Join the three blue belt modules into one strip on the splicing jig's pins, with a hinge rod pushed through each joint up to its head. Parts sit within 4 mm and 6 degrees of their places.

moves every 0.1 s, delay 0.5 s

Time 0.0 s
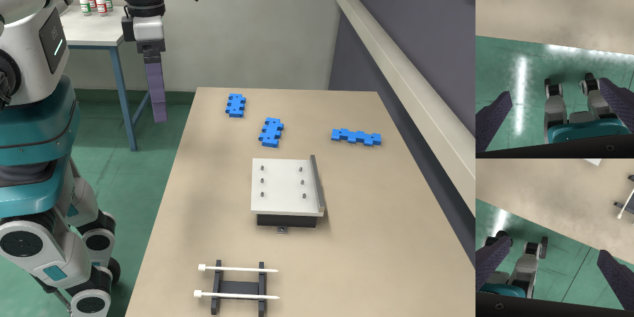C537 R460591416500600500520500402128e423529351 L442580495502600501521500402128e411537559

hold
B501500504
B505500513
B511500526
B516501539
R502501502 L501501502 B520501550
B523501559
B526501566
B528502571
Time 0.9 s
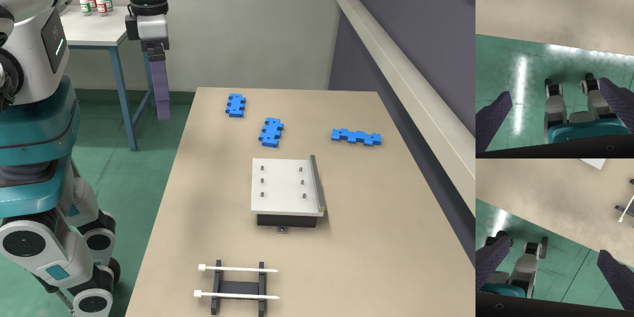C537 R462591419500600500523500403128e425529352 L442580497502600501523501403128e410537560

R500500501 B529502573
B529502573
B527502570
B525502565
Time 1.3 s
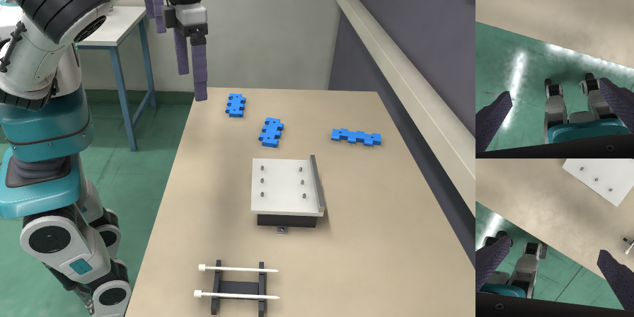C537 R476591440500600500538500408128e448529366 L443580514502600501539500408128e402537570

B523501557
B519501548
B514501537
B509500525
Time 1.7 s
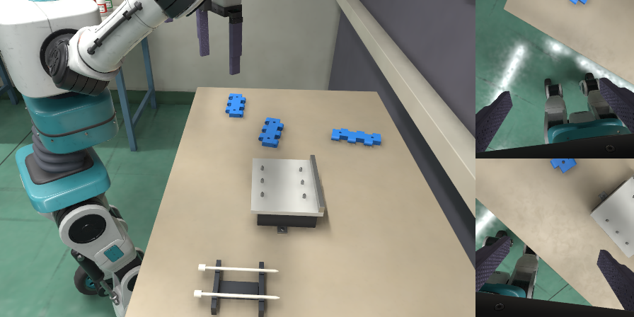C537 R489591472500600500558500419128e478529393 L440580536501600501559500419128e387537581

R500499498 B505500512
L501499498 B501500500
B500500491
B500500485
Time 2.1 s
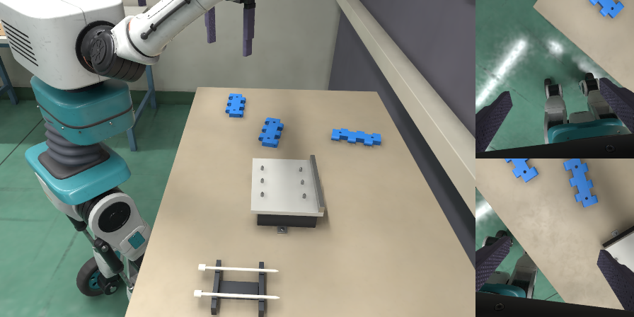C537 R494591496500600500571500430128e497529419 L435580551501600501571500430128e374537587

B501500479
R500500499 B502500472
L501500500 B502500465
B502500459
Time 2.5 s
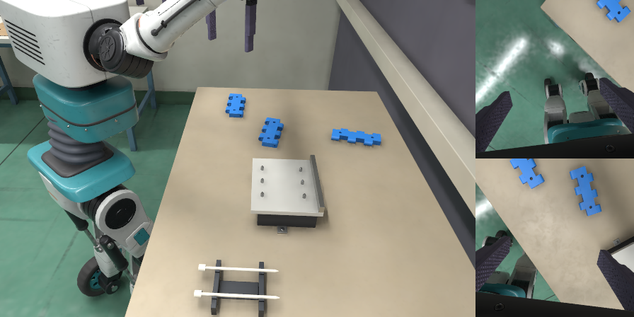C537 R494591500500600500573500431128e501529426 L434580554501600501573500432128e371537588

B503500453
B503500448
B503500443
L500500499 B503499438
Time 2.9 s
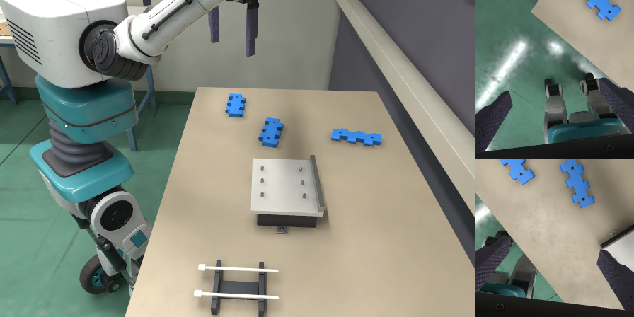C537 R496591492500600500567500426128e498529418 L440580550501600502568500427128e379537589

R500500499 L500500499 B503499433
B503500429
B503500426
B504500424
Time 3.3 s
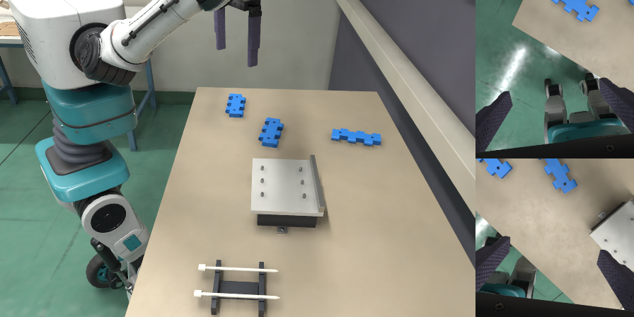C537 R499591476500600500555500417128e490529404 L452580542501600501556500417128e396537590

B504500422
B504500420
B504499418
B504499418
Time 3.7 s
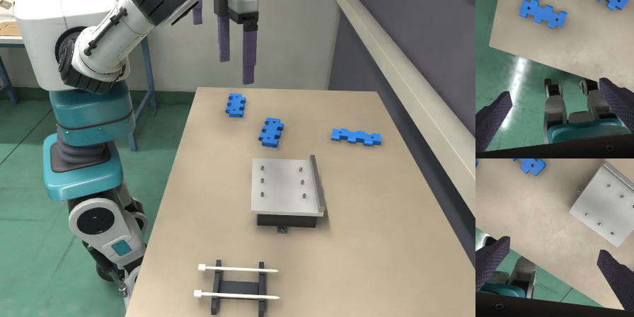C537 R498591453500600500537500407128e475529385 L467580528501600501537500407128e421537586

L500500499 B504500418
B503500419
B503500420
B504500422
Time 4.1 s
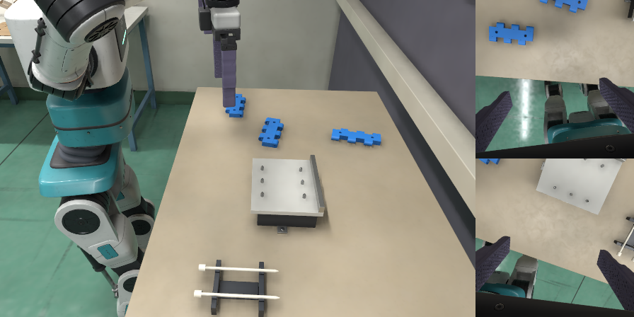C537 R491591428500600500513500401128e452529367 L479580508502600501513500401128e449537576

B504500425
B504499428
B503499431
B503500435
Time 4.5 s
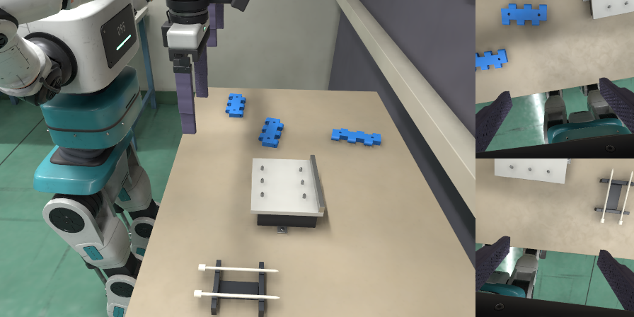C537 R478591405500600500487500401128e424529356 L486580485502600500488500401128e475537558

B503500440
B503500445
B502500450
L500500501 B502500456
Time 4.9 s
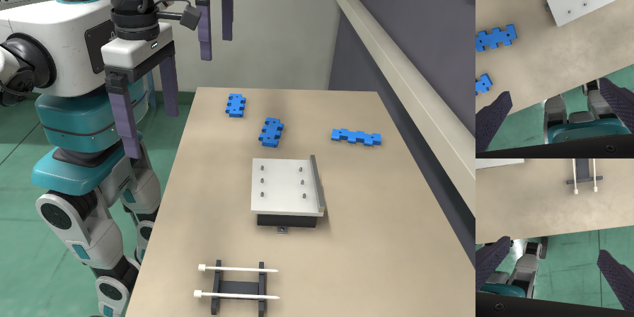C537 R461591387500600500465500407128e397529351 L488580463502600500465500406128e494537536

B502500462
B501500468
R501500500 B501500475
B501500482
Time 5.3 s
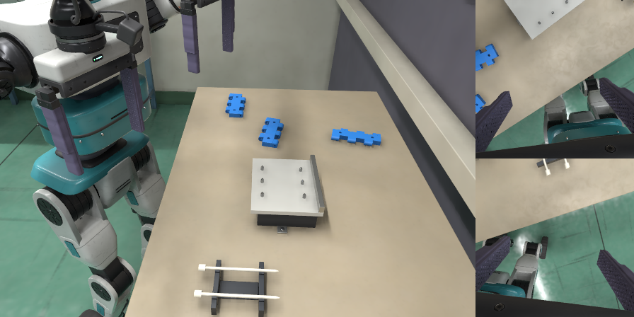C537 R445591376500600500448500415128e375529353 L485580445502600500449501414128e505537516

R501500501 B501500489
L501500501 B500500495
hold
R500500500
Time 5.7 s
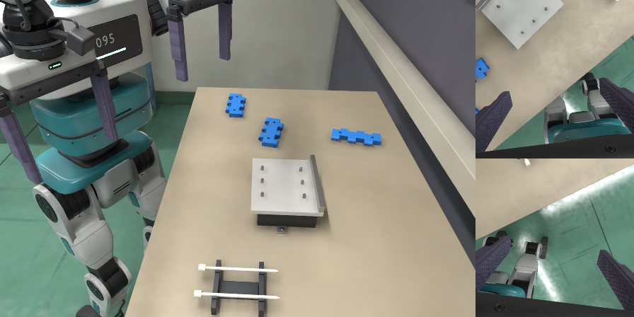C537 R434591370500600500439500421128e361529356 L482580436502600499439500421128e510537502

hold
hold
L502503502
L504506505500499500494e501499509
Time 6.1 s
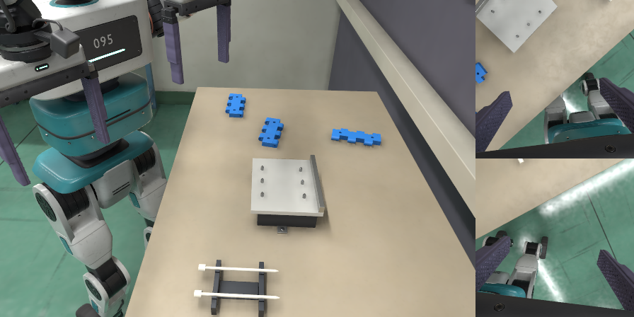C537 R431591369500600500436500423128e357529357 L481580433502600499437500422128e511537498

L508511511500498500500e504502515
L512515516500497500487e507508519
L515518519500496500500
L518520522500496500485
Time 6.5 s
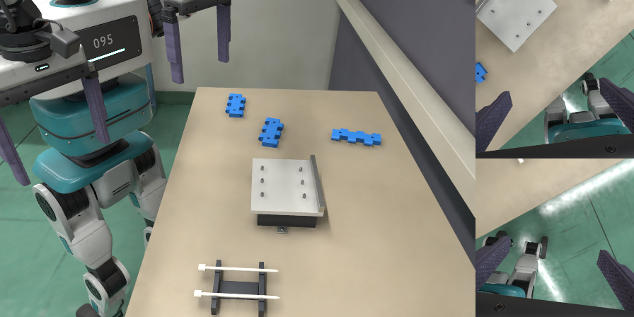C537 R431591369500600500437500423128e357529357 L481580433502600499437500422128e511537498

L520523524500496500500
L521525525500496500493
L521525525501496500500
L520525525501495500493
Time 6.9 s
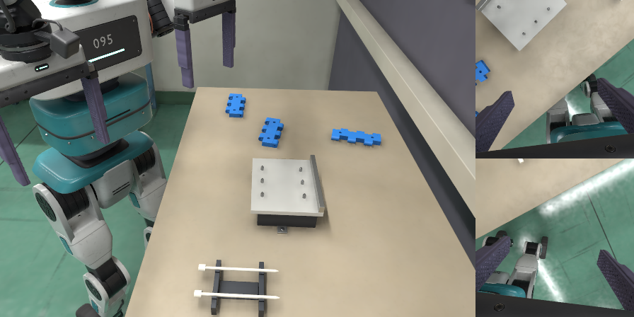C537 R431591369500600500437500423128e357529357 L485586439502600499440500420115e513539504

L519525524500495500500
L519524523500496500493e498514530
L519523524500496500500
L519523526500496499493
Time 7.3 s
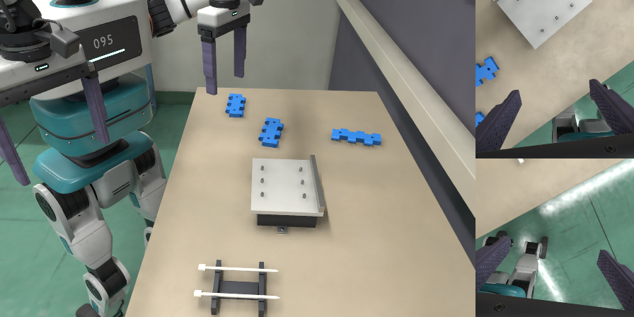C537 R431591369500600500437500423128e357529357 L494596450502600499445500416100e517547517

L519525526501495499500
L520526525501495500493
L520526524500496500500
L520525524500496500492
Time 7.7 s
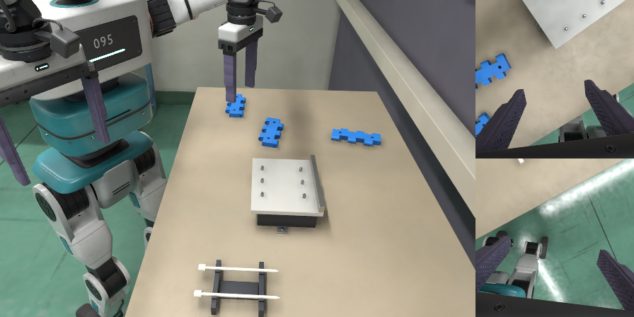C537 R431591369500600500437500423128e357529357 L503607460501600499451500413086e517555531

L520524524500495500500
L520524524500495499493
L520525524501496499500
L519526523501496500494
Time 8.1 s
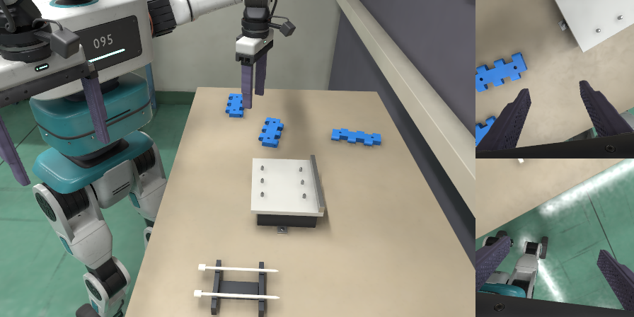C537 R431591369500600500437500423128e357529357 L512619472501600499458500409072e515563544

L520524522500496500500
L520522522500496499495
L517519520500496499500
L513515517500496499497
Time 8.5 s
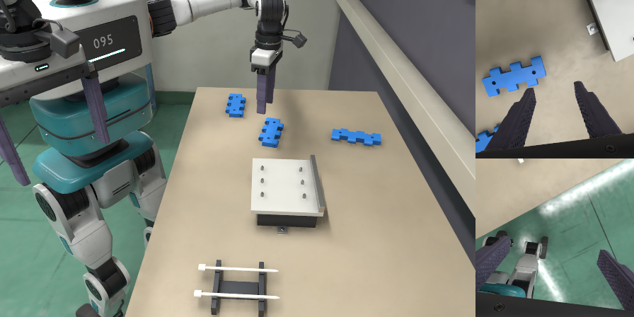C537 R431591369500600500437500423128e357529357 L520630482502600499464500407057e509569556

L510512513
L507511510500498500500
L505508507
L504504504
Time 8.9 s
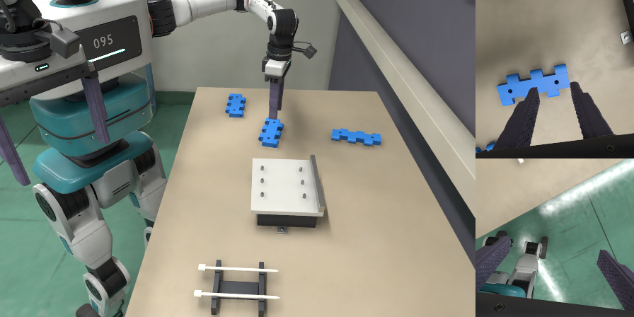C537 R431591369500600500437500423128e357529357 L529640493501600500470500405046e504573562

L502502501
hold
hold
hold
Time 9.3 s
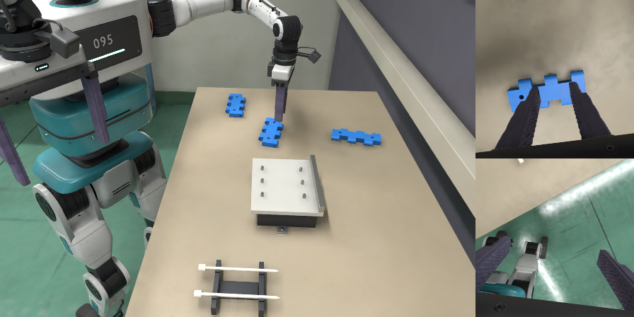C537 R431591369500600500437500423128e357529357 L533646498502600500473500404043e501575566

L500505500
L500511500
L500516500
L501519500
L501520500
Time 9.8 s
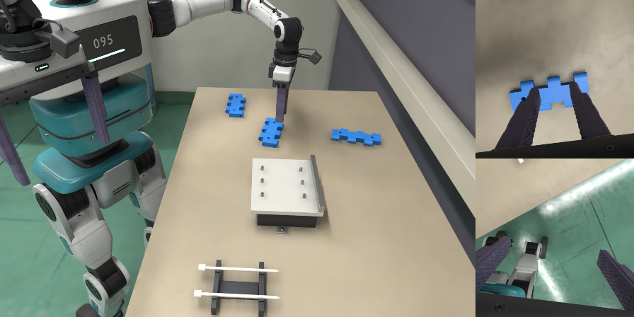C537 R431591369500600500437500423128e357529357 L534647498502600500473500404043e501575566

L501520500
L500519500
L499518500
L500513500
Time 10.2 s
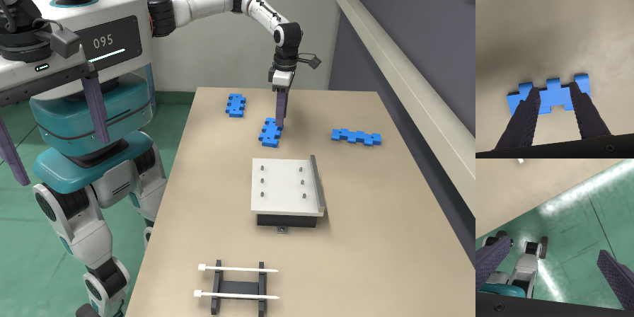C537 R431591369500600500437500423128e357529357 L534651498502600500473500404043e502575566

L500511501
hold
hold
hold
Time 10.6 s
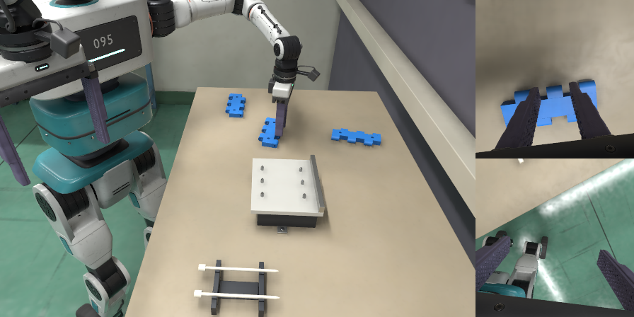C537 R431591369500600500437500423128e357529357 L534660499502600500473500404043e503576564

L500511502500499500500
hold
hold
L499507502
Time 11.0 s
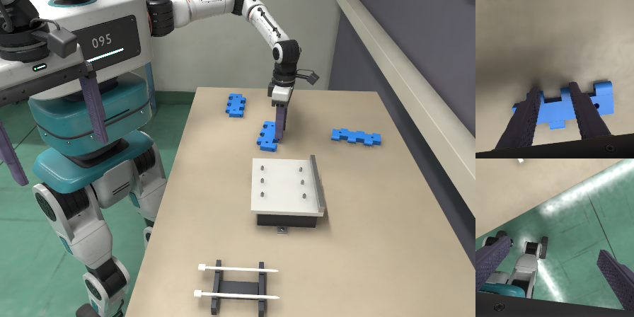C537 R431591369501600500437500423128e357529357 L534662498502600500473500404043e503576564

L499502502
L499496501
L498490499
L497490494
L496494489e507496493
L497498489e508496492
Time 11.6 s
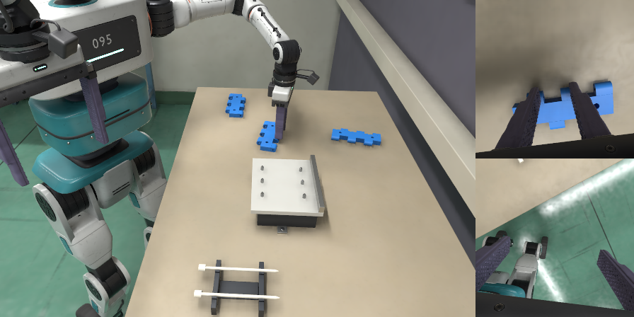C537 R431591369500600500436500423128e357529357 L534662498502600500473500404043e503577564

L498500492
L499500496
hold
hold
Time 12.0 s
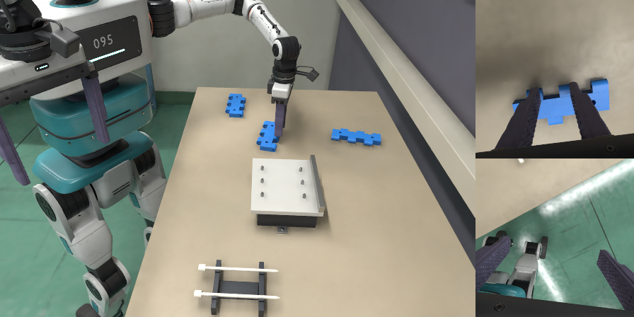C537 R431591369500600500437500423128e357529357 L533659497502600500474500403043e503576564

hold
L500502500
L500505499
L500506499
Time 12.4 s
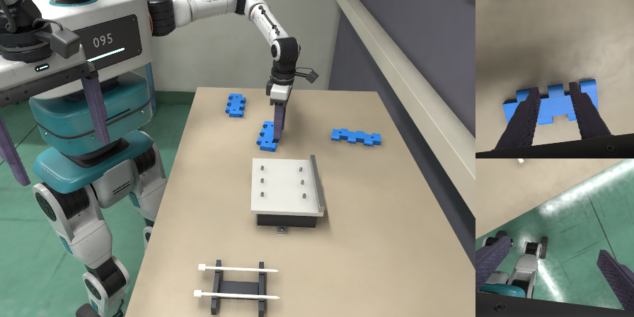C537 R431591369500600500437500423128e357529357 L532658494502600500474501403043e505575562

L500506500
L500506501
L500506501
L501506500
L501505499
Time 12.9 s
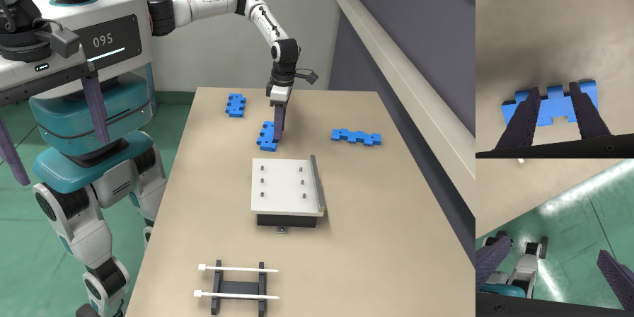C537 R431591369500600500437500423128e357529357 L532659493502600500474500403043e505575561

L500505500
L500504501
L500502500500499501500
L500501500
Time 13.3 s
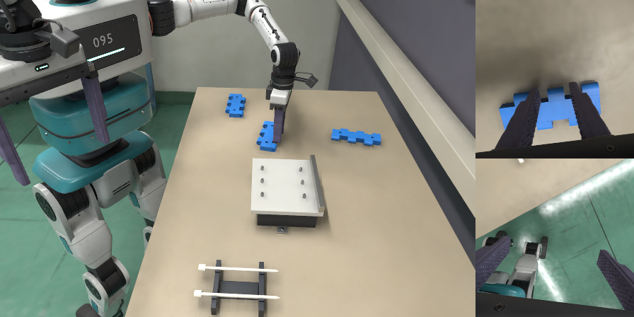C537 R431591369500600500437500423128e357529357 L532662494502600500474500403043e505576561

hold
hold
L500500500500500500460
L500500500500500500460
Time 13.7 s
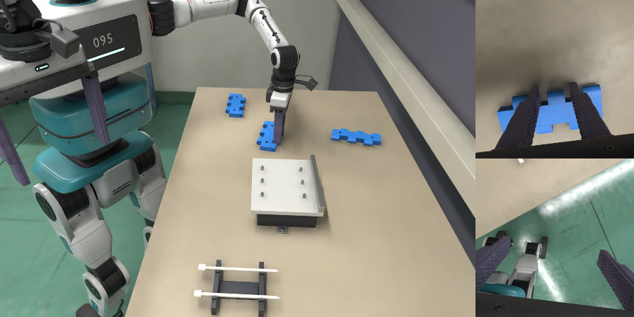C537 R431591369500600500437500423128e357529357 L533664494502600500474500403043e506576561

L500500500500500500460
L500500500500500500463
hold
hold
hold
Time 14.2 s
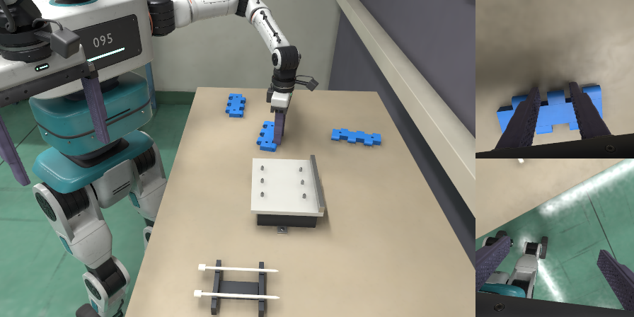C537 R431591369500600500437500423128e357529357 L533664494501600500475500403043e506576560

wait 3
L500497500
L500492500
L500486500500501500500
L499481500
L499480498501504500500
L499482495501508500500
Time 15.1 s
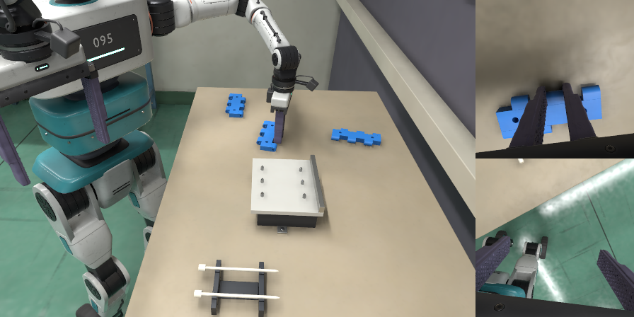C537 R431591369500600500437500423128e357529357 L533664494501600500475500403024e506576560

L499484492500511500500
L498486491500513500500
L498488491500514500500
L499488491500514500500
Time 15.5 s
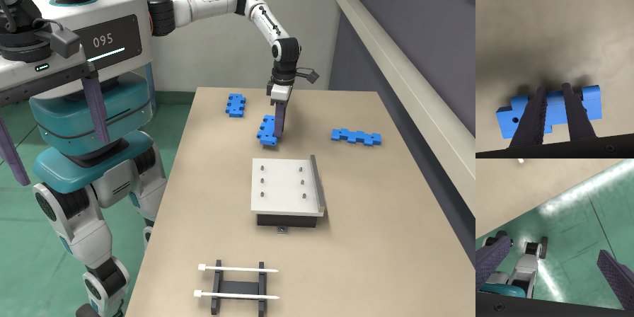C537 R431591369500600500437500423128e357529357 L532657494502600500473500404024e505575562

L499488491500514500500
L498488490500514500500
Re500500501 L498489491500514500500e505494493
L498489491500514500500
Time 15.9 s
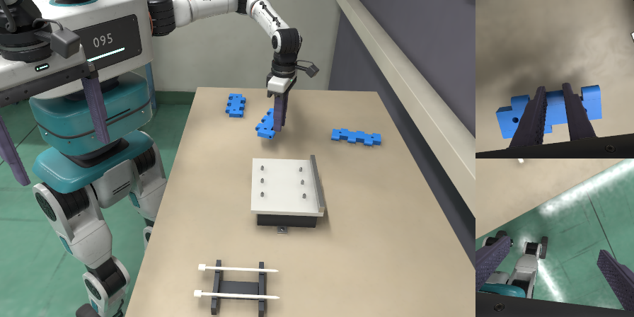C537 R431591369500600500437500423128e357529357 L532650490502600500456501410024e506574560

L498488490500514500500
L498489489500513500500
L498491484500513500500
L497494479500514500500
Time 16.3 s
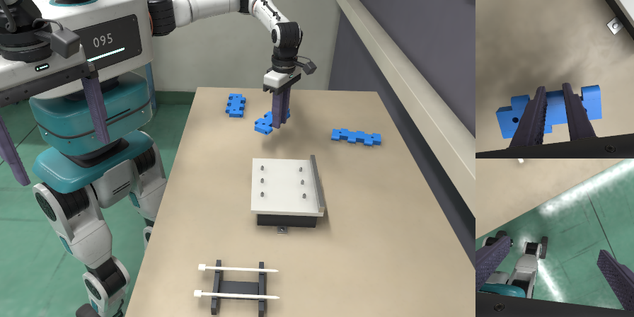C537 R431591369500600500437500423128e357529357 L531645486502600499438501422024e508574558

L497497474500514500500
L496500471500514500500
L496501470500514500500
L496500470500514500500e511495471
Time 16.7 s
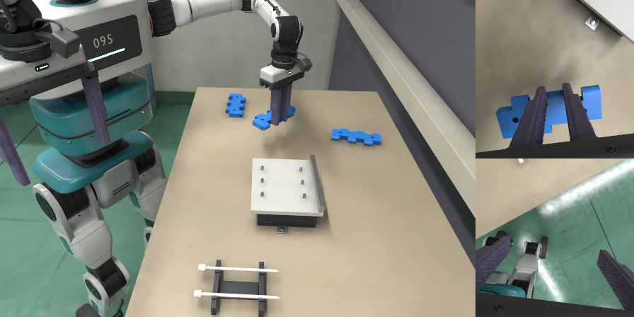C537 R431591369500600500436500423128e357529357 L530640481502600499423501437024e510571554

L496499469500514500500e509493472
L497499469500514500500
L497499468500513500500
L497499468500513500500
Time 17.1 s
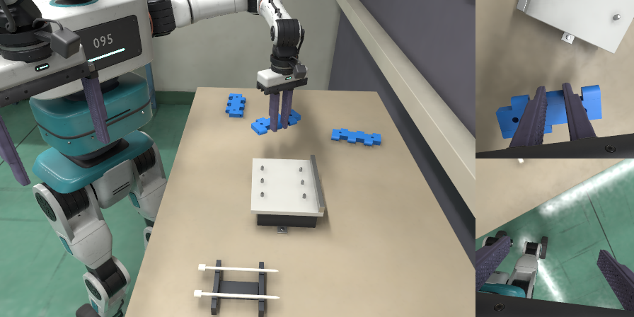C537 R431591369500600500437500423128e357529357 L529639470501600499410501455024e515570545

L496500470500514500500
L496500471499514500500
L497500473499512500500
L497501475500510499500
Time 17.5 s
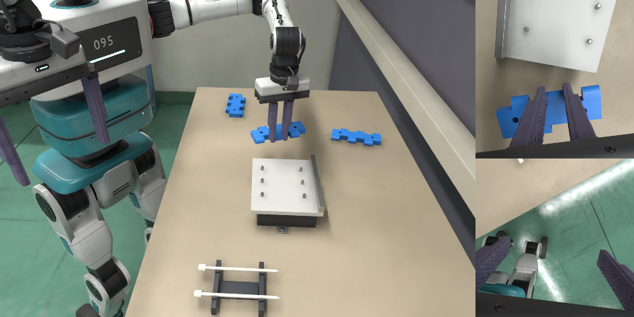C537 R431591369500600500436500423128e357529358 L527639456501600499403501476024e520568531

L498503479500507499500
L498505482
L499507486499501500500
L499507489
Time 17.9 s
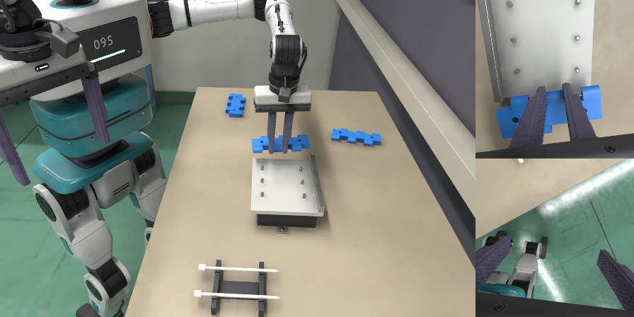C537 R431591369500600500436500423128e357529358 L526639442500600499400500497024e522568518

L500504493
L500502495
hold
hold
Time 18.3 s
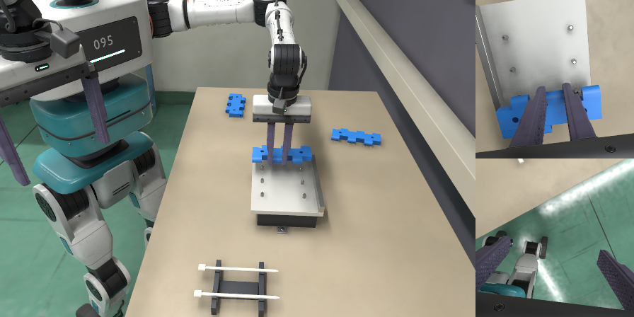C537 R431591369500600500437500423128e357529358 L525641433501600499400501505024e522569508

L500500500
hold
hold
hold
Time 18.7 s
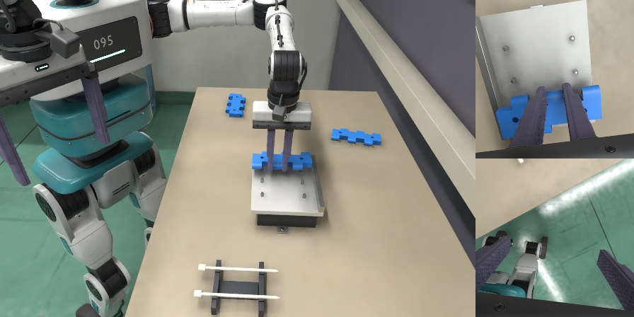C537 R431591369500600500437500423128e357529358 L525643430501600499400501506024e522570505

L500501500
L500503501501501500500e500498498
L500504501e500499500
L501504500500500500500
L501504501
L501503501
L500504500
L500504500
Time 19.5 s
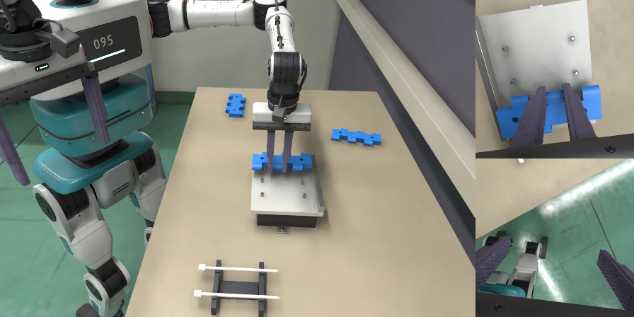C537 R431591369500600500437500423128e357529357 L525644430501600499400501506024e522570504

L500504500
L501503500
L501503500
L500503500
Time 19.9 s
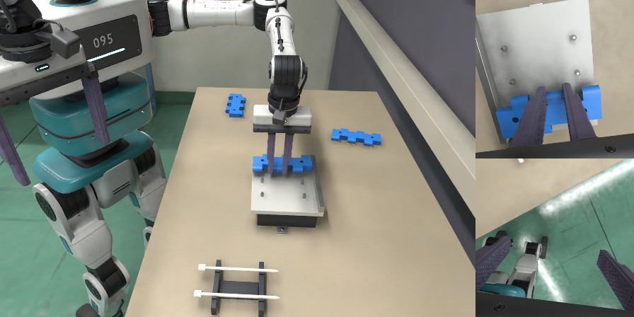C537 R431591369500600500437500423128e357529357 L525646431501600499400501506024e522570504

L500504500
L500503499
L500502499
L500502500
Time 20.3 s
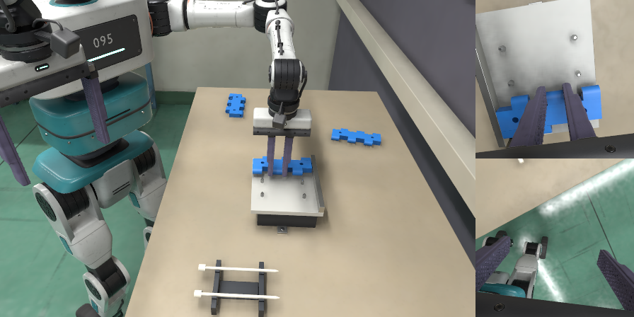C537 R431591369500600500436500423128e357529357 L525647431501600499400501506024e522571504

hold
hold
hold
L500503500
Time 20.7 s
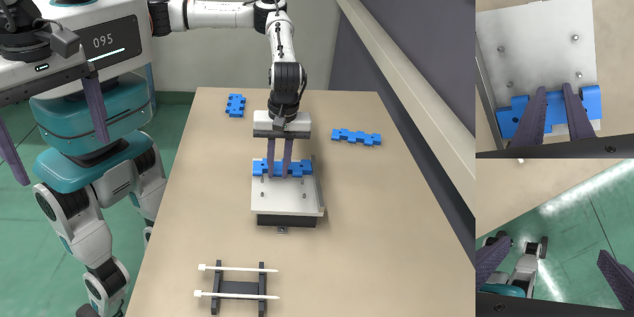C537 R431591369500600500437500423128e357529357 L525649430500600499400500506024e522572504

L500504501
L500505501
hold
L499506501
hold
hold
L499504501
L499503501500500500518
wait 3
L500500500
hold
hold
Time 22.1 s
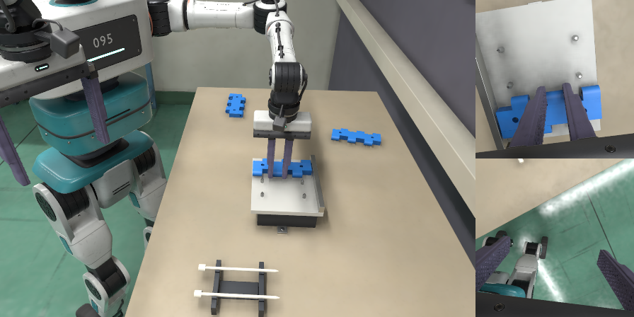C537 R431591369500600500437500423128e357529357 L525649430500600499400500506024e522572504

hold
L500497500
L500493500
L500488500
L500482501e500490502
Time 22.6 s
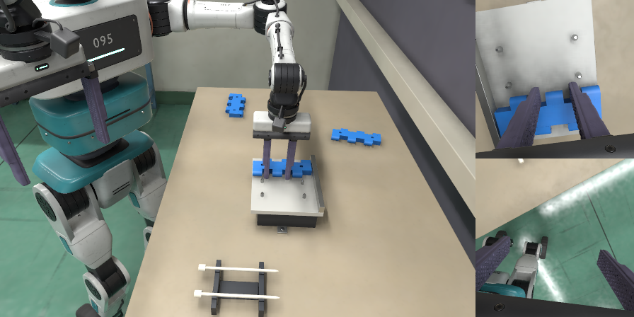C537 R431591369500600500436500423128e357529357 L525650431500600499400500506042e522573504

Re500502500 L501477504500499500500e500486504
L501476509500497500500
L502484520500492500500
L502493531500488500500
L502498538500487500500
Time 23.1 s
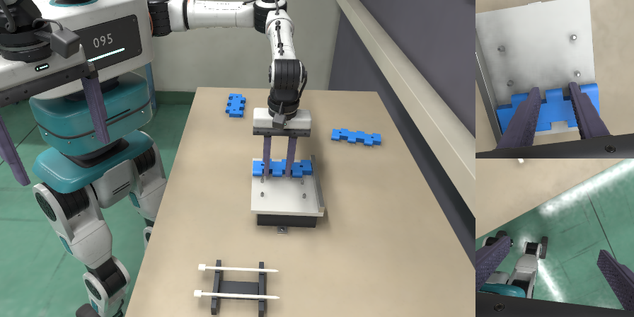C537 R431591369500600500437500423128e357529357 L525647431500600499400500506042e522571504

L501499539500486500500
L501499538500486501500
L502499539501486501500
L502498539501486500500
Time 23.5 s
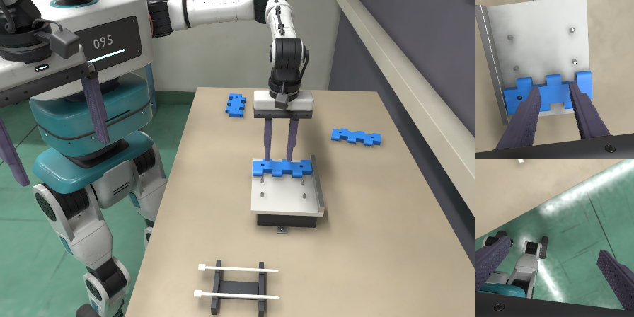C537 R431591369500600500436500423128e357529357 L525637435501600499400501500042e522567510

L502498538500486500500e489501535
L501499539500486500500e486501537
L501500540501486500500e485503534
L501500539501486501500
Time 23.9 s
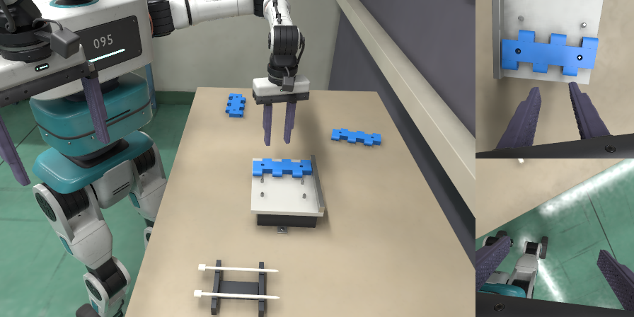C537 R431591369500600500437500423128e357529357 L526637452501600498402501479042e521567527

L501500537500486501500
L498502536500486500500
L495503535501486500500
L491505534501486500500
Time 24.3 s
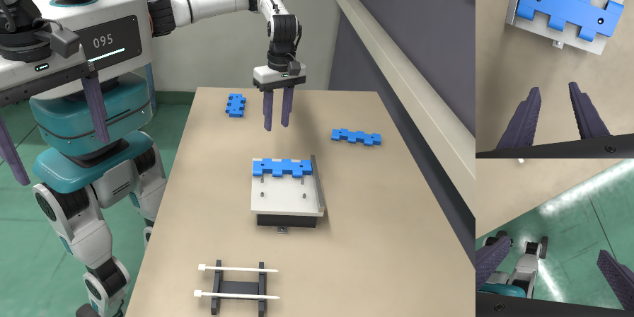C537 R431591369500600500437500423128e357529357 L527636470502600498409501458042e515568544

L489506533500486500500
L487507534500486500500
L487508534501486501500
L488508534501486501500e468511523
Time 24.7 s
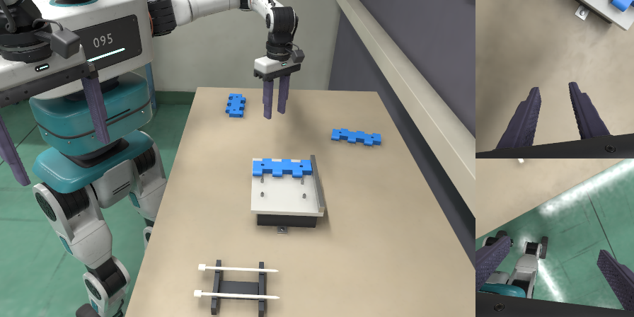C537 R431591369500600500437500423128e357529357 L527636487502600498421500439042e507571559

L489507534500486500500e465512522
L489506533500486500500e465510519
L489506533501486500500e465507517
L489507533501486500500e464508514
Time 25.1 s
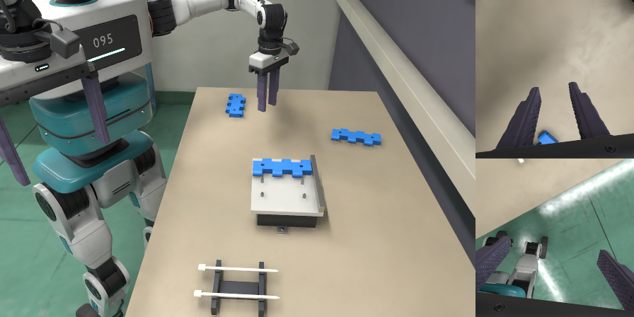C537 R431591369500600500436500423128e357529357 L522639502502600498436500423042e495575572

L489506533500486501500
L490506531500486501500
L491507529501487500500
L491509524501491500500
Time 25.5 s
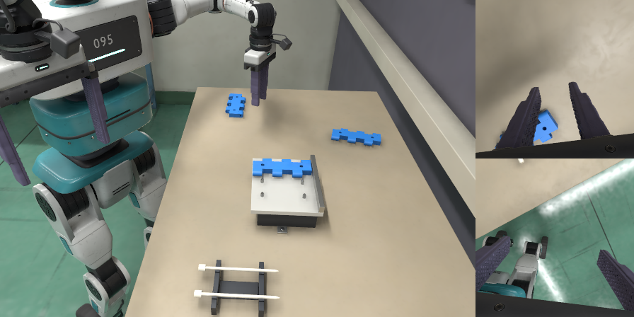C537 R431591369500600500437500423128e357529357 L517642517502600499455500411042e479580582

L492512521500494500500
L494514518500495500500e479504502
L494514515501496500500e484504501
L495512511
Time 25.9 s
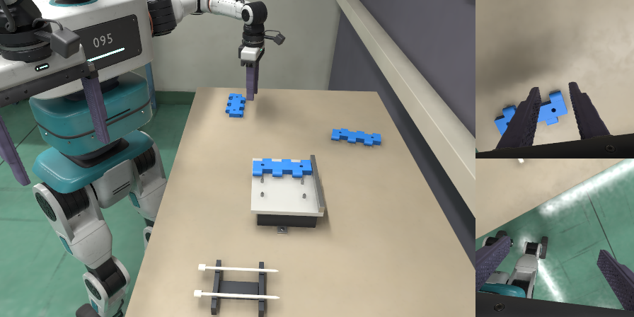C537 R431591370500600500437500423128e357529357 L512645531502600499475500403042e462583588

L496509508500499500500
L497506506500499500500
L499504503500499500500
L500502501
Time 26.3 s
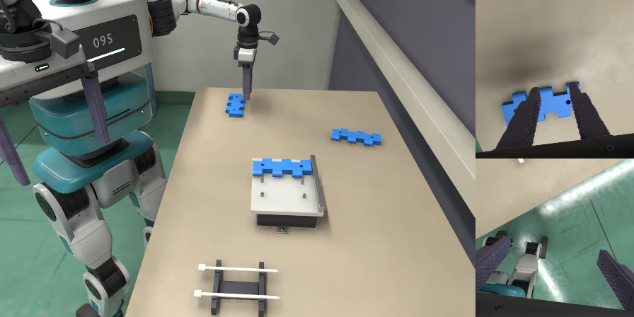C537 R431591369500600500436500423128e357529357 L508650541502600500487500401042e451584590

hold
hold
L500501500
L499504500
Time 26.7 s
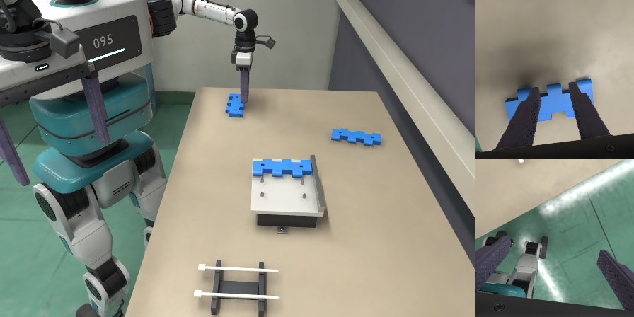C537 R431591369500600500436500423128e357529357 L506654545502600500489500401042e446584590

L499506500
L500506500
L500505500
L500505500
L500506500
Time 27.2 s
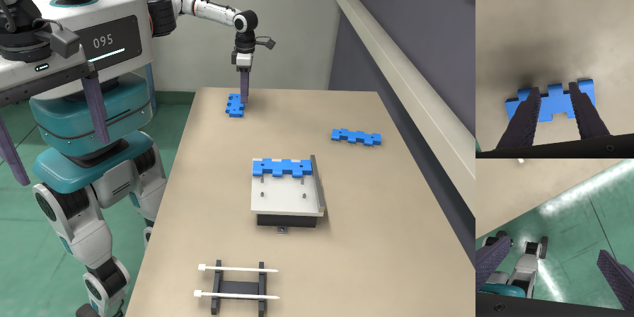C537 R431591369500600500437500423128e357529357 L506655545502600500490500401042e446584590

L500506500
L500505500e499503500
L499505500e500504499
L499506500
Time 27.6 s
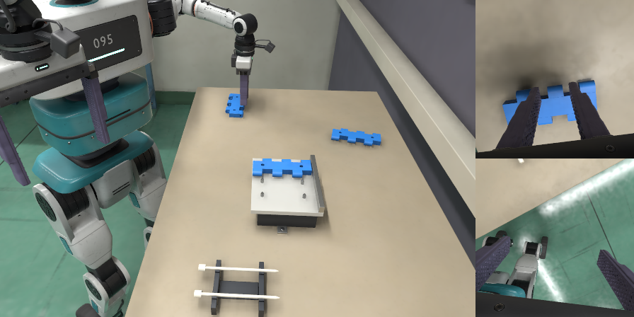C537 R431591369500600500437500423128e357529357 L506658545502600500490501401042e446584590

L499505500
L499505500
L500505499
L500505500
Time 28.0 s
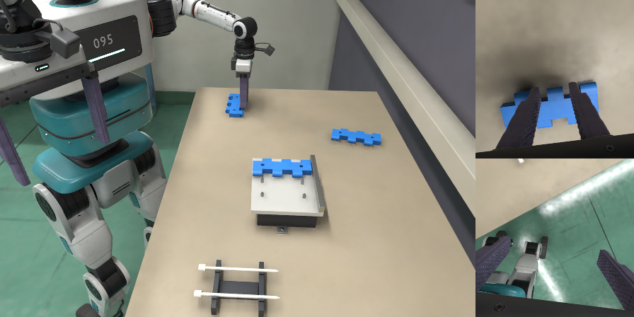C537 R431591369500600500436500423128e357529357 L506660545502600500490500401042e446584590

L500504500
hold
hold
L500500500500500500460
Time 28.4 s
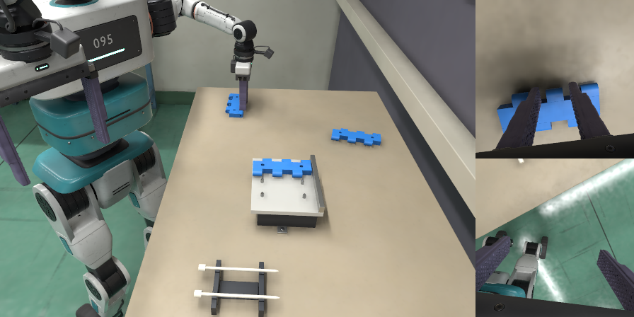C537 R431591369500600500437500423128e357529357 L506663545502600500490500401042e446584590

L500500500500500500460
L500500500500500500460
L500500500500500500462
hold
hold
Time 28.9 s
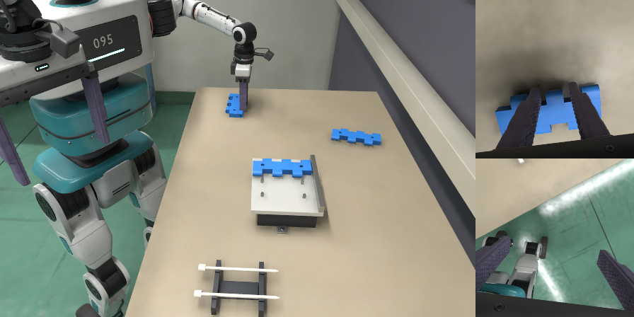C537 R431591369500600500437500423128e357529357 L506664545502600500490501401042e447584590

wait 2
L500497500
L500493500
L500487499500501500500
L500483498e501501499
L503480492500503500500e506500500
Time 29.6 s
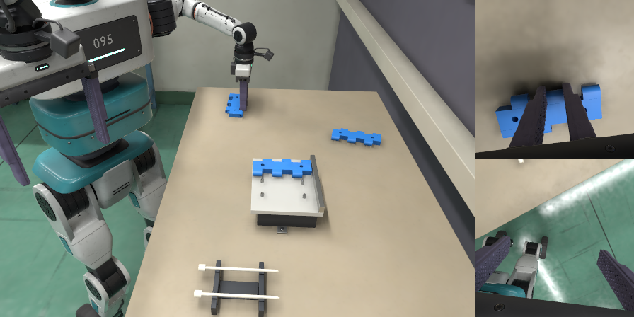C537 R431591369500600500437500423128e357529357 L506664545502600500490501401024e447584590

L507479485500507500500e517499499
L510481476500510501500e529499498
L513482470500513501500e539498495
L515482468500514500500e541496493
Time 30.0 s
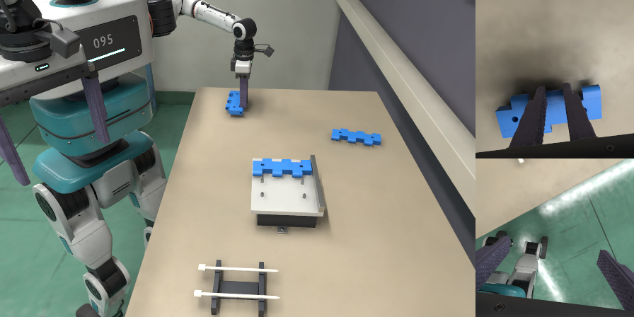C537 R431591369500600500437500423128e357529357 L506660545502600500489501401024e446584590

L515482467500514500500e541495491
L515481467499514500500
L514481467499514500500
L510487465500514500500
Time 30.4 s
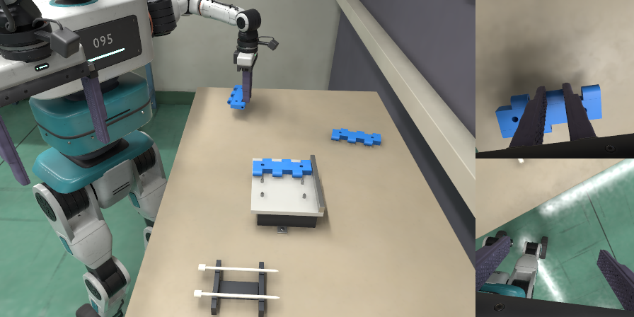C537 R431591369500600500437500423128e357529357 L509651537502600500477500403024e453584589

L507493463500514500500
L504496461500514500500
L503497459499513500500
L503498458499513500500
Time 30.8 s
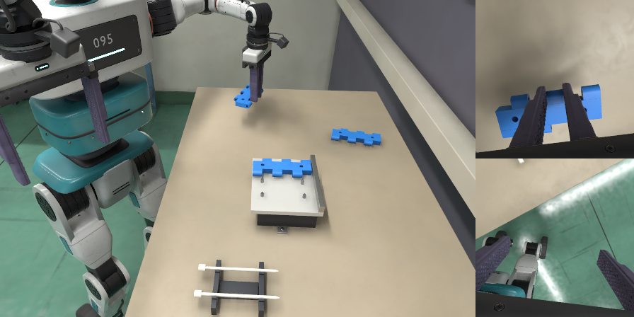C537 R431591369500600500437500423128e357529357 L516643522502600499456500410024e472581585

L503498459500514500500
L502498460500514499500
L502499460499514499500
L502500459499514500500
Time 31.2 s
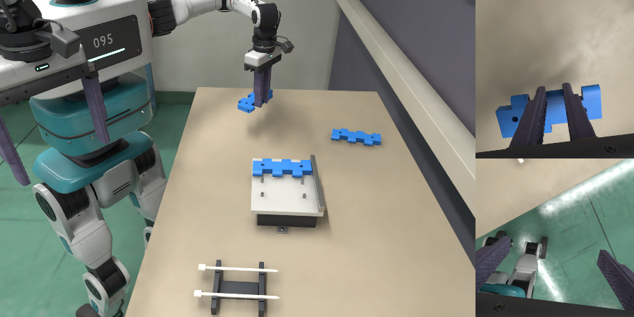C537 R431591369500600500436500423128e357529357 L519640505501600500438501422024e489577576

L502500459499513500500e522489463
L503499460499513500500e519488462
L503497461500514500500e517493462
L502498461500514500500e514495464
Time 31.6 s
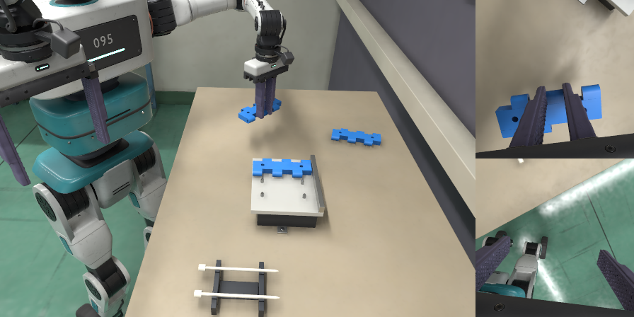C537 R431591369500600500437500423128e357529357 L520639487502600499423501437024e505572562

L502500461499514499500
L502499460499514499500
L503498460500514500500
L504498460500514500500
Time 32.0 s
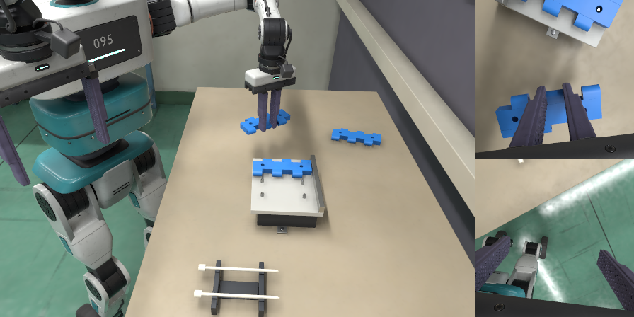C537 R431591369500600500437500423128e357529357 L521639469501600499411500455024e515568546

L503499460499513499500
L502499462499513499500
L501500465499512500500
L501501468499510500500
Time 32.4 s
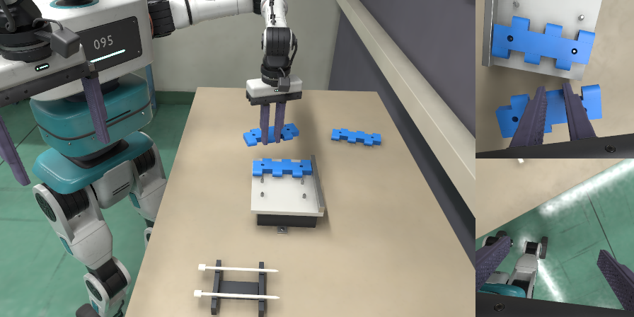C537 R431591369500600500437500423128e357529358 L522638451501600499403500475024e520566528

L502503472499507499500
L502505477500504499500
L501507482500502499500e497501482
L500507486e497499485
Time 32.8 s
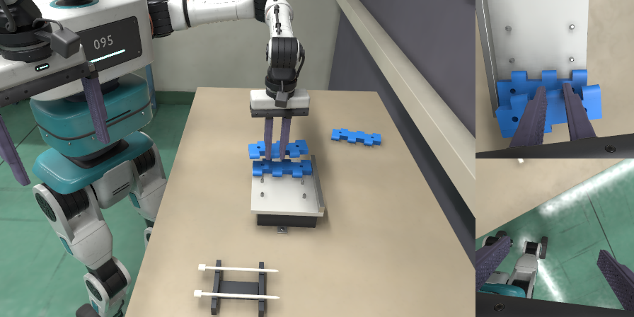C537 R431591369500600500437500423128e357529358 L523638434500600498400500496024e522566510

L500506489
L500504493
L500501497
L499501499
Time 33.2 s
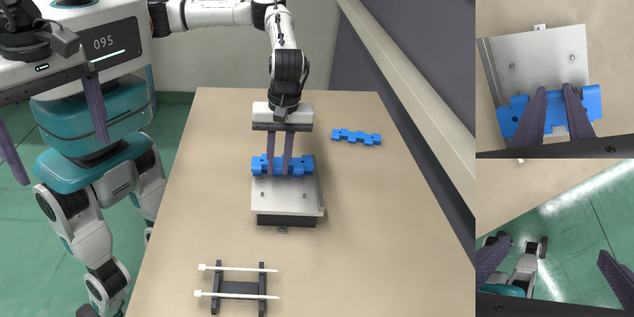C537 R431591369500600500437500423128e357529358 L524640422500600498400500505024e521568498

hold
hold
hold
L500501501
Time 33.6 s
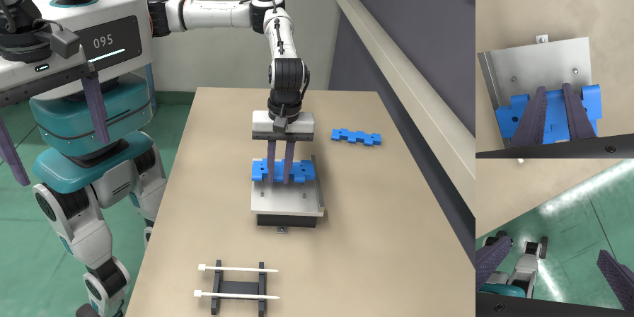C537 R431591369500600500436500423128e357529357 L524642418501600498400501506024e520568492

L501502501
L501503501
L502503501
L501503501
L501502501
hold
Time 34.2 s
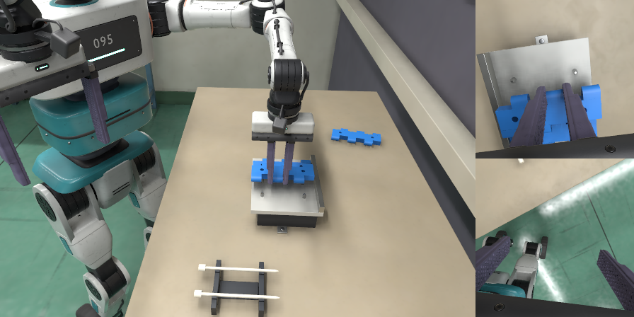C537 R431591369500600500437500423128e357529357 L524643418501600498400501506024e520568492

hold
hold
hold
L499500499
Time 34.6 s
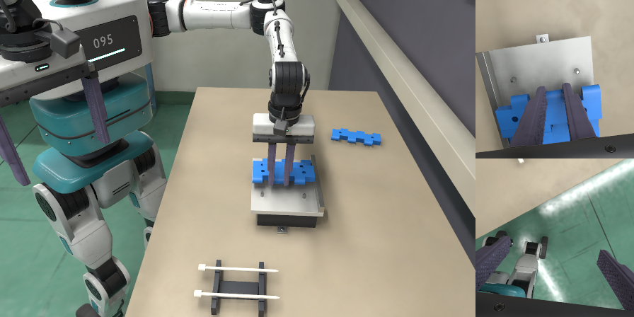C537 R431591369500600500437500423128e357529357 L524644418501600498400501506024e520569493

L499501499
L500502499
L500503500
L500503500
L500503500
L500503500
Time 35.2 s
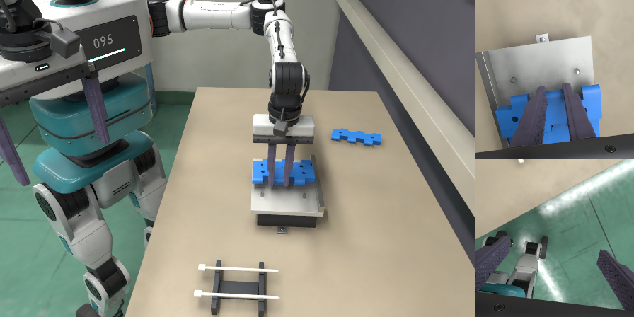C537 R431591369500600500437500423128e357529357 L524645418501600498400501506024e520569493

L500503501
L500503501
L500504500
L500504499
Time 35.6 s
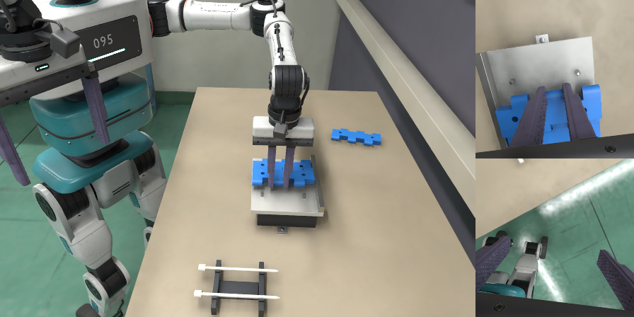C537 R431591369500600500437500423128e357529357 L524646418501600498400501506024e520570492

L500503499
L500503500
L500503500
L500503500
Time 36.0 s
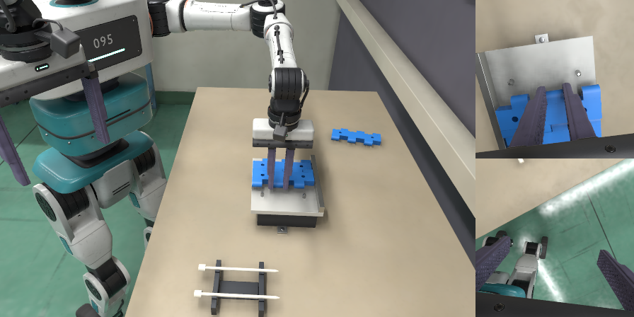C537 R431591369500600500437500423128e357529357 L524647418501600498400501506024e520571492

L500503500
L500500500
hold
hold
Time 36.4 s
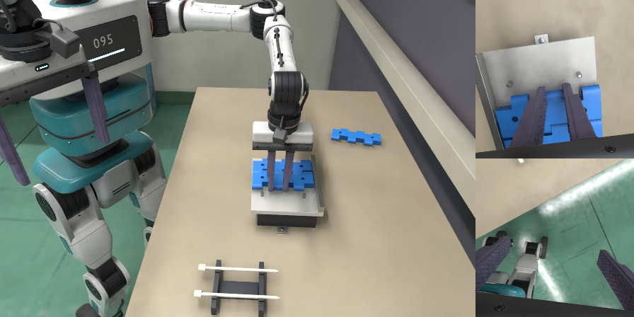C537 R431591369500600500437500423128e357529357 L524649418501600498400501506024e520572492

hold
hold
hold
L500500500500500500518
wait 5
L500496499
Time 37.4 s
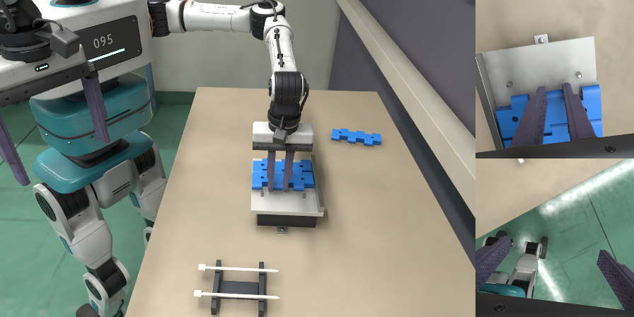C537 R431591369500600500436500423128e357529357 L524649418501600498400501506024e520572492

L501492499
L501485500
L502480503
L507480508500501500500
L513484514500502500500
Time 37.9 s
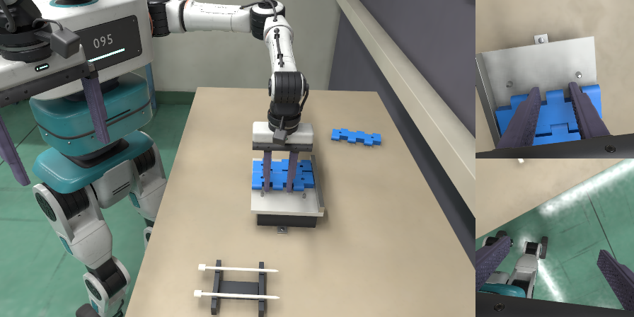C537 R431591369500600500437500423128e357529357 L524649418501600498400501506042e520572492

L519492522500502501500
L524499528500503501500
L526502530500503500500e504500524
L526502529500503500500e502497525
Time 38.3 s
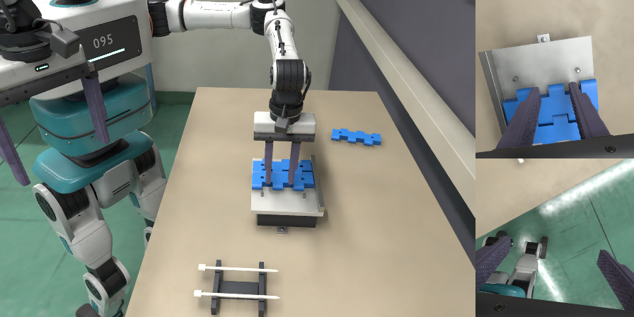C537 R431591369500600500437500423128e357529357 L525642419501600498400501506042e520569493

L526502529500503500500
L527503530501502500500
L527503529501502500500
L527503527500503499500
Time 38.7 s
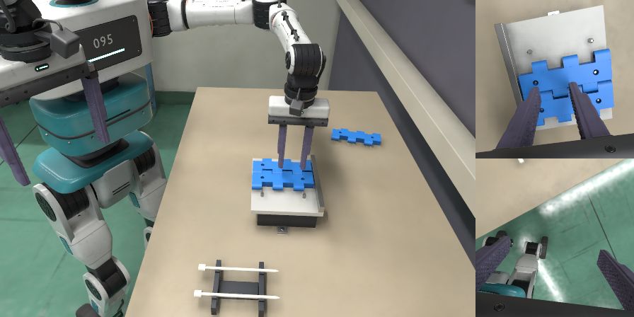C537 R431591369500600500437500423128e357529357 L534639429500600497400500510042e521568502

L527504528500503499500
L527504529500503500500
L527504530500503500500e499500514
L527503530500503500500
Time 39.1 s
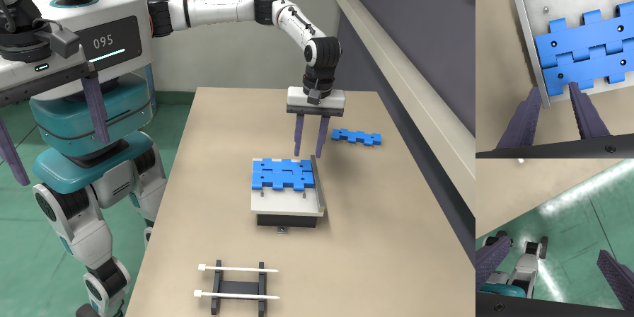C537 R431591369500600500437500423128e357529357 L546640442499600498401500514042e522568512

L527503529500503500500
L526505529501502499500
L527504528501502499500
L527503528500503500500
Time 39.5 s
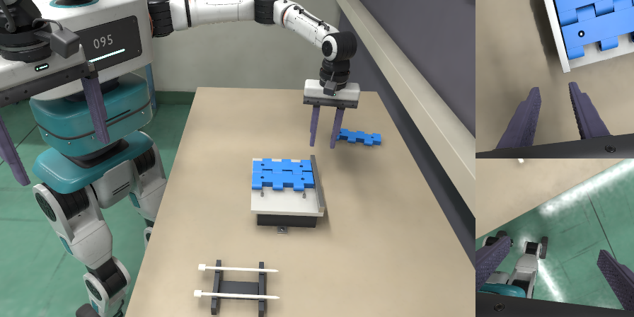C537 R431591369500600500437500423128e357529357 L558642455500600497402500519042e522571520

L527503529500503500500
L526505529500503499500
L523510526
L520515523501502499500e501505495
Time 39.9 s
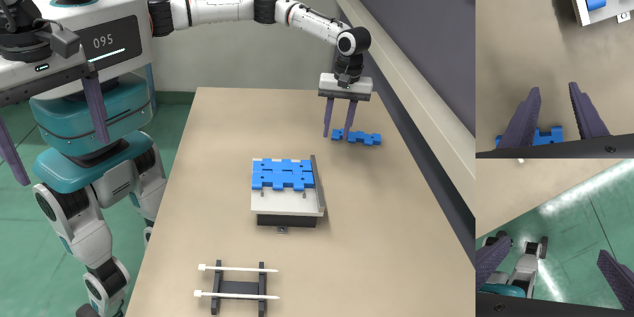C537 R431591369500600500437500423128e357529357 L570643468500600498403500523042e522571524

L516517517e501506492
L512517512e502507491
L508515509500501500500
L506511507
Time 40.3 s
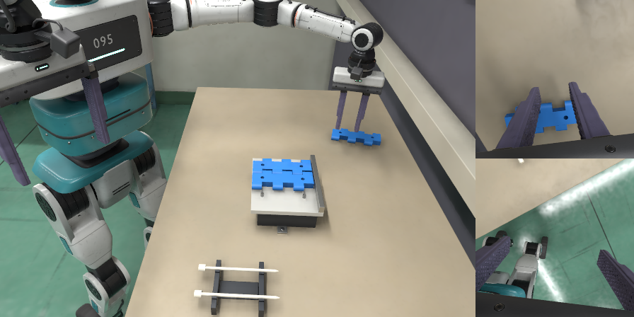C537 R431591369500600500437500423128e357529357 L582645481499600497404500527042e521573525

L505508505
L503504503
L501502502
hold
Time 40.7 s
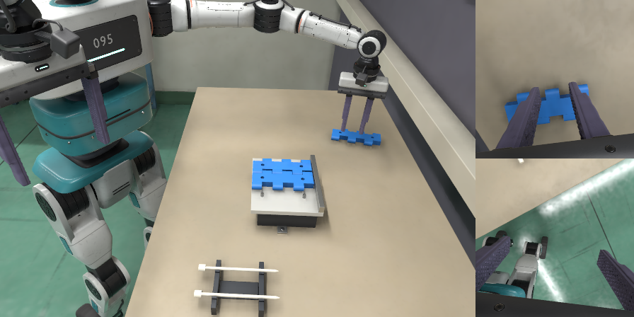C537 R431591369500600500436500423128e357529357 L588653488499600498404500529042e522577521

hold
hold
L501501500
L501503500
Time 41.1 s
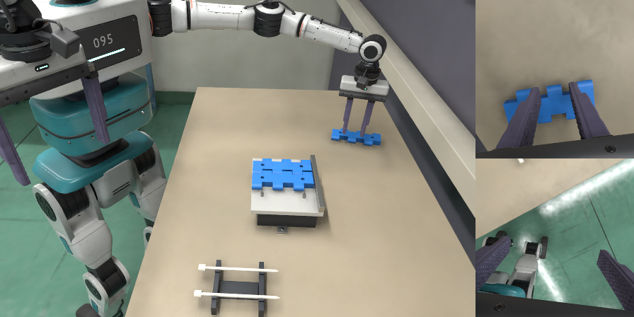C537 R431591369500600500436500423128e357529357 L590656490499600498404500530042e522579519

L500505499
L500505500
L501505500500500499500
L501505500
L500505500
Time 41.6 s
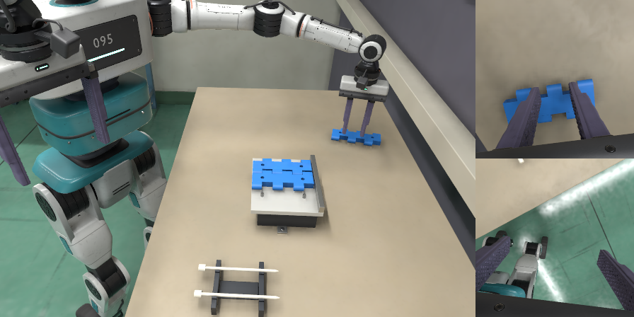C537 R431591369500600500437500423128e357529357 L590656490499600498404500529042e522579519

L500506500
L500506500
L500506500
L501505500
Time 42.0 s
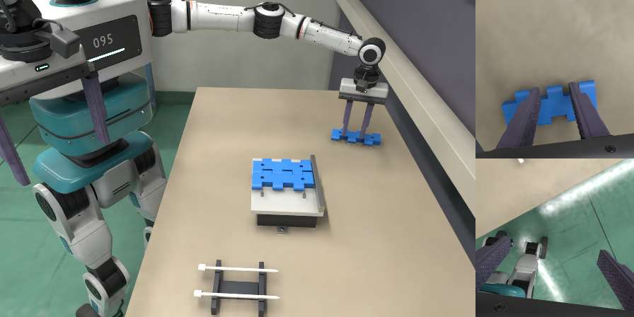C537 R431591369500600500437500423128e357529357 L590658490500600498404500529042e522580519

L501505500
L500506500
L500505501
L500503501
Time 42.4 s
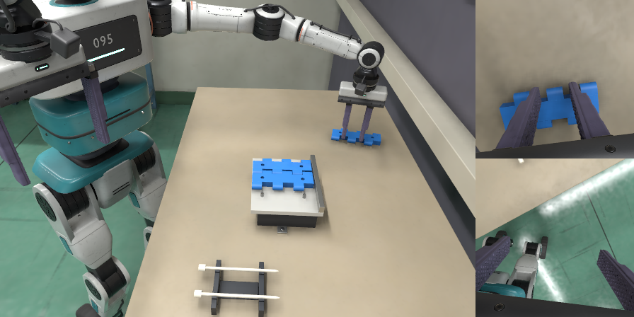C537 R431591369500600500437500423128e357529357 L590661490500600498404501529042e522581519

L500501500
hold
hold
L500500500500499500460
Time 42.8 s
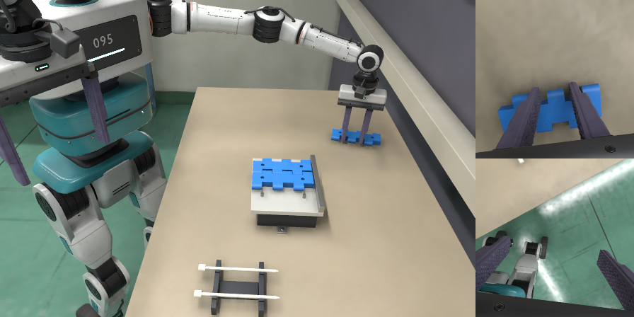C537 R431591369500600500437500423128e357529357 L591663490500600498404501530042e522583518

L500500500500499500460
L500500500500500500460
L500500500500500500460
hold
hold
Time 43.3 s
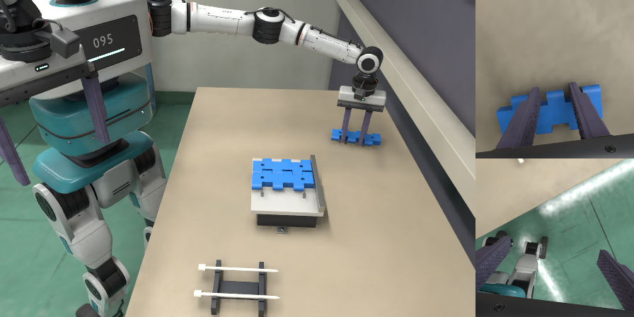C537 R431591369500600500437500423128e357529357 L591664491500600498404501529042e522583517

hold
hold
hold
hold
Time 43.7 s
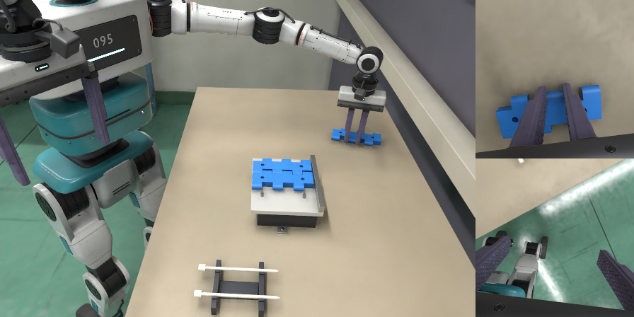C537 R431591369500600500437500423128e357529357 L591664491500600498404501529024e522583517

L500496500
L500492500
L500485500
L498479498
L492476491
L487475485501499500500
L482476479501498500500e500484510
L479477476500497501500e498485507
L478477474499497501500e499487504
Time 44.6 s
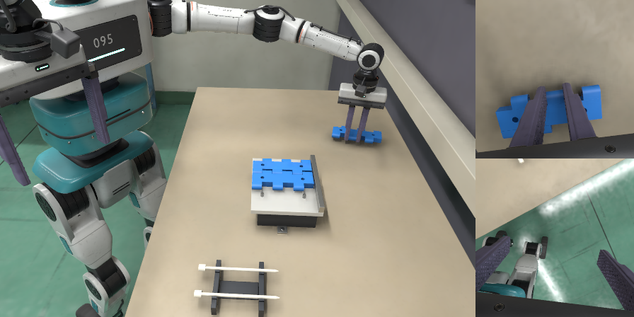C537 R431591369500600500437500423128e357529357 L591661491500600498404501529024e522581519

L479477474500497501500
L478482473500498500500
L477488471500498500500
L476493469500497501500
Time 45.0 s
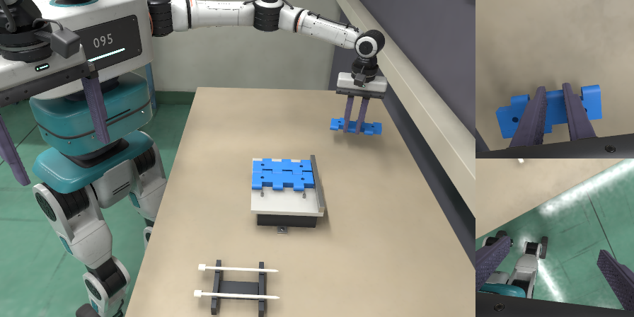C537 R431591369500600500436500423128e357529357 L585650484501600499404501527024e522575524

L475497467
L474500467500498500500
L473500468500497500500e501496486
L474500468e501497483
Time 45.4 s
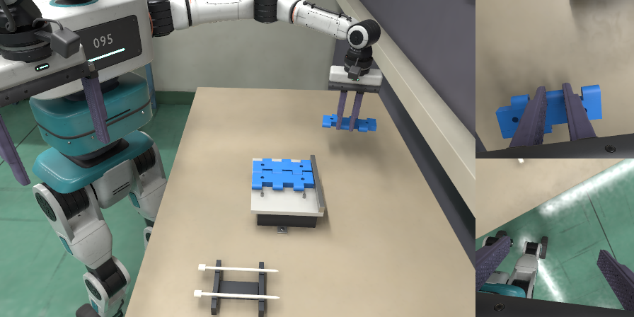C537 R431591369500600500437500423128e357529357 L576641472501600498403501523024e521570524

L476499468499498500500e501498482
L477499468499497500500e500498482
L476499468500497500500e499498480
L475499468500498501500e499499476
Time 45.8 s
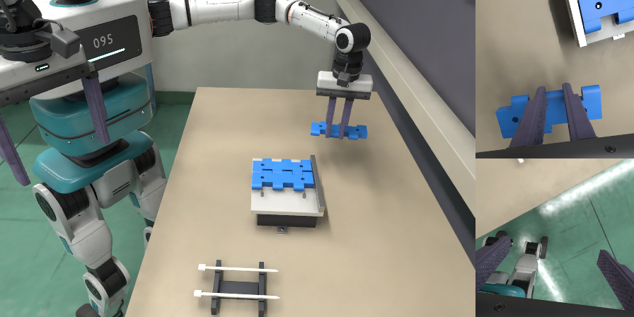C537 R431591369500600500437500423128e357529357 L564639458501600499402501519024e522570520

L474499468500498500500e498498476
L475498468500497500500e497499475
L475498468e495497475
L476499468499498500500
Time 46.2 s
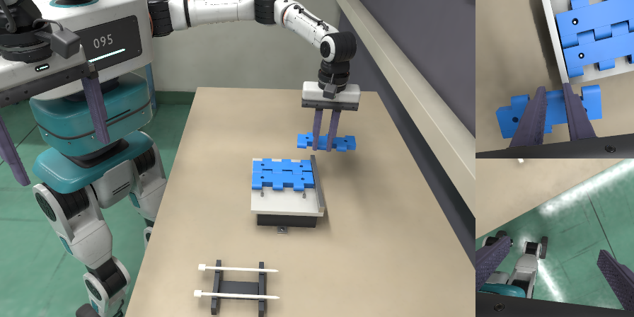C537 R431591369500600500437500423128e357529357 L553639444501600498401501515024e522568512

L476500468499497500500
L477501471
L479503474500498500500
L483505478
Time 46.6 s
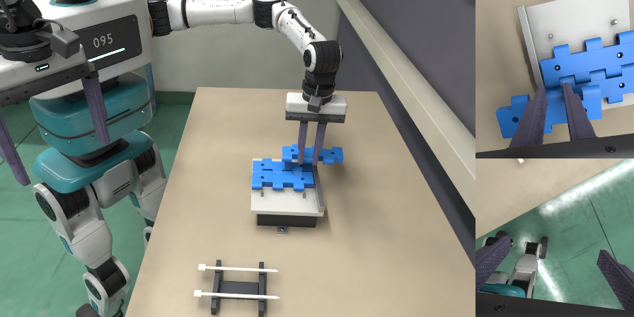C537 R431591369500600500437500423128e357529357 L542638429501600499401501511024e521568501

L486508483
L490508487
L493507490
L495505494
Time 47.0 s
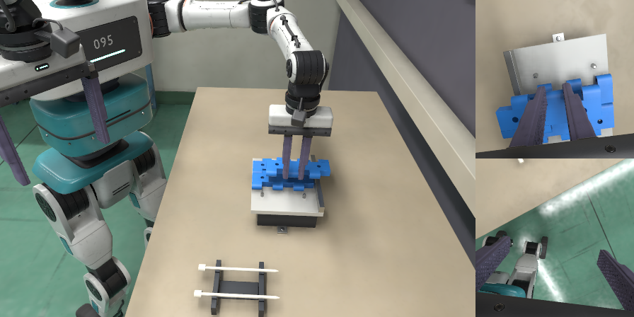C537 R431591369500600500436500423128e357529357 L531638416500600498400500508024e518568489

L497503496
hold
hold
hold
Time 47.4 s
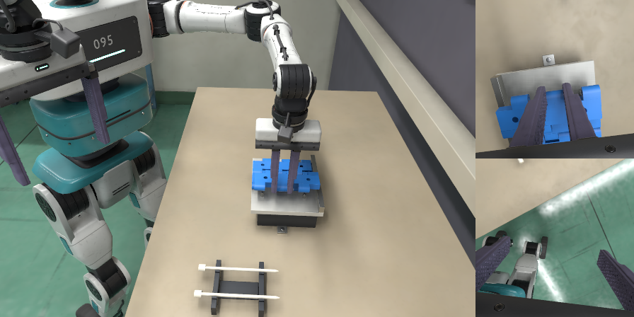C537 R431591369500600500437500423128e357529357 L525641407500600498400500506024e516570481

L500501500
L500502500500499500500
L500502500
L501502500
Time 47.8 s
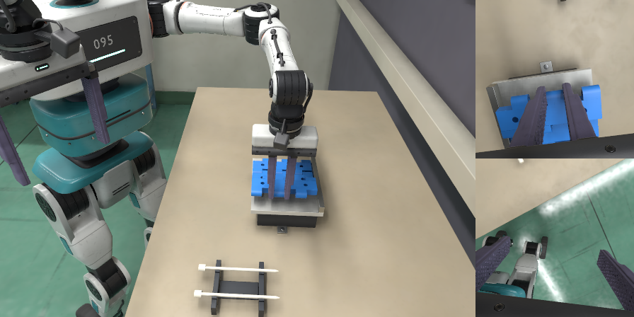C537 R431591369500600500437500423128e357529357 L523643405500600498400501507024e515571479

hold
hold
hold
L499500500
hold
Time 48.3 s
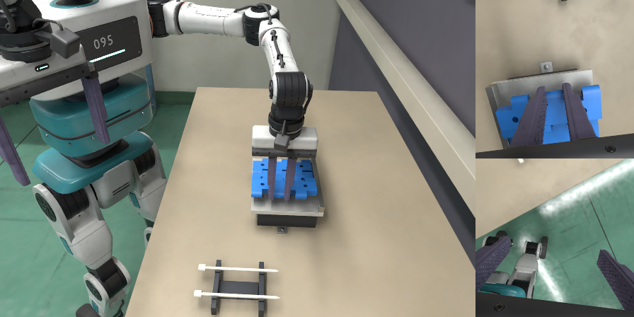C537 R431591369500600500437500423128e357529357 L523644405500600498400501506024e515571479

L500501501
L500502501
L500503500
L500503500
L500503500
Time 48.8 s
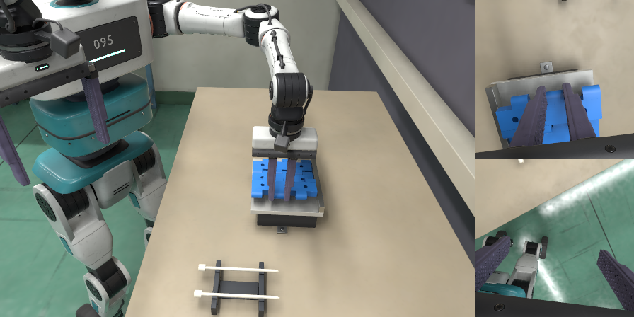C537 R431591369500600500437500423128e357529357 L523644405500600498400501506024e515571479

L500503501e500498498
L500504501
L500503500
L500504500
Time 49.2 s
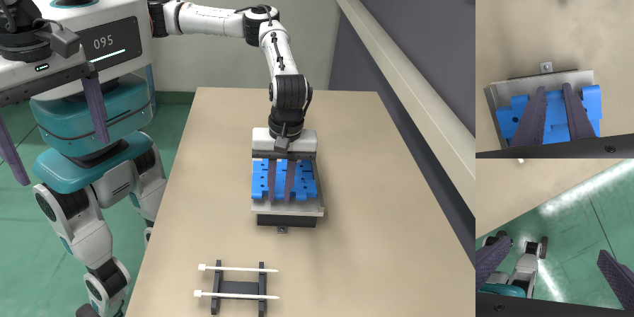C537 R431591369500600500437500423128e357529357 L523645405500600498400500506024e515572480

L500504500
L500503500
L500502500
L500502500
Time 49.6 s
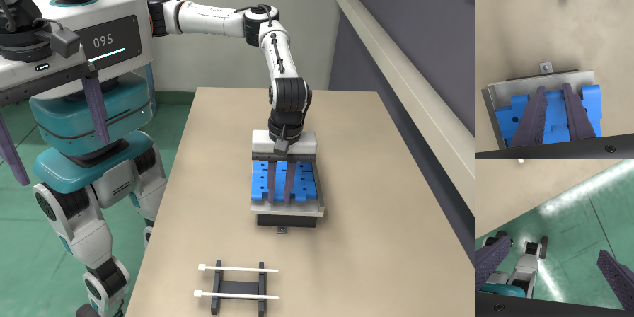C537 R431591369500600500437500423128e357529357 L523647405500600498400501506024e515572480

hold
L500500501
hold
hold
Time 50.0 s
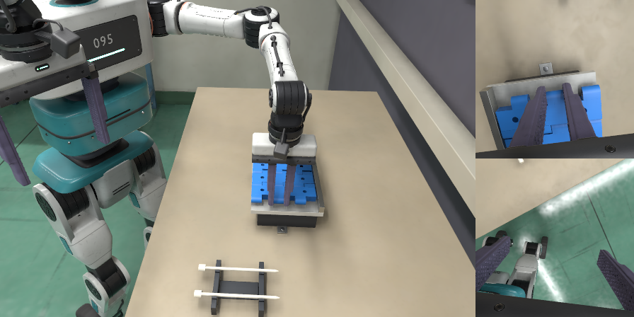C537 R431591369500600500437500423128e357529357 L524648405500600498400500506024e515573479

L500500501501500500518
hold
hold
hold
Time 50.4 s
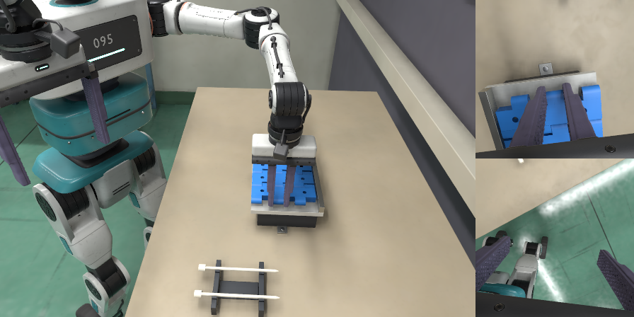C537 R431591369500600500436500423128e357529357 L524649405500600498400501506024e515573479

hold
L500500499
hold
hold
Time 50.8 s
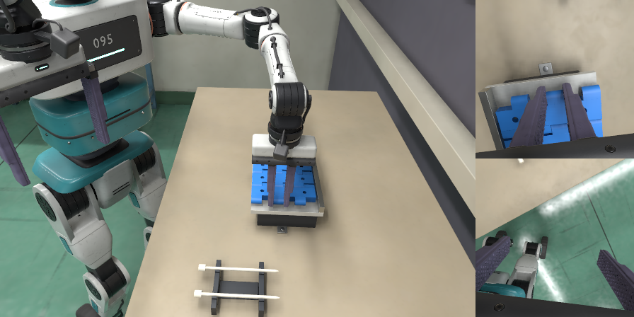C537 R431591369500600500436500423128e357529357 L524649406500600498400500506034e515573479

hold
L499494500
L499487500
L500478501499500500500
L499472504499500500510
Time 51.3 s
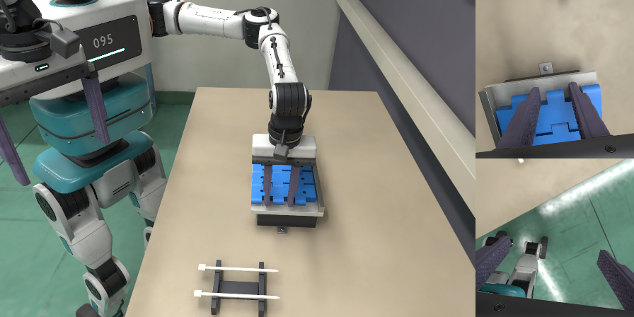C537 R431591369500600500437500423128e357529357 L524649406500600499400501506042e515573479

L497474513497500500500
L494481524496500500521e512488535
L492488532495500501500e513492544
L490491536495500501518e511496550
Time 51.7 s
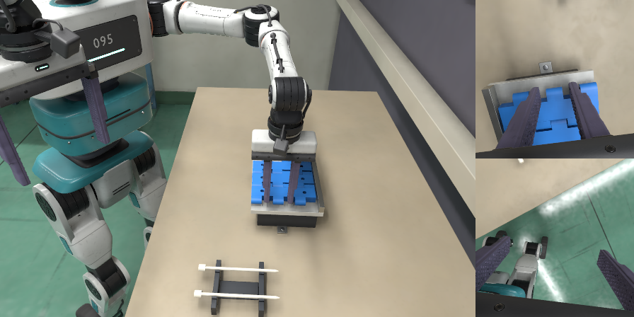C537 R431591369500600500437500423128e357529357 L523645406500600498400501506042e515572479

L489493538495500501500e508499551
L489493538494500501512e504499550
L490492537494500501500
L490492538495500502511
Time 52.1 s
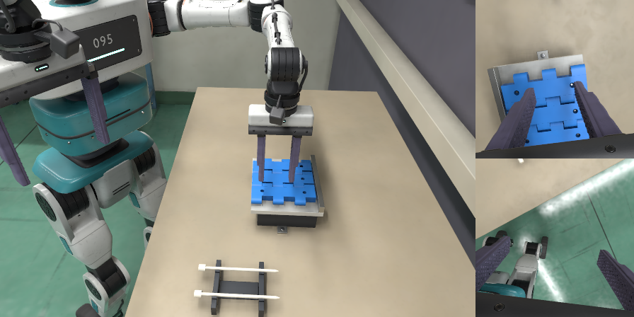C537 R431591369500600500437500423128e357529357 L521635413501600493400501506063e518566489

L490492538495500502500
L489492538495500501512
L489492537495500501500
L490493537495500501510
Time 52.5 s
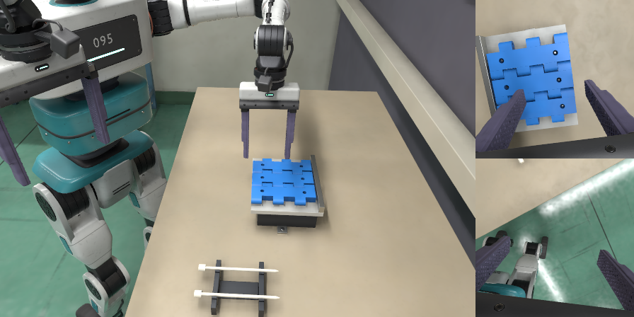C537 R431591369500600500437500423128e357529357 L517631430501599483400502506087e522565512

L491493535495500501500
L492493533495500501507
L493494528496501501500
L495496522497501501500
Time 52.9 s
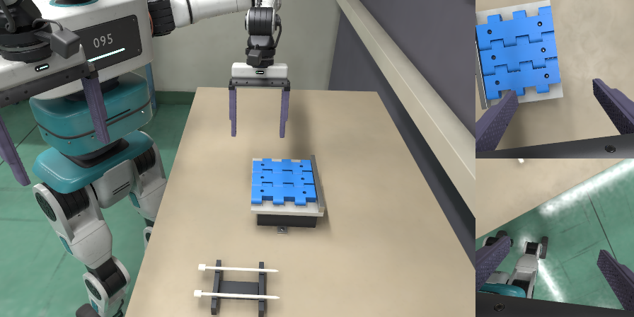C537 R431591369500600500437500423128e357529357 L512628447500597474400501505110e519567534

L497498514
L498499508500500500500
L499500503500500500500
L500500501
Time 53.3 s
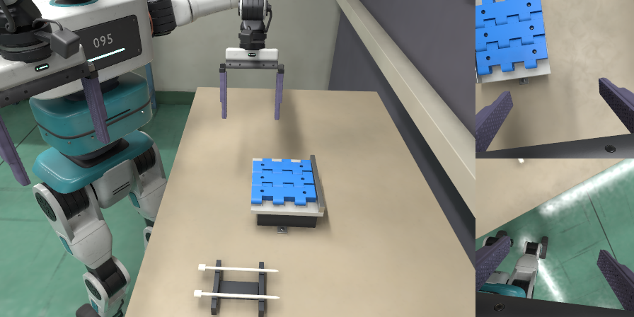C537 R431591369500600500437500423128e357529357 L508624462499594466400501505127e509570556

hold
hold
hold
hold
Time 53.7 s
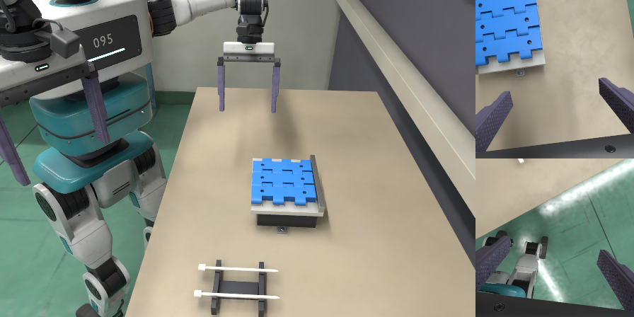C537 R431591369500600500436500423128e357529357 L507624468499593464400501506127e503572564

R499498498500500499500
R498497496500501498500
R497496494499501498500
R497494492499501497500e490499504
R497493490499501496500e486499505
R495492488499501495500e483502504
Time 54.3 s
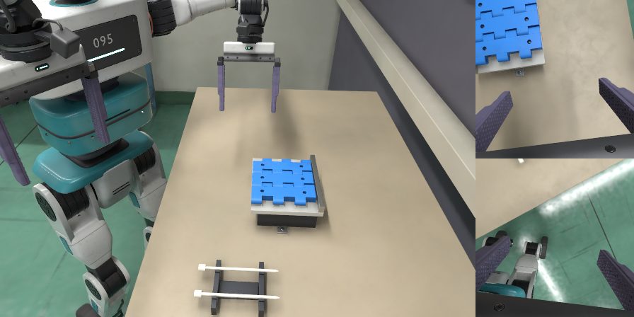C537 R431591369500600500437500423128e357529357 L507624468498593464400501506127e502572565

R493491487499501494500e481504503
R493489487499501493500e479506503
R493489486499501493500e478507504
R492489485498501492500e477509505
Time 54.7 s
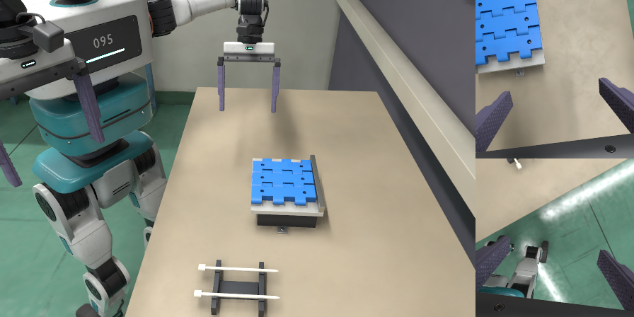C537 R430589366505600499435502424128e353529358 L507624468498593464400501506127e503572565

R492488485498500491500e476511505
R491488485499500491500e476513504
R491489486499500490500e476516504
R493490486499499489500e477520503
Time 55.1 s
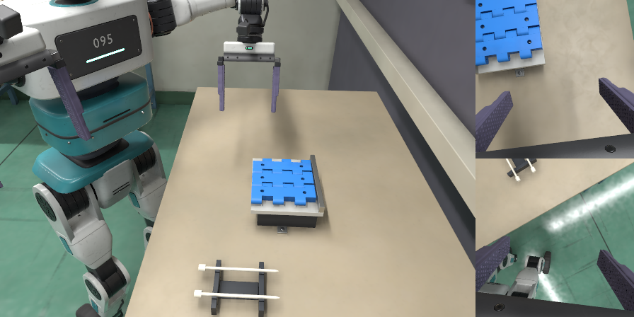C537 R427584360515599498435508425128e345531359 L507624468498593464400501506127e503572565

R494491486500499488500e479524501
R496492486501499487500e480528500
R499496485503500486500e485532497
R503500485506501485500e489536495
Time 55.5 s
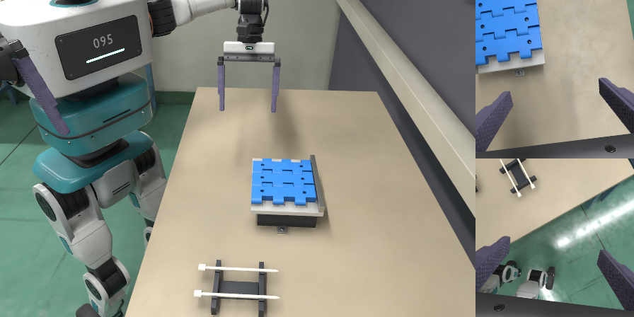C537 R424579354529596496436516425128e334536361 L507623468498593464400501506127e503572565

R508502486508501485500e494541492
R514504488508500485500e502541489
R521505492508498485500e509540487
R528503498508495486500e516539486 Le499502500
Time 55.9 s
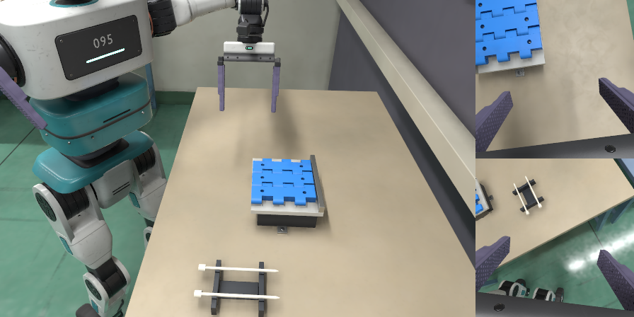C537 R421575347548588498442529424128e324548362 L507624468498593464400501506127e502572565

R534502504507493487500e524535483
R541499509506492487500e530532483 Le499497500
R546499515505491489500e537528483
R549502521505490492500e540520484
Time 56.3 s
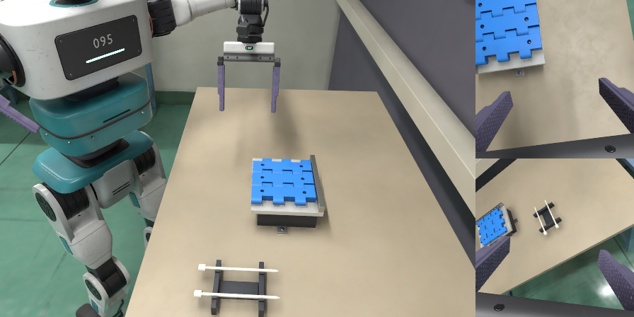C537 R426576342567574508452551429128e321566358 L507623468498593464400501506127e502572565

R549513523504490497500e542513486
R545527523503490503500e540509489
R539538523502491508500e537506492
R534544525500491510500e536503494
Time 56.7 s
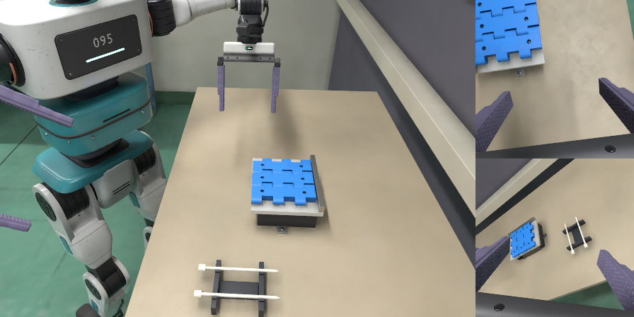C537 R443576344578557524472567431128e332582351 L507623468498593464400501506127e503572564

R529546526498491512500e537498495
R525545526496490512500e536497497
R521543526494490512500e535495499
R516542524492491512500e534491500
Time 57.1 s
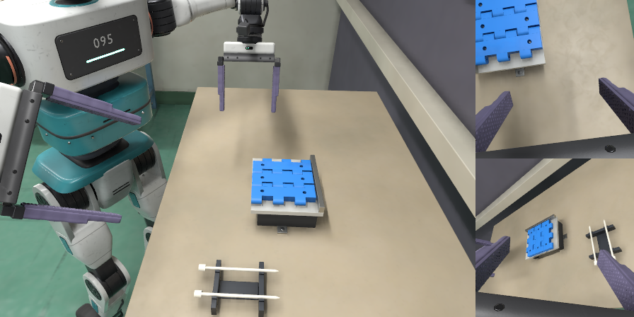C537 R463585355573555539483571431128e351589345 L507624468498593464400501506127e503572564

R512540520490491512500e532489501
R509538516489491512500e533488503
R507535512489492511500e530486504
R504531508488493510500e528486505
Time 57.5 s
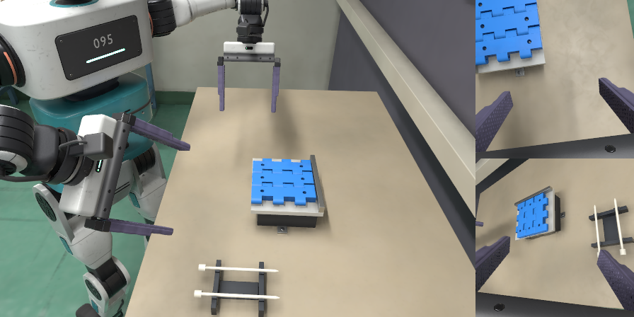C537 R476605367555569547482565426128e368589342 L507623468499593464400501506127e503573564

R501528504488493510500e526487506
R500525500488494509500e522486506
R499522496487495508500e520484506
R498518494488495507500e519485507 Le499499500
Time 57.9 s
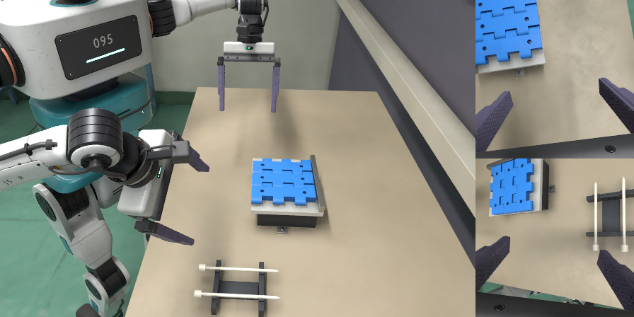C537 R481622376534584542483549415128e383584343 L507623468498593464400501506127e503572564

R498515492489496507500e516488507
R498512490489496506500e515489507
R498510490490497505500e511488506
R498507491492497504500e509491505
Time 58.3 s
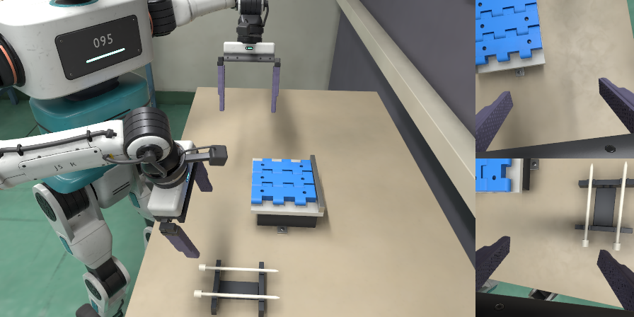C537 R482635377517595528486530406128e395578346 L507624468498593464400501506127e503572564

R498505492493498504500e508492505
R498504492494499503500e506492504
R499502495496499502500
R500501497498499501500
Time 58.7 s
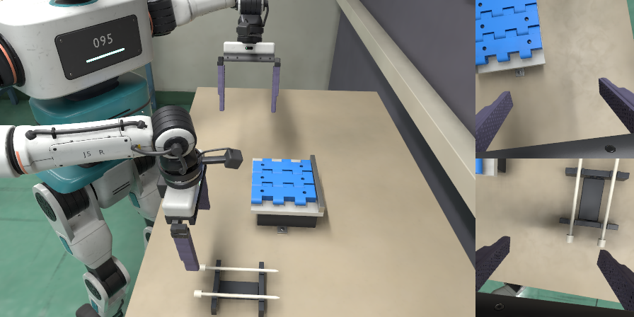C537 R481642373506599512491512401128e402572349 L507624468498593464400501506127e503572564

hold
hold
R500501500500500500485
R499503500
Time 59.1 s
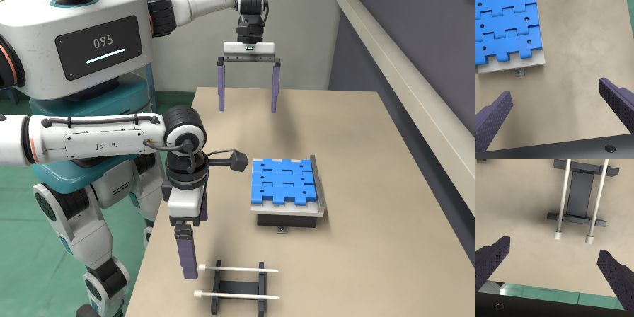C537 R480644369501600502493502400128e406568351 L507624468498593464400501506127e503572564

R499507500500500500460
R500510500
R500512500500500500460
R500512500500500500476
R499512500500500500473
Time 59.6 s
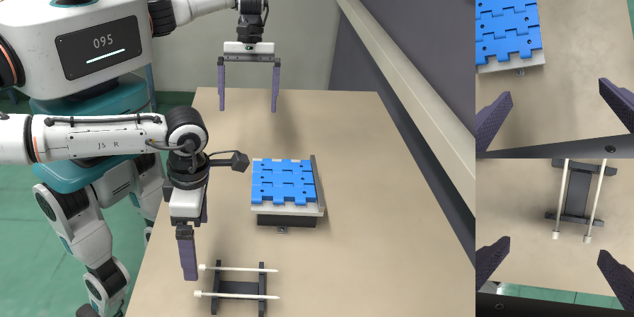C537 R480644368500600501494501400128e407568351 L507624468498593464400501506127e503572564

R499513500
R499512500499500500487
R500509500
R500506501
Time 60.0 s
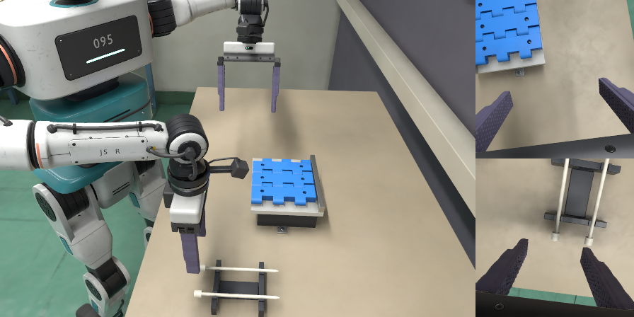C537 R480648368500600500494500400067e407570351 L507624468498593464400501506127e503572564

hold
hold
hold
R500501500
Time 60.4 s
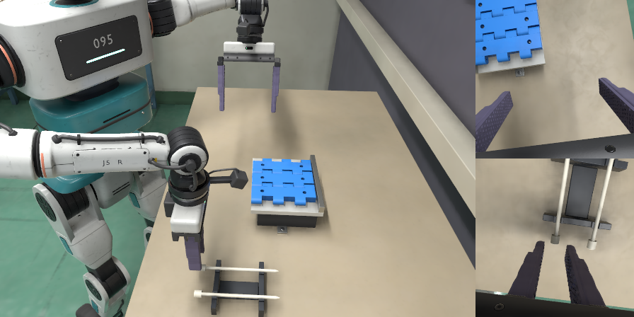C537 R479654368500600500494500400030e407573351 L507624468498593464400501506127e503572564

R501503500
R501505500
R500505500
R500505499
R500506499501500500500
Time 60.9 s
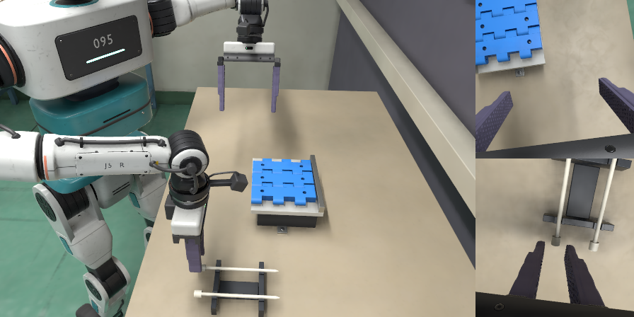C537 R479655369500600500494500400030e408574351 L507624468498593464400501506127e503572564

R501506500
R501505500
R500505500
R500505500e499499500
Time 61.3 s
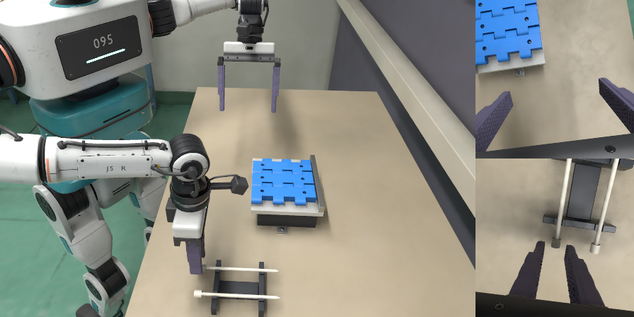C537 R479657369500600500494500400030e408575352 L507624468498593464400501506127e503572564

R500503500e500498500
R501501500
hold
hold
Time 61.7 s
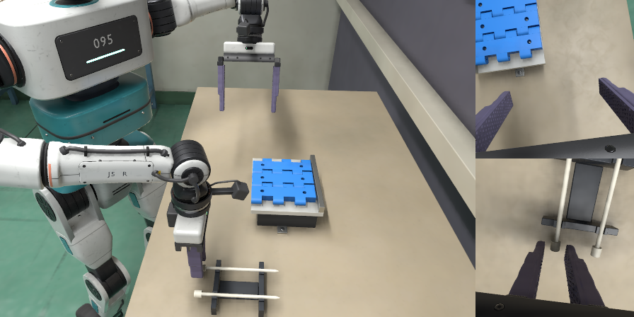C537 R480660368500600501494501400030e408576352 L507624468498593464400501506127e503572564

hold
R500500500500500500470
hold
hold
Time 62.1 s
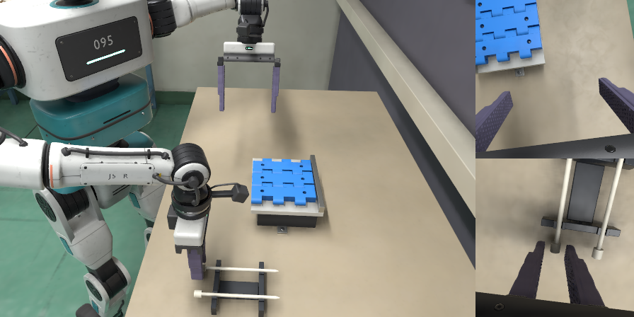C537 R480661368500600501494501400030e408576352 L507624468498593464400501506127e503573564

hold
hold
hold
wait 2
R499496500
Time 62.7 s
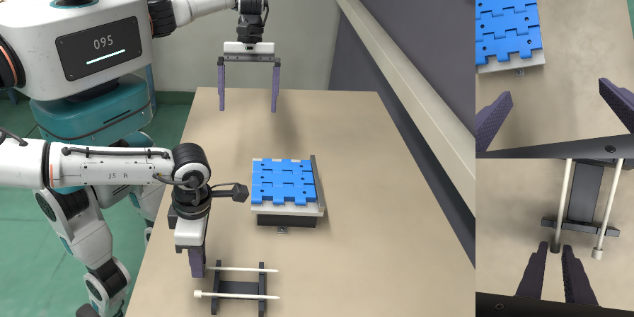C537 R480661368500600501494501400013e409576352 L507624468498593464400501506127e503573564

R499492501
R498486502
R496483505
R491486514
R486491523
R483494526
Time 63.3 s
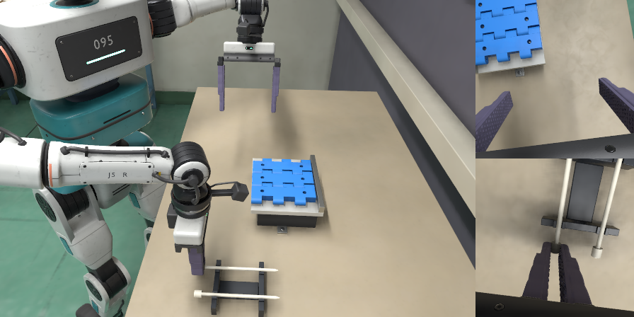C537 R480660368500600500494500400012e408576352 L507624468498593464400501506127e503573564

R482495527e494494497
R483496528e496494498
R483497528e499494500
R484498529
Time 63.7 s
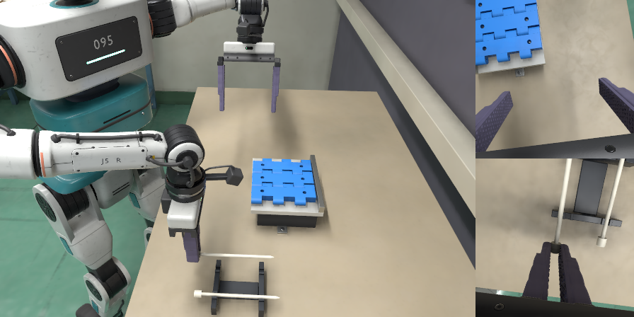C537 R477654373500600500494500400012e406573351 L507624468498593464400501506127e503573564

R487497530
R492498531
R498500532
R501501534
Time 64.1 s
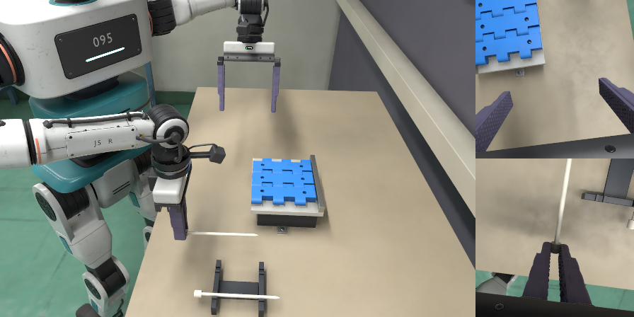C537 R469652385500600500494500400012e404570349 L507623468498593464400501506127e503572565

R502501535
R503501535
R503501534e521497516
R502500533e520498517 Le499497501
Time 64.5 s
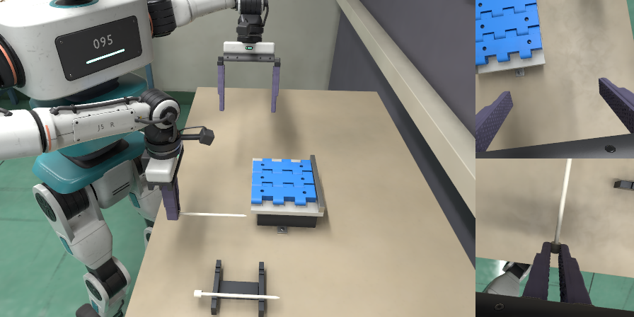C537 R464651399500600500494500400012e406569351 L507623468498593464400501506127e503573564

R501500533e519502516
R502501530e518501517
R503501526
R502500521
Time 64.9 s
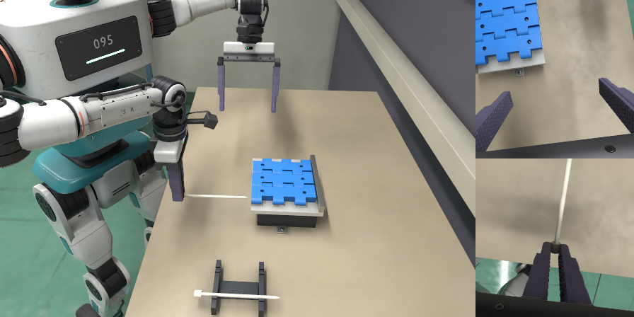C537 R465651414500600500494500400012e416570357 L507624468498593464400501506127e503573564

R501499516
R501500511
R501500506
R500500502
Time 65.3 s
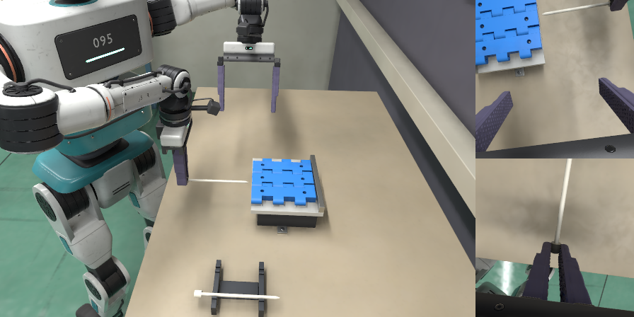C537 R466652428500600500494500400012e425569365 L507624468498593464400501506127e502572565

hold
hold
hold
R501500501
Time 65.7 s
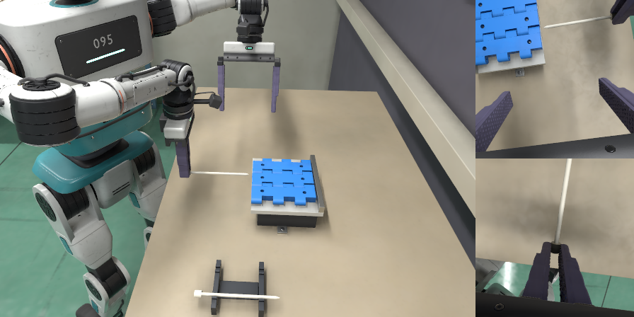C537 R466651435500600500494500400012e429570370 L507623468498593464400501506127e503572565

R502500501
R503500501
R503499502
R503499502
R503499501
hold
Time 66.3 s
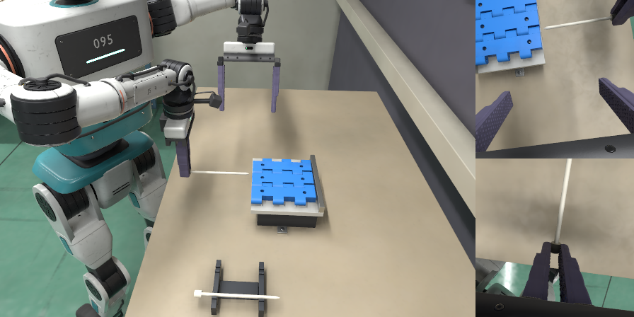C537 R467651435500600501494501400012e429570370 L507624468498593464400501506127e503572565

hold
hold
R501500499
R504500499
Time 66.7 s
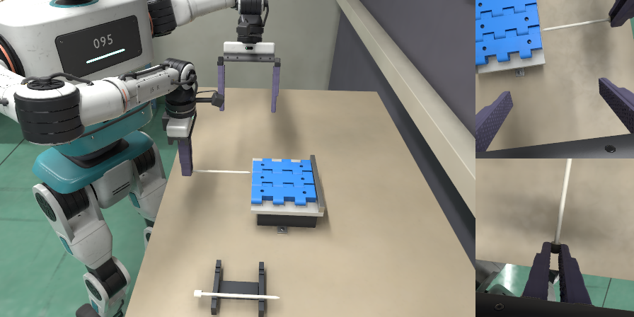C537 R468651436500600501494501400012e430570371 L507624468498593464400501506127e503572565

R505500499
R505500499
R505500500
R505500500
R504500500500500499500
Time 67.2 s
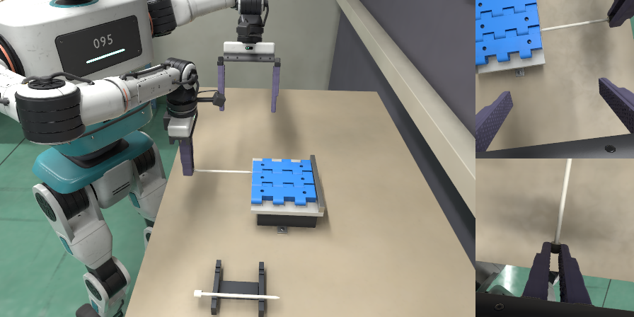C537 R469651436500600501494501400012e430570371 L507624468498593464400501506127e503572565

hold
hold
R501500500
R503500500
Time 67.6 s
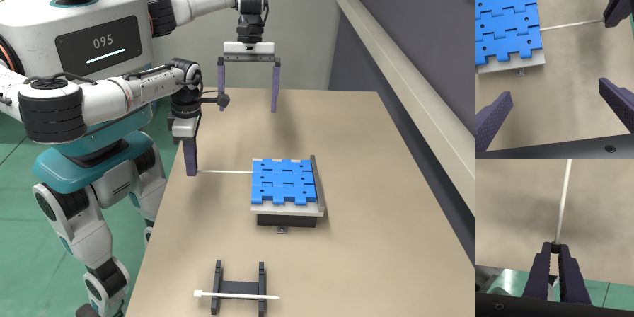C537 R471651435500600501494501400012e431570372 L507624468498593464400501506127e503572565

R505500500
R505500499
R505500499
R506500500
R506500500
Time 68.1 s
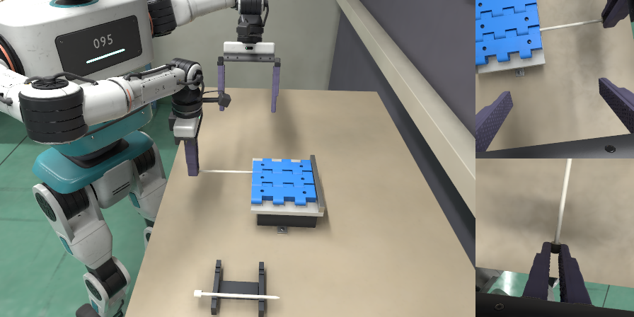C537 R472651435500600501494501400012e431570372 L507624468498593464400501506127e503572565

R506500500
R506500499
R505500499
R505500500
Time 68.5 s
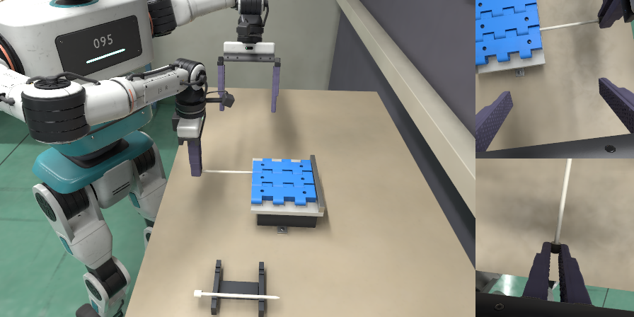C537 R474651435501600501494501400012e432571373 L507624468498593464400501506127e503572565

R506500500
R506500500
R506500499
R505500499
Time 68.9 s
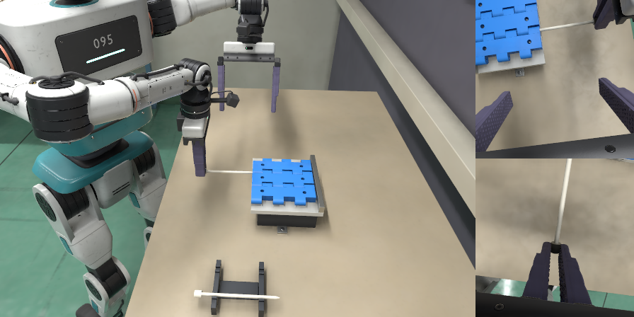C537 R477651435500600501494501400012e433571374 L507624468498593464400501506127e503572565

R505500500
R506500500
R506499500
R506499500
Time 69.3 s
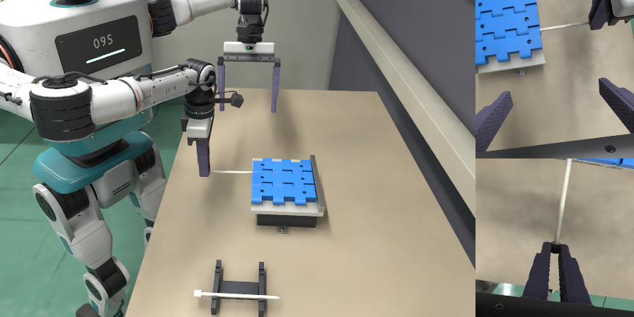C537 R479651435500600501494501400012e433571375 L507624468498593464400501506127e503572565

R506500500
R506500500
R506500499
R505500499
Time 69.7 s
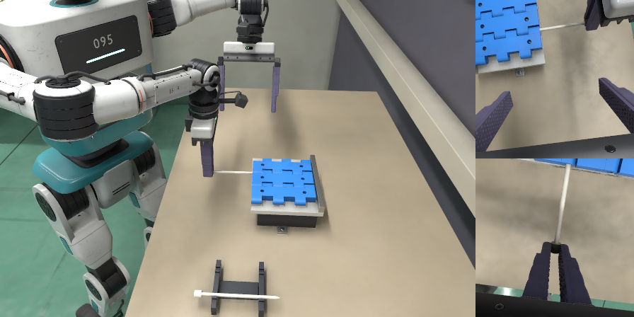C537 R482651435500600501494501400012e434572376 L507624468498593464400501506127e503572565

R505500500
R506500500
R506500500
R506500500
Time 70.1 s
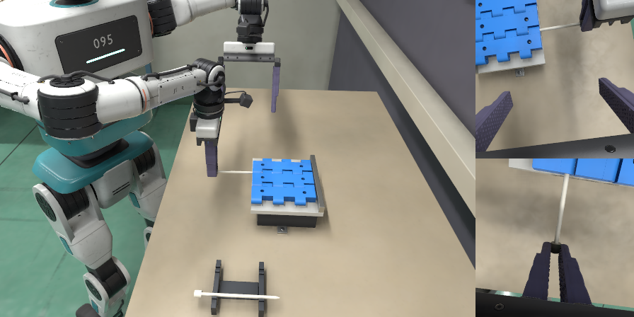C537 R484651435500600501494501400012e435572378 L507624468498593464400501506127e503572565

R505500500
R505500500
R506500500
R506500500
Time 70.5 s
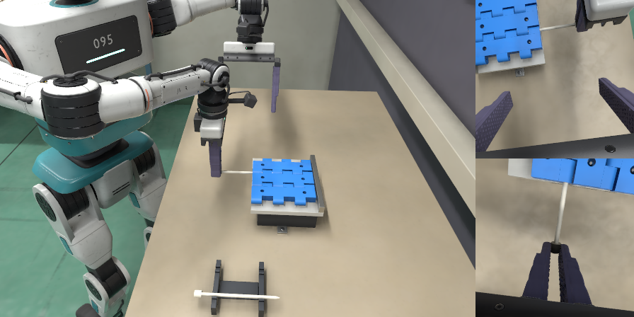C537 R487651434500600501494501400012e436572379 L507624468498593464400501506127e503572565

R506500499
R505500499
R505500499
R506500500
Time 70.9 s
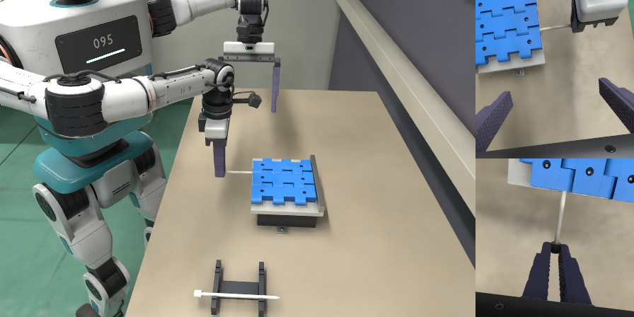C537 R489651434500600501494501400012e437573380 L507624468498593464400501506127e503572565

R506500500
R505500500
R505500499
R506500499
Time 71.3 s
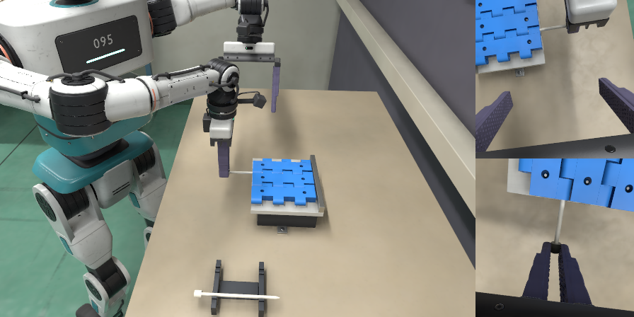C537 R492651434500600501494501400012e437573382 L507624468498593464400501506127e503572565

R506500500
R506500500
R505500500
R506500499
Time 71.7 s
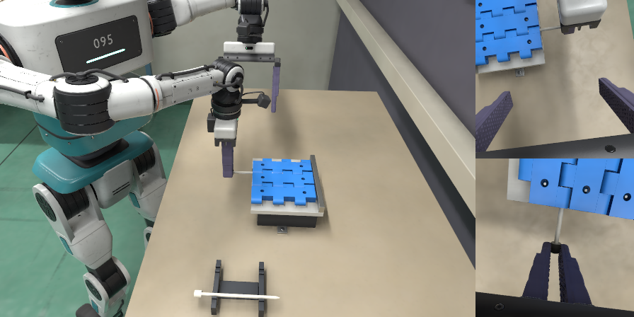C537 R494651434500600501494501400012e438574384 L507624468498593464400501506127e503572565

R506500499
R506500500
R505500500
R505500500
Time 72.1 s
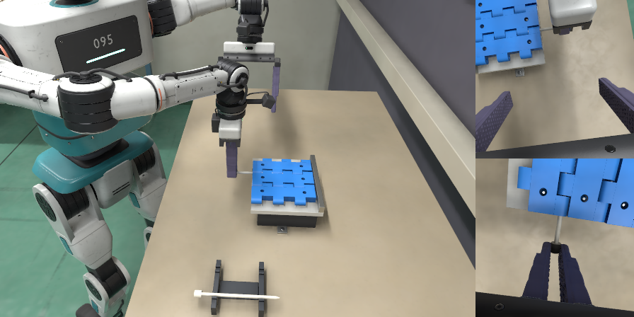C537 R497651434500600501494501400012e439574385 L507624468498593464400501506127e503572565

R506500500
R506500500
R506500500
R506500500
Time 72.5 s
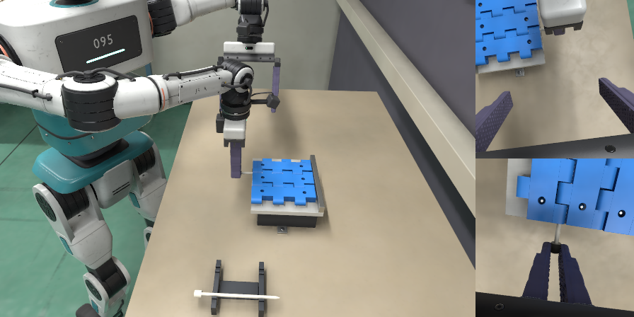C537 R499651434500600501494501400012e440575387 L507624468498593464400501506127e503572565

R505500500
R505500499
R506500499
R506500500
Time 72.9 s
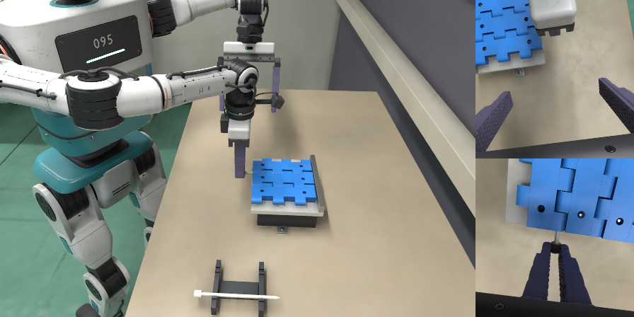C537 R502651434500600501494501400012e441575389 L507624468498593464400501506127e503572565

R505500500
R504500500
hold
hold
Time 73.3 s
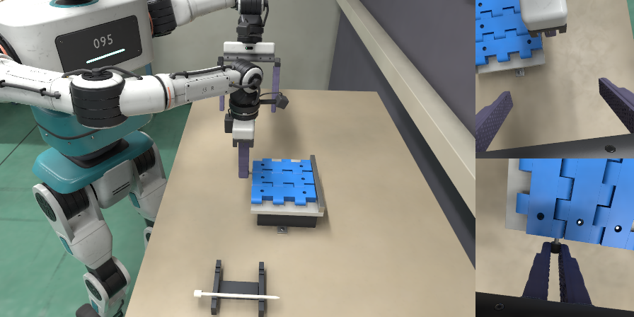C537 R504651433500600501494501400012e442575391 L507624468498593464400501506127e503572565

hold
hold
R502500500
hold
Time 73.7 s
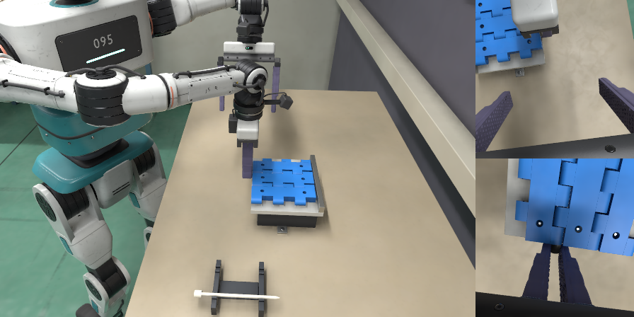C537 R506651433500600501494501400012e442576393 L507624468498593464400501506127e503572565

R503500500
hold
R504500500
R505500500
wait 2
R504500500
R503500500500500499518
R502500500
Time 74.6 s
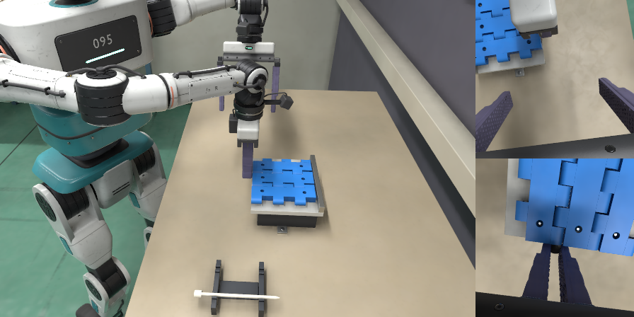C537 R506651433500600501494501400012e443576394 L507623468498593464400501506127e502572565

hold
hold
R501500500
hold
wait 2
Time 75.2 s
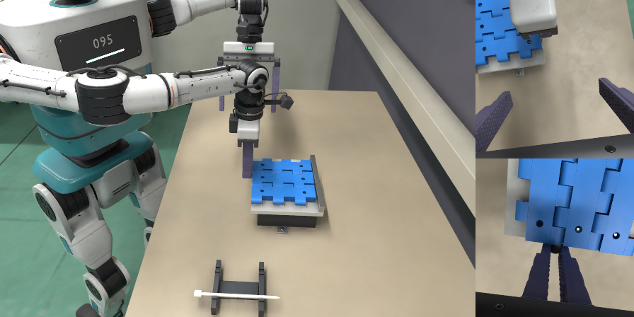C537 R506651433500600500494500400012e443576394 L507623468498593464400501506127e503572565

R498496500
R494492499
R488486498
R483481495500500501500
R483485485
R485492474
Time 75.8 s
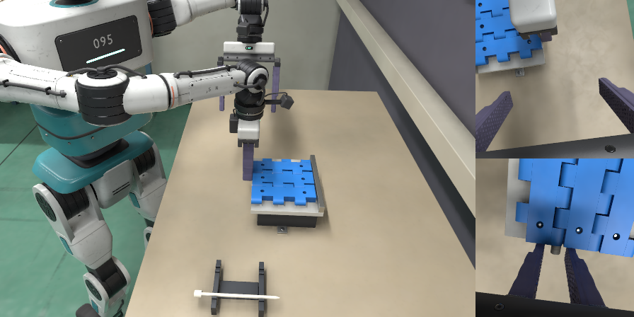C537 R507651433500600500494500400030e443576394 L507624468498593464400501506127e503572565

R487497465e484496471
R488500460e482496471
R489501459e480498472
R489501460e481500475
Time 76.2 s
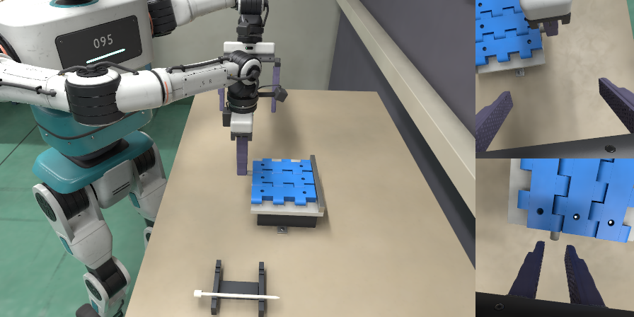C537 R502645432500600500494500400030e440572388 L507624468498593464400501506127e502572565

R489502460e481501477
R488504459e480500478
R488504459
R488502459
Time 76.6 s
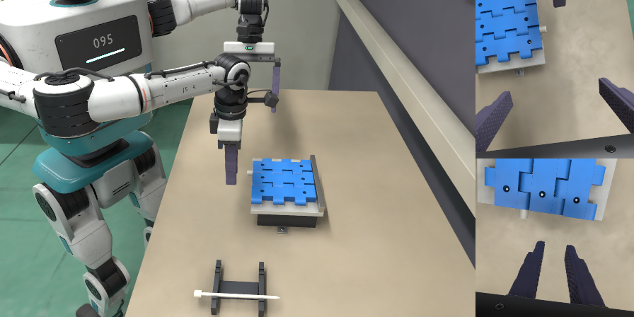C537 R496643418500600500494500400030e433570375 L507623468498593464400501506127e502572565

R488502459
R488501459
R488501460
R488502460
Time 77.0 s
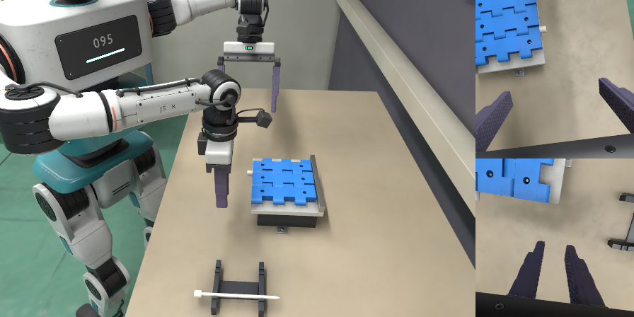C537 R491644400500600501494501400030e424570364 L507624468498593464400501506127e502572565

R489504461e481498489
R490506464e484501491
R493511469e489506494
R495517475e492508496
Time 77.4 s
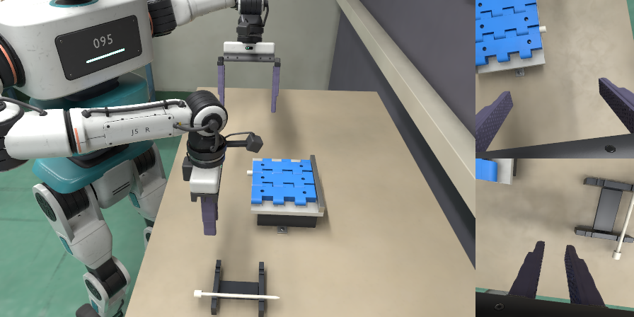C537 R485645381500600501494501400030e415572356 L507624468498593464400501506127e502572565

R497518481
R498515486499500499500
R499511491
R499506495
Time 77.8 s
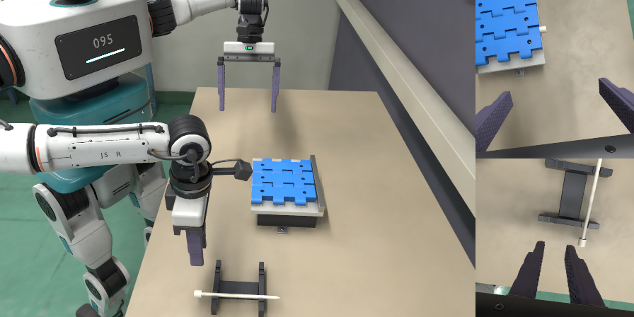C537 R480647364500600501494501400030e407572351 L507623468498593464400501506127e502572565

R500502497
R500501499
hold
hold
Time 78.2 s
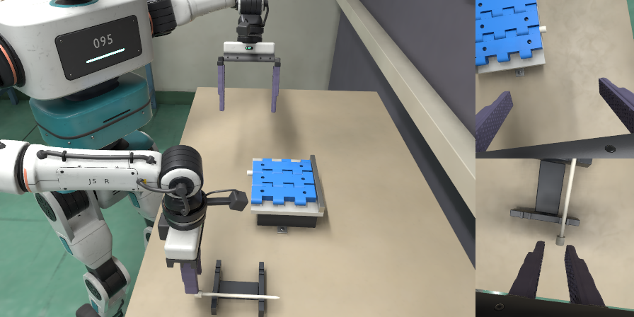C537 R479654355500600500494500400030e404576350 L507624468498593464400501506127e502572565

hold
R500502500
R501505500
R501506499
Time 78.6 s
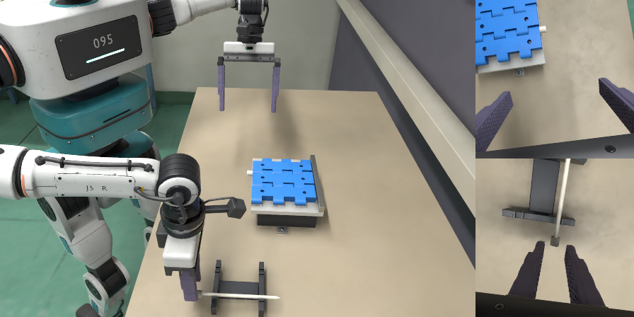C537 R479656353501600500494500400030e404577350 L507624468498593464400501506127e502572565

R500506499
R500506500
R500505500500500501500
R500505500
R500505500
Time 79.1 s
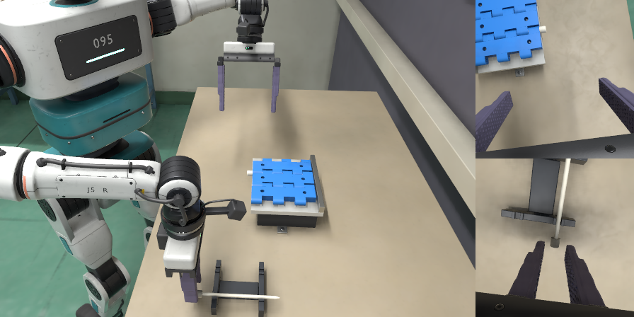C537 R479657353501600500494500400030e404577350 L507624468498593464400501506127e502572565

R500505499
hold
R500501500
hold
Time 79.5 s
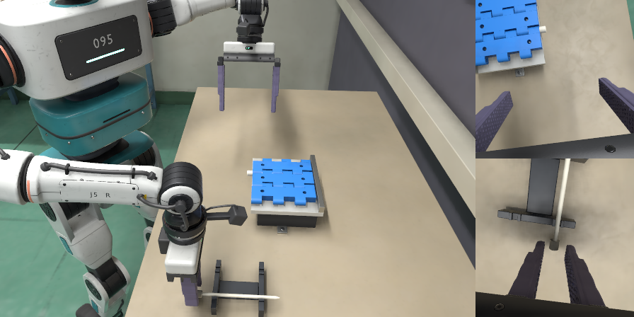C537 R479659353500600500494500400030e405579350 L507624468498593464400501506127e502572565

hold
R500500501
R500500502500500500470
hold
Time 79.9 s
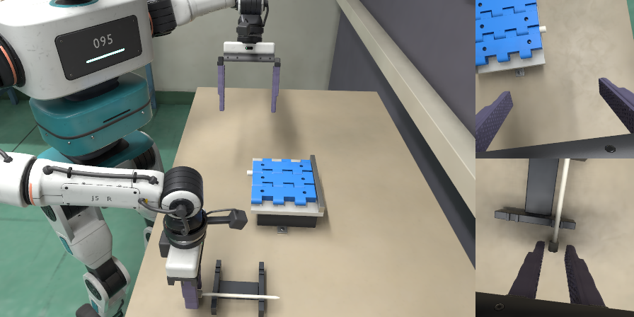C537 R479661353500600500494500400030e405580350 L507624468498593464400501506127e502572565

hold
hold
hold
hold
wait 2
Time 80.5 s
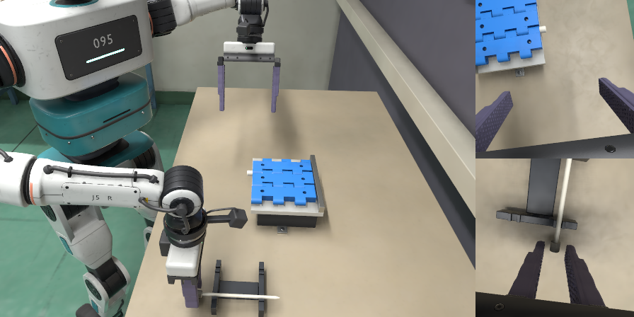C537 R479661353500600500494500400030e405580350 L507624468498593464400501506127e502572565

R500497500
R499492501
R498485503
R497482506
R494486516e495489497
R490492526
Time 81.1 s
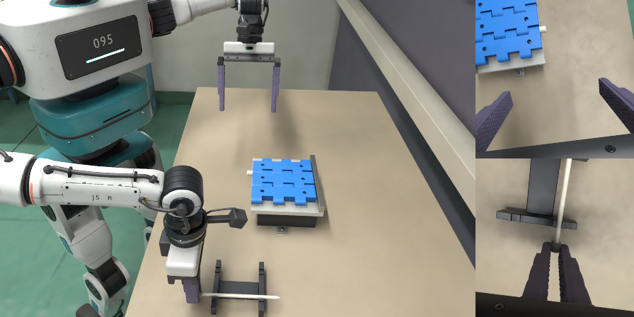C537 R479661353500600500494500400012e405580350 L507624468498593464400501506127e502572565

R488495530
R488496532
R488497532501501500500
R487497532
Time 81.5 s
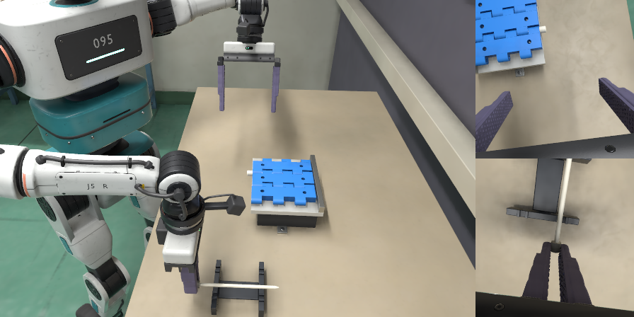C537 R478655356500600500494500400012e404577349 L507624468498593464400501506127e502572565

R487497532
R487497532e502496501
R487497532e504494502
R488497532
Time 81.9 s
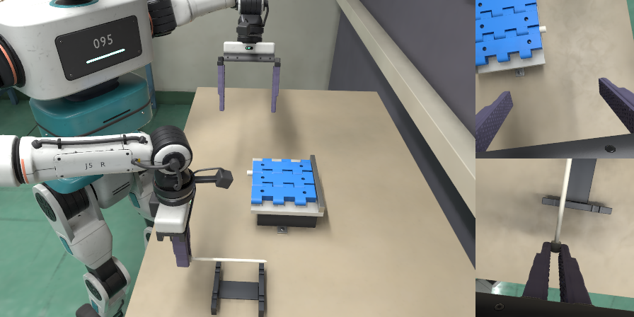C537 R472652369500600500494500400012e401575348 L507624468498593464400501506127e503572565

R493499532
R499500533
R501501534
R502500534
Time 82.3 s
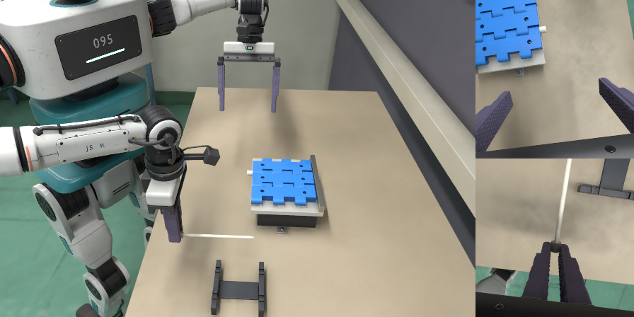C537 R467651384500600500493500400012e401574348 L507623468498593464400501506127e503572565

R502500534
R502501534
R502501531
R502500527e517499513
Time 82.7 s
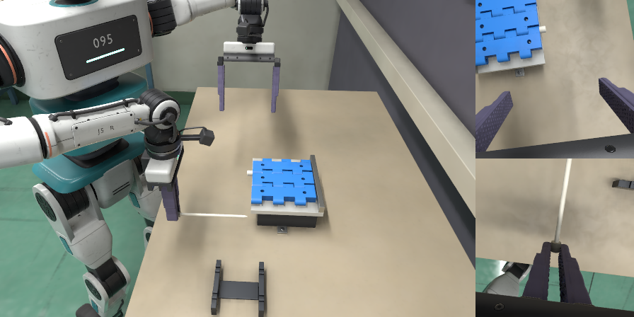C537 R464651398500600500493500400012e405573350 L507624468498593464400501506127e502572565

R502500521e513497511
R503500516
R502500510
R501500505
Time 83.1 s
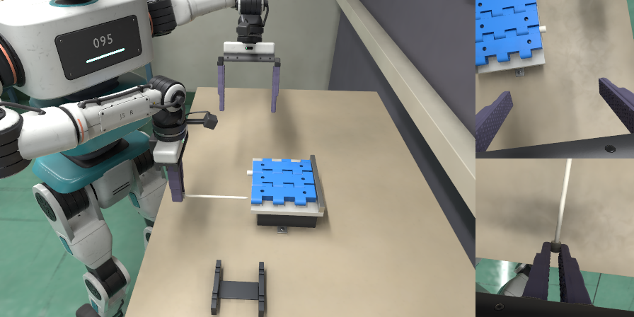C537 R465651413500600500493500400012e415574356 L507624468498593464400501506127e503572565

R500500502
R500500501
hold
hold
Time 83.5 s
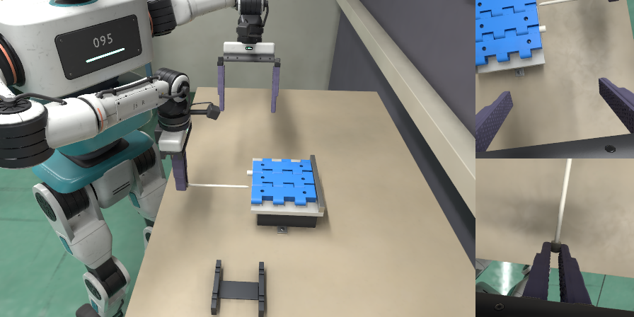C537 R466651422500600500493500400012e421573361 L507624468498593464400501506127e502572565

hold
R502501499
R503501499
R503501499500500501500
R502501499
R501500499
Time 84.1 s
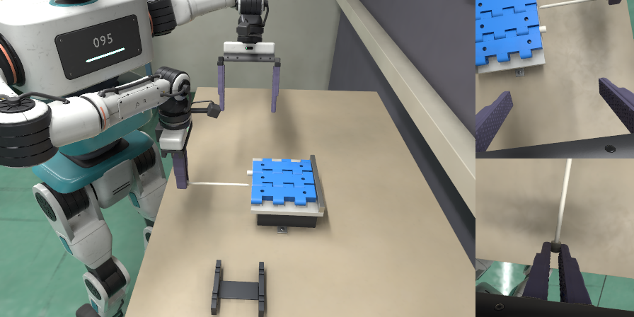C537 R466651423500600500493500400012e422573362 L507624468498593464400501506127e502572565

hold
hold
hold
R501500500
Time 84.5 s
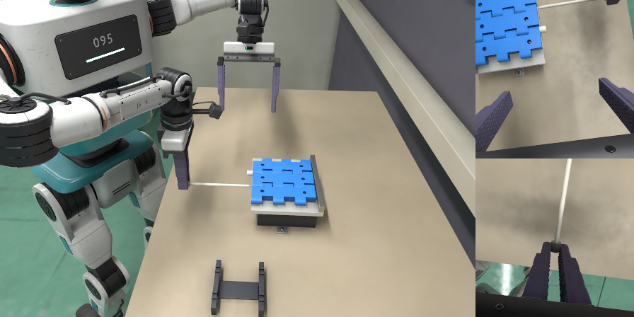C537 R467651423499600500493500400012e423574363 L507624468498593464400501506127e502572565

R504500500
R505501500
R505501500
R505500500
R506500500
R505500500
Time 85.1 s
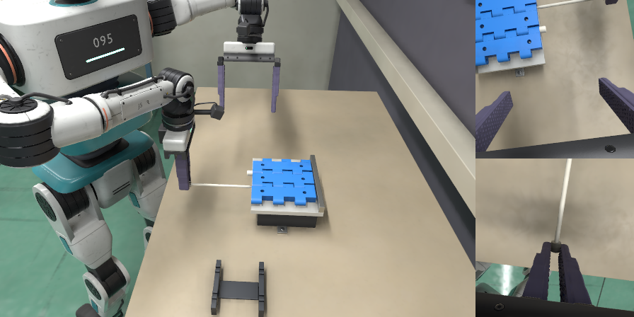C537 R468651422499600500493500400012e423574363 L507624468498593464400501506127e502572565

hold
hold
hold
R501500500
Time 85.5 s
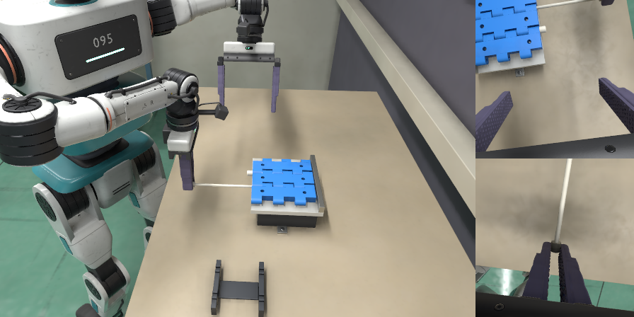C537 R470651422499600500493500400012e424574364 L507624468498593464400501506127e502572565

R503500500
R505500500
R506500500
R506500500
R505500500
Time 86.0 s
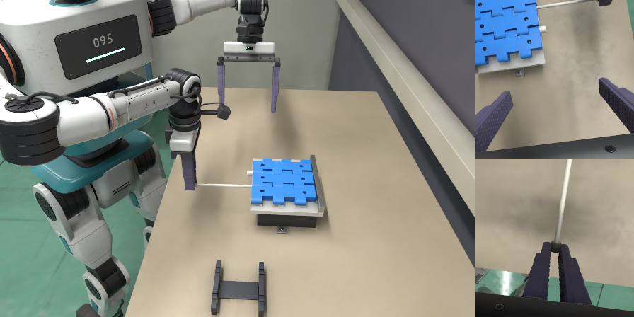C537 R471651422499600500493500400012e424574364 L507624468498593464400501506127e502572565

R505500500
R506500500
R506500499
R505500499
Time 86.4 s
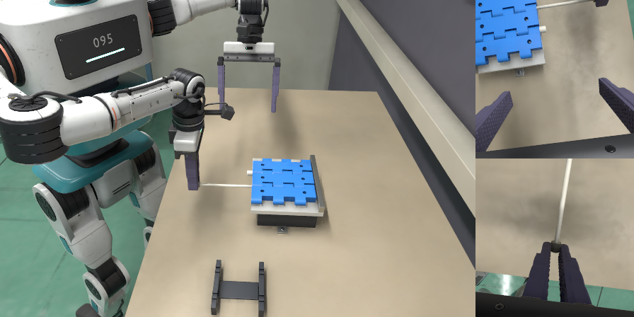C537 R473652422499600500493500400012e425574365 L507624468498593464400501506127e502572565

R505500500
R506500500
R506500500
R505500500
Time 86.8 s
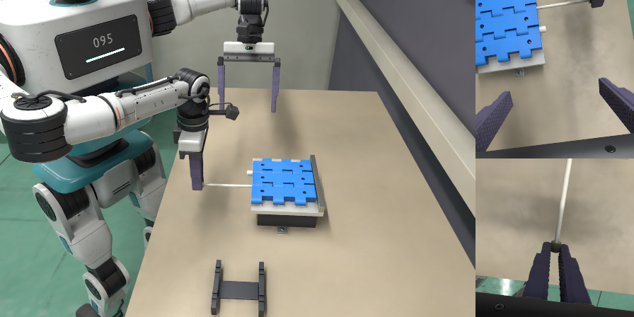C537 R476652422499600500493500400012e426574366 L507624468498593464400501506127e502572565

R505500500
R506500500
R506500500
R506500499
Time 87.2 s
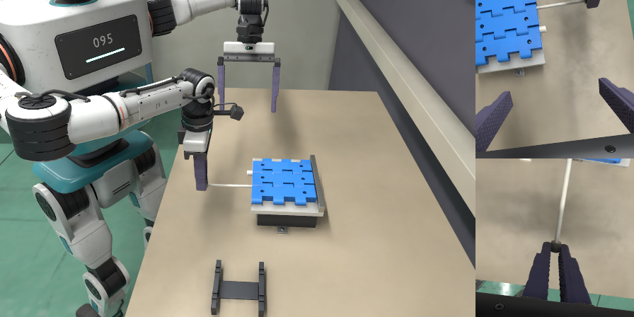C537 R478652422499600500493500400012e427575367 L507624468498593464400501506127e502572565

R505500499
R505500499
R506500500
R506500500
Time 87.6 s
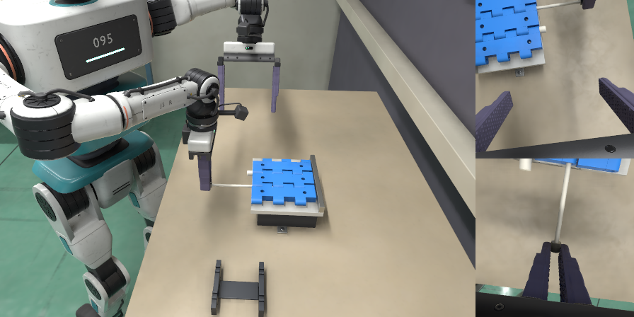C537 R481652422499600500493500400012e428575369 L507624468498593464400501506127e502572565

R506500500
R505500500
R505500499
R506500499
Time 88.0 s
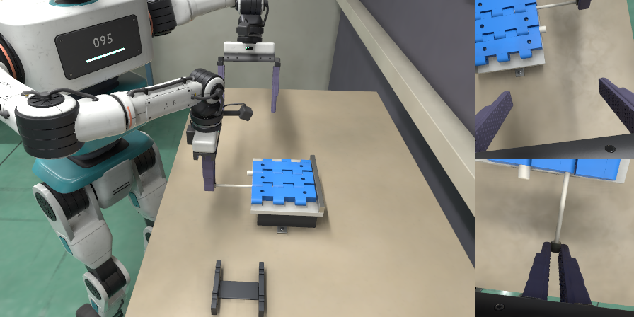C537 R483652422499600500493500400012e429575370 L507624468498593464400501506127e502572565

R506500500
R505500500
R505500500
R506500499
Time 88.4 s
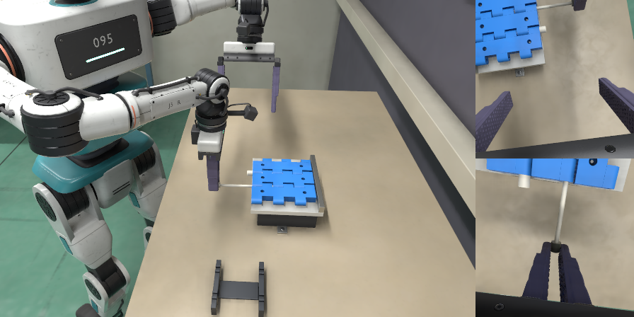C537 R486652422499600500493500400012e430575371 L507624468498593464400501506127e502572565

R506500499
R506500500
R506500500
R505500500
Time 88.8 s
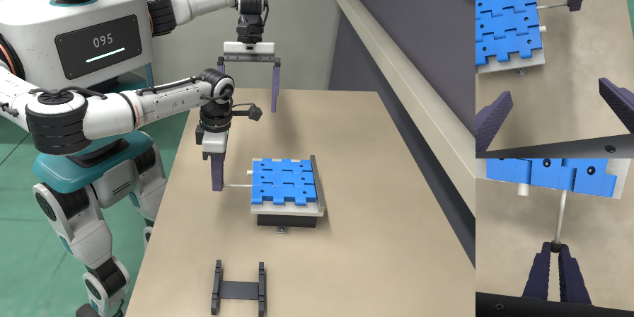C537 R488652422499600500493500400012e431576373 L507624468498593464400501506127e502572565

R505500500
R506500500
R506500499
R505500499
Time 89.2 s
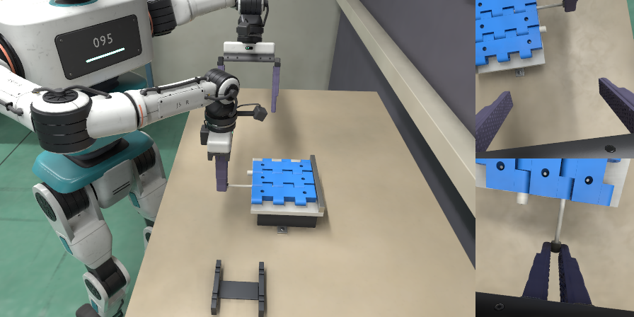C537 R491652422499600500493500400012e433576374 L507624468498593464400501506127e502572565

R505500500
R506500500
R506500500
R506500500
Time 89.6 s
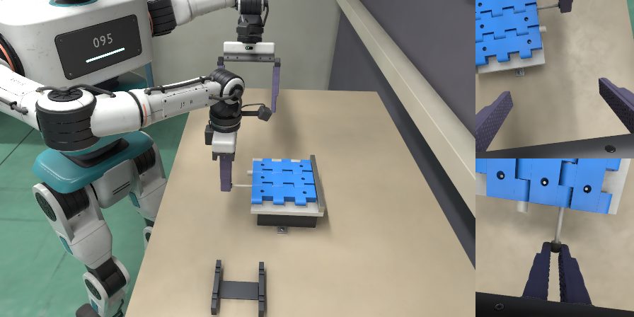C537 R493652421499600500493500400012e434576376 L507624468498593464400501506127e502572565

R506500500
R506500500
R505500499
R505500499
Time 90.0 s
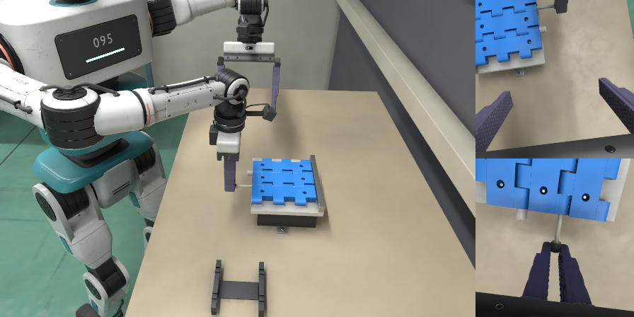C537 R496652421499600500493500400012e435576378 L507624468498593464400501506127e502572565

R506500500
R506500500
R506500500
R506500499
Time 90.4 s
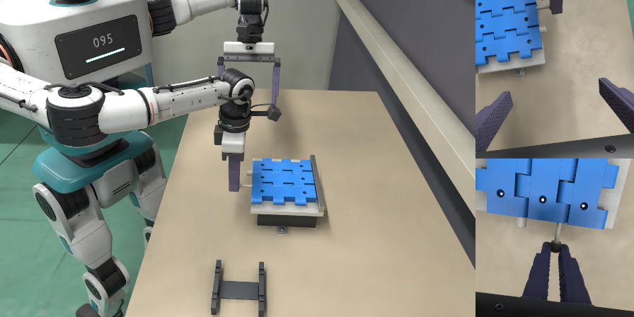C537 R498651421499600500493500400012e436577380 L507624468498593464400501506127e502572565

R506500500
R506500500
R505500500
R505500499
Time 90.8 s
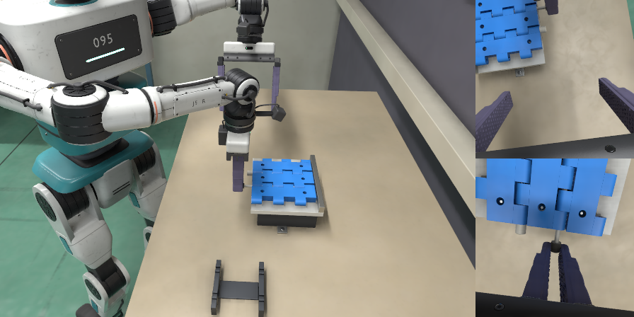C537 R500651421499600500493500400012e437577381 L507624468498593464400501506127e502572565

R506500500
R506500500
R506500500
R506500499
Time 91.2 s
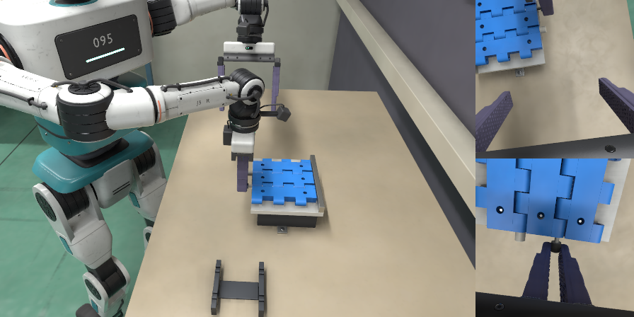C537 R503651421499600500493500400012e438577384 L507624468498593464400501506127e502572565

R507500499
R501501500500500500500
hold
hold
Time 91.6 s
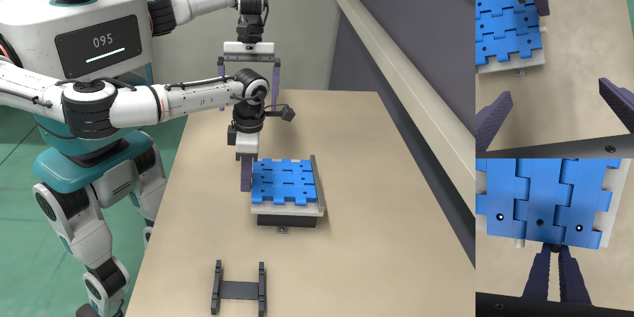C537 R505651421498600500493500400012e439577386 L507624468498593464400501506127e502572565

hold
hold
R500500500
hold
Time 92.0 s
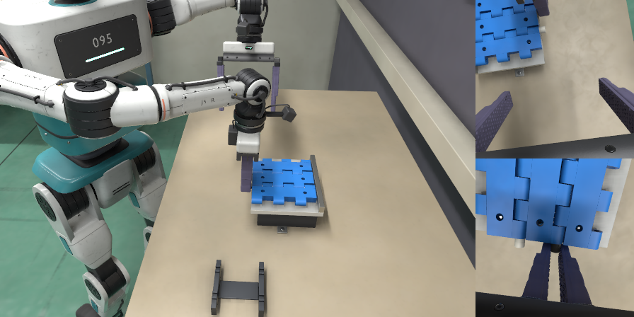C537 R505651421497600500493500400012e440578387 L507623468498593464400501506127e502572565

hold
hold
R500500500500500500518
hold
hold
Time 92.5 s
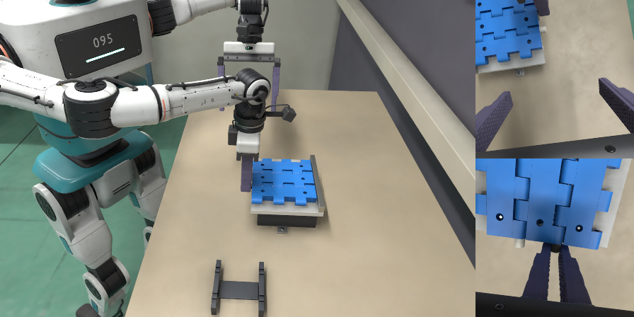C537 R505651421498600500493500400012e440578387 L507624468498593464400501506127e502572565

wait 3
R495495500
R490488500500500500506
R484481497
R478477494500500500522
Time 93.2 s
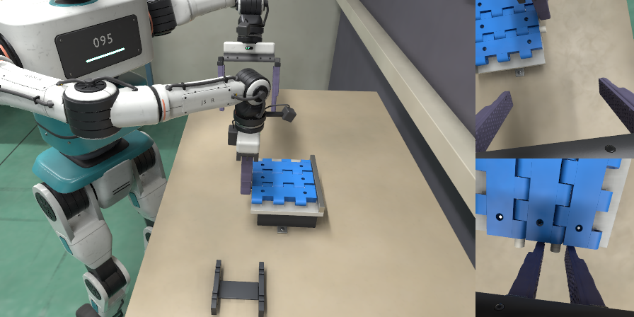C537 R505651421498600500493500400030e440577387 L507624468498593464400501506127e502572565

R477476489
R477478484500500500524
R478479481
R478479480500500500524e479487476
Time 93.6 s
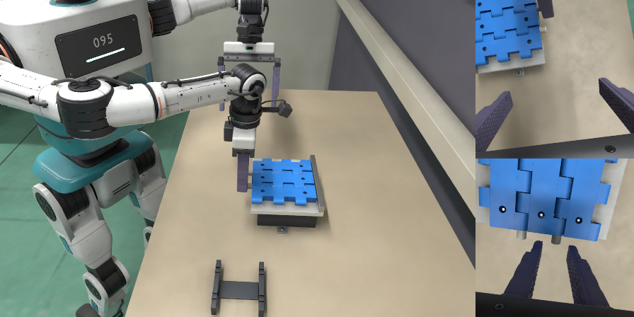C537 R502648421498600500493500400036e439576384 L507624468498593464400501506127e502572565

R478478480e480486479
R478478481500500500519e480488481
R480481483e481492483
R483484484500500500506e483493486
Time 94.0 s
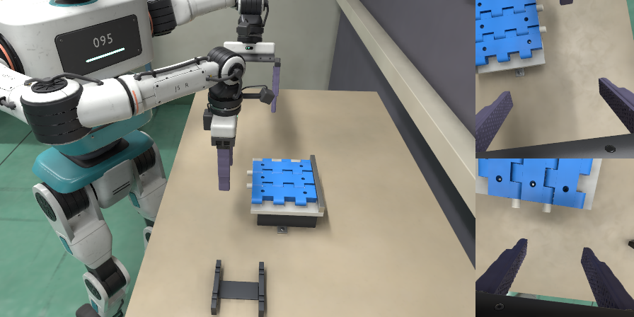C537 R492637415499600500493500400081e432571373 L507624468498593464400500506127e502572565

R487488489e488493491
R492492493
R497496496
R499499499
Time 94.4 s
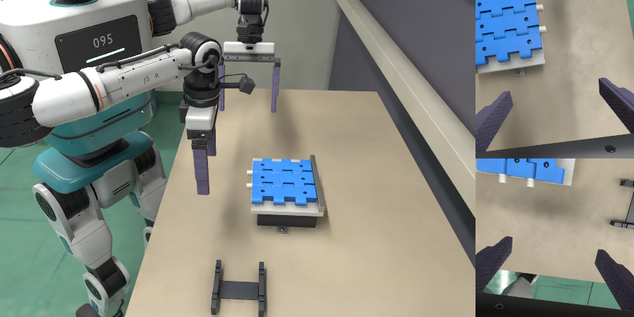C537 R482628406501600500493500400122e422565363 L507624468498593464400500506127e502572565

hold
hold
hold
hold
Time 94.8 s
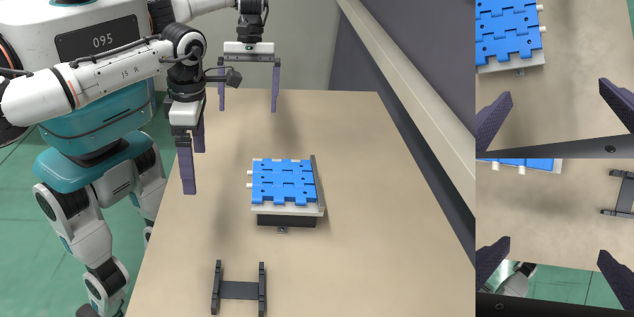C537 R477623402501600500493500400128e416563358 L507624468498593464400501506127e502572565

hold
hold
hold
hold
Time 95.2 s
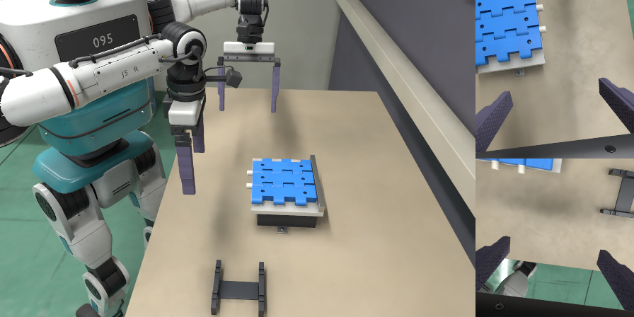C537 R477623402500600500493500400128e416563358 L507624468498593464400501506127e502572565

hold
hold
hold
hold
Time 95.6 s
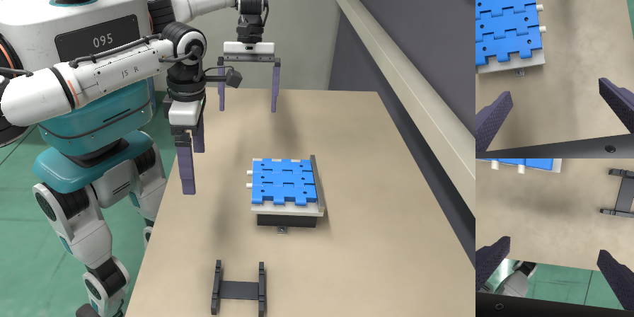C537 R477623402500600500493500400128e416563358 L507624468498593464400501506127e502572565

done
